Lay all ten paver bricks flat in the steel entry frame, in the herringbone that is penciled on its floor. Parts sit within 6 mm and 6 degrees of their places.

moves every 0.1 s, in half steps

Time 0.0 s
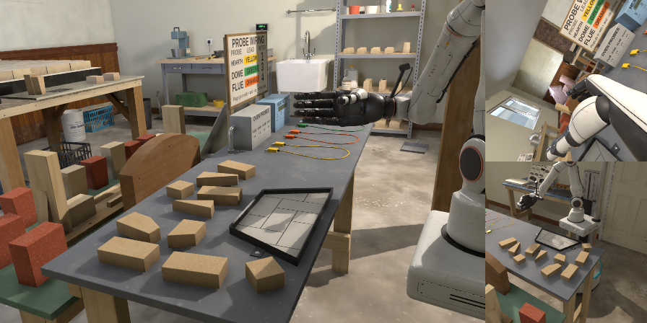C519 R553555518417488445444512582136t521485675i530648677m506649678r482650673l460647646e628487455

hold
hold
Ri501500500m501500500r500485502l500497502
Ri503500500m502500500r501441491l502469509
Ri503500500m503500500r502417458l509424494
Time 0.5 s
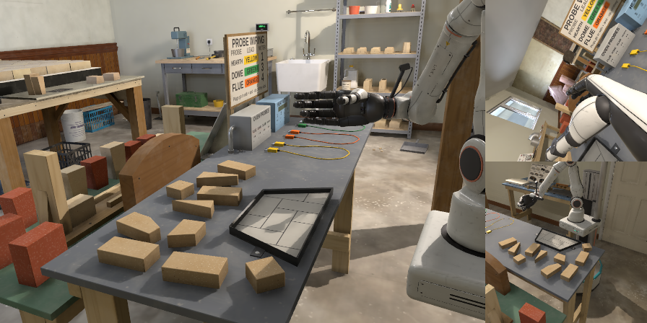C519 R553555518417488445444512582136t521485675i532648677m507649678r483606670l462625654e628487455

Rr503431425l510414454
Rr502469435l506446436
Rl501487452
Rr501500492l499502479
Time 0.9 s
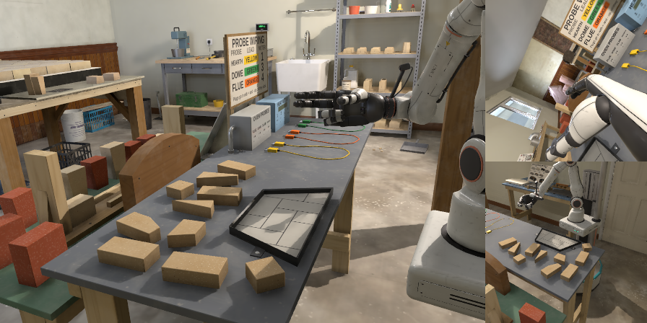C519 R553555518417488446444512582136t521484675i533648677m509649678r485557596l469555591e628487455

Ri501500500r501500497l501500495
Rl501500497 B498502506
Rl501500497 B494507521
R501498497l501501498 B489513538
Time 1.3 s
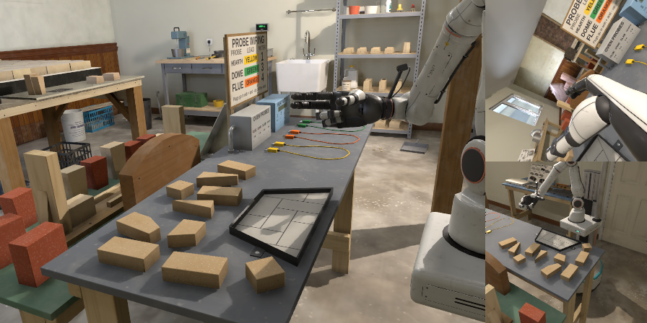C519 R550555511420488442441512580136t521484675i534648677m509649678r486557594l470555586e627487453

Rl501501499 B485516547
B485516546
B489512535
B495505518
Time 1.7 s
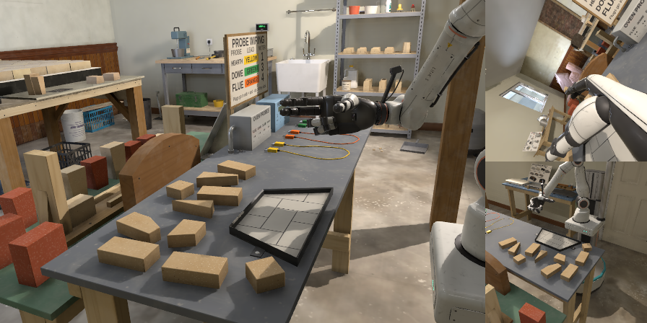C519 R543555492426488433432512573136t521484675i534648677m509649678r486557594l470556585e626487443

hold
hold
R500500500
hold
hold
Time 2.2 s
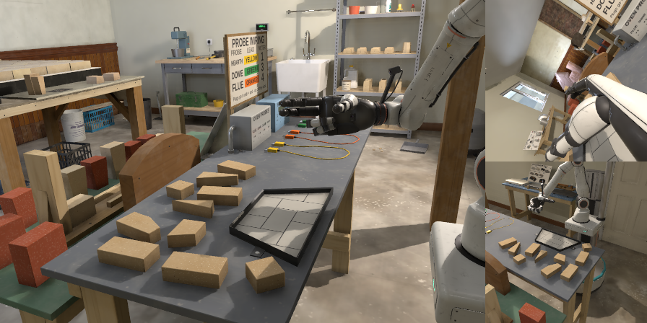C519 R542555492427488433432512572136t521484675i534648677m509649678r486557594l470556585e626487442

hold
R500502500
R500514500e500516500
R500532500e501534497
R501544497e500544500
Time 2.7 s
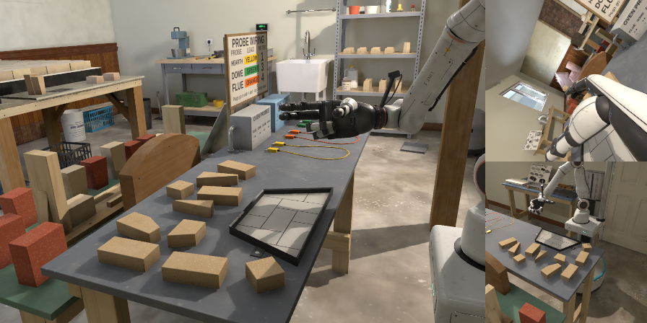C519 R542559492427489433432512572136t521484675i534648677m509649678r486557594l470556585e626490443

R501550497e499544507
R500550500e499544507
R500544500e499544503
R502536499e500540496
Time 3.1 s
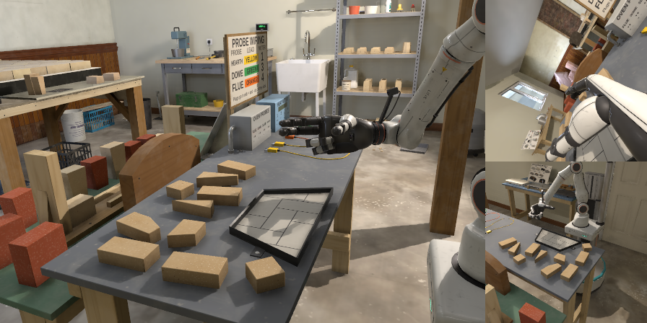C519 R542569492427488433432512572136t521484675i534648677m509649678r486557594l470556585e626500444

R502528499e503538488
hold
R499500498
hold
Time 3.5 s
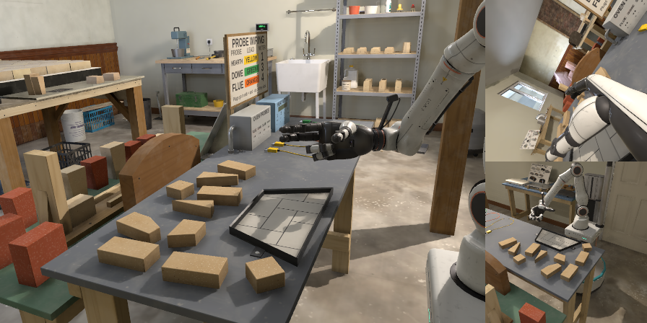C519 R542573492427488433432512572136t521484675i534648677m509649678r486557594l470556585e626505442

hold
hold
R493498490497492497500t500503501i500494501m500497500
R483496481493484494500t500508501i500489501m500492500
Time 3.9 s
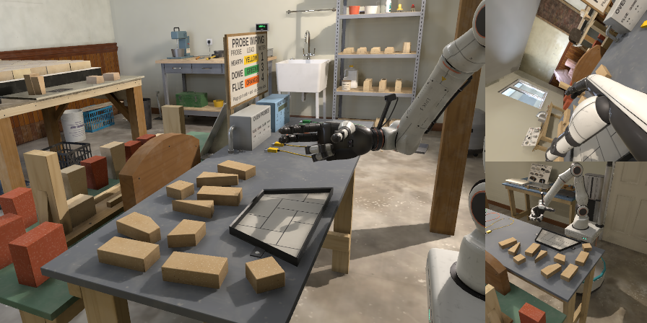C519 R541573490430488430429514569136t521486676i534644678m509647678r486557594l470556585e626505443

R471490469489474489500t500512501i500486500m500488500
R466484456487464484500t500511500i500489500m500488500
R461478445485454476500t500511500i500489500m500488500
R457474436482448468500t500513500i500494500m500488500
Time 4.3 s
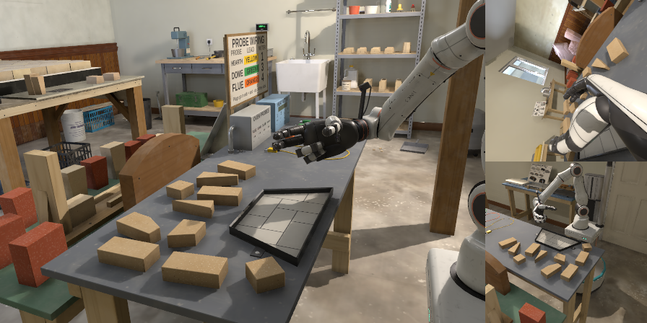C519 R536570481448488416417529548111t521499676i534630678m509633678r486557594l470556585e623505443

R460474437484450461500t500507500i500495500m500495500
R463476440488452457500t500505500i500497500m500495500
R469478442493454453500t500503500i500497500m500498500l500500499
R470480445496456450500t500508500i500495500m500495499r500501497l500500497
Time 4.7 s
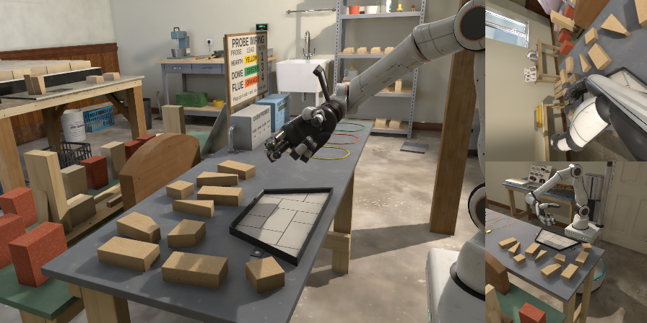C519 R529565465481491402423563509094t522509677i534624678m509625678r486557594l470556585e618506444

R473480451502460449500t500501500i500499500m500499500r499500500l500500499
R475484456508464447500i500501500m500499500r500500501l500500501
R475488463514468446500r500500502
R474492465520472444500
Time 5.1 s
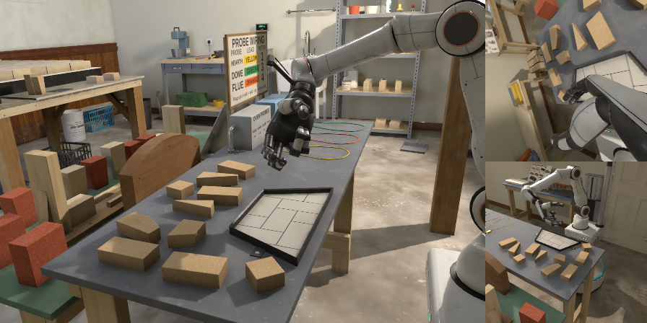C519 R524562456505501400455589499093t521510677i534623678m509624678r486557594l470556585e610508446

R473498472525476446500
R468502477532480447500
R465508484538484451500
R462512488541488454500
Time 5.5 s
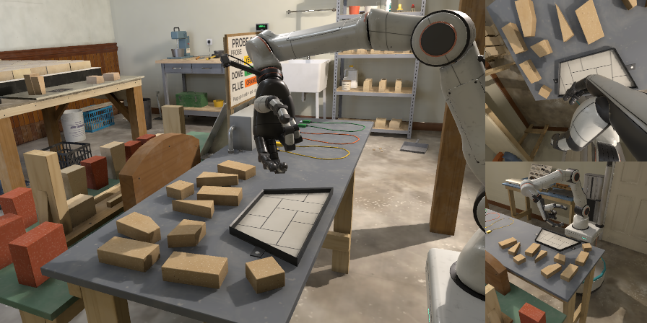C519 R518565452522522405493598521093t521509677i534624678m509624678r486557594l470556585e598512448

R455518491548494460500
R447524494552498465500
R444526496555500472500
R438530498560504477500
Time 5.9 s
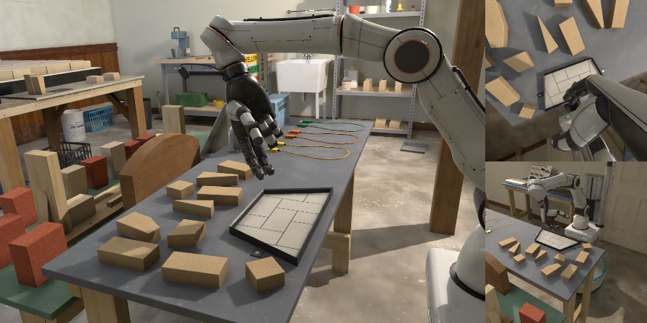C519 R507572452532552421516579559093t521509677i534624678m509624678r486557594l470556585e583519445

R431532497561508485500
R424534495562512493500
R420534491564514501500
R420530486563516510500
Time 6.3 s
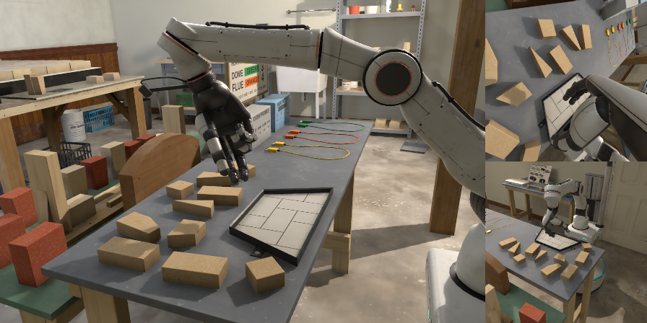C519 R490581453529582451526543587093t521509677i534624678m509624678r486557594l470556585e570528437

R415528480562518519500
R417524472560518524500
R428516470550516525500
R442510470539514525500
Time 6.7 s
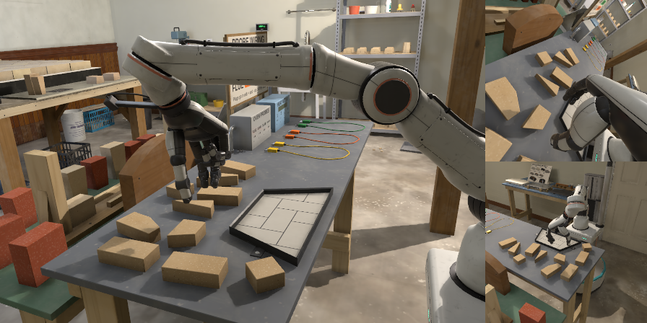C519 R472587448510599486533510594093t521509677i534624678m509624678r486557594l470556585e563533425

R458504479529510522500
R474500485518506516500
R488498492508504509500
hold
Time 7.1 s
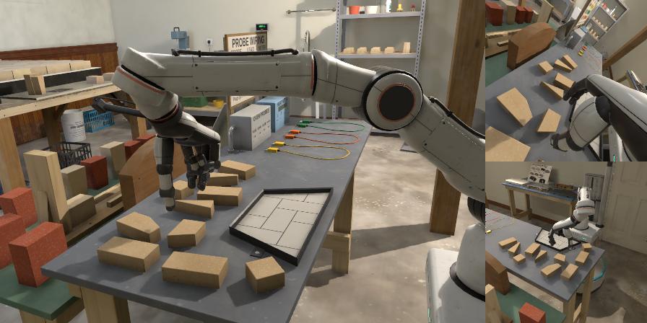C519 R466588446500600498536502593093t521509677i534624678m509624678r486557594l470556585e562535420

R501498502
hold
R503504501
R501534502501496502500
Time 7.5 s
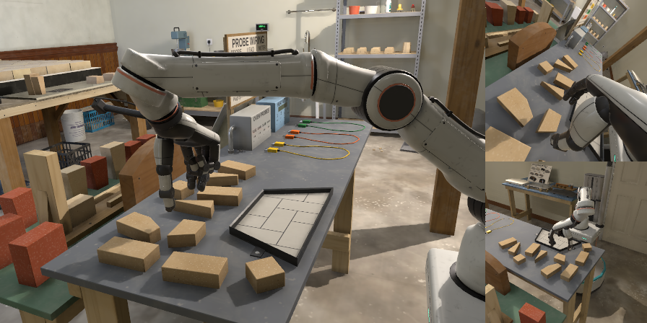C519 R466588446500600498536502593093t521509677i534624678m509624678r486557594l470556585e562535420

R500562504501494502500
R502574504
R502566504498498501500
R501552502
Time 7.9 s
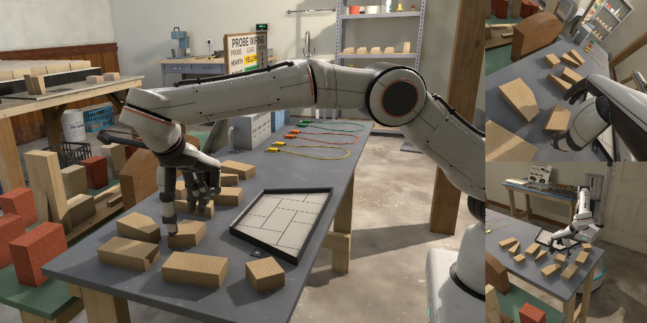C519 R466604447500600498533502594093t521509677i534624678m509624678r486557594l470556585e563533420

R503536501t500503500i500497500m500497500
R503520501501500502500t500509500i500491500m500492500
R503512501t500512500i500488500m500488500
Rt500512500i500488500m500488500
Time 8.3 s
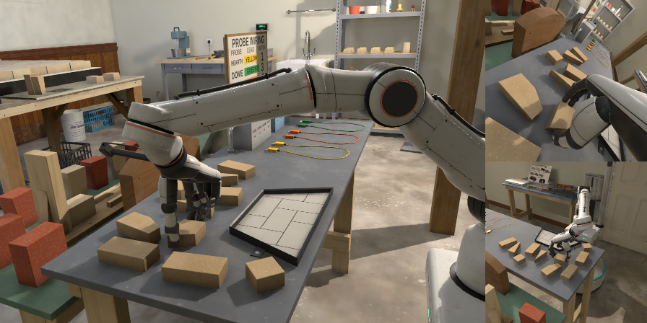C519 R465609447499600498533502594073t522519677i534613678m509614678r486557594l470556585e563533420

Rt500510500i500488500m500488500
Rt500503500i500499500m501500500
Rt500508499i499497499m500497499r500500498l501500498
Rt501519497i499493499m500493498r500500496l501500496
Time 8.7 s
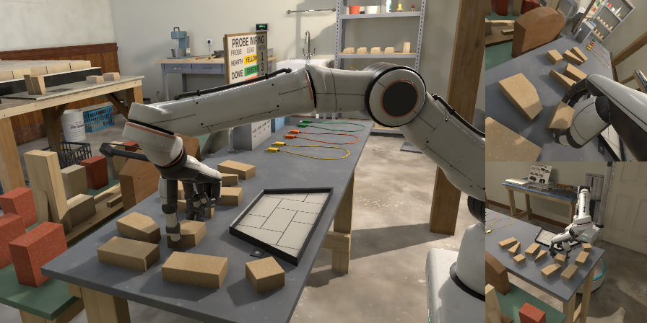C519 R465609447499600498533502594067t521522677i534610678m509610678r486557593l470556584e563533420

R503498501t502526495i499487498m499488497r500500496
R505496502r500500496l501501496
Rt502526496i499483498m500485497r500500496l501501496
Rr500500496
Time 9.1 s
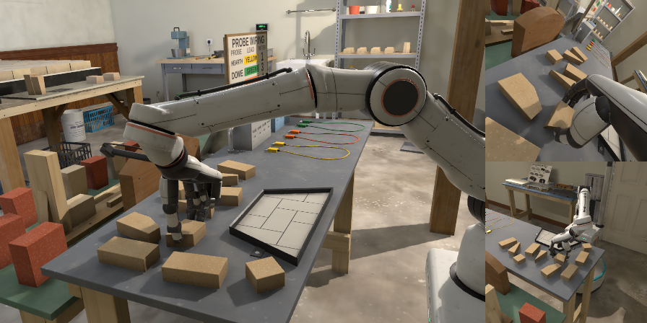C519 R466609447499600498533502594063t521524676i534609678m509608678r486557587l470557579e563533420

Rr500501496l500501497
Rt502527495r499501496l500501497
hold
R503490501t502528495r499501496l500501497
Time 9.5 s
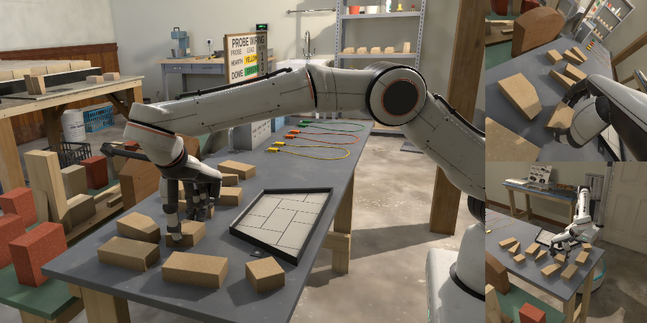C519 R466609447499600498533502594063t521524677i534609678m509607678r486558583l470558575e563533420

R503480501
R503462501
R503442501t503528495r500502499l500501499
R514426507500488500500
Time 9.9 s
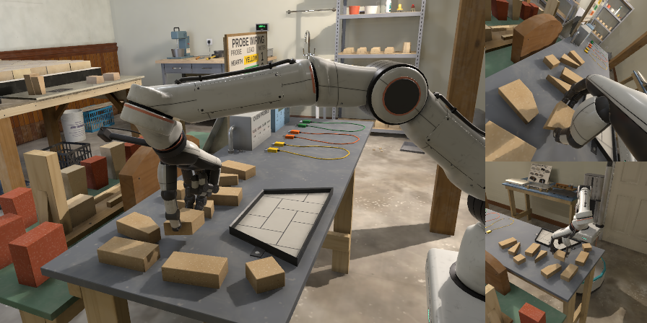C519 R466600447499600498532502595063t522524677i534609678m509607678r486559580l469559573e564532420

R531426517500468500500
R546440526500454500500r500502499
R552468530501446502500
R554490529501444502500
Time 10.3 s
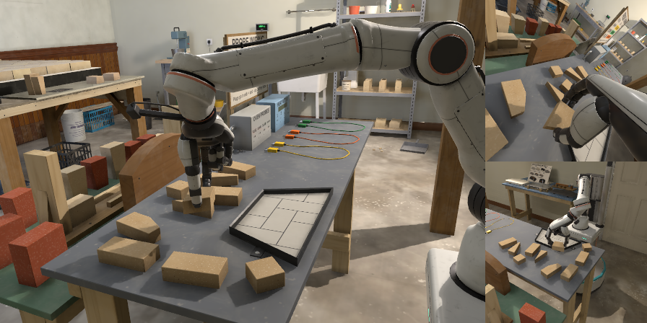C519 R475590452500600498496502600063t522524677i534609678m509607678r486561579l469560573e582517422

R556498528501444502500
R556498528501442502500
R556496530501442502500
R556496530501444502500
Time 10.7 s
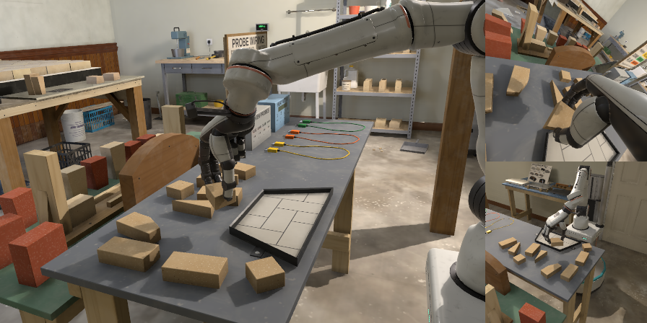C519 R487591459501600498453503588063t522524677i534609678m509607678r486561579l469560573e605506425

R556496530501442502500
R554496529499444503500
R549496527499448503500
R546498526501452502500
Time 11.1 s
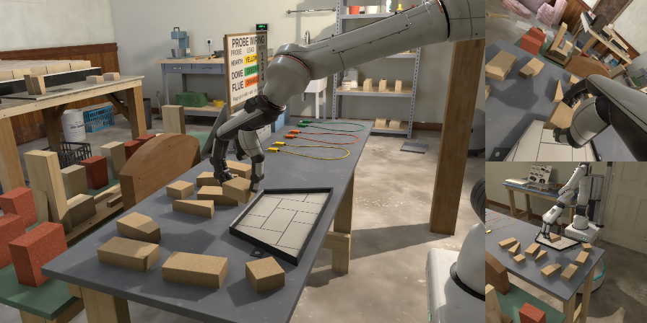C519 R497591464502600498424503565063t522524677i534609678m509607678r486561579l469560573e623503425

R543498525500456500500
R540498522498460501500
R537496521498462501500
R535496520498462501500
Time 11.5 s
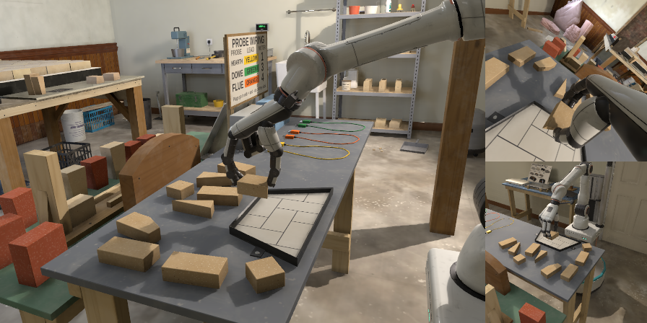C519 R506591470502600499406503534063t522524677i534609678m509607678r486561579l469560573e630503424

R537498521498462501500
R537500521500462500500
R537498521500458500500
R540498522498456501500
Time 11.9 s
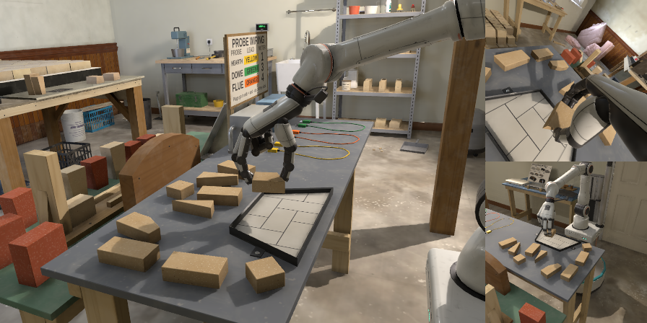C519 R513591474502600500400502507063t522524677i534609678m509607678r486561579l469560573e631503423

R543498525498454501500
R546498526497452499500
R549500527498448496500
R551500528498444496500
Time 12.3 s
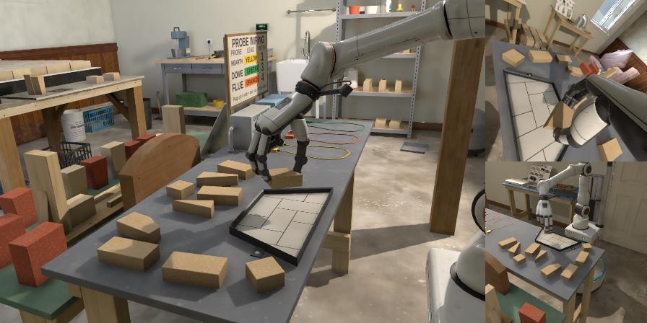C519 R524591480502600501406502465062t522524677i534609678m509607678r486561579l469560573e627503426

R555500531498440496500
R553500532498442496500
R554502529498442494500
R554502529498442494500
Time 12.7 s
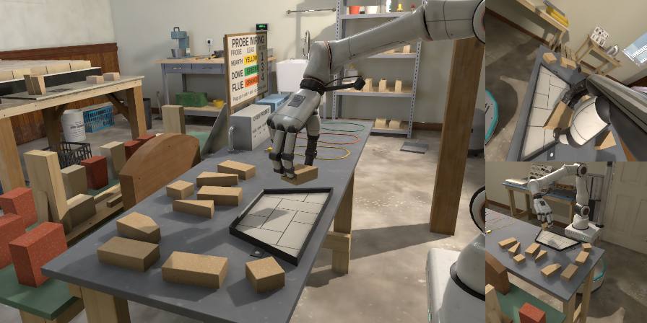C519 R536591487501600502431502427062t522524677i534609678m509607678r486561579l469560573e621504435

R554500529498444494500
R545500524498452494500
R536504519498460494500
R525512513499472494500
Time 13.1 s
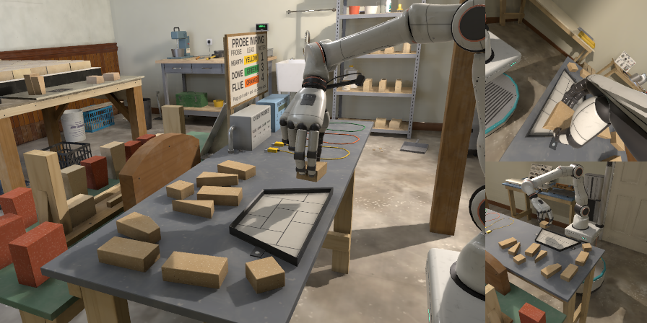C519 R545592492500600502460502408062t522524677i534608678m509607678r486561579l469560573e616506442

R517516508499484494500
R508510503
hold
hold
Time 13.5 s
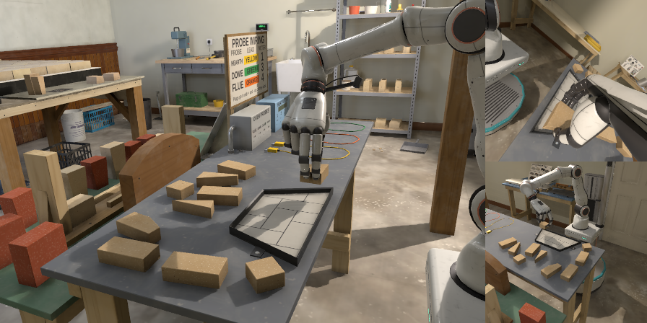C519 R546594493502600502464502407062t522524677i534609678m509607678r486561579l469560573e614507445

hold
R501498497499500498500
hold
R501500497
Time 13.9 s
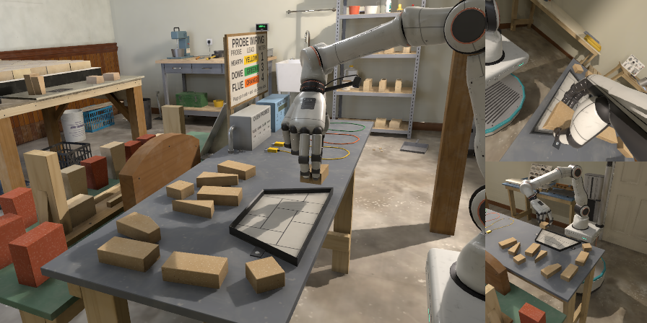C519 R546594492503600501464502407062t522524677i534609678m509607678r486561579l469560573e614507445

hold
hold
hold
R504510494502496499500
R507526491501492497500
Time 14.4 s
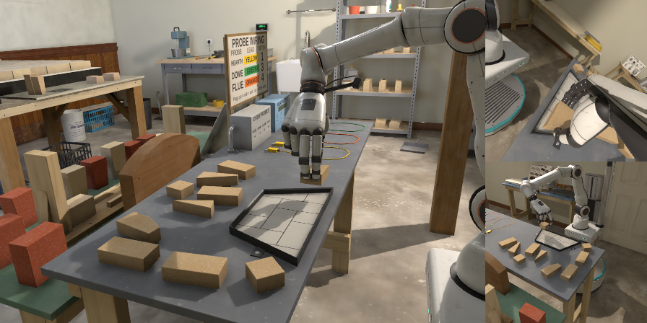C519 R546595492503600502466503406062t522524677i534609678m509607678r486561579l469560573e613507445

R506532493499492498500
R503532497
R502530499
R502526499
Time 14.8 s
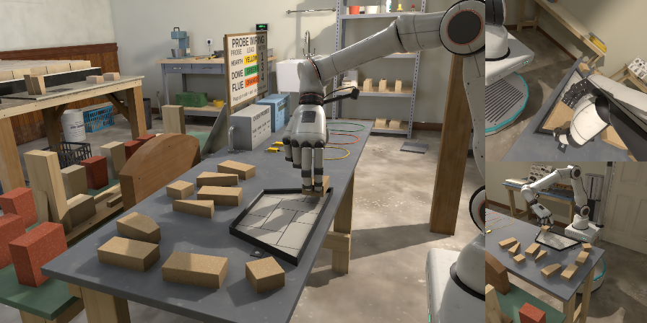C519 R547603491504600502469503405062t522524677i534609678m509607678r486561579l469560573e612508446

R504524505
R507518510
R509510511
R510500509
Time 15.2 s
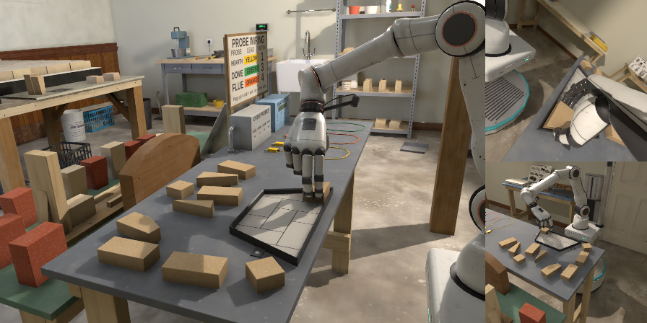C519 R548607493504600501469502405062t522524677i534609678m509607678r486561579l469560573e611508448

R512498502
R514500496t503526495m499488496
hold
hold
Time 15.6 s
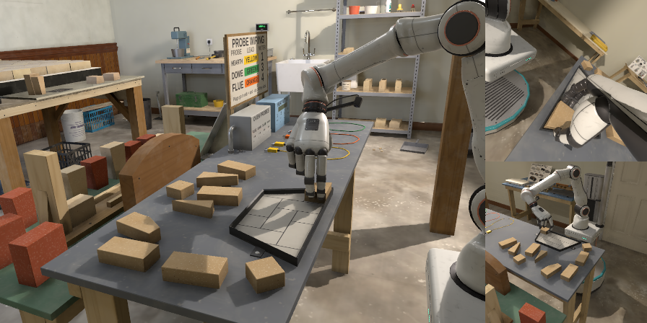C519 R549608493503600502469503405062t522525677i534609678m509607678r486561579l469560573e612508447

hold
R507500501t502513498i499492499m500494499
R508500503t500499500i500499500m500499500
Ri500501500m500501500
Rt500498500i500501500m500501500
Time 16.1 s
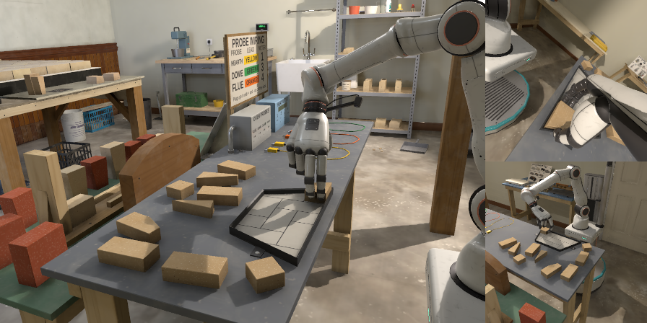C519 R549607493503600501469502405066t521523677i534612678m509609678r486561579l469560573e612508448

Rt501498500i500501500m500501500
Rt501497500i500501500m500501500
Rt500494500i500504500m500505500r500498505l501497503
Ri500504499m500506499l500498504
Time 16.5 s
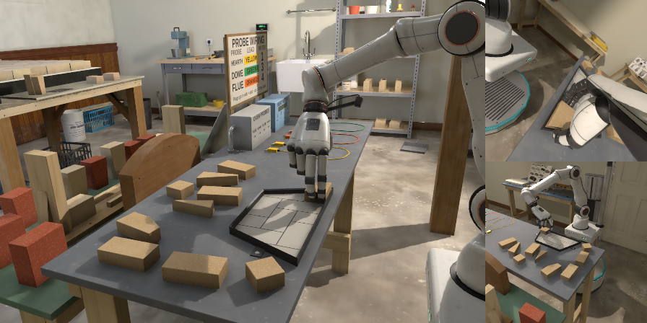C519 R550608493503600501469502405071t522521677i534614679m509612678r486561580l469560573e612508448

Rt500497500r500497509l501497508
R502496499i500499500m500501500r500499506l500499505
R502488499r500500505
R500476500t500504500i500497500m500498500r500499505l501499505
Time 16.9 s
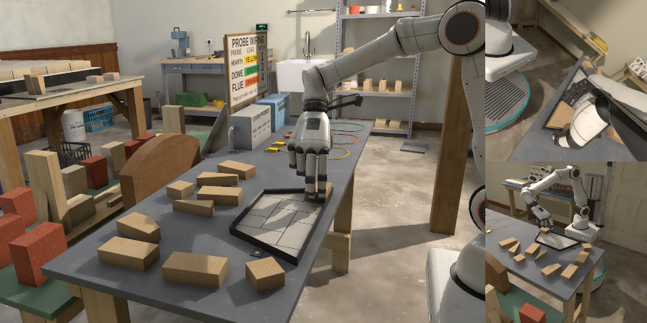C519 R550607493504600502469503405078t521517677i533616678m509617678r486558589l469556580e612508447

R499456498t500510500i500493500m500493500
R492438497501502502500t500511500i500489500m500488500
R466432493507502510500t500505500i500497500m500497500l500501500
R437440485510504519500t500499500i500499500m500499500
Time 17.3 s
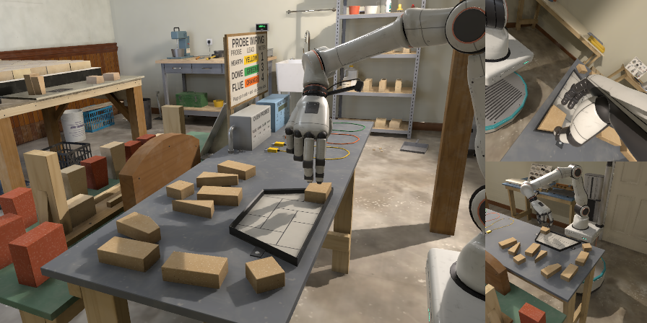C519 R546595493500600504468503405059t522527677i533607678m509607678r486557593l470555585e614507444

R415460480512504528500t500502500i500497500m500497500
R402478479512506534500t500508499i500493499m500494499r500500499l501500499
R397494478512506534500t500501500i500498500m500499500r500500501l501500501
R400500480509506531500t500502500i500499500m500499500
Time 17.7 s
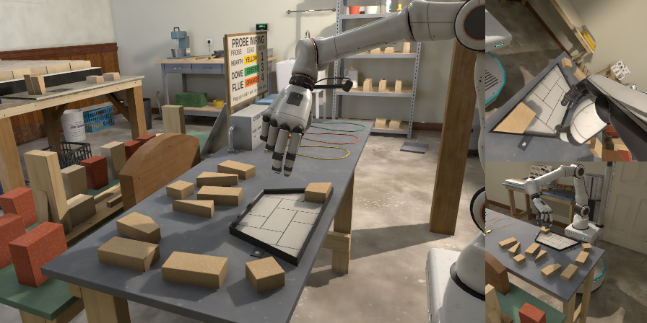C519 R525589489480597513463505407052t522531676i534603678m509605677r486557593l470556584e615505440

R394502480504506524500t500498501i500501501
R393500483498504516500t500499500
R390500482492504508500t500499500
R391500483489504500500
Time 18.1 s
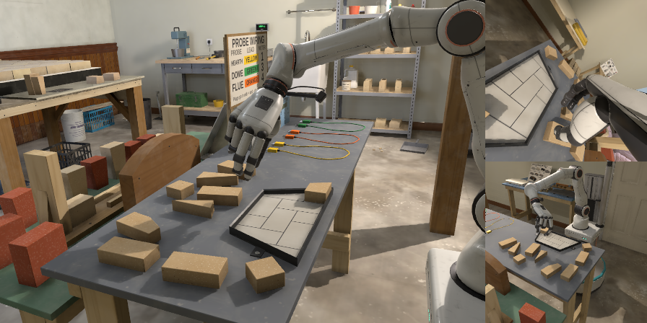C519 R501590485472595512459500409054t521529677i534604678m509604677r486557594l470556585e606508444

R389500484489504494500
R389502484488504492500
R402504485489504494500
R418504487492504497500
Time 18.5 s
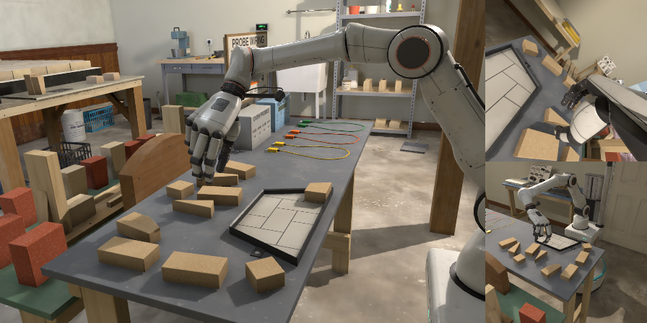C519 R478590481480598505456495410054t521529677i534604678m509604677r486557594l470556585e587520453

R446508490496504500500
R470514495
R487512499
R497504499
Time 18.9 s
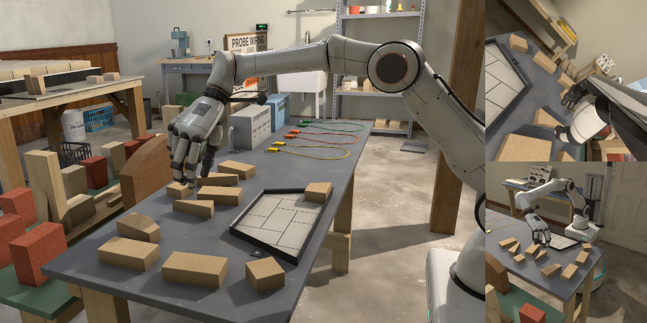C519 R469593479481598503455494411054t521529677i534604678m509604677r486557594l470556585e580525455

hold
hold
R503520501500500500500t500503500i500496499m500498500
R504544500t500505500i500494499m500496500
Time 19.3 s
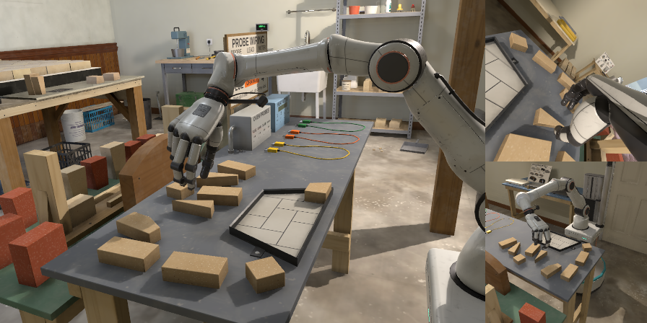C519 R469594479480598503455494411053t521529677i534603678m509604677r486557594l470556585e580525455

R504556500t500505500i500495500
R504554500t500499500i500501500m500500501
R504544500t500505499i500498500m500498500r500500498l500500499
R502534499t500501500r499500500
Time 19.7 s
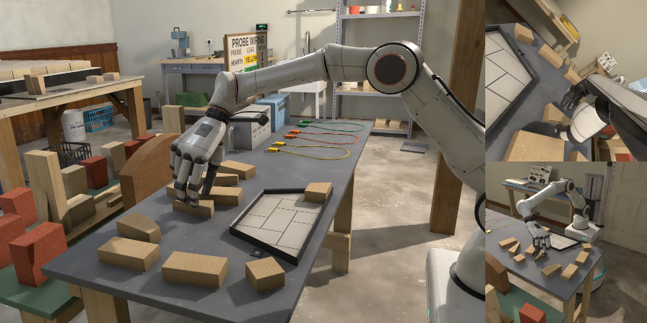C519 R470606480481598503455494411046t522533676i534600678m509601678r486557594l470556585e579526455

R502520499t500507500i500491500m500492500
R502512499t500510500i500489500m500489500r500500501
R502504499t500511500i500489500m500488500
Rt500510500i500501500m500495500
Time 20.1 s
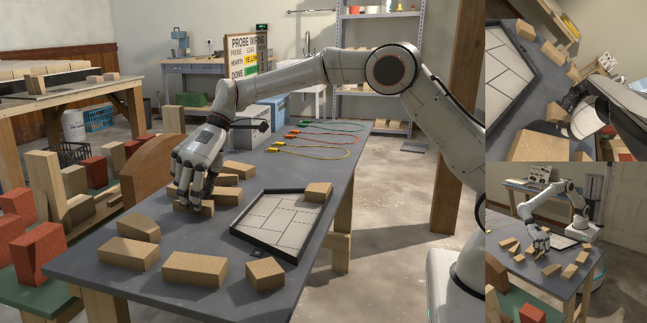C519 R470610479481598503455494411027t521541677i534590678m509590678r486557594l470556584e579526456

Rt500503499i499498499m500499499r500500499
R503500501t502514495i499492497m500494496r500501496l500500497
Rt503522492i498486496m500488495r500500496l501500496
R502488499500502500500t503525492i498486496m499488495r500500496l501501496
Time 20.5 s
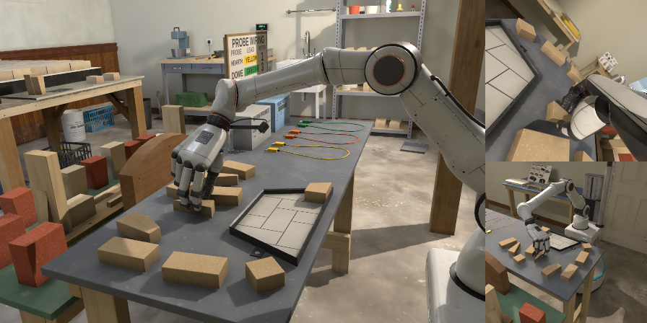C519 R470610479481598503455494411025t521543676i534590678m509590677r486557591l470556582e579527456

R502476499t503525492i498485496m499488496r500500496l501501496
R502454499t502525492r500500496
R507436495r500501496l500501497
R525426476500504500500r500501496l500501497
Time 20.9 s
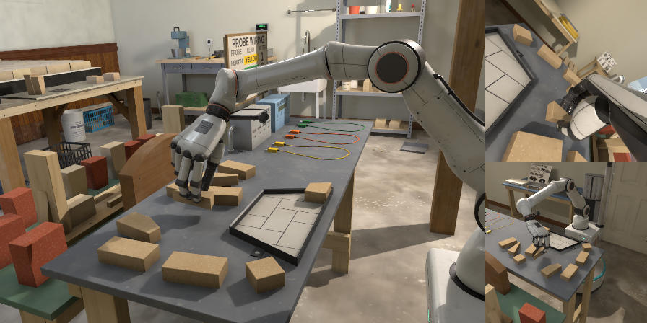C519 R470601479481598503454494411024t522543676i534589678m509588677r486557586l470557577e581525455

R545432453500506500500
R563452434500510500500r499501496l500501497
R576476422500512500500
R578494419500512500500
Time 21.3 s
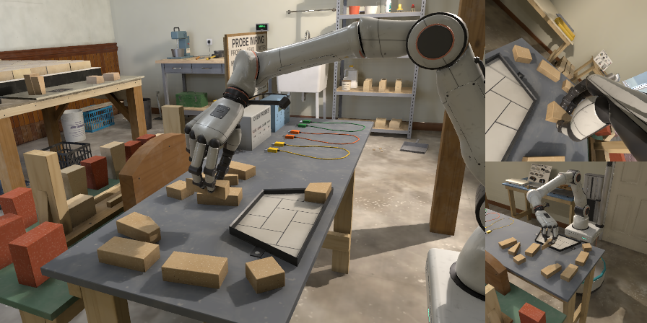C519 R483591466480598505448494415024t522543676i534589678m509588677r486558581l469559574e597511443

R580498416499512498500r500502498l500501498
R580498418499512498500
R580498418499512498500
R578498419499510498500
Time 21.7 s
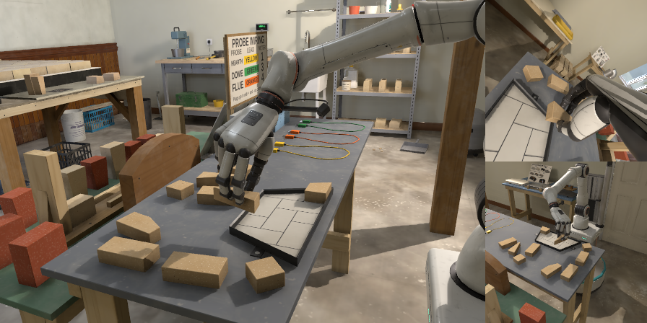C519 R500592448481598508439494421024t522543676i534589678m509588677r486560580l469560572e619504429

R577498421497510499500
R570498429497510499500
R558500443499508498500
R536508463499504498500
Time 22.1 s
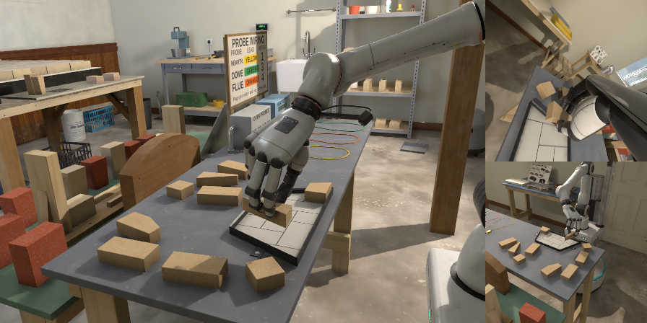C519 R515592433481598509433494426024t522543676i534589678m509588677r486560580l469560572e639503420

R521514478497502499500
R509510492
R504502498499500498500
hold
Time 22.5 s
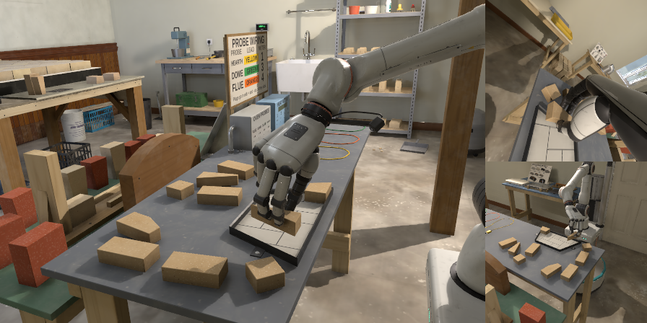C519 R518594430482598509432494427024t522543676i534589678m509588677r486560580l469560572e642504419

R500498500
R500500500
R500512504497498499500
R501526506
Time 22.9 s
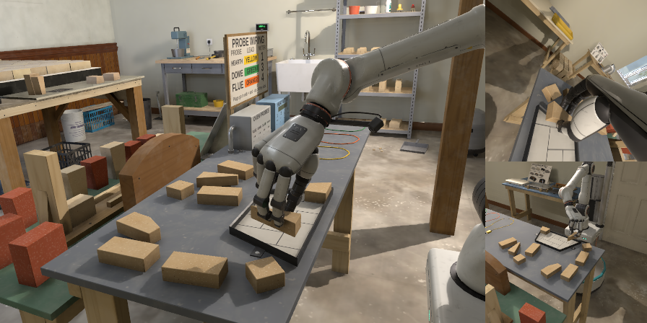C519 R518595430482598508433494426024t522543676i534589678m509588677r486560580l469560572e641503420

R501536506
R502536504499500498500
R503532501
R502526499
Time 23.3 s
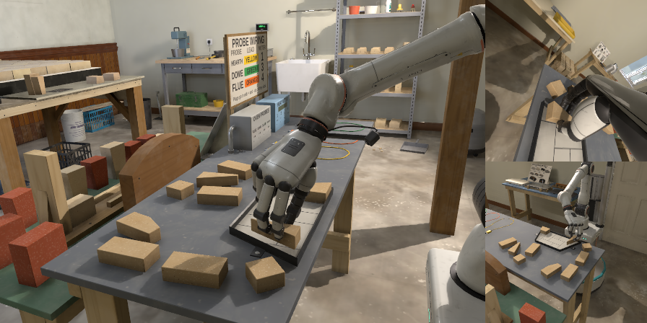C519 R518603431484598507433494426024t522543676i534589678m509588677r486560580l469560572e637503421

R500522496
R499518492
R498510490
R500502489
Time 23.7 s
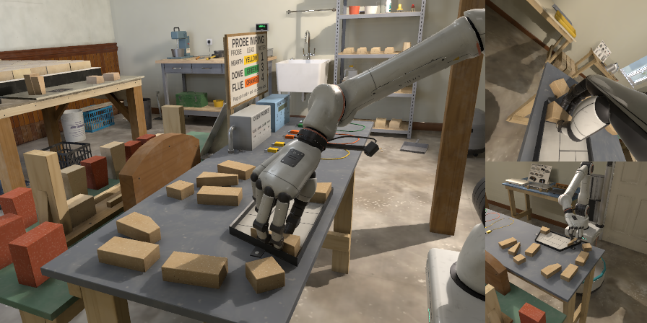C519 R517608429484598508433495426024t522543676i534589678m509588677r486560580l469560572e636503422

R507498491
R512500493m500491497r499501499
hold
hold
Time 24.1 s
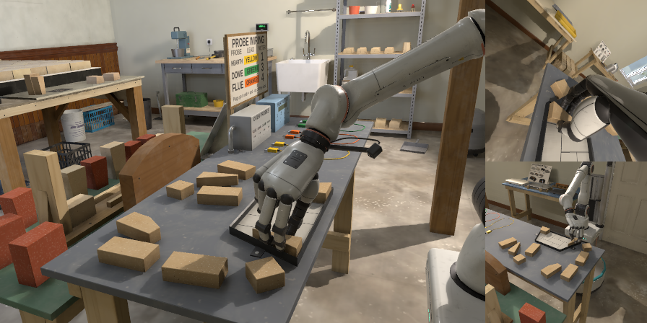C519 R518608428483598508433494426024t521543676i534588678m509588678r485561579l469560572e637503421

R505500496t502520494i498490497m500493497
R502500495t501507498i499497499m500498499
Rt500499500i500501500m500501500
R502500495i501502500
Rt501499500i501502500m500502500
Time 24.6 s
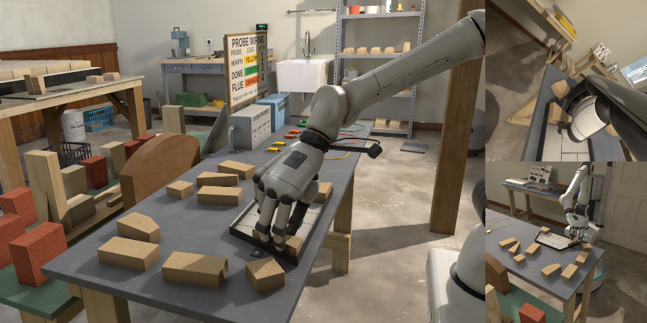C519 R518608428483598508433494426028t520539676i533589678m509589678r485561579l469560572e637503421

Rt501499500i500503500m500503500
Rt502496500i500507500m500507500r500499502l500499502
Rt502495500i500507500m500507500l501496504
Rr500499507l501498506
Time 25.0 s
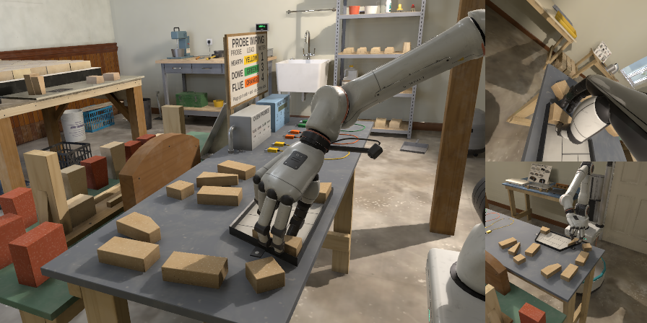C519 R519608427483598507433494426039t521535677i534596678m509595678r485560581l468558574e637503421

R501496502t501499500r500499505l502497505
R501488502t500501500m500501500r500498509l501499507
R501474502t500499500i500503500m500504500
R501454502t500493500i500508500m500509500r500499506l500501504
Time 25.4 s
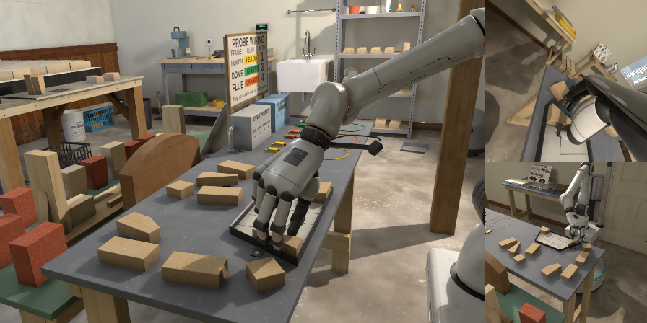C519 R518606427483598507433494426042t522534677i534598678m509597678r486558589l469555581e638503421

R501438506500504500500t500490500i500510500m500511500l501500503
R490432528499522498500r500500502
R480438550498540496500m500503500
R473458564498552496500
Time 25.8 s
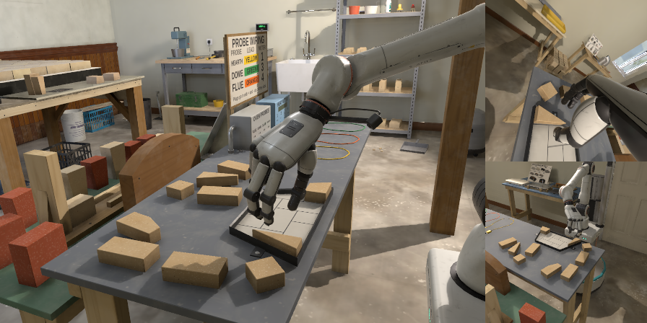C519 R516592433486599509422495438063t522525677i534608678m509609678r486557594l470555585e643504419

R471480569498554496500
R470494572499554498500
R470500572499556498500
R470500572499556498500
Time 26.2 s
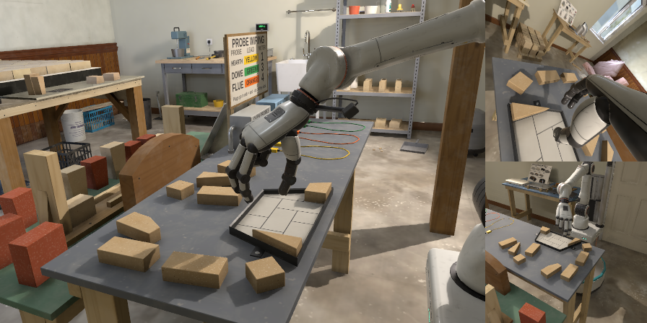C519 R510589449493599511403496475063t522524677i534608678m509609678r486557594l470555585e640503420

R470500572499556498500
R471500571500556500500
R472500573500556500500
R470500573502556499500
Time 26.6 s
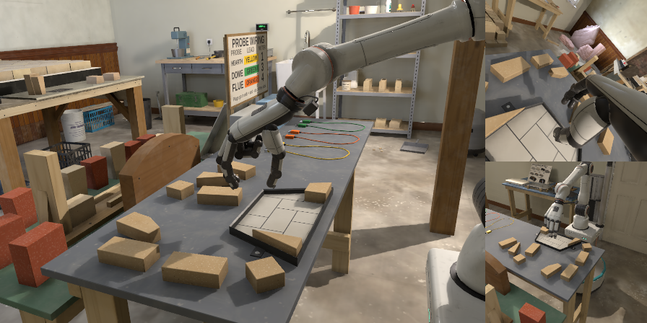C519 R504589464500600509402498517063t522524677i534608678m509609678r486557594l470555585e632503423

R470502573502556499500
R470502572500556500500
R471500571500554500500
R472500573500556500500
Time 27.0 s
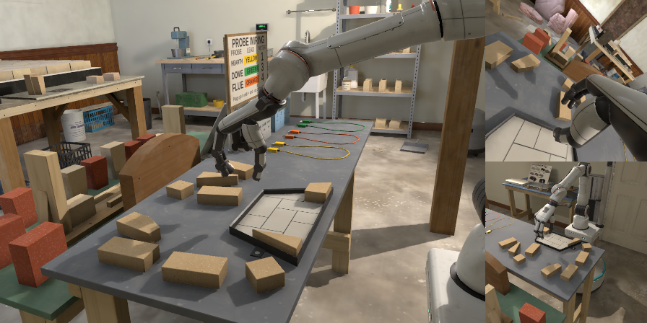C519 R498589478503600506415500552063t522524677i534608678m509609678r486557594l470555585e620503427

R472502573500556500500
R472502573500554500500
R472502573500556500500
R472502573501556502500
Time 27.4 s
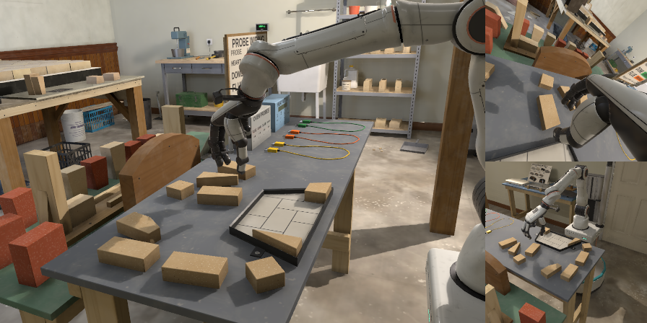C519 R491589493505600502444501583063t522524677i534608678m509609678r486557594l470555585e605507433

R474502572501554502500
R476502571500554500500
R473502570498554501500
R473502568499554503500
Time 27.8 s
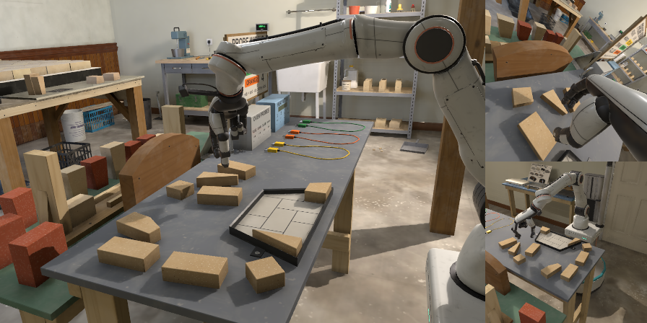C519 R485589509504600498483502599063t522524677i534608678m509609678r486557594l470555585e587516441

R477504564501550502500
R481504558501544502500
R481504552500540500500
R486512539500530500500
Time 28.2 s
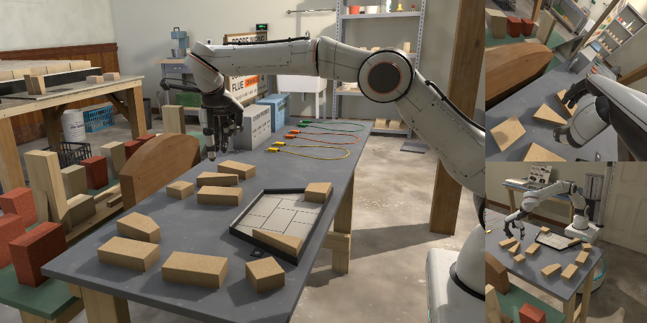C519 R480589523500600497520503598063t522524677i534608678m509609678r486557594l470555585e570531450

R492522523500518500500
R498516510500508500500
hold
hold
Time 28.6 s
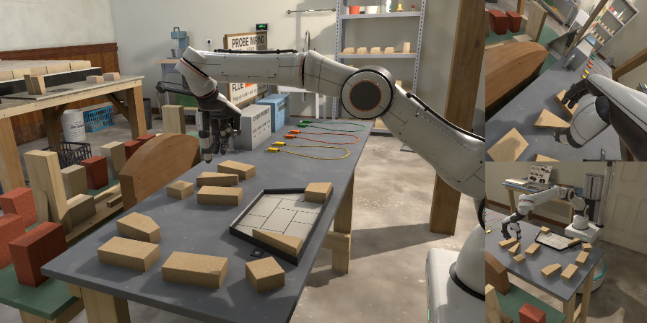C519 R478592527500600497532503595063t522524677i534608678m509609678r486557594l470555585e566538453

R497520499
R496542500500498500500
R497556499
R500552500
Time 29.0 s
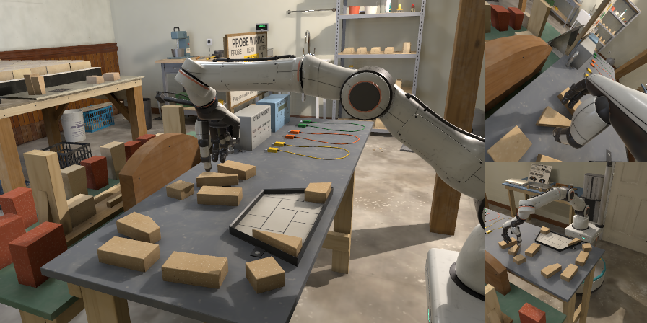C519 R477600527500600497531503595063t522524677i534608678m509609678r486557594l470555585e565538453

R502546499
R502534499t500504500i500497500m500498500
R502520499t500509500i500491500m500492500
R502512499t500513500i500488500m500489500
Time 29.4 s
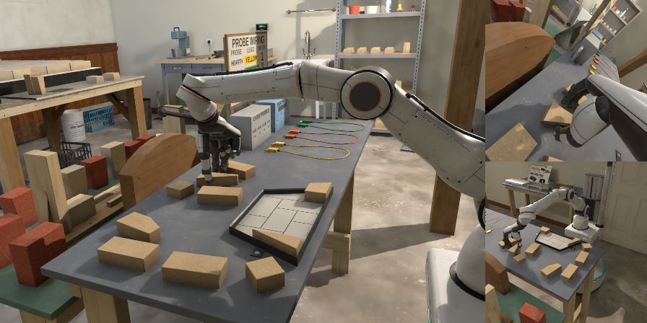C519 R477609527500600497531503595056t522528677i534605678m509606678r486557594l470555585e565538453

Rt500511500i500488500m500488500
Rt500510500i500488500m500488500
Rt499500500i500494500m500495500
Rt500503499i499497499m500499499
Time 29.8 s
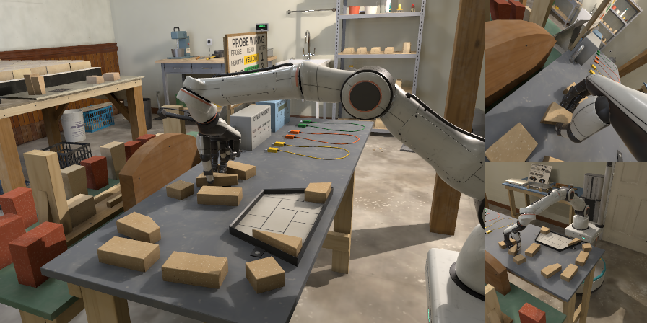C519 R477609527500600497531503595036t521536677i534593679m509594678r486557594l470555585e566538453

Rt501515496i498494498m500496498r500500497l500501497
R502488499t503526492i498490496m499492496r500500496l501500496
R502474499t503528492i498487496m499490496r500500496l501501496
R502450499i498484496m499487496r500500496l501501496
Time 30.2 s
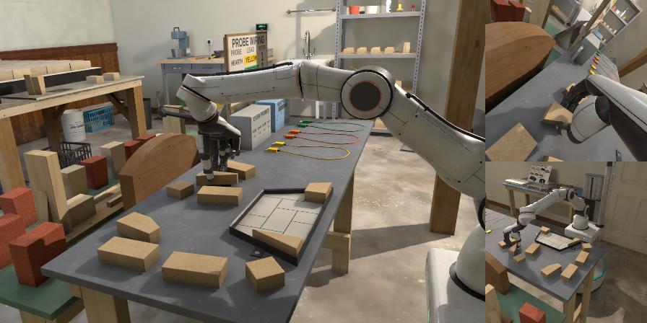C519 R477607527500600497531503595034t522539676i534595678m509594677r486557590l470556581e566538453

R504432498500496500500r500500496
R515424494500478500500r500501496l501501497
R527432486500460500500r500501496l500501497
R535454481501448502500
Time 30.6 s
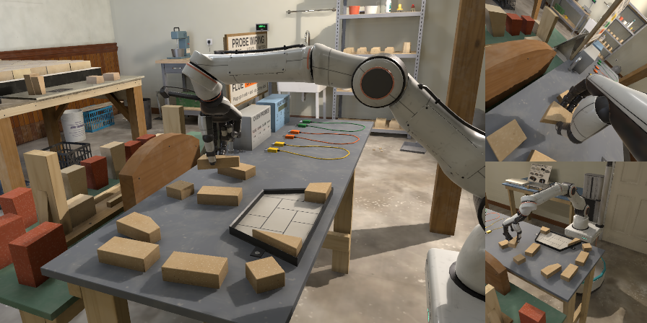C519 R479593526501600497516503599033t522539676i533594679m509593678r486558585l470558577e573529450

R537480480501442502500m500489495r500501496l500501497
R537496480501442502500
R535496481499444503500r500501497l500501497
R536496478499444503500r499502498
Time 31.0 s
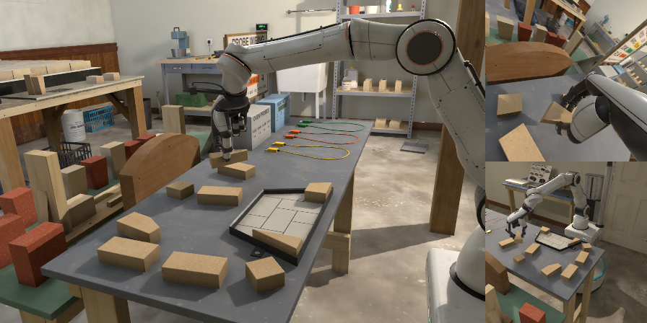C519 R487591521502600497472503596033t522539676i533594679m509593677r486559581l469559574e591515444

R537498480501442502500
R537498480501442502500
R537498480499444503500t502526493r500502499
R535496481499448503500
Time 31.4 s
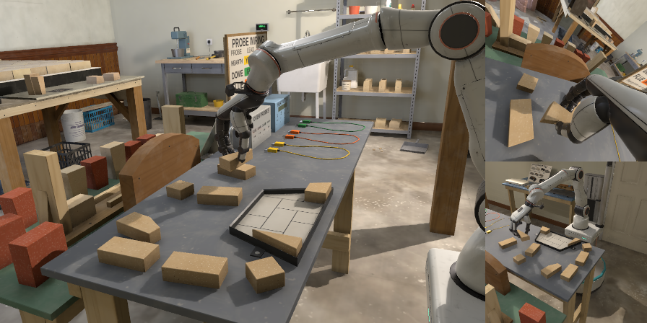C519 R494591517503600499434503575033t522539676i533594679m509593677r486560580l469559572e604508441

R534498483498448501500
R532498482498448501500
R530498483496450502500
R532498482496450502500
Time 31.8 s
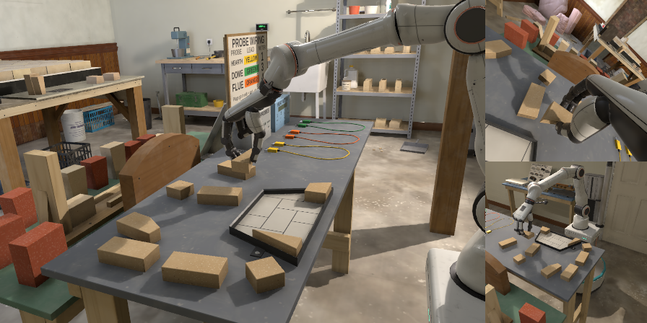C519 R500591514504600500412503547033t522539676i533594679m509593677r486561579l469559572e610506440

R533498481498448501500
R535498481498446501500
R537500480496444502500
R537500480496442500500
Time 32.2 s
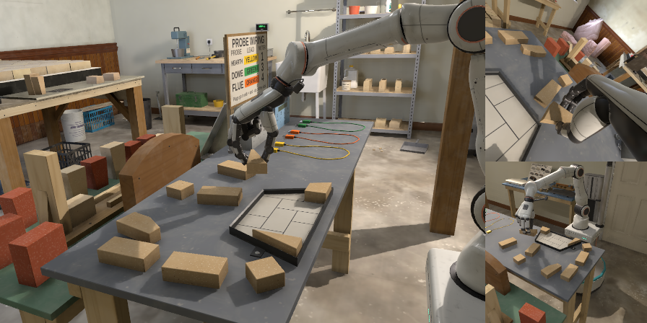C519 R508591509503600501400503503033t522539676i533594679m509593677r486561579l469559572e612506441

R534500479497442499500
R534500479497442499500
R536498478497442497500
R537500480497442497500
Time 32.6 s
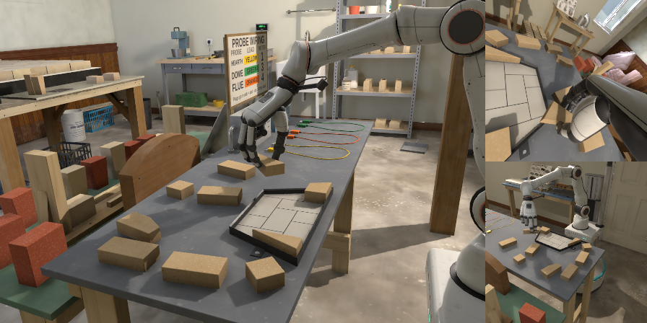C519 R516591505502600503408503460033t522539676i533594679m509593677r486561579l469559572e611508445

R534500479497442497500
R534500479497442497500
R537500480497442497500
R535500481496444495500
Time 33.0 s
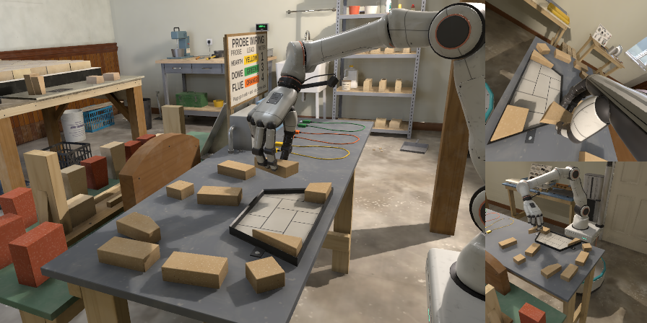C519 R523592501501600504435503424033t522539676i533594679m509593677r486561579l469559572e608510449

R530500483496452495500
R524504485496462495500
R517512488498474496500
R509516492498484496500
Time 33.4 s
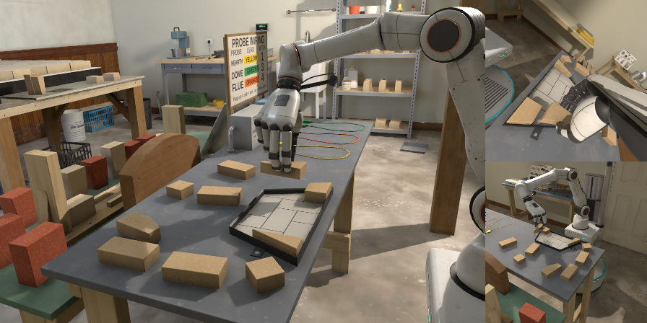C519 R528593498501600504460504409033t522539676i533594679m509593677r486561579l469559572e605511452

hold
hold
hold
hold
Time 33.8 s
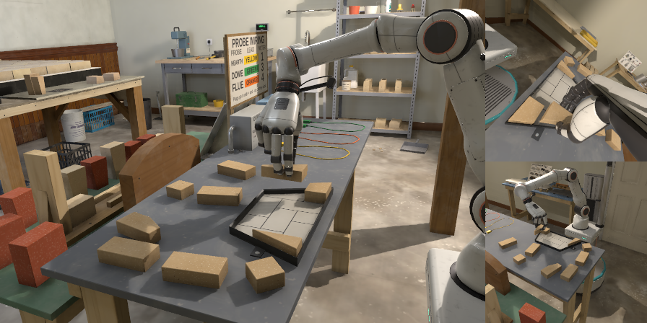C519 R529594497502600503463503407033t522539676i533594679m509593677r486561579l469559572e604512453

R506510498497500499500
R507522495497500497500
R503524497
R501518497
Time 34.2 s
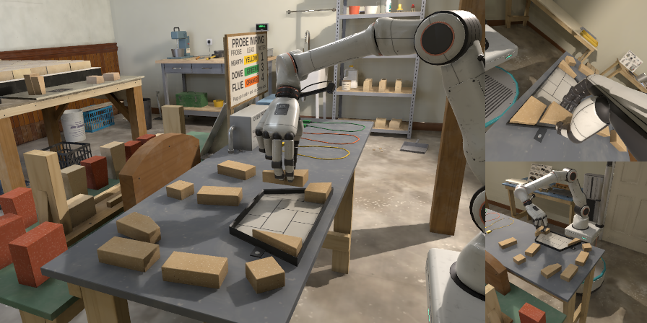C519 R530598497503600501463502407033t522539676i533594679m509593677r486561579l469559572e603512454

R502514499
R504512498
R505510496
R505508491
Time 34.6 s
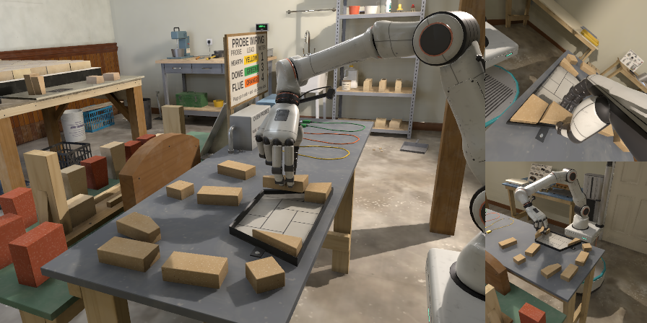C519 R530602497504600501463502407033t522539676i533594679m509593677r486561579l469559572e603513454

R503506492
R503508497t501526492m499490496
R502512499
R502516499
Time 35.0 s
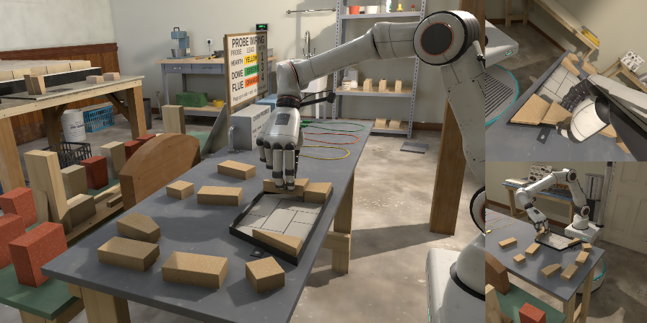C519 R530605496503600501463502407033t521539676i533593679m509593677r486561579l469559572e603513454

R503516503
R505512507
R507504506
R506498504
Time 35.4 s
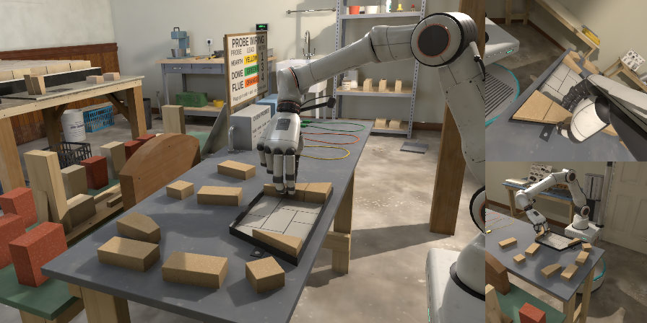C519 R531608497503600501463502407033t521539676i533593679m508593677r486561579l469559572e602513455

R505498502
R506500498
hold
hold
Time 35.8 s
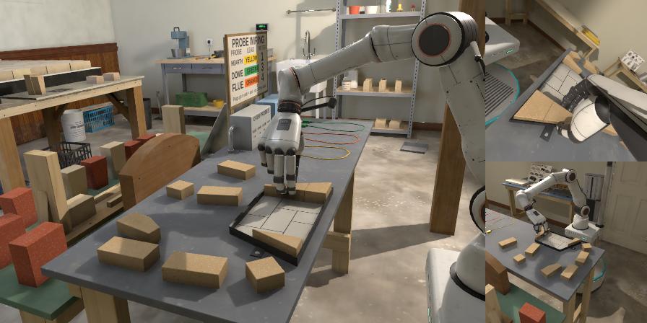C519 R531608497503600501462502407033t520539676i533594679m508593677r486561579l469559572e602513455

R505500502t502519495i499488496m500492497
R506500504t501506499i500496499m500497499
Rt500499500i500501500m500501500
Rt500498500
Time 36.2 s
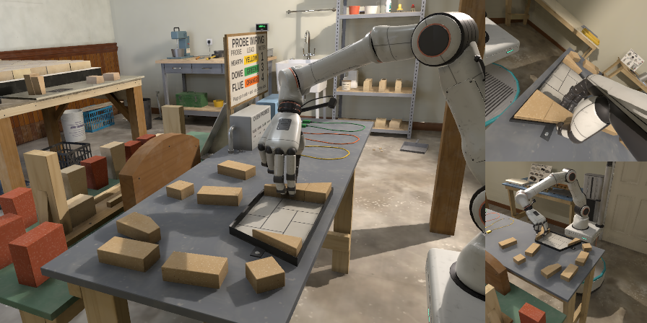C519 R531608497503600501462502407036t520538676i534596679m508596678r486561579l469559572e602513455

Rt500498500i500501500m500501500
Rt500497500i500501500m500501500
Rt500494500i500506499m500505499r500499502l500499502
Rt501495500i500507499m500506500r500500505
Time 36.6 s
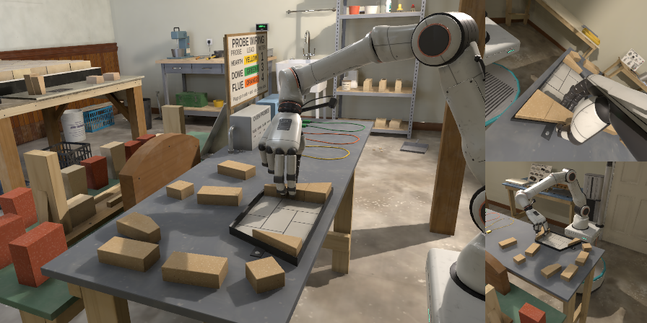C519 R531608497503600501463502407045t520533676i534600678m508599677r486561581l469558573e603513455

Ri500505499m500506500r500497508l501497507
R502496499i500501500m500502501r500498504l501499505
R502484499i500498500m500499500r500496506l502497505
R502468499t501494500i500503500m500503500r500498507l501498504
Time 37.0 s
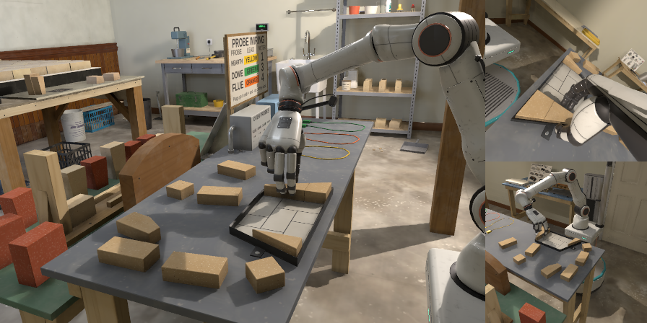C519 R532606497503600501463502407050t521532676i534602678m509602678r486557589l470555580e603513455

R500448500t501489501i500509500m500510500l501498504
R494434511502502504500t500485500i500514500m500514500r500500503
R474434537507508510500t500489500r500501501l500501502
R456446565509512516500
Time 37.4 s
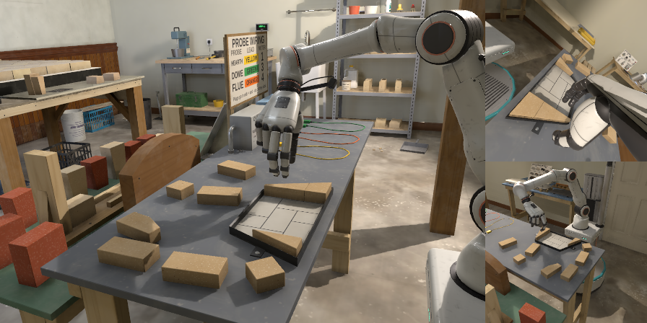C519 R527593503498600505459503409078t521517676i534616678m509616678r486557593l470555584e604512454

R441466582511514521500
R435486588514514522500
R434498591516516523500
R436502590517516525500
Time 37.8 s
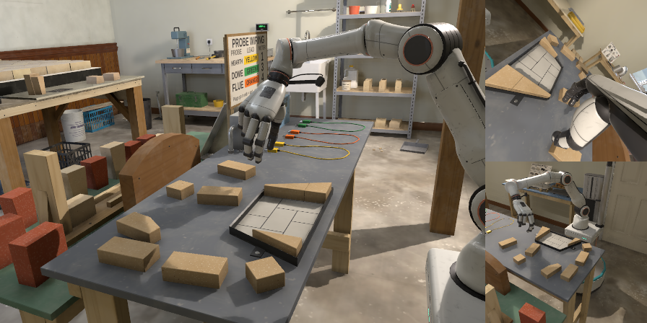C519 R512590523484598514448504414080t521516676i534617678m509617678r486557594l470555584e599518463

R434502591520516526500
R437502586519516524500
R445502576518514523500
R455504563517512519500
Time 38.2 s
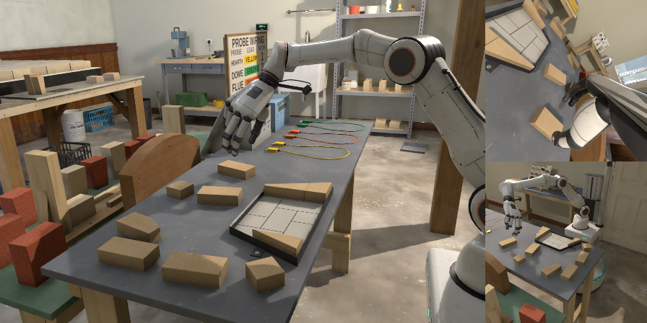C519 R498591541472592527439505421080t521516676i534617678m509617678r486557594l470555584e595524470

R470512541513508514500
R483516522508504509500
R495508509
hold
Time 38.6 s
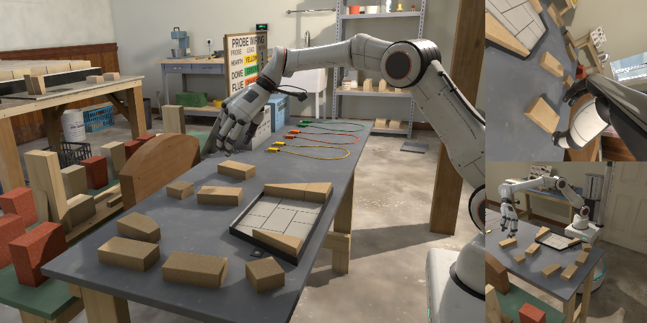C519 R494593546469590531436505423080t521516676i534617678m509617678r486557594l470555584e594526472

R502500499503500501500
hold
R501504497t500506500i500496500m500496500
R499524498t500507500i500495500m500495500
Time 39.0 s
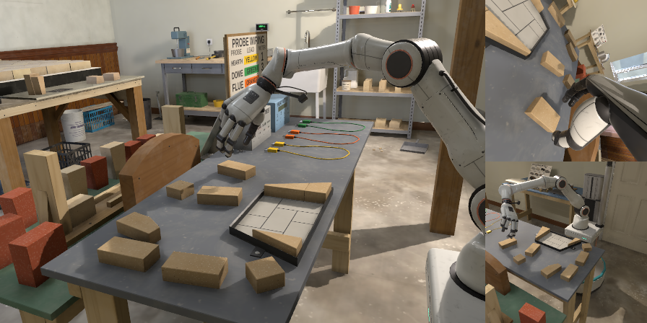C519 R494594546469589532436505423078t521517676i534616678m509616678r486557594l470555584e594526471

R500544500503502501500i500495500
R500556500t500501500i500499500m501500500
R502554499t500507500i500497500m500497500r500500498l500501499
R502546499t500502500m500497500r499500500l500500501
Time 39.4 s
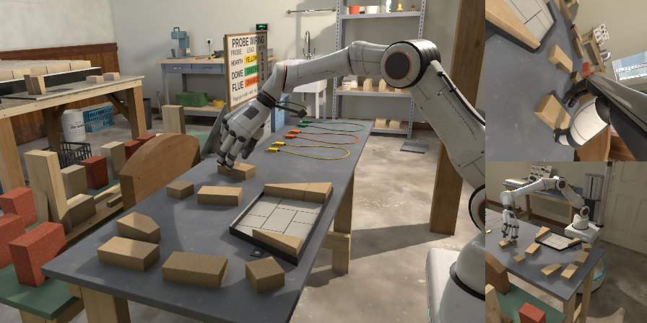C519 R494606546469589533436506424065t521525676i534611678m509611678r486557593l469556584e594526472

R502532499t500505500i500497500r500500499l501500500
R503518497t500499500i500499500r500500501l501500501
R502510499t500504500i500495500m500495500
R502502499t500509500i500489500m500489500
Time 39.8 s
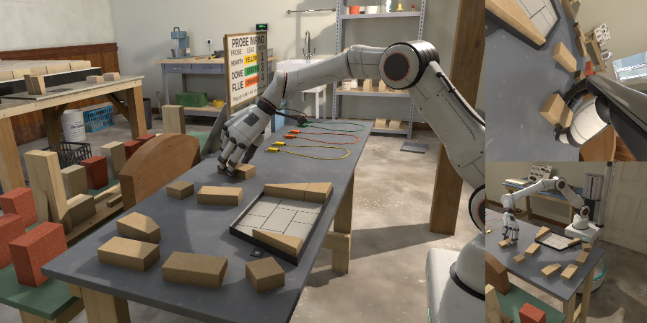C519 R494610546469589533436506424061t522526676i534608678m509608678r486557593l470556584e593527472

Rt500510500i500489500m500488500
Rt500507499i500498499m500498499r500500498l500500499
Rt501518496i499495498m500495497r500500496l500500496
R502496499t502527493i498491497m500491495r500500496l501500496
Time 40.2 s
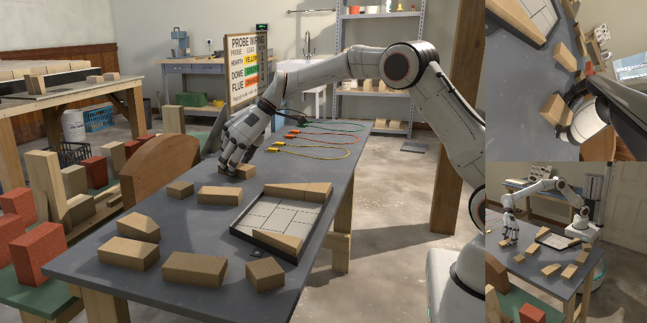C519 R494611546469589533436506424052t521531676i534604678m509605678r486557591l470556582e593527472

R501486497t502524494i499489498r500500496l501501496
R501470497t502526494i499485498m499486497r500500496l501501496
R501446497t501525494r500500496
R503430488500504500500m499485496r500501496l500501497
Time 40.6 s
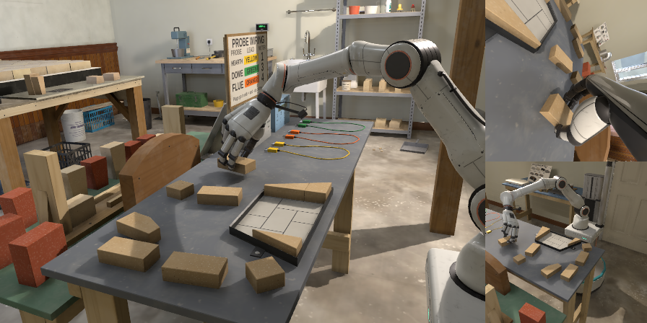C519 R494605546468589533436506424051t522532676i534604678m509605678r486557586l470557578e594526472

R512424458500514500500m500486496r500501496l500501497
R520432430500524500500
R525456411500530500500r499501496l500501497
R527480399500534500500
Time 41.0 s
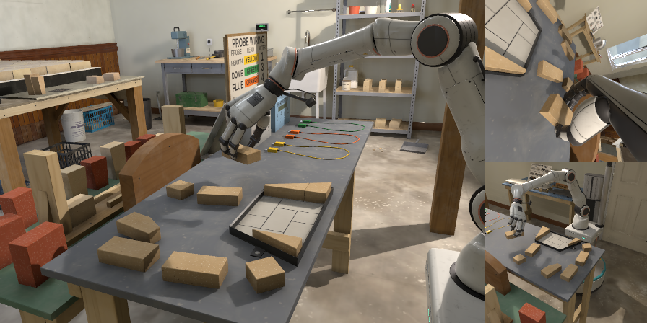C519 R499592531476589539422506438051t522532676i534604678m509604678r486558581l469558574e603513456

R529494394500538500500
R533494393500538500500r500502499l500501499
R531496393500536500500
R528496403500534500500
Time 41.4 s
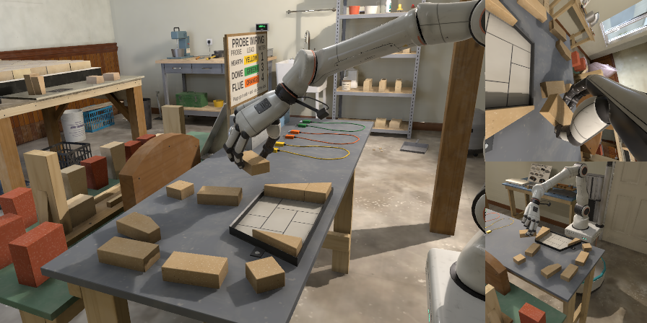C519 R506592509488588545407506463051t522532676i534604678m509604678r486560580l469559572e618504434

R526496413497530499500
R522496423497526499500
R520498430499524498500
R521498432499524498500
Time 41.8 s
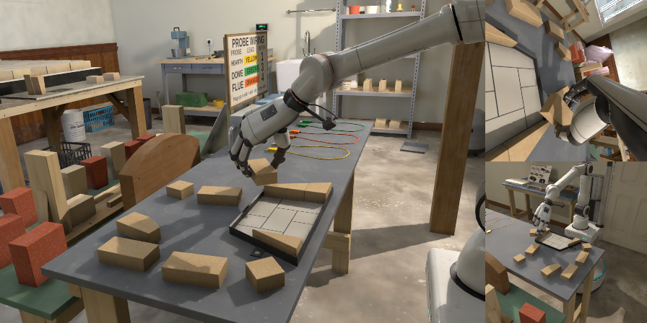C519 R512592492498588547402506483051t522532676i534604678m509604678r486560580l469560572e630503424

R519494433498524501500
R518496436498524501500
R519498433499524498500
R520498429499526498500
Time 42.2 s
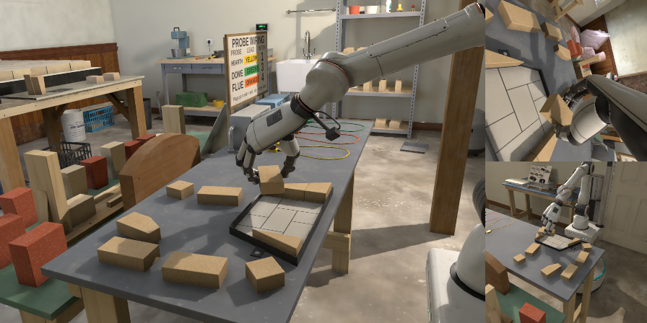C519 R516592477506588546400506501051t522532676i534604678m509604678r486560580l469560572e639503420

R521496426500528500500
R524498418499532498500
R527500406497536499500
R528498403499538498500
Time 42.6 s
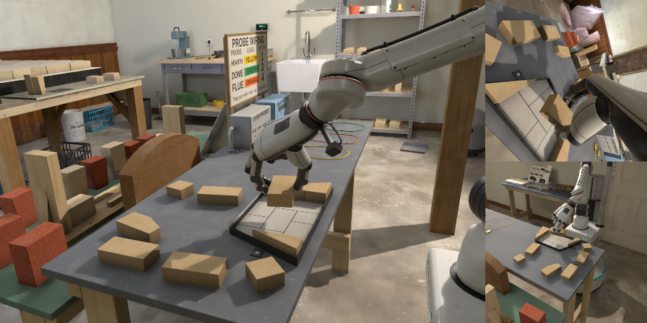C519 R522592458516589544404505526051t522532676i534604678m509604678r486560580l469560572e645504423

R526498413499534498500
R519504433498526496500
R512514458498516496500
R508516477497510497500
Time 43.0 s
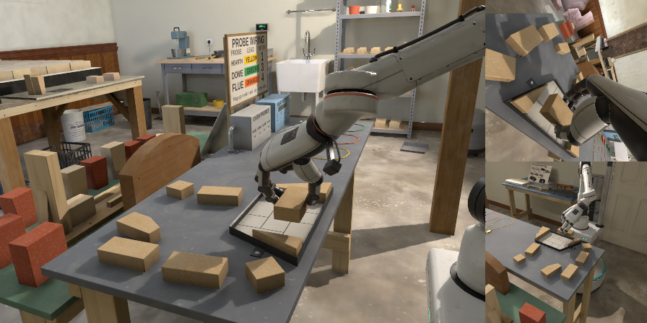C519 R526594445523588541409504541051t522532676i534604678m509604678r486560580l469560572e642504426

hold
hold
R501498502499500498500
hold
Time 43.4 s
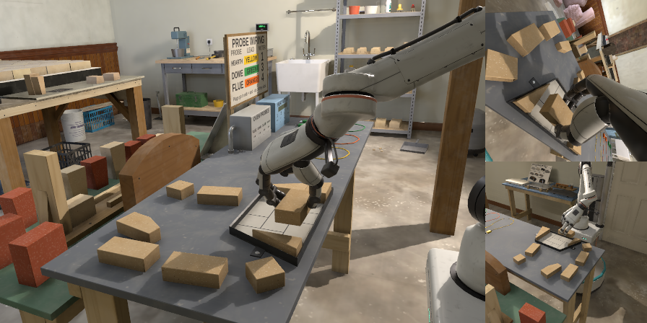C519 R527595445524588540410506543051t522532676i534604678m509604678r486560580l469560572e641503425

R502504499
R504514500499498498500
R504522500
R503522501
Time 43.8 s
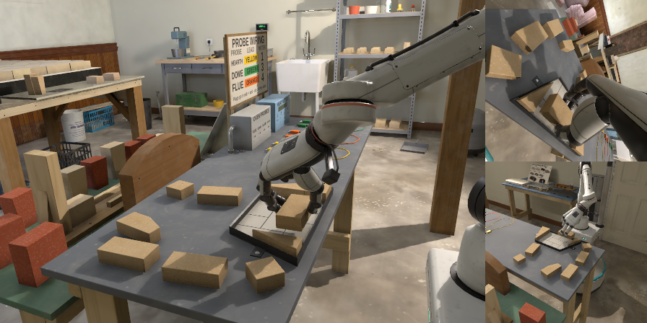C519 R527599445525588540409507542051t522532676i534604678m509604678r486560580l469560572e640503425

R502518499
R500514500
R498512501
R496510502
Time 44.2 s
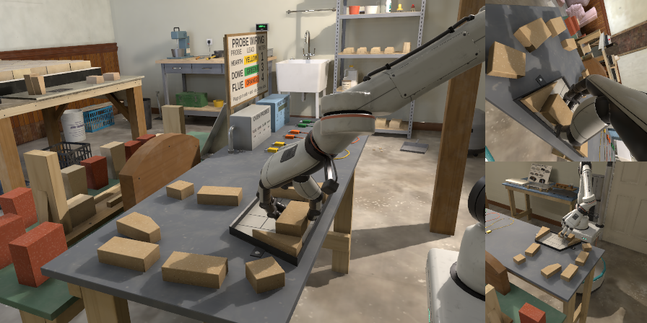C519 R527603445525588540409507542051t522532676i534604678m509604678r486560580l469560572e638503425

R496508502
R498508501
R501510502
R503512501
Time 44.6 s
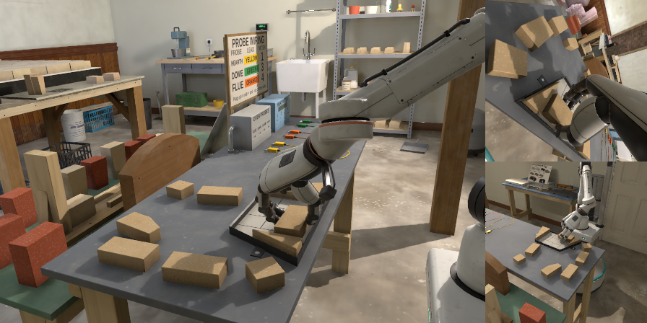C519 R526605445525588540409507542051t522532676i534604678m509604678r486560580l469560572e636503425

R502514499
R498514496
R499510494
R501502493
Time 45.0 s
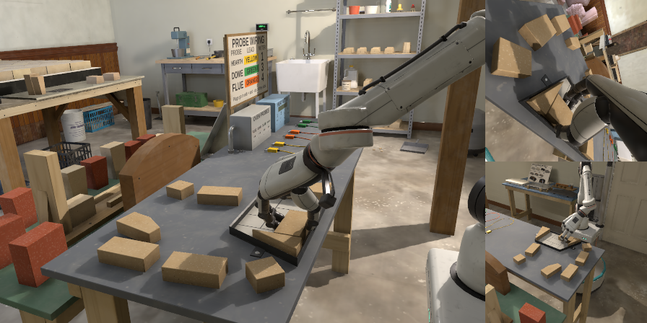C519 R526608444525588540409506542051t522532676i534604678m509604678r486560580l469560572e635503424

R504502494
R507502497
R510502498
hold
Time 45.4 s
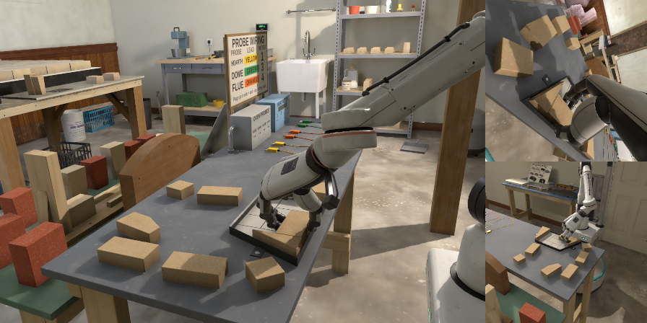C519 R527608444524588540409506542051t522532676i534604678m509604678r486560580l469560572e636503425

R506502499
hold
hold
R506504499t501514497i499492498m500492498
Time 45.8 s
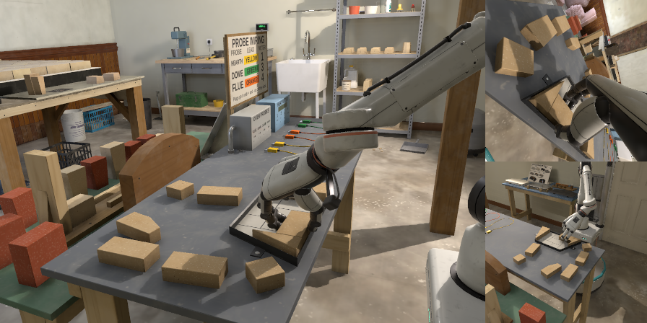C519 R527608443524588540409506542051t522532676i534604678m509604678r486560580l469560572e636503425

R508502499t500501500i500499500m500499500
Rt500499500i500501500m500501500
R506502499t500498500i500501500m500501500
Rt500498500i500501500m500501500
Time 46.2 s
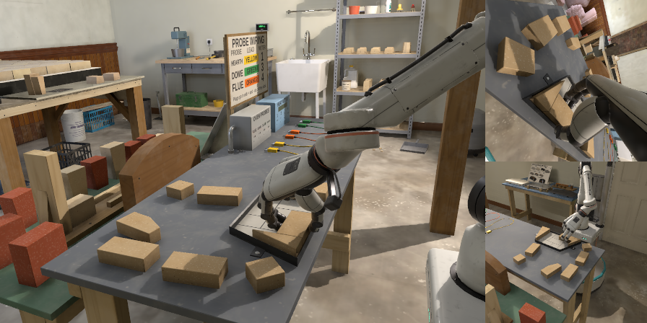C519 R528608443524588540409506542056t522530676i534608678m509608678r486560580l469560572e636503425

Rt500497500i500501500m500501500
Rt500493500i500504500m500505500r500498503l500499502
Rm500505499r500499505l501497507
Rt500495500i500503499r500499505l501498505
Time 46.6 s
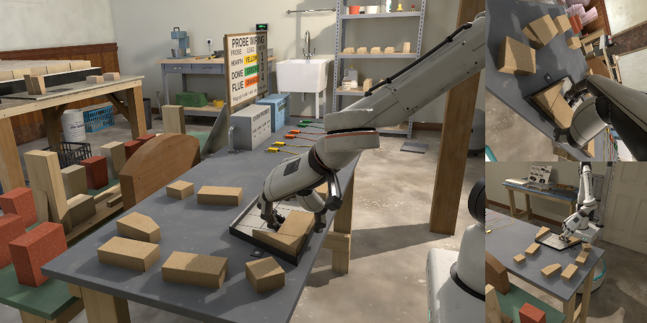C519 R528609443525588540409507542067t522524676i534612678m509613678r486559584l469557577e636503425

R501496502i500500499m500499500r500499509l501498507
R500486500i500499500l501499506
R500468500498500501500t500495500i500503500m500502500r500499507l501499505
R498446501t500490500i500509500m500509500r500500503
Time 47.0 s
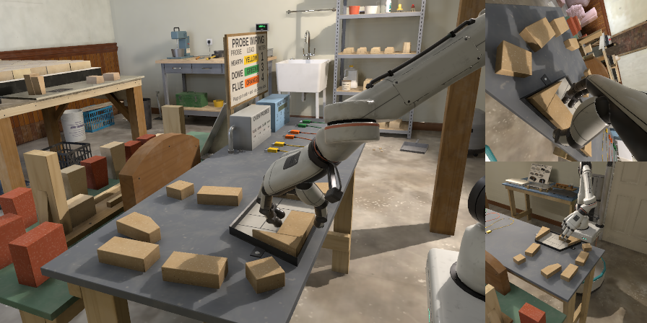C519 R528604443524589539409507542072t521520676i534613678m509613678r486557593l470556584e638503425

R487432499495500504500t500485500i500514500m500514500l500500501
R450432495482498514500t500483500i500517500m500517500
R418442491472494525500t500482500i500515500m500517500
R398462491467494534500t500484501i499512501m500517500
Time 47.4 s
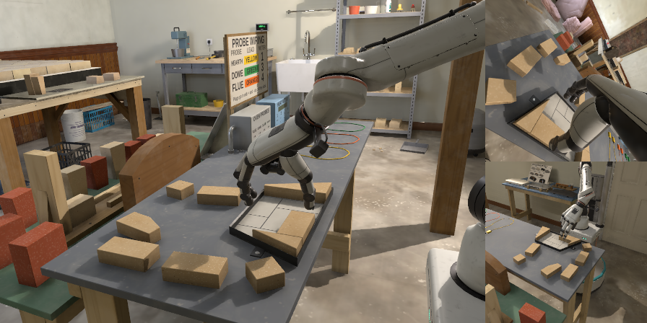C519 R514591440512596526408501539115t521498677i534634678m509635678r486558593l470556584e640503425

R391482490467494536500t500486500i499510501m500514500
R387494490470496537500t500492499m500509500
R389498489473498533500i500505500
R385500486475500528500i501505499
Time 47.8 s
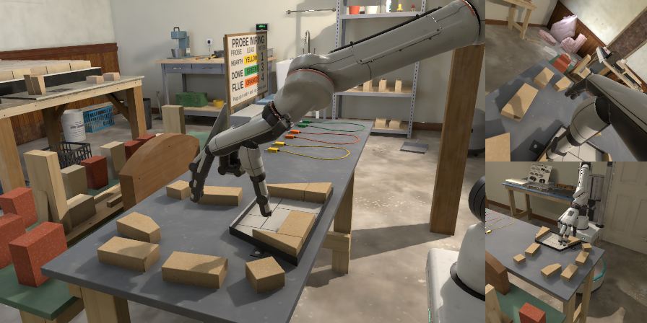C519 R488590436490599504408489538136t521488676i533644679m509646678r486558593l470556584e630503424

R381500486476500519500t500499500
R379502486474498511500
R381500490471498504500
R382502489466498501500
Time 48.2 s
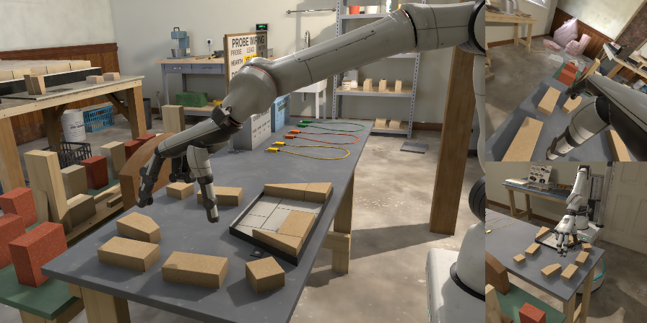C519 R462590432487598483408494539136t521487676i534647678m509646678r486558593l470556584e607506425

R387502490463496500500
R401502492464494502500
R417504494470496506500
R446510495479498507500
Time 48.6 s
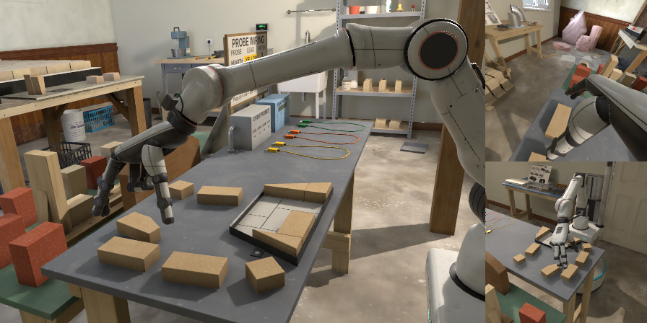C519 R443591429489592463407503536136t521487676i534647678m509646678r486558593l470556584e584516430

R470516495485500506500
R488512498
R498504501
hold
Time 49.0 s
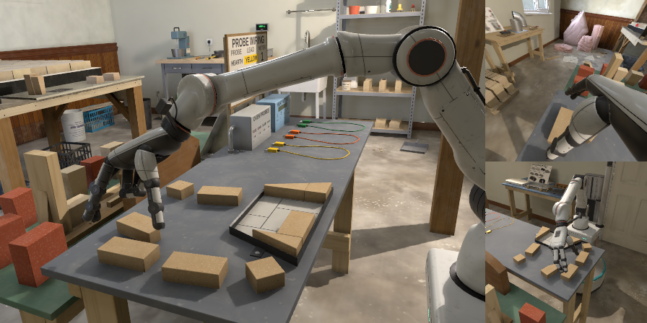C519 R438593428487589457406504535136t521487676i534647678m509646678r486558593l470556584e580519432

hold
hold
R503502501t500502501
R502520504t500507501i500495501m500496500
R502540504t500506501
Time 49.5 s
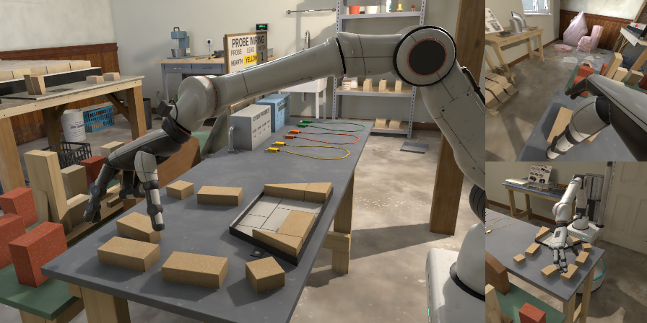C519 R438595428487589457407503536135t521489676i534645678m509646678r486558593l470556584e580519432

R502554504500502500500i500496500m500496500
R501554502t500501500i500497499m500496500
R503548501m500496500
R503536501t500503500i500496500m500494500
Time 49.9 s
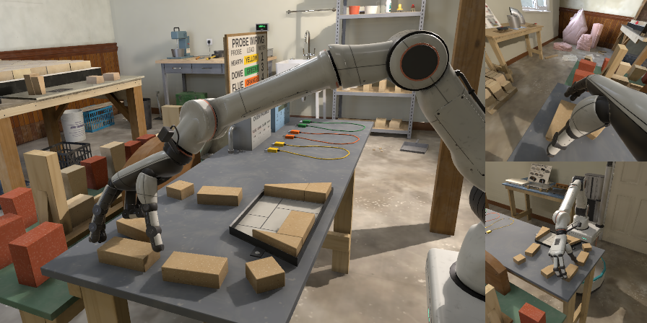C519 R438606428487589457407503536126t521493677i534639678m509641678r486558593l470556584e577521432

R503520501t500507499i500491500m500490500
R503512501t500508499i500488500m500488500
Rt500509500i500491500m500495500
Rt500503501i500500501m500499500
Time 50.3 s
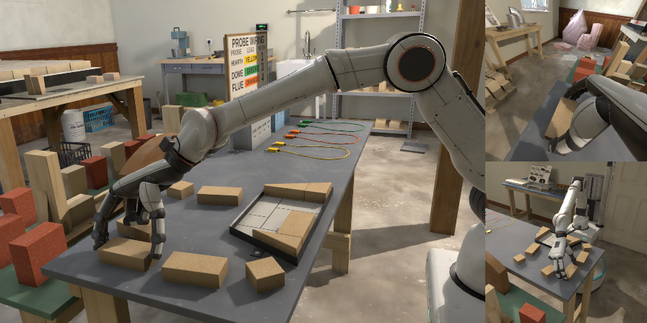C519 R438610428486589457407503536111t522499676i534631678m509631678r486558593l470556584e577521432

Rt500515502i499495501m500495500r500500497l501500497
Rt500526501i499489501m500489499r500500496l501501496
Rt500528501i499487501m499487499r500500496
R501490502t500528500i499486501m499485499r500500496l501501496
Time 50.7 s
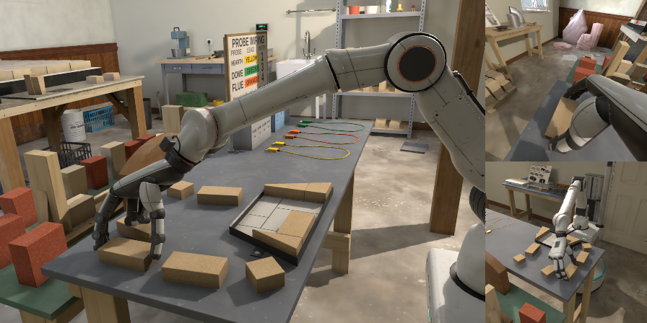C519 R438610428486589457407503536109t522501677i534632678m509632678r486558590l470557581e577521432

R501476502r500500496
R503452501i499485500r500501496l500501497
R508428503t502527500r499501496l500501497
R534420518
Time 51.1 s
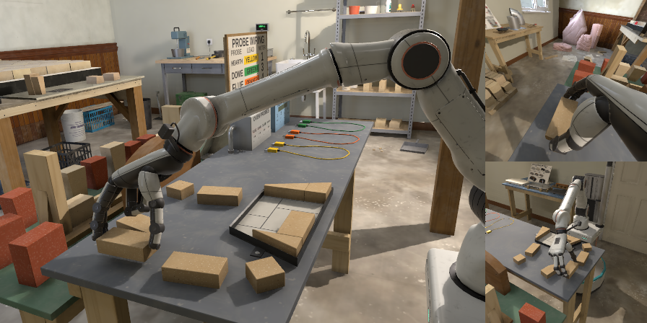C519 R438602428486589457407503536109t521501677i533631678m509631678r486558585l470558577e579519432

R563426536i499486501r499501496l500501497
R588450547
R601476553499500498500r500501497l500501497
R606494555r500502498
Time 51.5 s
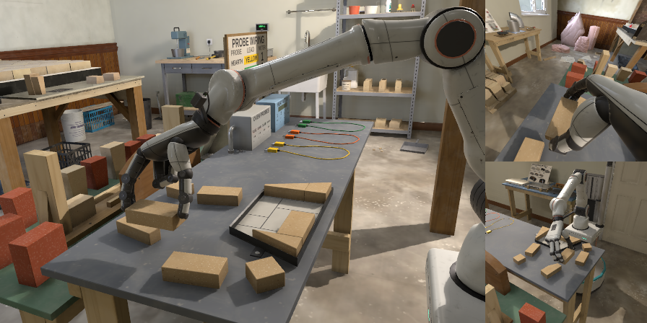C519 R455592438485589457407502537109t521501677i533631678m509631678r486559581l469559573e595510433

R604498556499500498500
R604498556
R604498556
R605498557
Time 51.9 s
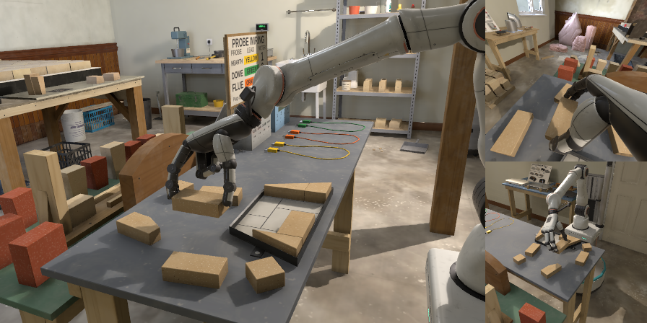C519 R475592449484589457408502538109t521501677i533631678m508631678r486560580l469559572e612505431

R604500556501500497500
R607500557
R606498555
R607498557
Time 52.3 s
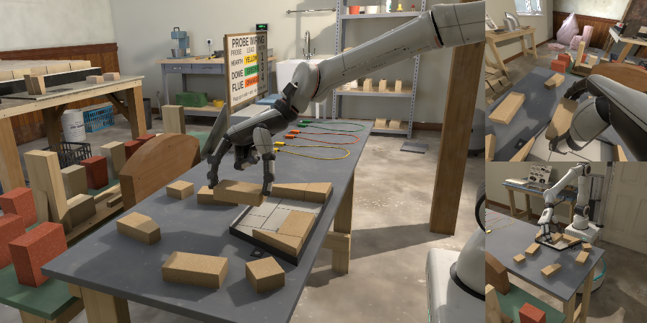C519 R500592462484589458408502539109t521501677i533631678m508631678r486560580l469559572e625503427

R604500556500500496500
R607500557
R603500554
R592500548
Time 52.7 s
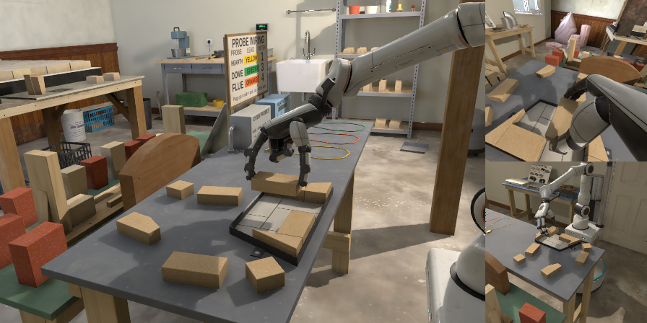C519 R522592475484589458408502540109t521501677i533631678m508631678r486560580l469559572e632503421

R574502540
R551510528
R530514515501500497500
R514512507
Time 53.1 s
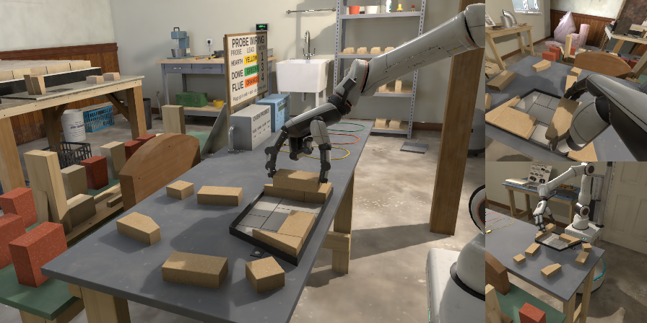C519 R534594481484589458408502540109t521501677i533631678m508631678r486560580l469559572e633503420

hold
hold
hold
R502512499501498497500
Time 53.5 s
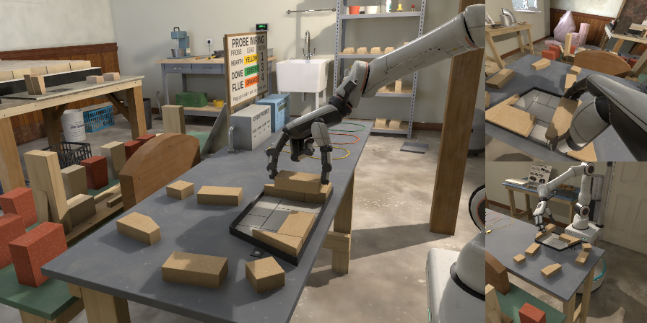C519 R534595481485590458408503540109t521501677i533631678m508631678r486560580l469559572e633503420

R503528501t503528501r500501499
R501534502499500498500
R501532502
R502530499
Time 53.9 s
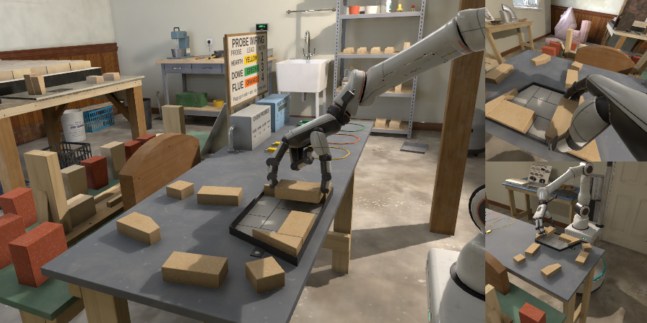C519 R535602481487590458408505539109t522501677i533631678m508631678r486561579l469559572e631503423

R503526501
R503522503
R504518505
R507508506
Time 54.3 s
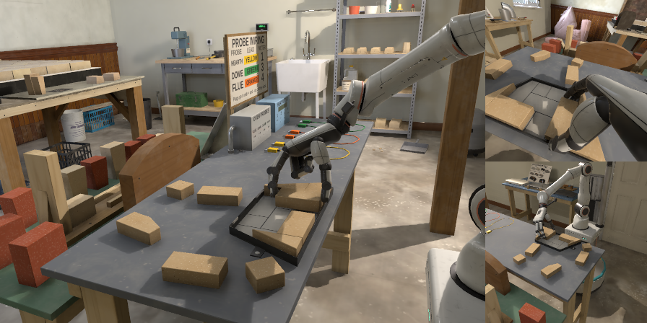C519 R535608482486590458408504539109t522501677i533631678m509631678r486561579l469559572e629503426

R506500504
R509502501
R512502497t500528500
hold
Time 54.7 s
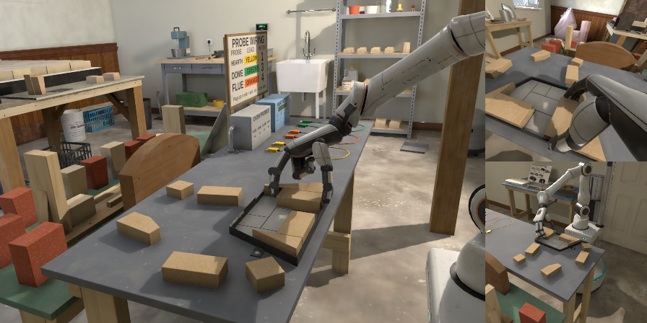C519 R536608482486590458408503539109t523501677i534631678m509632678r486561579l469559572e629503425

hold
hold
R506502498t500514501i499493501m500493500
R507502497t500501500i500500501m500499500
R508502499t500499500i500501500m500501500
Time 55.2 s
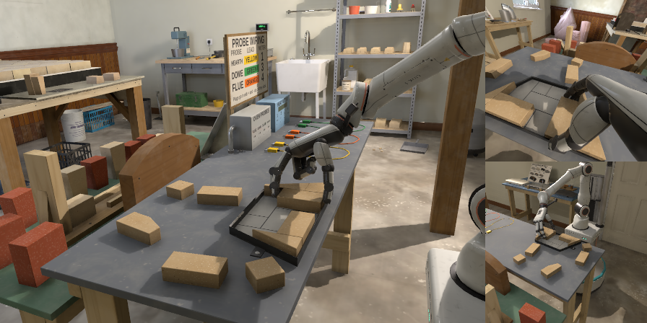C519 R536608482485590458408503539110t523502677i534633678m509633678r486561579l469559572e630503424

Rt500498500
Rt500497500i499500500m499500500
R504502498t500496500i500501500m500501500
Rt499493500i499505500m500506500r500498505l501498505
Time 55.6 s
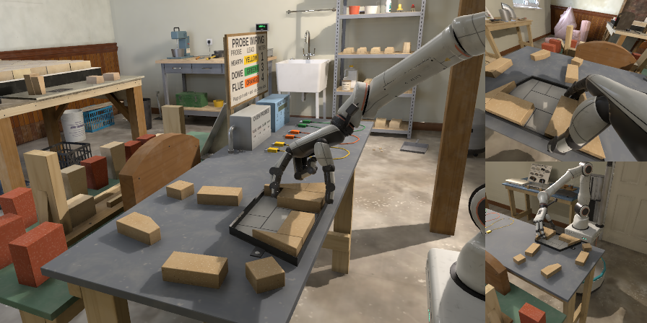C519 R537609482486590458408504539119t523497677i534637678m509637678r486561579l469559572e630503424

Ri500506500m500507500l500498505
Rm499506500r500497510l501497508
R502496499i500501500l500499505
R502486499i500499500r500500505l500500504
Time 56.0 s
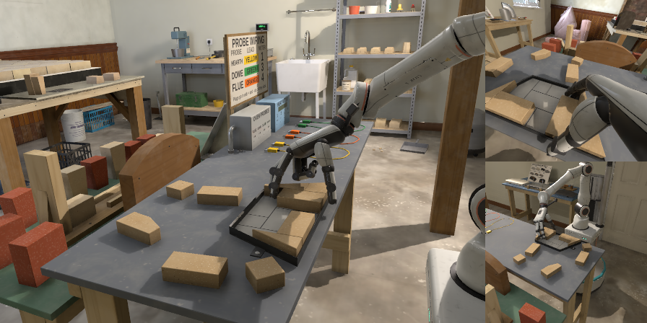C519 R537609481486590458408504539129t522492677i534642678m509643678r486557589l469556580e630503424

R500472500t500501499i500496500m500497500r500500505l501499505
R497448499t500507499i500491500m500491500l501499504
R487432495506496499500t500510499i500488500m500488500
R455430480523484503500t499512500i500488500m500488500
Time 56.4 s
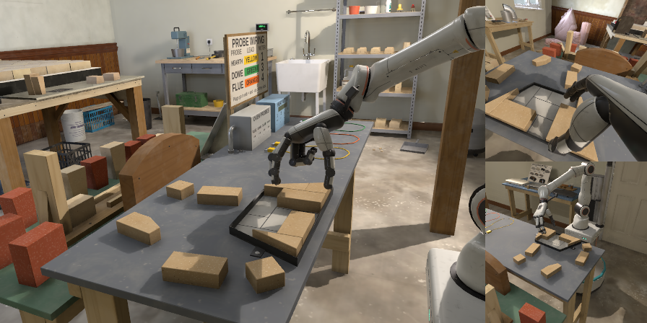C519 R535597481487592462407502537109t522501676i534630678m509633678r486557594l470555585e633503420

R421442468535474507500t499513500i500488500m500488500
R406460462544470512500t500513500i500488500m500488500
R403480461546468517500t500511500i500495500m500488500
R403494461544466522500t500504500i500495500m500495500
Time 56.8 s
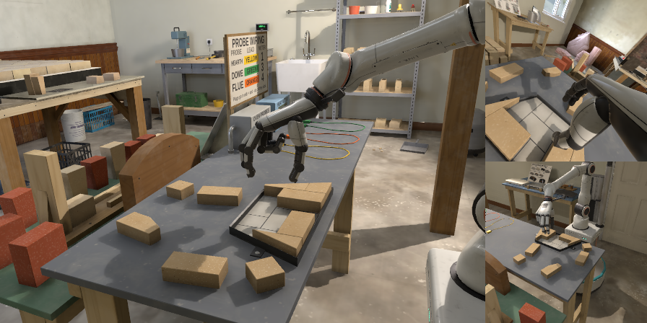C519 R514590474484598490402486512081t521516677i534619678m509618678r486558594l470555585e635503419

R401500462539464525500t500503500i500497500m500496500
R397502463534460524500t500502500m500499500r500500499l500500499
R393500463530456520500t501510500i500495500m500495500r500500496l501501497
R389500465523454512500t500502500i500499500m500499500r500499500l501500500
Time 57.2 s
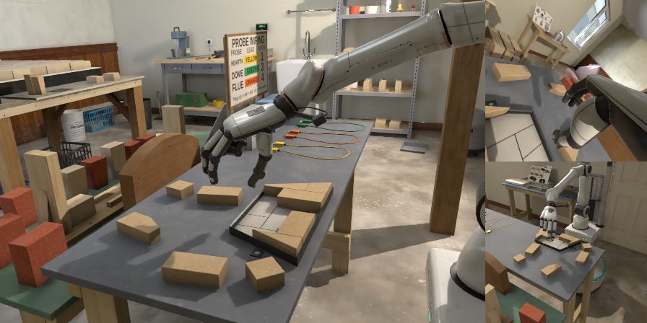C519 R490590467472596508407474475071t522522677i534614678m509615678r486558592l470556583e626503426

R388500467518454506500t500498500
R386502468516456496500r500500502l500500502
R393500469513458490500
R406500473510464487500
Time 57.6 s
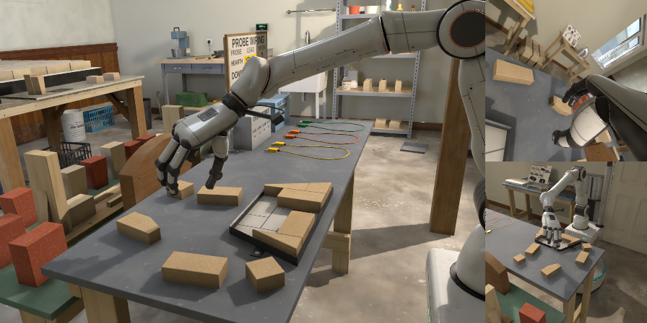C519 R469590460474596510417483446076t521518677i534615678m509615678r486557594l470556585e603508436

R418500476510470487500
R425498478510472487500
R430498480511474489500
R433500481510476493500
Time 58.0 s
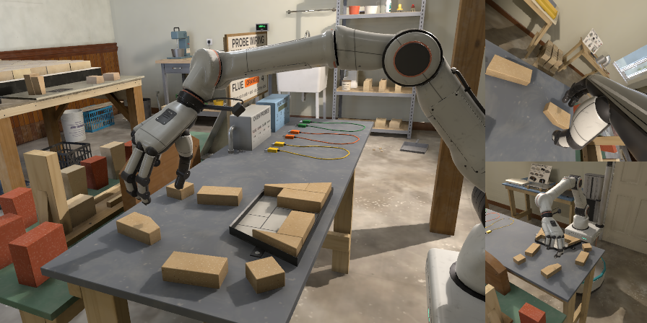C519 R450590455484598514432499427076t521518677i534615678m509615678r486557594l470556585e580520441

R438504481509478496500
R455510487506484499500
R475514491505490502500
R490508498
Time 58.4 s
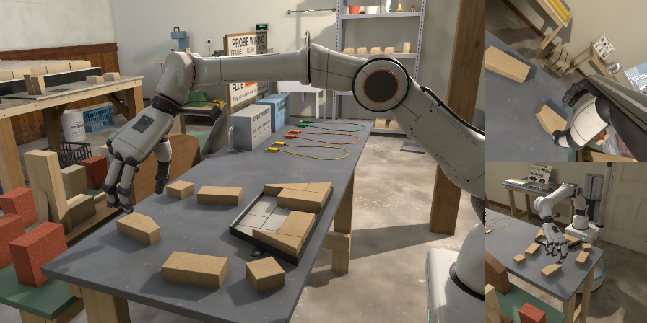C519 R442593452484597517440504420076t521518677i534615678m509615678r486557594l470556585e567532442

hold
R503496501499500503500
hold
R503502501
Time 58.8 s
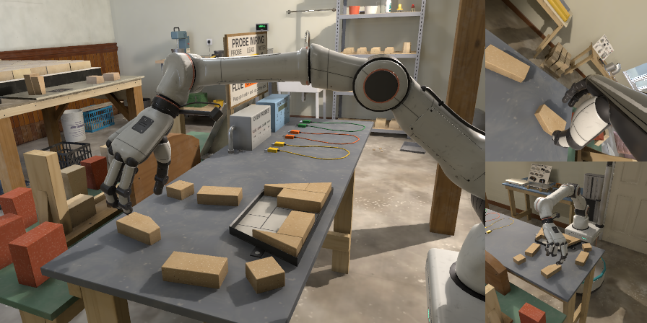C519 R441593452483597517441503420076t521518677i534615678m509615678r486557594l470556585e567531442

R501522502
R499542503498498501500
R500554504
R502552504
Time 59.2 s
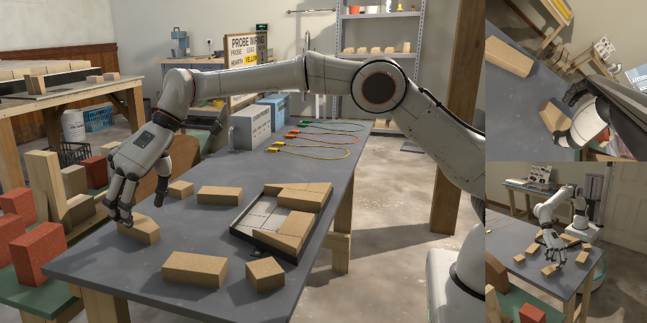C519 R441603453483597516441503419076t521518677i534615678m509615678r486557594l470556585e567532443

R503544501
R502534499t500504500i500497500m500497500
R503522501t500510500i500491500m500491500
R503512501t500512500i500488500m500488500
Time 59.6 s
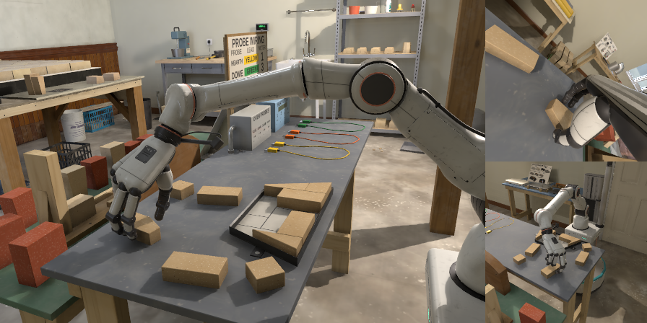C519 R441610453483597516441503419064t521524677i534609678m509609678r486557594l470556585e566533443

Rt500511500i500488500m500488500
Rt500510500i500488500m500488500
Rt500509500i500499500m500495500
Rt500504499i500498499m500499499r500500499l500500499
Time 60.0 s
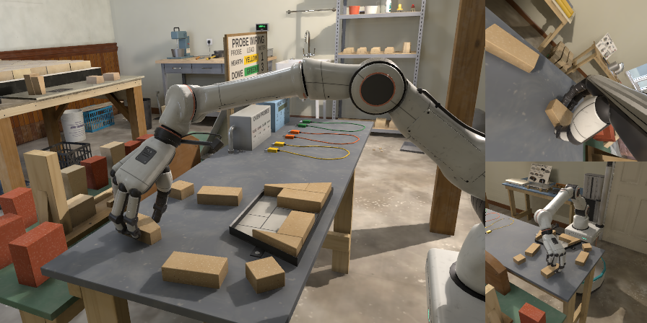C519 R441610453482597516441503419049t521531677i534601678m509601679r486557594l470556585e566533443

R503498501t501515496i499494498m500495497r500500496l500500496
Rt502524493i498487497m500489495l501500496
R502490499t502524494m500488496r500500496l501501496
R502480499t502526494i499485497m500486496r500500496l501501496
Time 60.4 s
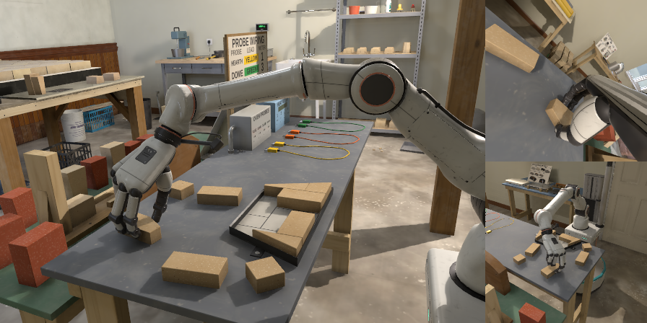C519 R441610453483597516441503419046t522533676i533600678m509601677r486557589l470556580e566533443

R502460499i499485497r500500496
R503438501m499486496r500501496l500501497
R513424499501512502500i498487497r499501496l500501497
R525422498501532502500
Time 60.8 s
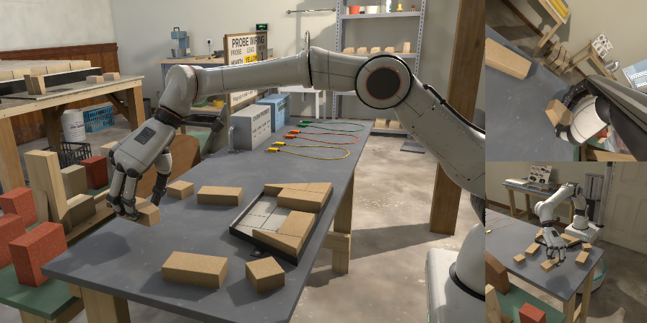C519 R441599453483597516438502421046t522532676i534599678m509600678r486558584l470558576e568530442

R535440496501546502500r499501496l500501497
R537468495501552502500
R537490495502554499500
R538496497502554499500r500502498l500501498
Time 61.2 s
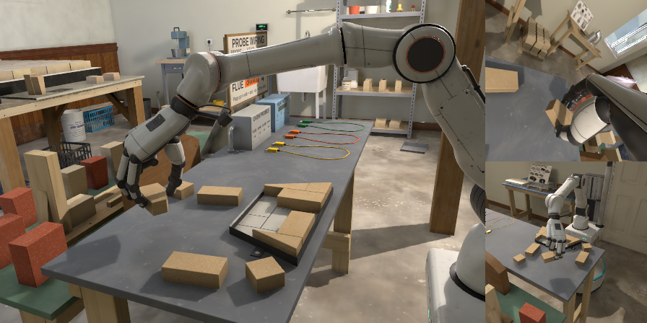C519 R450591452491597522411502455046t522532676i534599678m509600678r486558581l469559573e582518435

R537496495503552501500
R537496495503550501500
R535496496504548500500
R534496498504550500500
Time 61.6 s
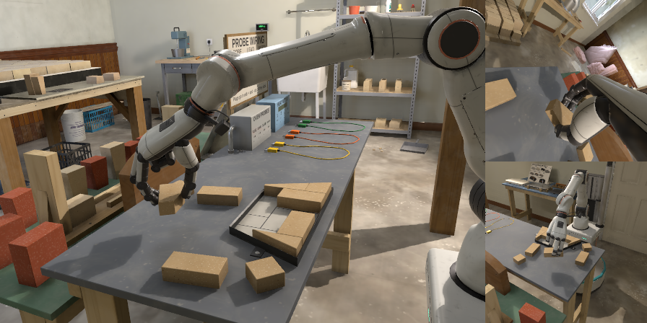C519 R457591452499597524401502487046t522532676i534599678m509600678r486560579l469560572e592512430

R536498498504550500500
R536498498504552498500
R538496497504556498500
R537496500504556498500
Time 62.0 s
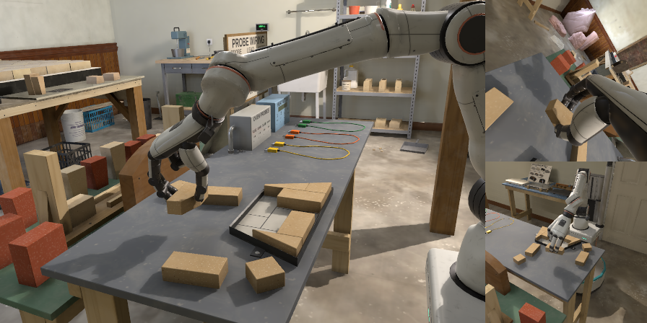C519 R466591451509597523405501532046t522532676i534599678m509600678r486560579l469560572e596510426

R539498501503556497500
R539498501505554496500
R539498499505556496500
R539498499502556495500
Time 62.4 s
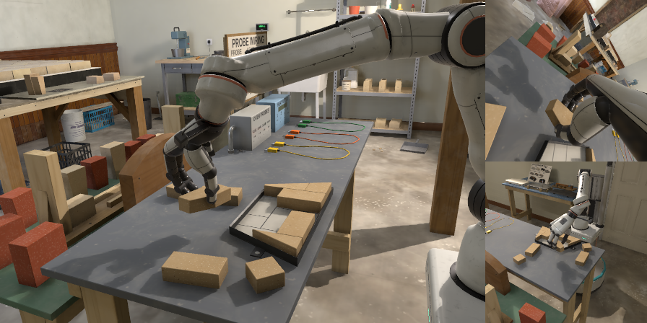C519 R475591451518597518427501569046t522532676i534599678m509600678r486560579l469560572e594510423

R539500501502556495500
R539500501502556495500
R541500500502556495500
R539500501501556493500
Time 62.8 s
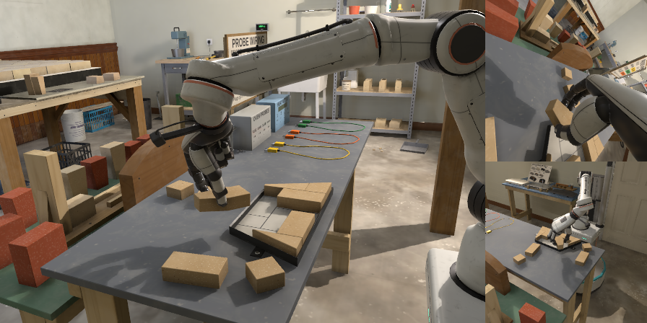C519 R484591451525596509462501593046t522532676i534599678m509600678r486560579l469560572e589513421

R540500502499556494500
R540500502499556494500
R542498502499554494500
R542500502499556494500
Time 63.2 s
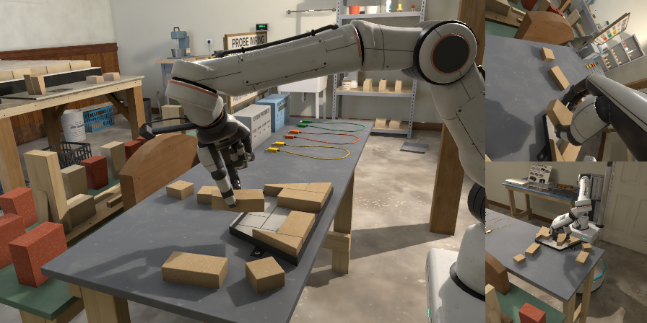C519 R491591450527596499499502600046t522532676i534599678m509600678r486560579l469560572e583517422

R542500502499556494500
R538502501499548494500
R531504502498540494500
R522510501498528494500
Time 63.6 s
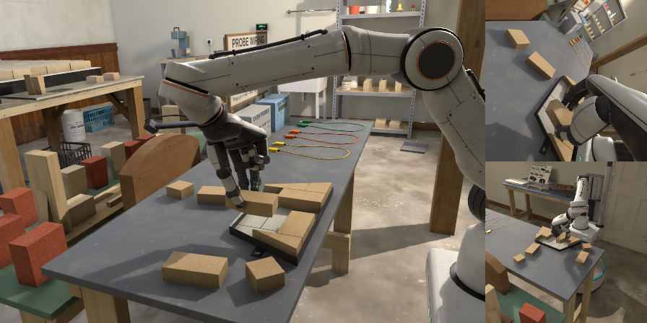C519 R499592450526596488538502593046t522532676i534599678m509600678r486560579l469560572e579519424

R516516502498518496500
R510512502
hold
R504498500499500498500
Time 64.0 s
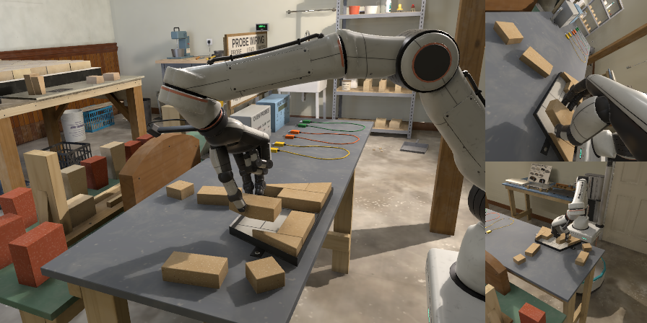C519 R501594450526596486543501590046t522532676i534599678m509600678r486560579l469560572e578520425

hold
R503496501499500498500
hold
R503502501
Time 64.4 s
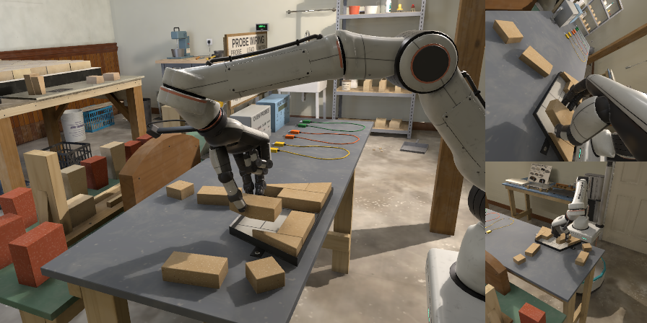C519 R501594450527595486543501590046t522532676i534599678m509600678r486560579l469560572e577520425

R505514502
R505520502
R503518503501500502500
R503516503
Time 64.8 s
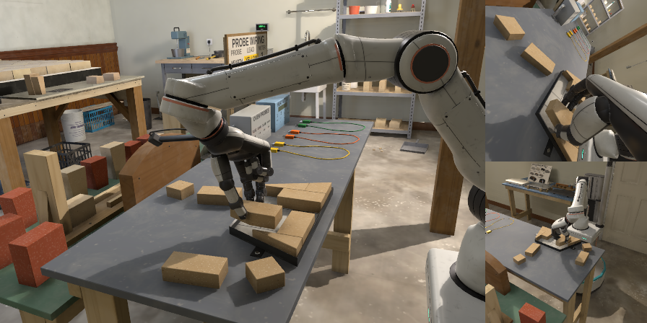C519 R501599450526595486543501590046t522532676i534599678m509600678r486560579l469560572e577520425

R503512501
R504510500
R509508501
R509506501
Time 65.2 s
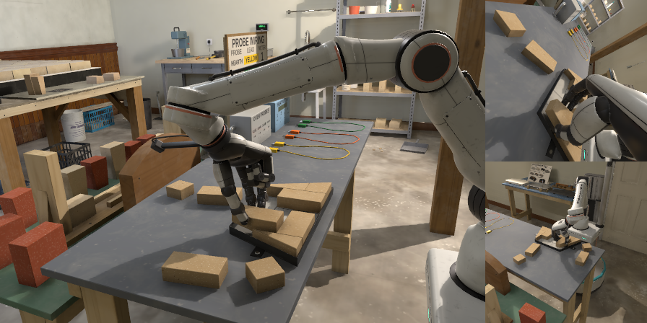C519 R502602450526596486543501590046t522532676i534599678m509600678r486560579l469560572e577520425

R504506500
R503510501
R503514501
R502516499
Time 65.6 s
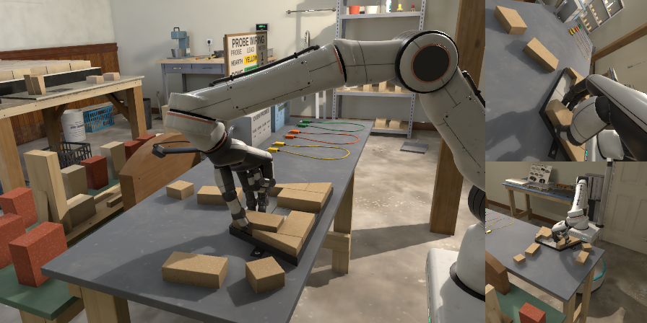C519 R502606450526596486543501590046t522532676i534599678m509600678r486560579l469560572e577520425

R500512496
R499506494
R499502494
R500498496
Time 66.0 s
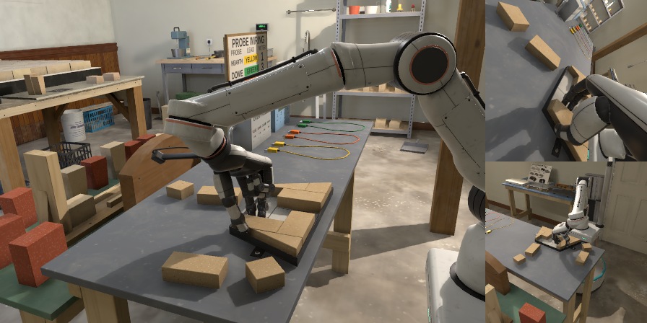C519 R502608449526596487543501590045t522533676i534599678m509600678r486560579l469560572e576521424

R504498498
R506498498
hold
Rt500525493r500501500
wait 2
R503500497t500513498i499493499m500493498
R502500495t500500501i500499500m500499500r500499500
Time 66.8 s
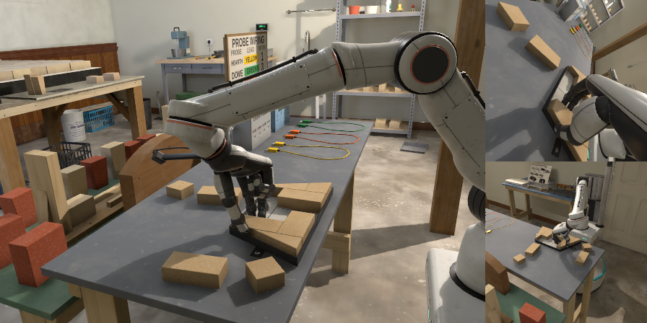C519 R502608449526596487543501590046t523533676i534600678m509600678r486561579l469560572e576521424

Rt500499500i500501500m500501500
Rt500498500i500501500m500501500
Rt500498499i500501499m500501499
R503500497t500497500i500501500m500501500
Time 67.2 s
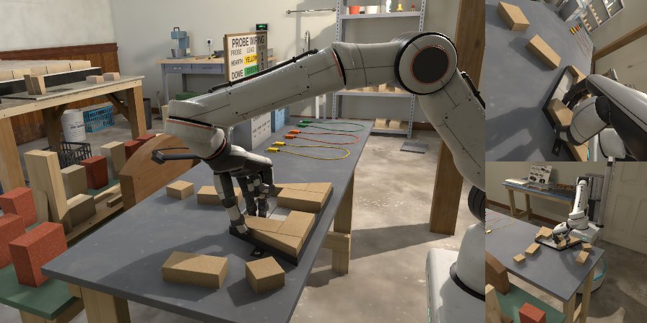C519 R502608448526596487543501590051t523531676i534603678m509604678r486560580l469560572e576521424

Rt499494500i500505500m500505500r500499505l501498505
Ri499506500m500505500l500498504
Rm500504499r500498510l501497508
Rt499499500i500501500m500501500l500499505
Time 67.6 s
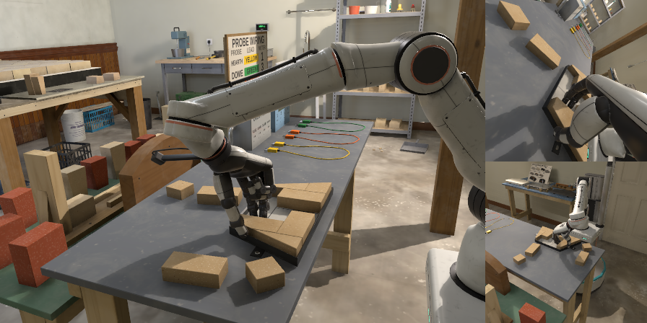C519 R502608448526596486543501590063t522525676i533609678m509609678r486558586l469557577e576521424

R503488501m500499500r500499506l501500505
R503474501t499497500i500502500m500502500r500500503l501500502
R503452501t500491500i500508500m500508500r500500503l501500502
R498436494501500502500t500491500i500508500l500500502
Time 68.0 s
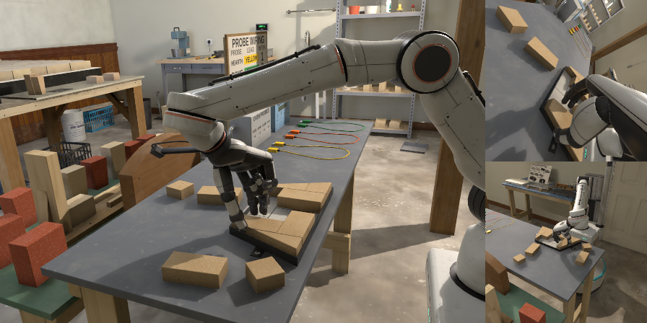C519 R502603448526596486543501590069t521522676i534612678m509612678r486557592l470556582e577520424

R476430469507496510500l500500502
R453438442512490519500l500499502
R440458419515488526500
R435480413517488530500
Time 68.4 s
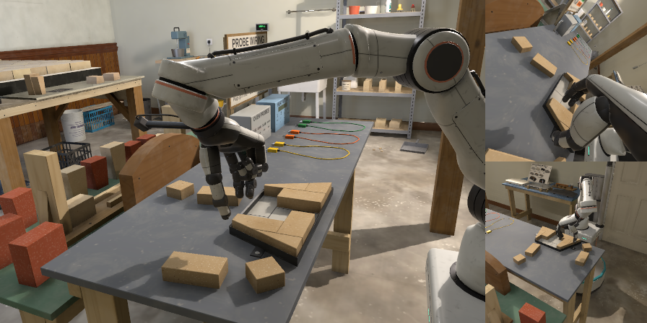C519 R494591439517598494538500592080t521516676i534617678m509617678r486557594l469556584e578520418

R432496412515488530500
R431500414513488531500
R438500422513490529500
R450502434510492524500
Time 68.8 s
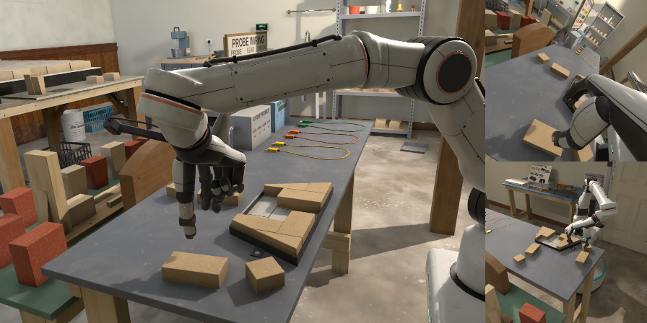C519 R476590419493599507530495595080t521516676i534617678m509617678r486557594l469555585e576523409

R466510456506494519500
R481516476501496513500
R493510490
R498504496499498503500
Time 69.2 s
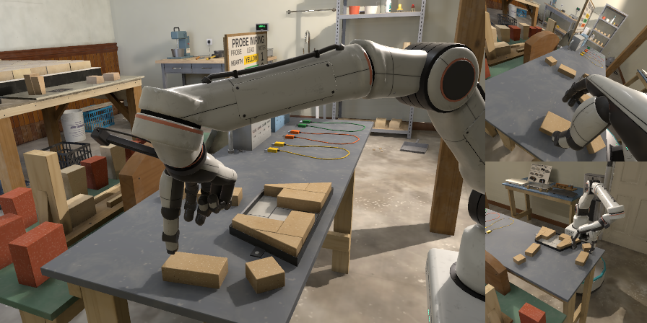C519 R470592413484598510528495596080t521516676i534617678m509617678r486557594l469555585e575525405

hold
R503498501
hold
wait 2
R503496503
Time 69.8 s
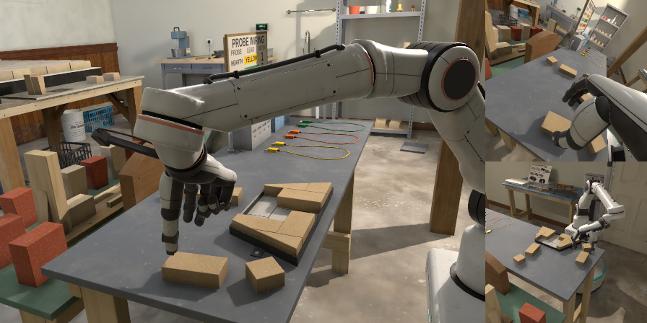C519 R470592412483598510527495596080t521516676i534617678m509617678r486557594l469555585e575524405

hold
hold
hold
R503520501
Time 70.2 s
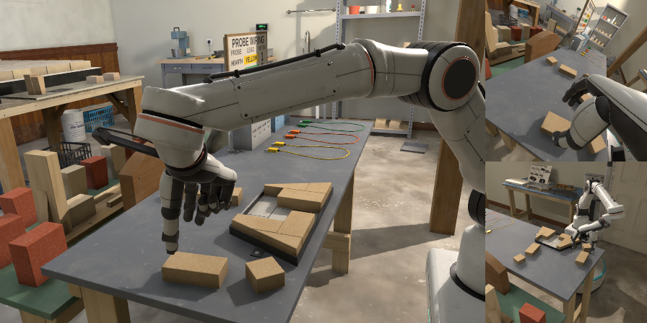C519 R470593413483598510527495596080t521516676i534617678m509617678r486557594l469555585e575524405

R504544500500502500500
R503556501
R503554501
R503548501
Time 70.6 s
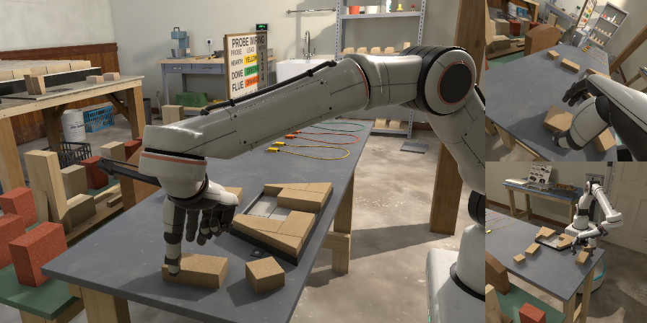C519 R470605413484598510528495596080t521516676i534617678m509617678r486557594l469555585e574526405

R503534501t500504500i500497500m500497500
R503520501t500509500i500492500m500491500
R503512501t500513500i500488500m500488500
Rt500511500i500488500m500488500
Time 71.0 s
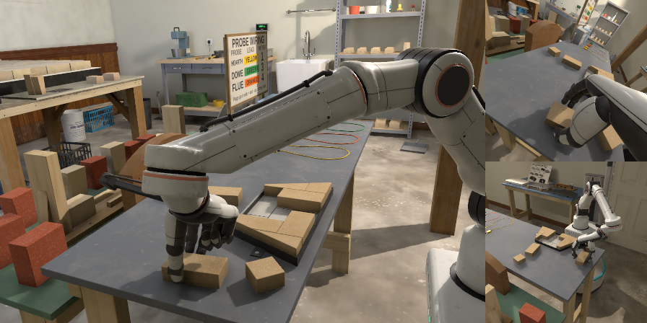C519 R470610413484598510528495596064t521524677i534609678m509609678r486557594l469555585e573526405

Rt500510500i500488500m500488500
Rt500503500i500495500m500495500
Rt500503499i499498499m500498498
Rt501514497i499495498m499494497r500500496l501501497
R503488501t502525495i499489498m499489496l501501496
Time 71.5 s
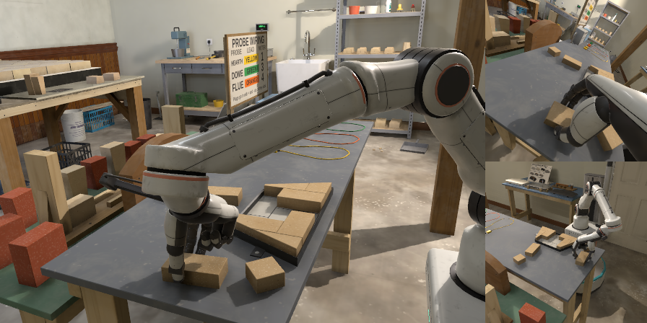C519 R470610413484598510528495596053t521528676i533603678m509603678r486557593l470556584e573526405

R504474500t502526494i499488497m499488496r500500496
R503450501t502527494i499486497m500485496r500500496l501501496
R505432507501498502500i498485497r499500496
R520424531500484500500t502527494r499500496l501501497
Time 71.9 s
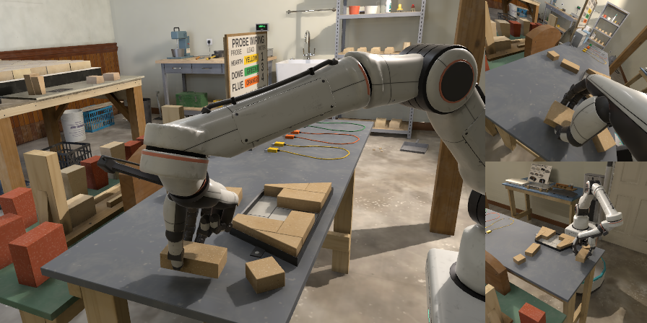C519 R471601413483598510527495596051t521529676i534602678m509602678r486557587l470557578e575524405

R535430557499468498500r500501496l500501497
R548450577499456498500
R552478582499452498500r500501496l500501497
R555492589501448497500
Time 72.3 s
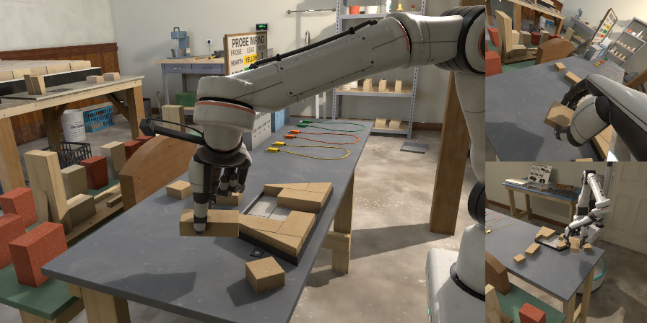C519 R478592425483598504502496600051t521529676i533601678m509602678r486558583l470558576e595510416

R557494593502446499500r499501497l500501497
R560496594502444499500
R559496592502446499500r499502499
R555496588502450499500
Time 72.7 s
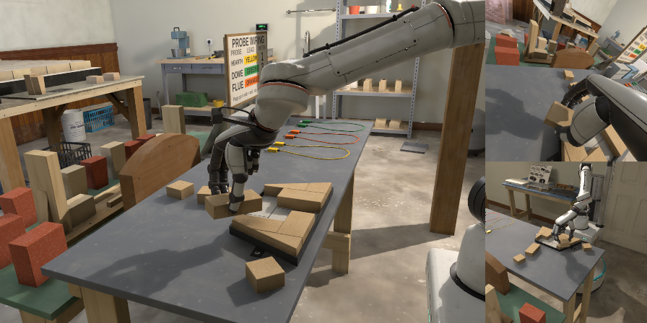C519 R491592447484599496456497589051t521529676i533601678m509602678r486559580l469559572e620503424

R548496577502456499500r500502499
R543496571504460498500
R537496562504466500500
R531496552503470501500
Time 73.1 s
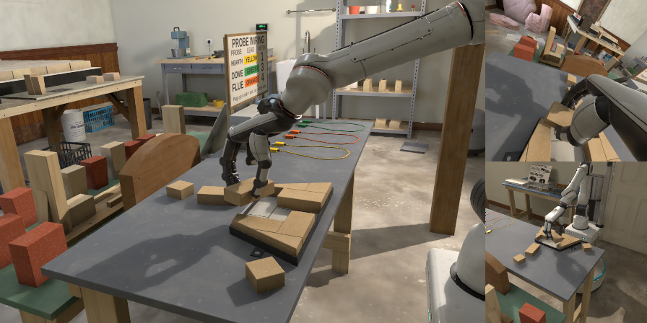C519 R500592462487599492430497571051t521529676i533601678m509602678r486561579l469559572e632503423

R529496548502474499500
R529496548502474499500
R529496547502474499500
R529498547502474499500
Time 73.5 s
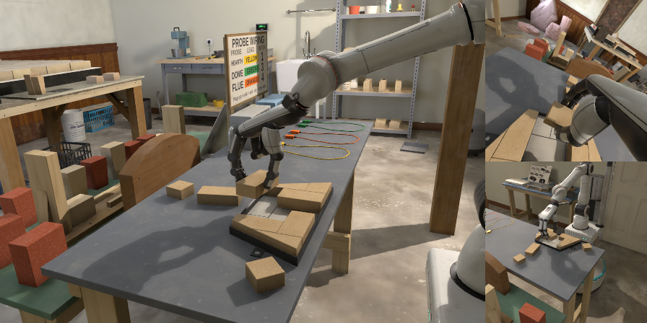C519 R505592471490599490418497557051t521529676i533601678m509602678r486561579l469559572e634503422

R524500542502476499500
R518508532503480501500
R513512521503488501500
R508506509
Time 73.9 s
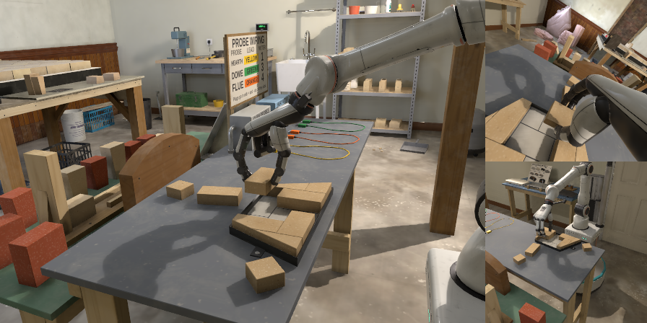C519 R510594480491599490409496542051t521529676i533601678m509602678r486561579l469559572e631503423

hold
R503496501
hold
R502502499502500499500
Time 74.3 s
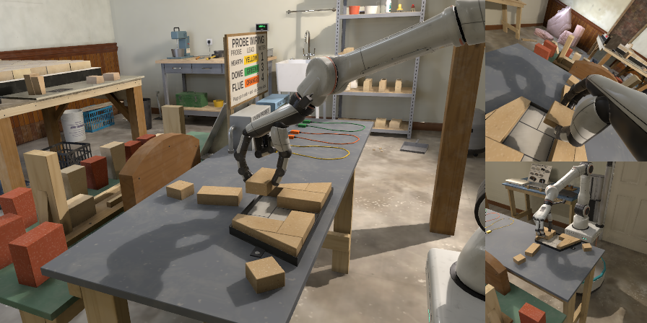C519 R510595480491599490409496542051t521529676i533601678m509602678r486561579l469559572e631503423

R498514496505500496500
R498526494507500495500
R499524498
R502518499
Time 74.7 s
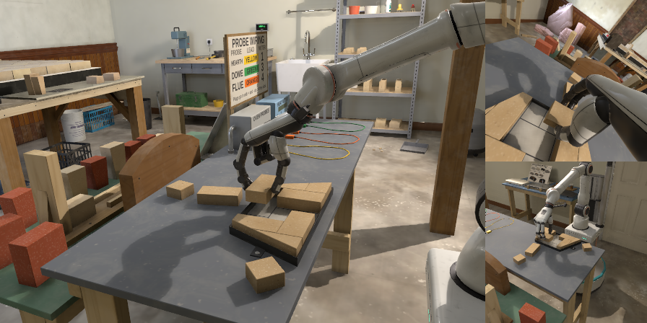C519 R510600480494600493409497542051t521529676i533601678m509602678r486561579l469559572e630503424

R503514501i499487498
R504514498
R506510499
R508506499
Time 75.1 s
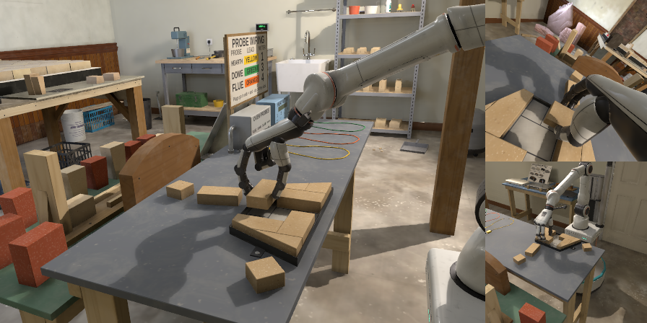C519 R511604480493600493409497542051t521529676i534601678m509602678r486561579l469559572e629503424

R506506499
R503508501
R501510502
R503510501
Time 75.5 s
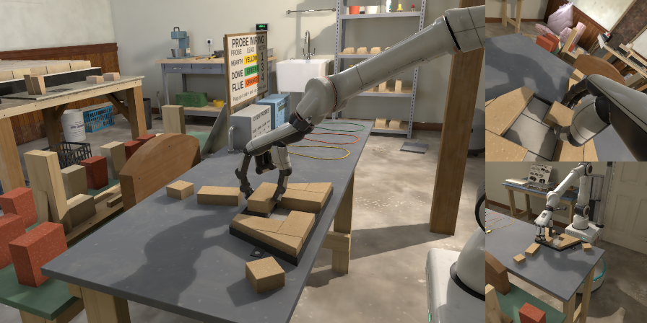C519 R511606480493600493409497542051t521529676i534601678m509602678r486561579l469559572e629503425

R503510503
R504508505
R502502506
R501500506
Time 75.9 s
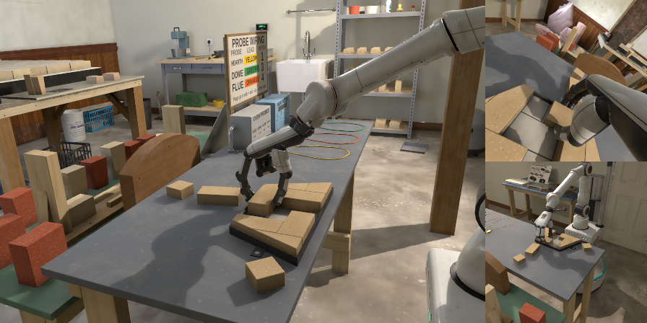C519 R511608480493600493409497541051t522529676i534601678m509601678r486561579l469559572e628503425

R498500505
R498502505
hold
R500500504
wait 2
R498502505t500519497i499492499m499492498
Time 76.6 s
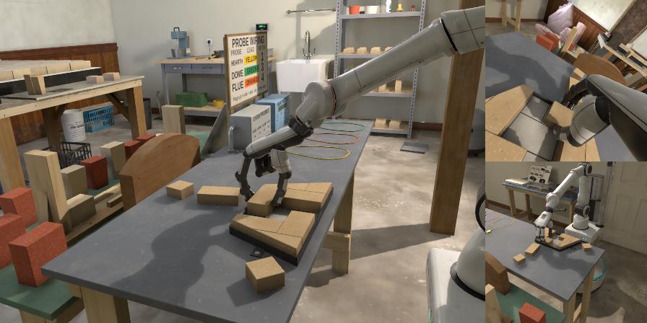C519 R511608480493600493409497541051t522528677i534600678m509600677r486561579l469559572e627503426

R494502507t500504500i500498500m500498500
Rt501500500i500501500m500501500
Rt500500499i500503500m500502500
Rt500501499i500504500m500503500
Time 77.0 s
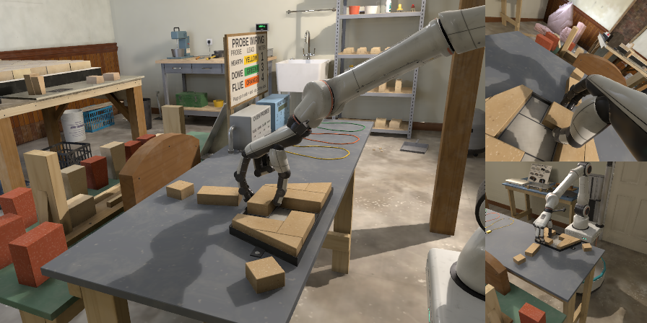C519 R510608481493600493409497541057t523523677i534601678m509601678r486561579l469559572e626503426

Rt499501500i500504500m500504500
Rt499498500i500508500m500508500r500499502l500499502
Ri500506500r500495505l501496504
Rt498500500r500498508l500499506
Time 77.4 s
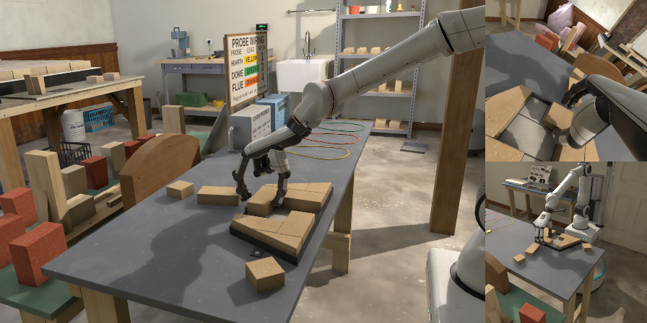C519 R510608481493600493409497542067t522521677i534609678m509609678r486557583l469557575e626503426

R502496499r500499505l501499504
R502488499t499502500r500500503l500501505
R502474499t500498500i500503500m500503500r500500503l501498506
R500452500t500493500i500508500m500508500r500500503
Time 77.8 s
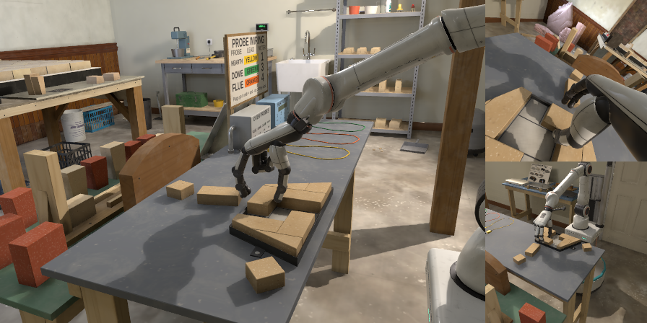C519 R510605481493600493409497542069t521520677i534611678m509611678r486557589l469556582e627503426

R492432506r500500503l501499503
R461430521498502501500t500496500r500500503
R428440539496506502500t501500500r500500503
R406464551494508501500r500500503l500500501
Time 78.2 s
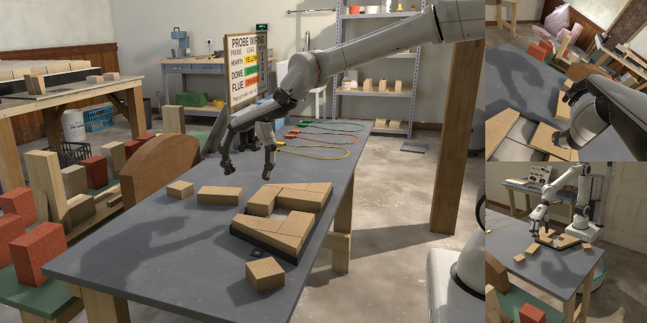C519 R499591487492599492410497544080t521515677i534617678m509617678r486557593l470556584e623503428

R397482555494508502500
R395496555495510504500
R394498556496510506500
R394500558499510507500
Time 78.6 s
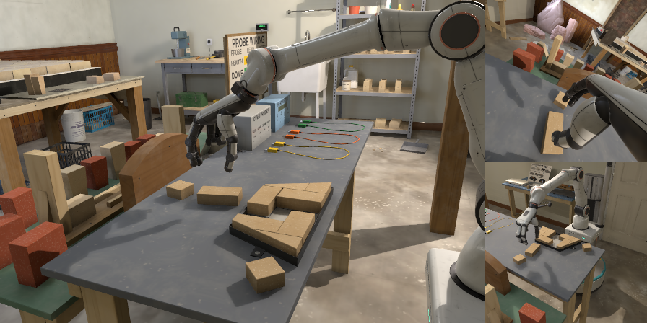C519 R475590499491599488414499550080t522516677i534617678m509617678r486557594l469555585e602509440

R398500556499510507500
R408500550499510507500
R426502540499508507500
R448508526501506506500
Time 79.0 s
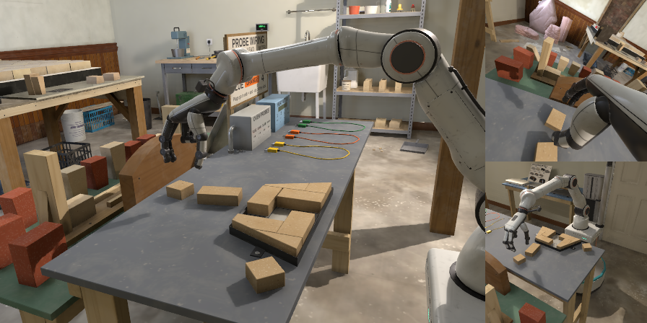C519 R456591509489598486417498556080t522516677i534617678m509617678r486557594l469555585e585520450

R471514514
R488508507
hold
R502498499
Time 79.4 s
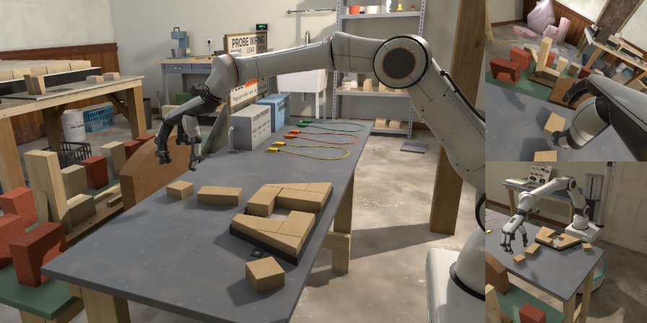C519 R454592510487598487417497556080t522516677i534617678m509617678r486557594l469555585e582523452

hold
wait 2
R502498499
R501498497
hold
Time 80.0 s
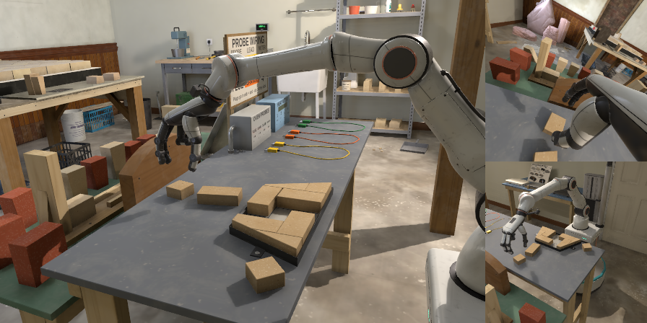C519 R453593510487598487417496556080t522516677i534617678m509617678r486557594l469555585e582523452

hold
hold
R501520502498502501500t500502500i500499500m500499500
R501544502t500506500i500497500m500497500r500500498l501500498
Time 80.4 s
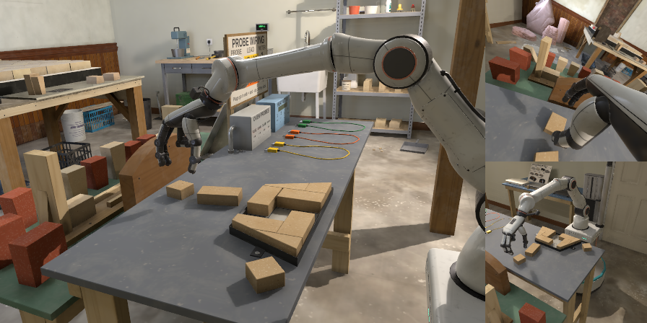C519 R453596510487598486418497557079t522517677i534617678m509617678r486557594l469555585e581523452

R501558502498502501500t500502500i500499500m500499500r499500500l501500500
R503556501t500506500i500497500m500497500r500500498l501500498
R503548501501502502500t500498500i500500499m499500500r500500501l500500501
R502536499t500501500i500497500m500498500
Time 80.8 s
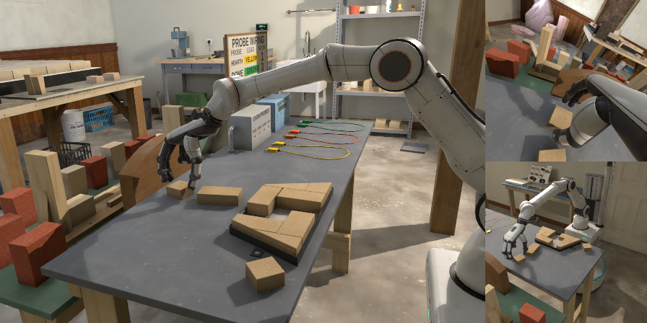C519 R453608510486598486419496558073t522520677i534614678m509614678r486557593l470555584e580524453

R502520499t500506500i500493500m500493500
R502512499t500511500i500488500m500488500
R502504499t500511500i500488500m500488500
Rt499510500i500490500m500489500
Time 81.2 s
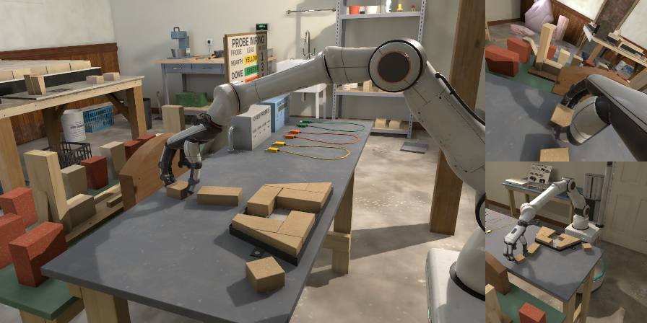C519 R453610510486598486419496558054t522528677i534603678m509603678r486557594l470555585e580525453

Rt500505498i499500499m500500499r500500499l501500499
Rt501515496i499495498m500496497r500500496l501500496
Rt502526494i498491498m499491496
Rt502524495i499489498r500500496l501501496
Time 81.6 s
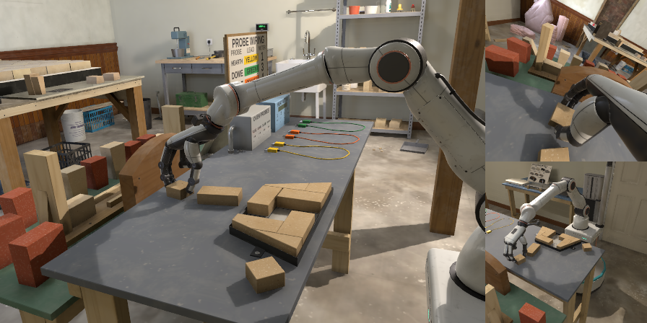C519 R453610510486598486419496558052t522531676i533604678m509604677r486557590l470556581e580525453

R502492499t502526495i499486498m499487497r500500496l501501496
R502482499t502525494i499485497m500486496r500500496
R502464499r500501496l500501497
R502442499t502526494r500501496l500501497
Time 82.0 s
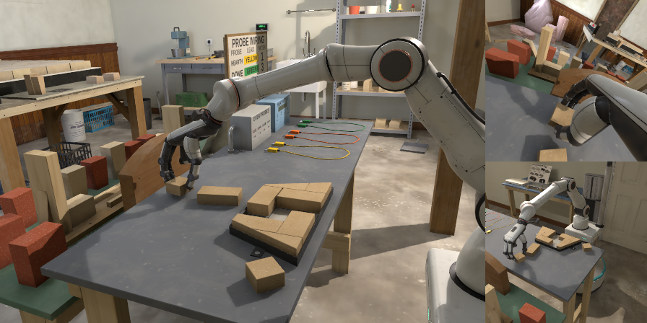C519 R453606510486598486419496558051t522530676i534603678m509603677r486557585l470557577e580524453

R514428487500498500500
R538426466500496500500m499487497r499501496l500501497
R562442446500494500500
R576466433500492500500
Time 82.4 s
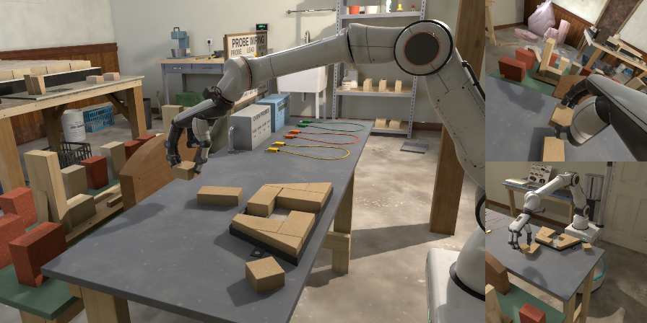C519 R463592502485598486417495555051t522530676i533603678m509603678r486558581l469558574e589516447

R583488425499490498500m500487496r500502499l500501498
R584500423498490496500
R584502423498490496500
R586502422498490496500r499502499
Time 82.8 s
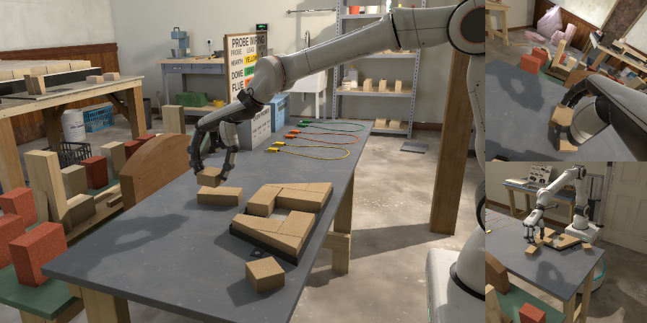C519 R479592487486598486414495550051t522530676i534603678m509603678r486560580l469559572e608506436

R585500425497490499500
R583500425497488497500
R579500430498490496500
R569502438498492496500
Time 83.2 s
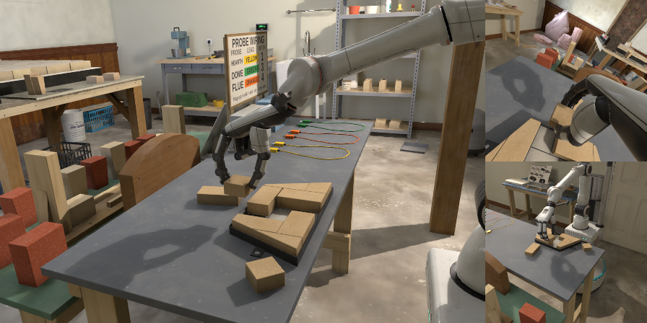C519 R497592471487598485411494544051t522530676i534603678m509603678r485561579l469559572e626503426

R554508453497492497500
R533514471
R516514487
hold
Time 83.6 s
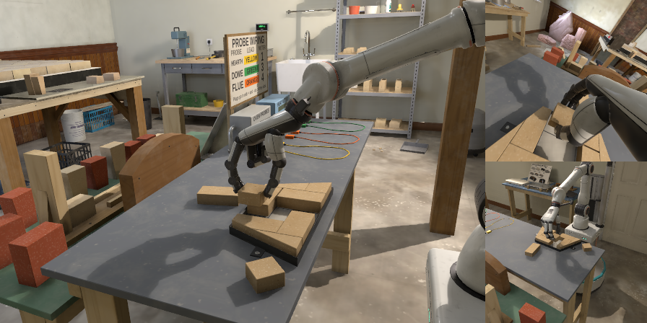C519 R505595463488598484409496542051t522530676i534603678m509603678r485561579l469559572e634503422

R502500499
hold
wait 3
R501498502
hold
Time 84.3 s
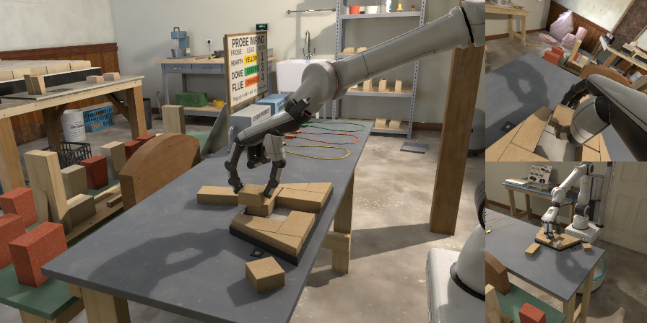C519 R505595463488598484409496541051t522530676i534603678m509603678r485561579l469559572e634503422

hold
hold
R501512502502500499500
R501528502
R503536501
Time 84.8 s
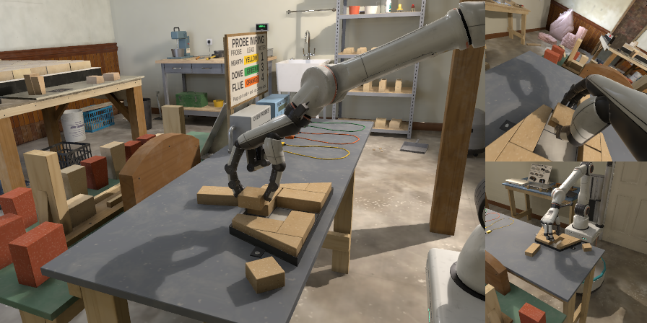C519 R505598464489598484409496541051t522530676i534603678m509603678r485561579l469559572e632503423

R503534501
R503530501
R500526500
R500522500
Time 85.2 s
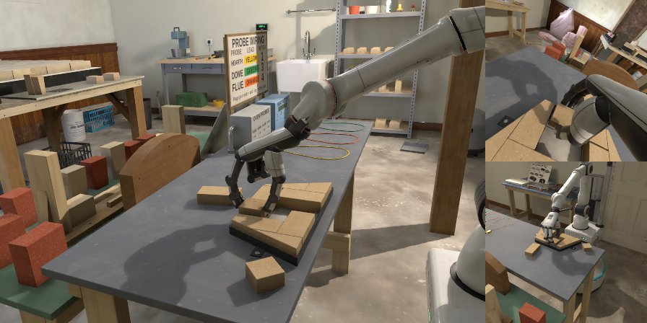C519 R505605464489598484409496541051t522530676i534603678m509603678r485561579l469559572e630503424

R499514503
R497506503
R493502503
R494500502
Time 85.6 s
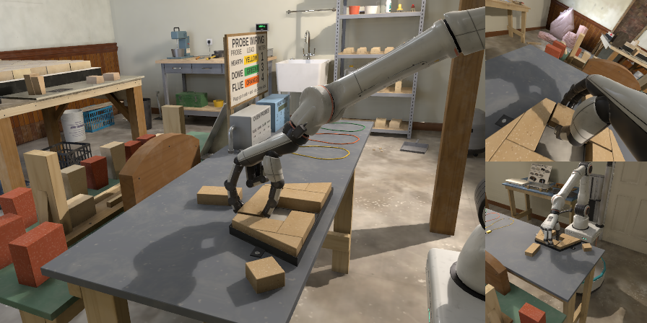C519 R504608464489598484409497541051t521530676i533602678m509602677r485561579l469559572e628503425

hold
hold
R497498503t502521496i499491499m499491498
R493498505t501507499i500497499m500497499
Rt500499500i500501500m500501500
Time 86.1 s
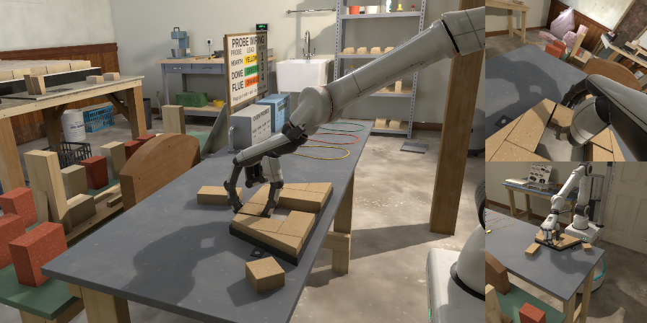C519 R503608464489598484409497541052t521527677i533601678m509601677r485561579l469559572e627503425

Ri500503500m500503500
Rt500501499i500504500m500504500
Rt500501499i500504500m500503500
Rt500498499i500506500m500506500r500499502l500499502
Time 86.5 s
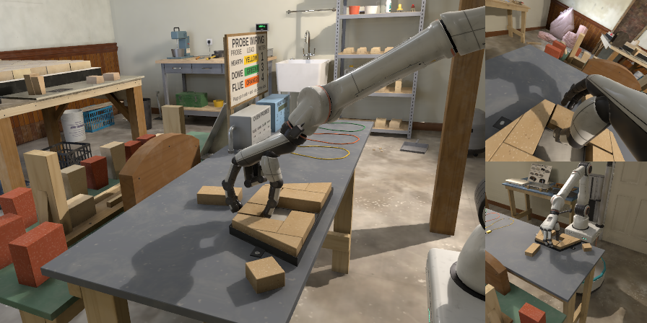C519 R503608465489598484409496541060t521523676i533605677m509605677r485561579l469559572e627503425

Rt500498500i500505500m500506500
Ri500504500r500497508l501497507
R502496499r500498505l501498504
R502488499i500501501m500501501r501496506l501498508
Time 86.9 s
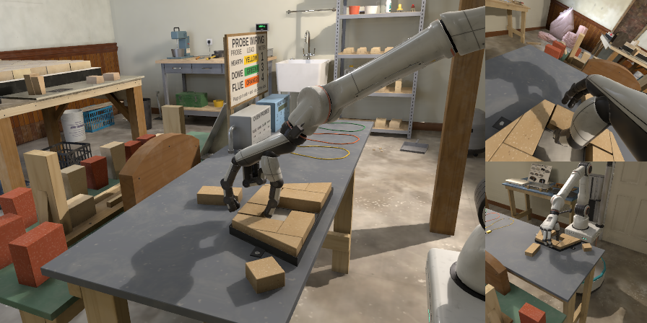C519 R503608465489598484409496541068t521521676i534610677m509610677r486558585l469557577e627503425

R502474499t500498501i500504501m500504501r501498505
R502452499t500494500i500507500m500507500l501499505
R503438492500502500500t500495500r500500503
R505440470499510498500m500503500r499501502l501500502
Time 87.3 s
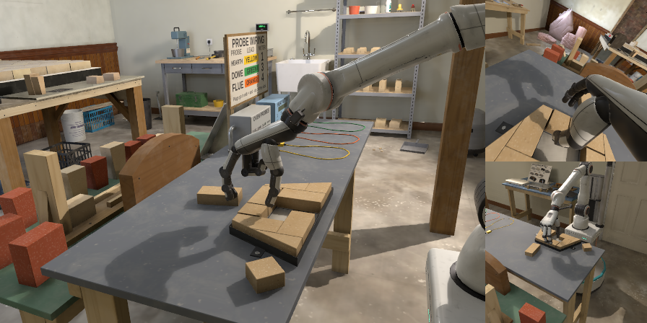C519 R503599464488598484409496542079t521516677i534616678m509617678r487556591l470555583e631503423

R506452447497520497500i500501500r499501502
R506460437497524499500
R507474434497524499500r500501501
R504488433497524499500
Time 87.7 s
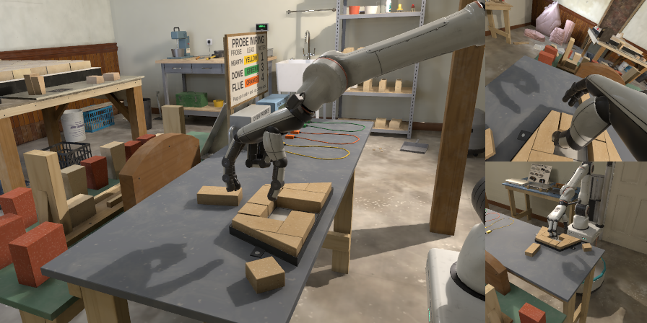C519 R504590451486598485418497557080t521516677i534617678m509617678r486557593l470555585e640503421

R504496433497524497500
R507498425497528497500
R508500416497530497500
R507502408495532498500
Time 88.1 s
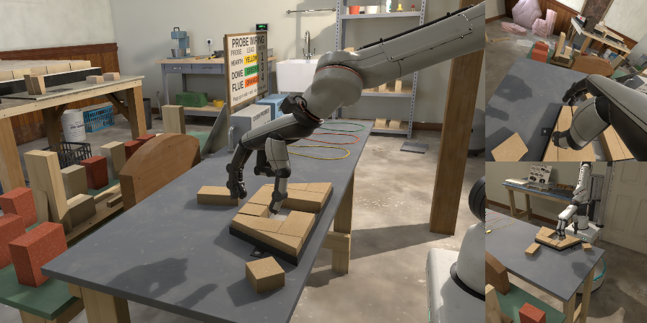C519 R505589438484598486430498571080t521516677i534617678m509617678r486557593l470555585e643504424

R506502397495538498500
R508504392495540498500
R508506401495534498500
R507510419495528498500
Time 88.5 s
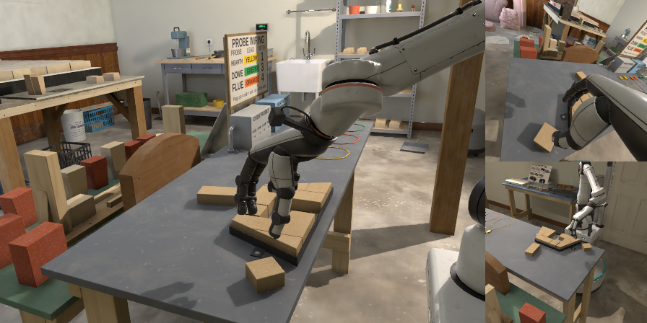C519 R506589414478597490456499590080t521515677i534617678m509617678r486557593l470555585e634503425

R504516448495518498500
R503520471495508498500
R503512488497502497500
hold
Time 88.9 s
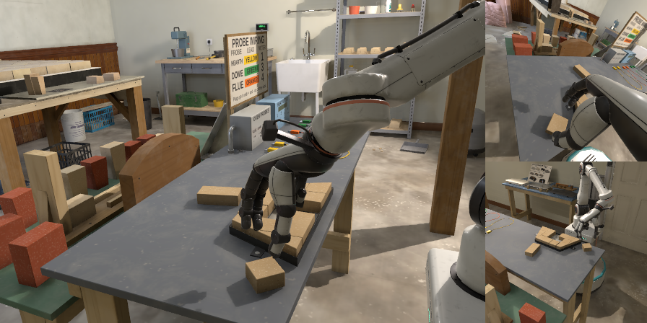C519 R507592406478597491465501594080t521515677i534617678m509617678r486557593l470555585e629503423

hold
hold
R501522502497500499500
R501546502
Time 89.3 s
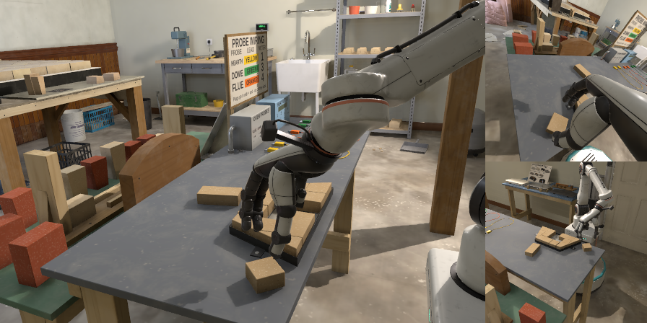C519 R507594406478597490465502594080t521515677i534617678m509617678r486557593l470555585e628503423

R503560501
R503556501
R501546502500500500500
R501536502t500503500i500497500m500497500
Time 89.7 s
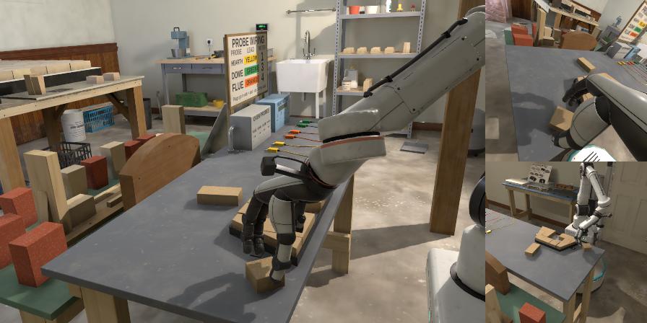C519 R507606406479597489465503594080t521515677i534617678m509617678r486557593l470555585e624503421

R503524501t500509500i500491500m500491500
R503512501t500512500i500488500m500488500
Rt500511500i500488500m500488500
R501500502t500510500i500488500m500488500
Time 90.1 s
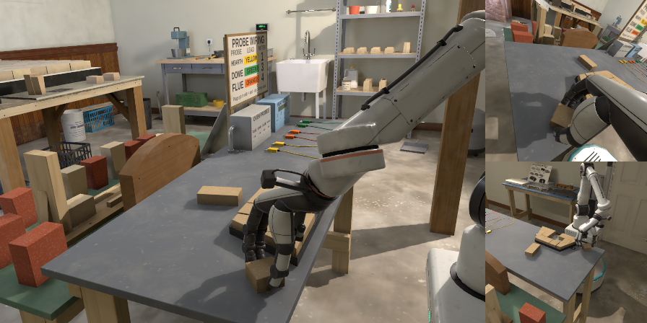C519 R507610406479597489465503594057t521527677i534605678m509605678r486557593l470555585e623503420

Rt500509500i500495500m500495500
Rt501503499i500499500m500498499l500500499
R502498499t501514497i499495498m500494497r500500497l500500497
R502490499t502524494i499489497m500489495r500500496l501500496
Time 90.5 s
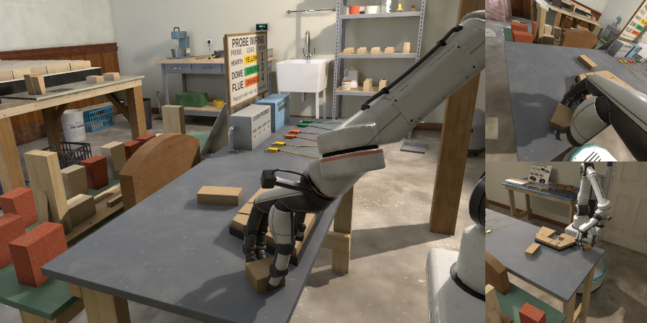C519 R507610405479597489465503594052t521529676i534603678m509603678r486557592l470556583e623503420

R501478502t502525494i499488497m499488496r500500496l501501496
R501456502t502527494i499486498m499485496r500500496l501501496
R505438507500498500500r500500496l501501496
R514428529500490500500r500501496
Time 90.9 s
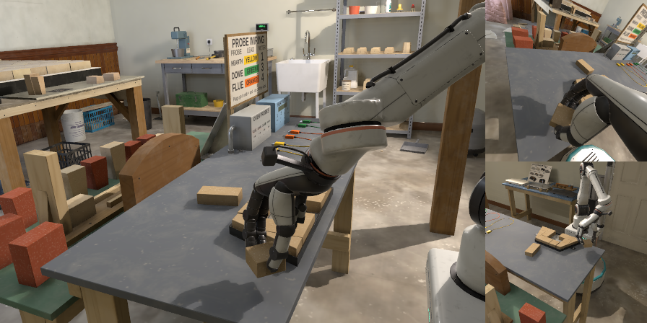C519 R508600406479597489464503593051t521529676i534602678m509602678r486557586l470557578e626503422

R526432556500480500500i498486497r500501496l500501497
R539454581498470501500
R545476596500464500500r499501496l500501497
R545492596501464502500
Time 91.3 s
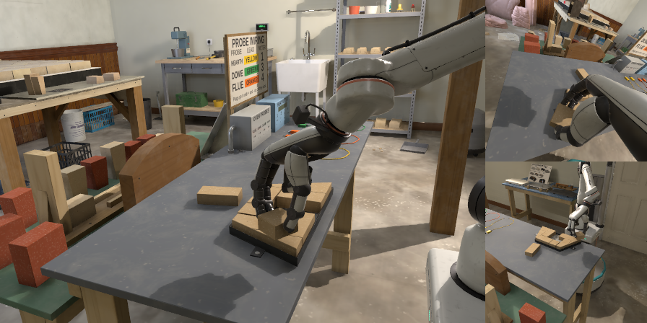C519 R516592424483597483442504582051t521529676i533602678m509602678r486558582l470558574e647504427

R543496590501468502500m500486496l500501497
R538500579502472499500r500502498l500501498
R533500568503476501500
R531500563503478501500
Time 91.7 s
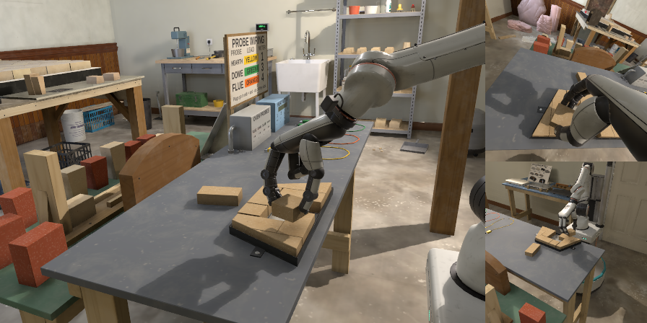C519 R524592440487597479426504567051t521529676i533602678m509602678r486560580l469559572e660508420

R529498564503478501500
R528500562502478499500
R528498560503478501500
R527498558503480501500
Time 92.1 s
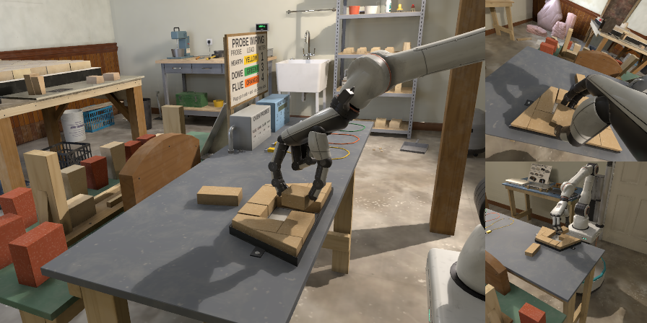C519 R530592453490597478416503554051t521529676i533602678m509602678r486560580l469559572e659508411

R528500562502478499500
R528504562502478499500r499501499
R520510546502484499500
R513514529502490499500
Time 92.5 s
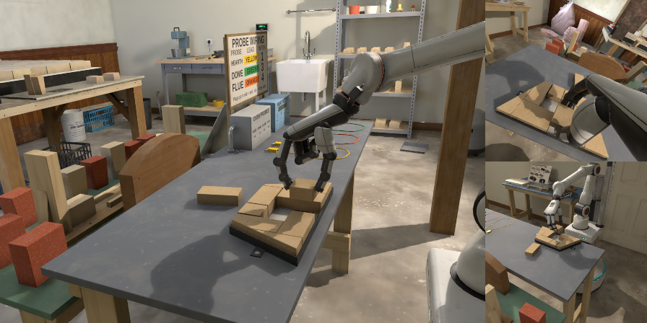C519 R535594465493597477409503541051t521529676i533602678m509602678r485560579l469559572e651507407

R507512512502494499500
R503504503
hold
hold
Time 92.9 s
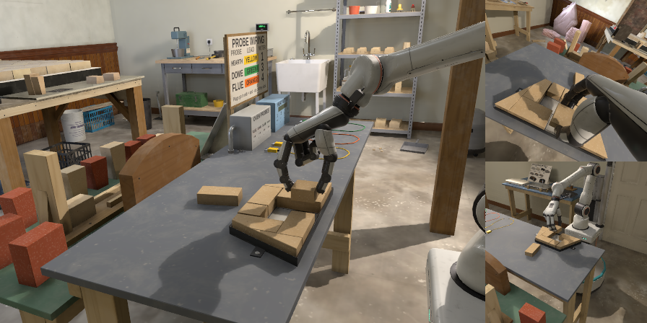C519 R536595465494597478408503540051t521529676i533602678m509602678r485561579l469559572e649506408

R499514503500498500500
R499530503
R499536503
R501534502
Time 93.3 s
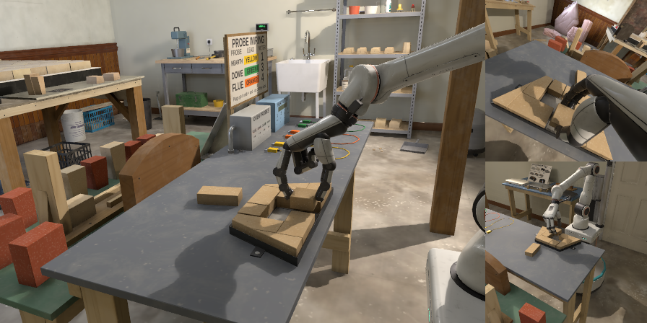C519 R535601466494597477408504539051t521529676i533602678m509602678r485561579l469559572e647506410

R503532501
R503528501
R502524499
R504520498
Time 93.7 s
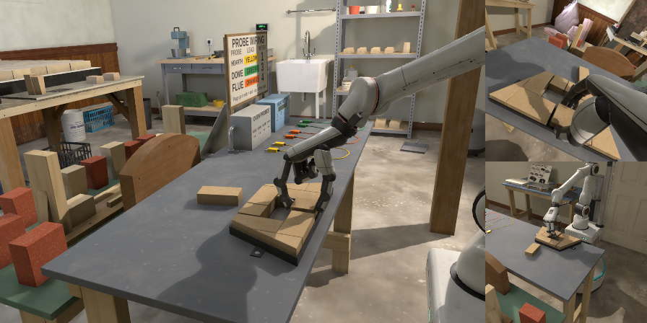C519 R535607466494597477408504539051t521529676i533602678m509602678r485561579l469559572e645505411

R507512497
R509504496
hold
hold
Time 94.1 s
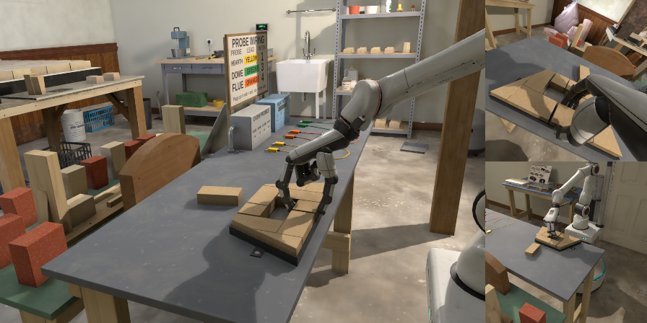C519 R537609465494597477408503539051t522529676i533602678m509602678r485561579l469559572e646505410

hold
R504502498t500514498i500493499m500493498
R507502497t499500500i500499500m500499500
Rt500499500i500501500m500501500
R506502498497498499500t500498500i500501500m500501500
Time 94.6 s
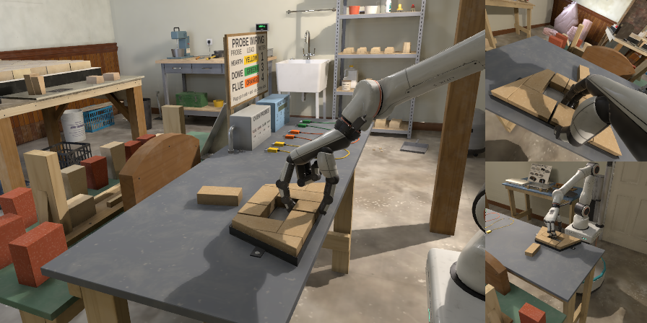C519 R537608465493597478408503539055t521529676i534605678m509605679r485561579l469559572e647505410

R504502498t500497500i500501500m500501500
Rt500497500i500501500m500501500
Rt500495500i499505499m500505499r500500504l501498505
Rm500505499r500498505l500498505
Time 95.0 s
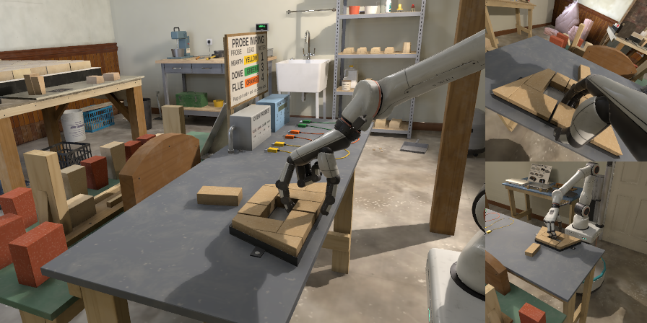C519 R538609465494597476408504538063t521524676i533609678m509609678r485560582l469558575e646505410

Rr500497510l501498508
Ri501501500m500501500l501499506
R501488502i501499500m500499500r500500505l500500504
R501476502t500497500i501502500m500502500r500500503l500500502
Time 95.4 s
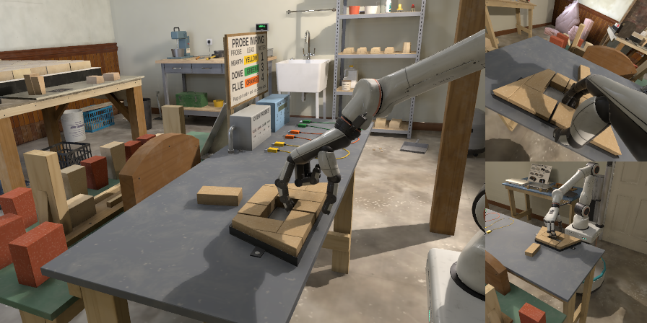C519 R538607465494597476408504538067t521523676i534611678m509611678r485558590l469557582e646505410

R500454500t500493500i500507500m500506500r500500503l501500502
R496438502502504499500t500493500
R479436513504516498500r500500502l501499502
R460440524504530498500
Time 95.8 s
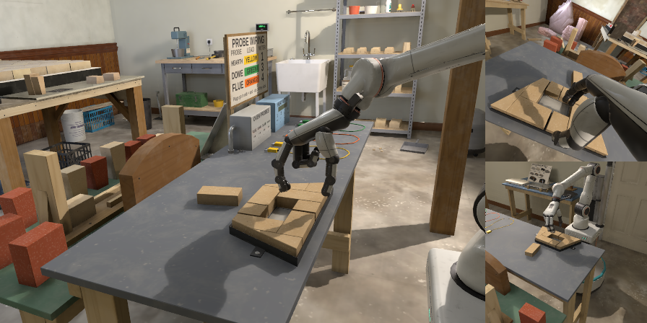C519 R534595467492597479411503546080t521516676i534617678m509617678r486557593l470556584e650506408

R449456528506536498500
R449476528507538497500
R451490527507538497500
R449494528506536498500
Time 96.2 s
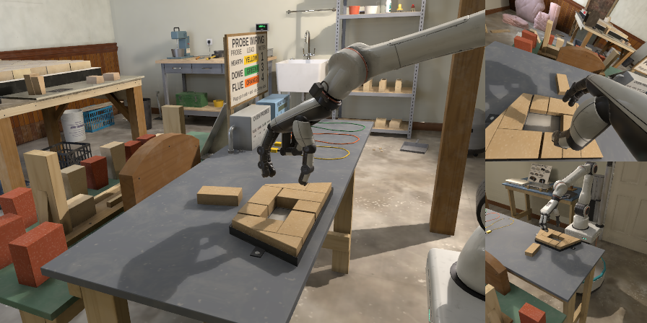C519 R523590473490598486428503570080t521516676i534618678m509617678r486557594l470555584e647505414

R445496530507538497500
R445500530507540495500
R436500534508546494500
R430500539508550494500
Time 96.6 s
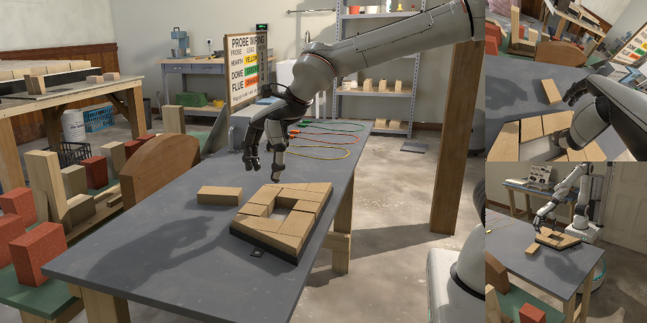C519 R510589481490599493455502589080t521516676i534618678m509617678r486557594l470555584e633503422

R426500540508552492500
R425500543507552491500
R428500539505550491500
R433502537503546492500
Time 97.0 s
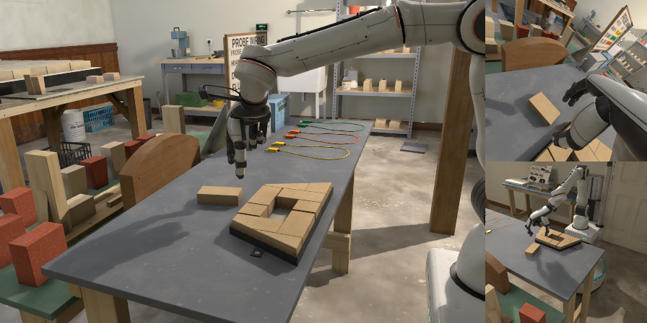C519 R494589490495600500493500600080t521516676i534618678m509617678r486557594l470555584e607506430

R441502534503542492500
R444504532501538491500
R458510524499530494500
R474518515500518496500
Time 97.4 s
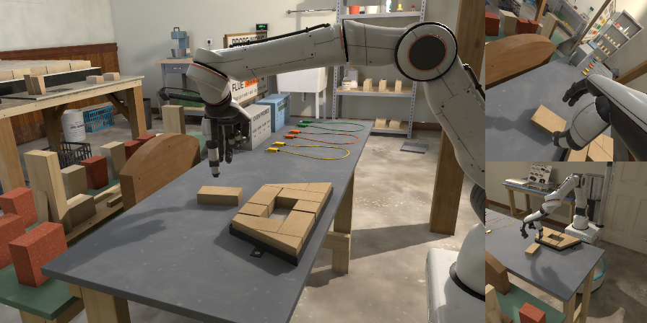C519 R483590496500600501519499598080t521516676i534618678m509617678r486557594l470555584e583517436

R490514507501508497500
R499506503
hold
hold
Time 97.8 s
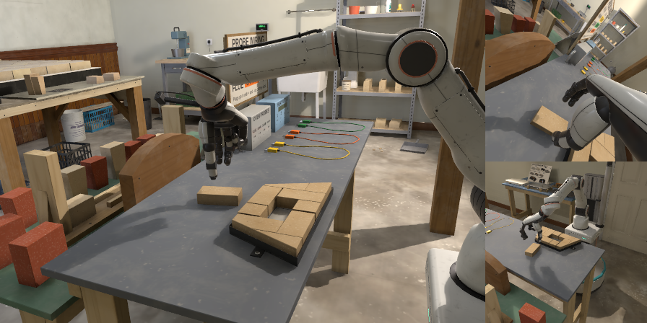C519 R482592497501600502521498598080t521516676i534618678m509617678r486557594l470555584e580520436

R500522500
R500544500
R503558501
R503554501501500502500
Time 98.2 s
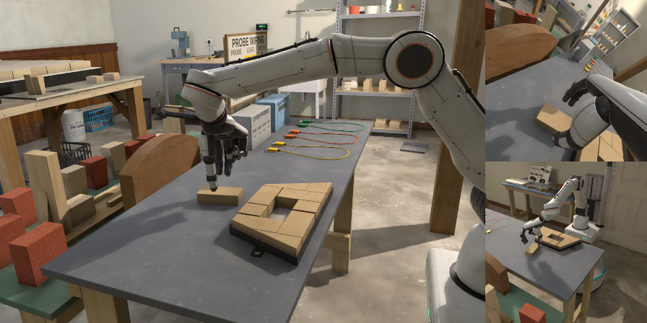C519 R482602497502600502521498598080t521516676i534618678m509617678r486557594l470555584e579520437

R503548501
R502534499t500504500i500497500m500497500
R502522499t500510500i500491500m500492500
R503512501t500513500i500488500m500488500
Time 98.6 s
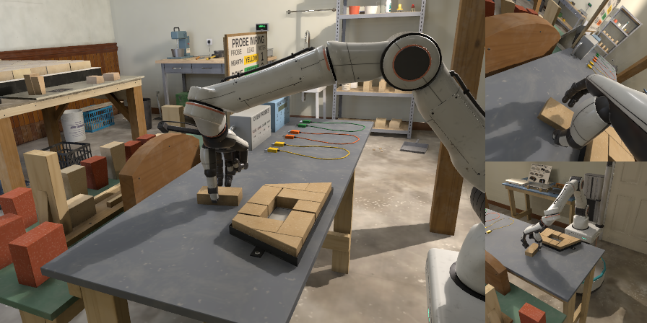C519 R482609497501600502521498598068t521522677i534612678m509611678r486557594l470555584e578521437

R503504501t500511500i500488500m500488500
Rt500510500i500489500m500488500
Rt500497500i500495500m500495500
Rt500502499i500499500m500498499
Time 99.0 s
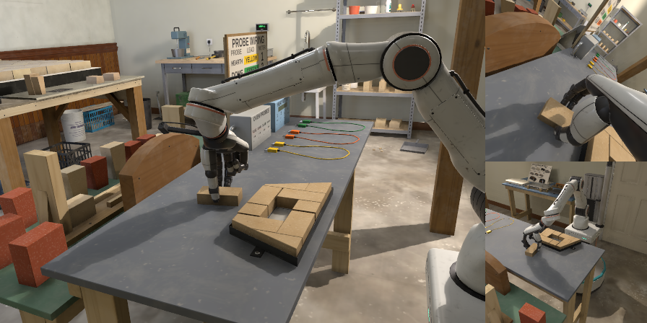C519 R482609497501600502521498598055t521526677i534602678m509602678r486557594l470555584e578521437

R502498499t501514497i499496499m499494497r500500497l501501497
R502490499t502526495i499491498m499490496r500500496l501501496
R502476499t502527494i499489497m499488496r500500496
R502452499t502527494i499487497m500486496r500500496l501501496
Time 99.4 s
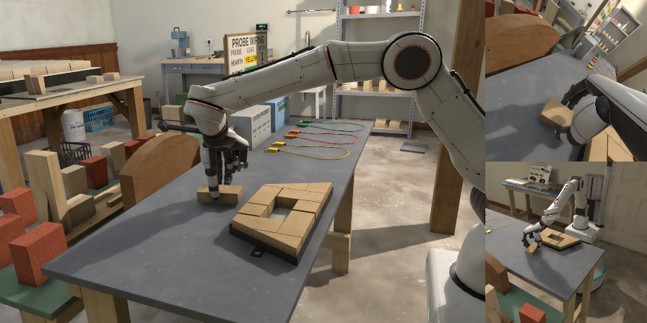C519 R482606497501600502521498598051t522530676i534602678m509602678r486557590l470556581e578521437

R504434498500498500500i498486497r500500496
R519424488500482500500r500501496l500501497
R534426473500466500500r500501496l500501497
R547448463501456502500
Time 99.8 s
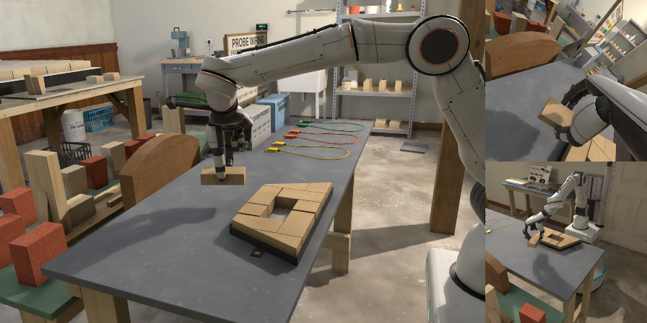C519 R487592493501600502504498600051t522529676i533602677m509602678r486558585l470558576e587514434

R551476457499450503500t501527494i499487498r500501496l500501497
R555494455498446501500
R556496457500446500500r500501497l500501497
R555498455500448500500r500502498
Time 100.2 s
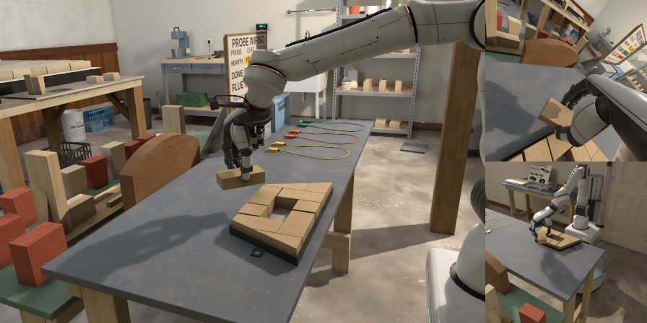C519 R497591484500600502468498595051t521529676i534602678m509602678r486559581l469559573e611505428

R553498456498450501500
R554498458498448501500
R554496458498448501500r499501499
R554496458498446501500
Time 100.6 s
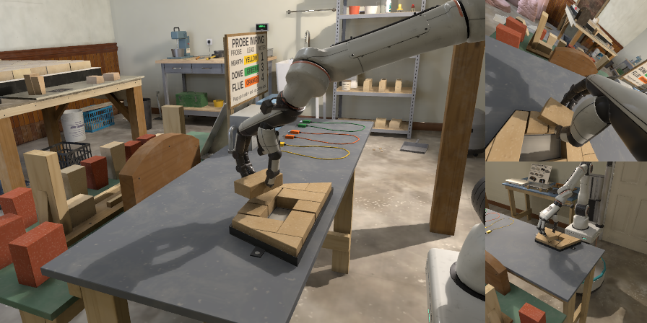C519 R509591473499600502430498571051t521529676i534602678m509602678r486561580l469559572e631503423

R552496458498448501500
R547498463498454501500
R539500468498462501500
R526506478497474499500
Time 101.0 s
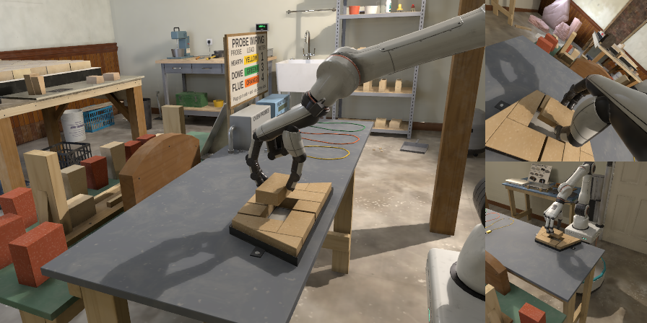C519 R519592466498600502411497545051t521529676i534602678m509602678r485561580l469559572e645504418

R515512489497484499500
R507508497
hold
R500496500
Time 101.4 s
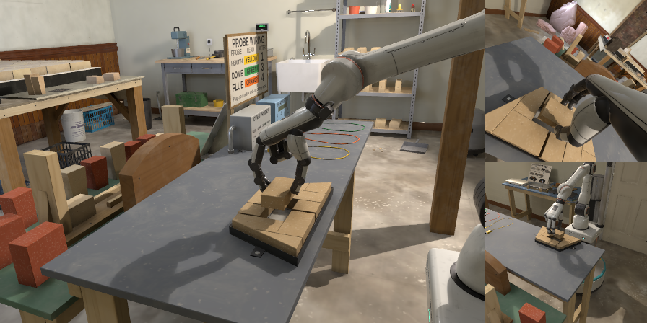C519 R520594465498600501408498540051t521529676i534602678m509602678r485561580l469559572e646504417

hold
hold
hold
R501508497501498508500
R502518495505498513500
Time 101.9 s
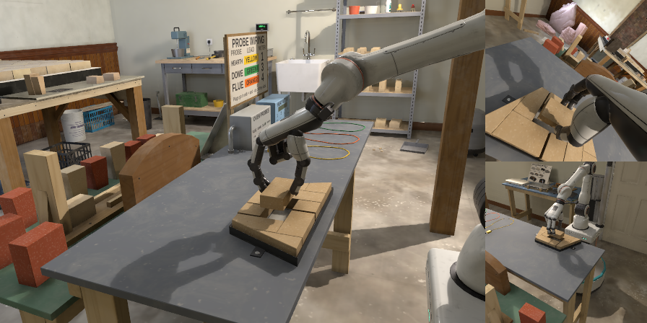C519 R520595464496600501408496540051t521529676i534602678m509602678r485561580l469559572e647505417

R507520495506498515500
R507516497505500513500
R506512499503500507500
R504508498
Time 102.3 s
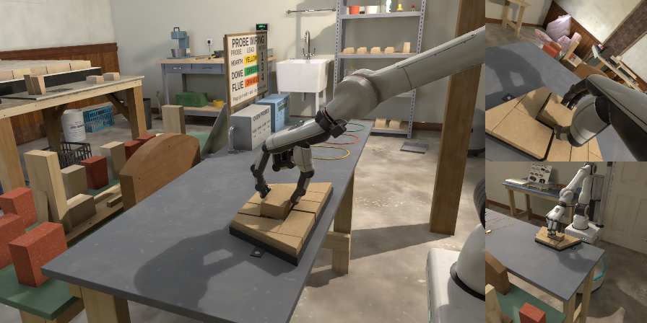C519 R520599464488599505409487539051t521529676i534602678m509602678r485561580l469559572e651506415

R506504499
R508502499499500498500
R500500500496500491500
R493502503492500482500
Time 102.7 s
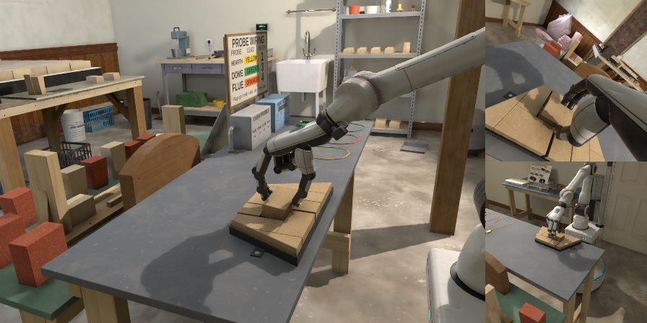C519 R521600464490599504408490539051t521530676i534602678m509602678r485561580l469559572e650505416

R493508503493500483500
R494512502496500491500
R498510501
R499506503
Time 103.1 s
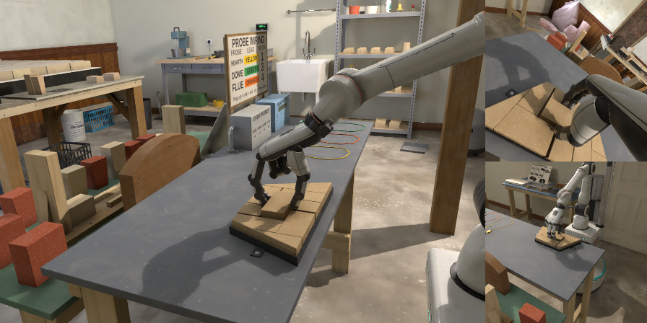C519 R520603464499600500408499539051t521529676i534602678m509602678r485561580l469559572e643504418

hold
hold
Rt502520496i499490498m499490497
Rt501507499i500497499m500496499
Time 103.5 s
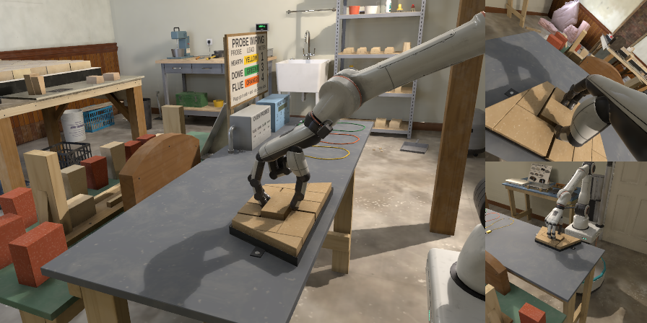C519 R520604464499600500408499539051t522529676i534602678m509602678r485561580l469559572e643504418

Rt500499500i500501500m500501500
Rt500499500i500501500m500501500
R502500499t500498500i500501500m500501500
Rt500497500i500502500m500502500
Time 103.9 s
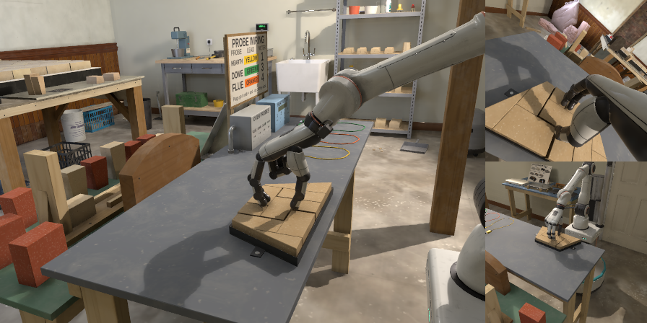C519 R520604464499600500408499539054t522528676i534604678m509604678r485561580l469559572e643504418

Rt500493500i500506500m500506500r500499502l500499502
Rt499492500i500506500m500506500r500498506
Rt499492500r500498505l501497507
Rr500498509l501499504
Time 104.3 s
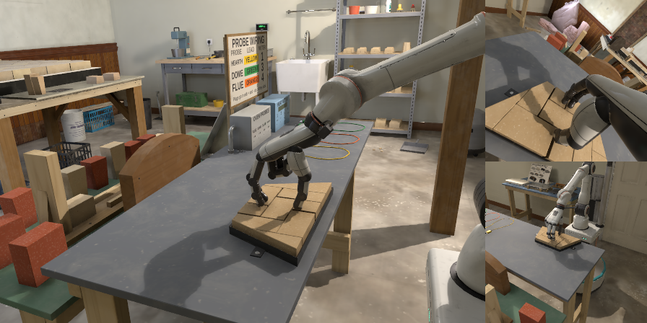C519 R520604464499600500408499539068t521521676i534610678m509610678r486559585l469557577e643504418

R502502499l501498507
Rt500498501r500499507l501499506
Rt500499501r500500503l501499505
Rr500500502
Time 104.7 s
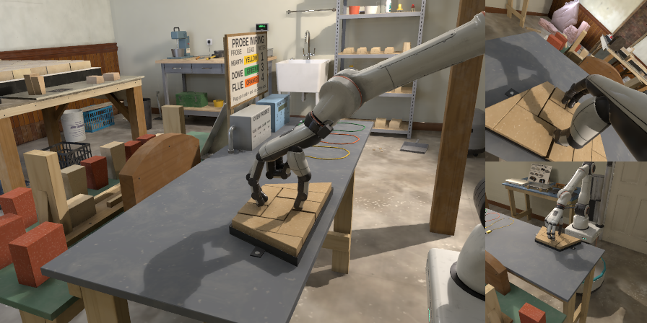C519 R520604464499600500408499539068t521521677i534610678m509610678r486557593l470556584e643504418

R501496502t500499500
R503486501t500499500
R503464501t500495500i500506500m500507500l500500501
R506440504t501490500i500512500m500512500
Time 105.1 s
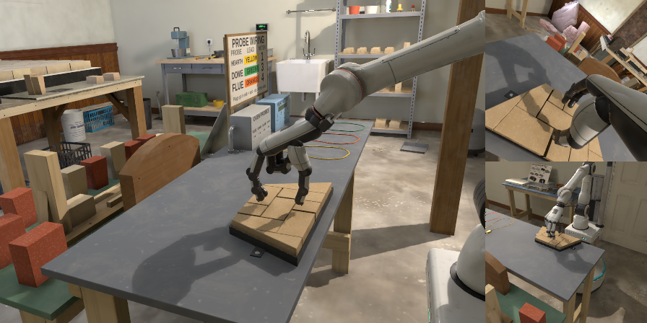C519 R520598464499600501408499539075t521517677i534614678m509614678r486557594l469556584e644504418

R520420516502500504500t501492500
R540408533503500507500
R551412543504500509500t500499500
R552424545504500509500
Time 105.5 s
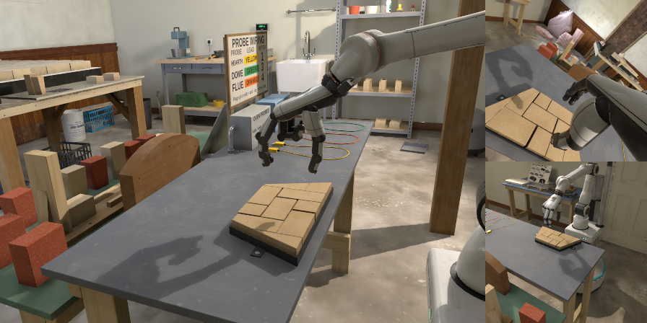C519 R528580471492600503408492539090t522511677i534622678m509622678r486557594l469556585e654507411

R544446538502500506500
R531464528502500504500
R519482518501500502500
R508492508
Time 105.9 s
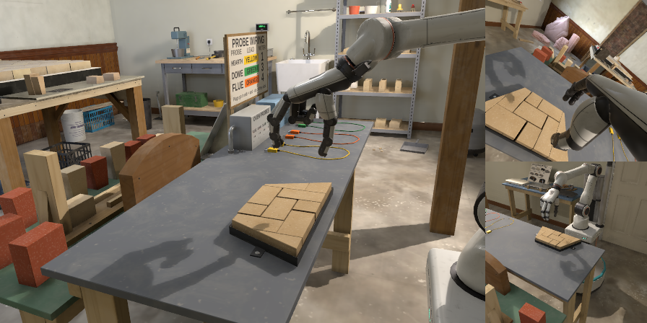C519 R534573477489599504409488539090t521511677i534622678m509622678r486557594l469556585e656509404

hold
hold
hold
R501500502
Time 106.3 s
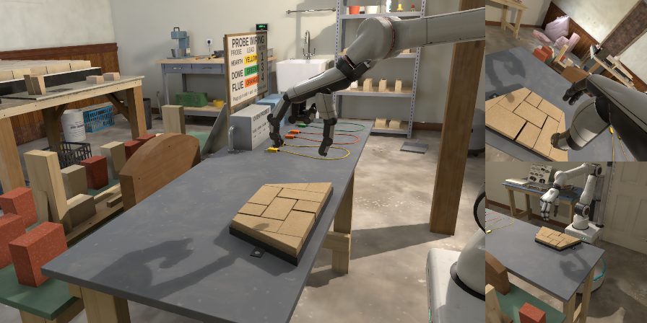C519 R534573477489599504409489539090t521511677i534622678m509622678r486557594l469556585e656509404

hold
hold
hold
hold
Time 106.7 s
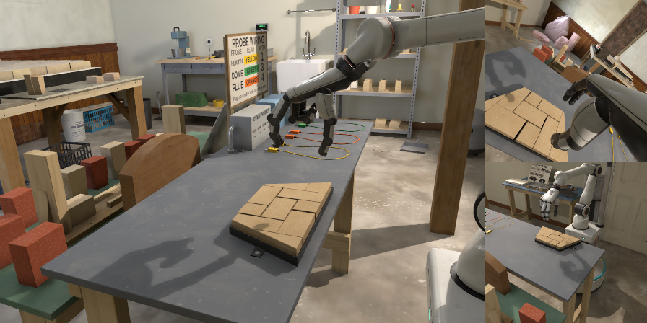C519 R534573477489599504409489539090t521511677i534622678m509622678r486557594l469556585e656509404

hold
hold
hold
hold
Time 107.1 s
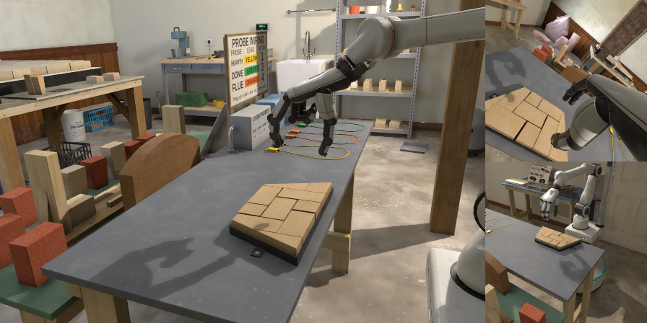C519 R534573477489599504409489539090t521511677i534622678m509622678r486557594l469556585e656509404

done
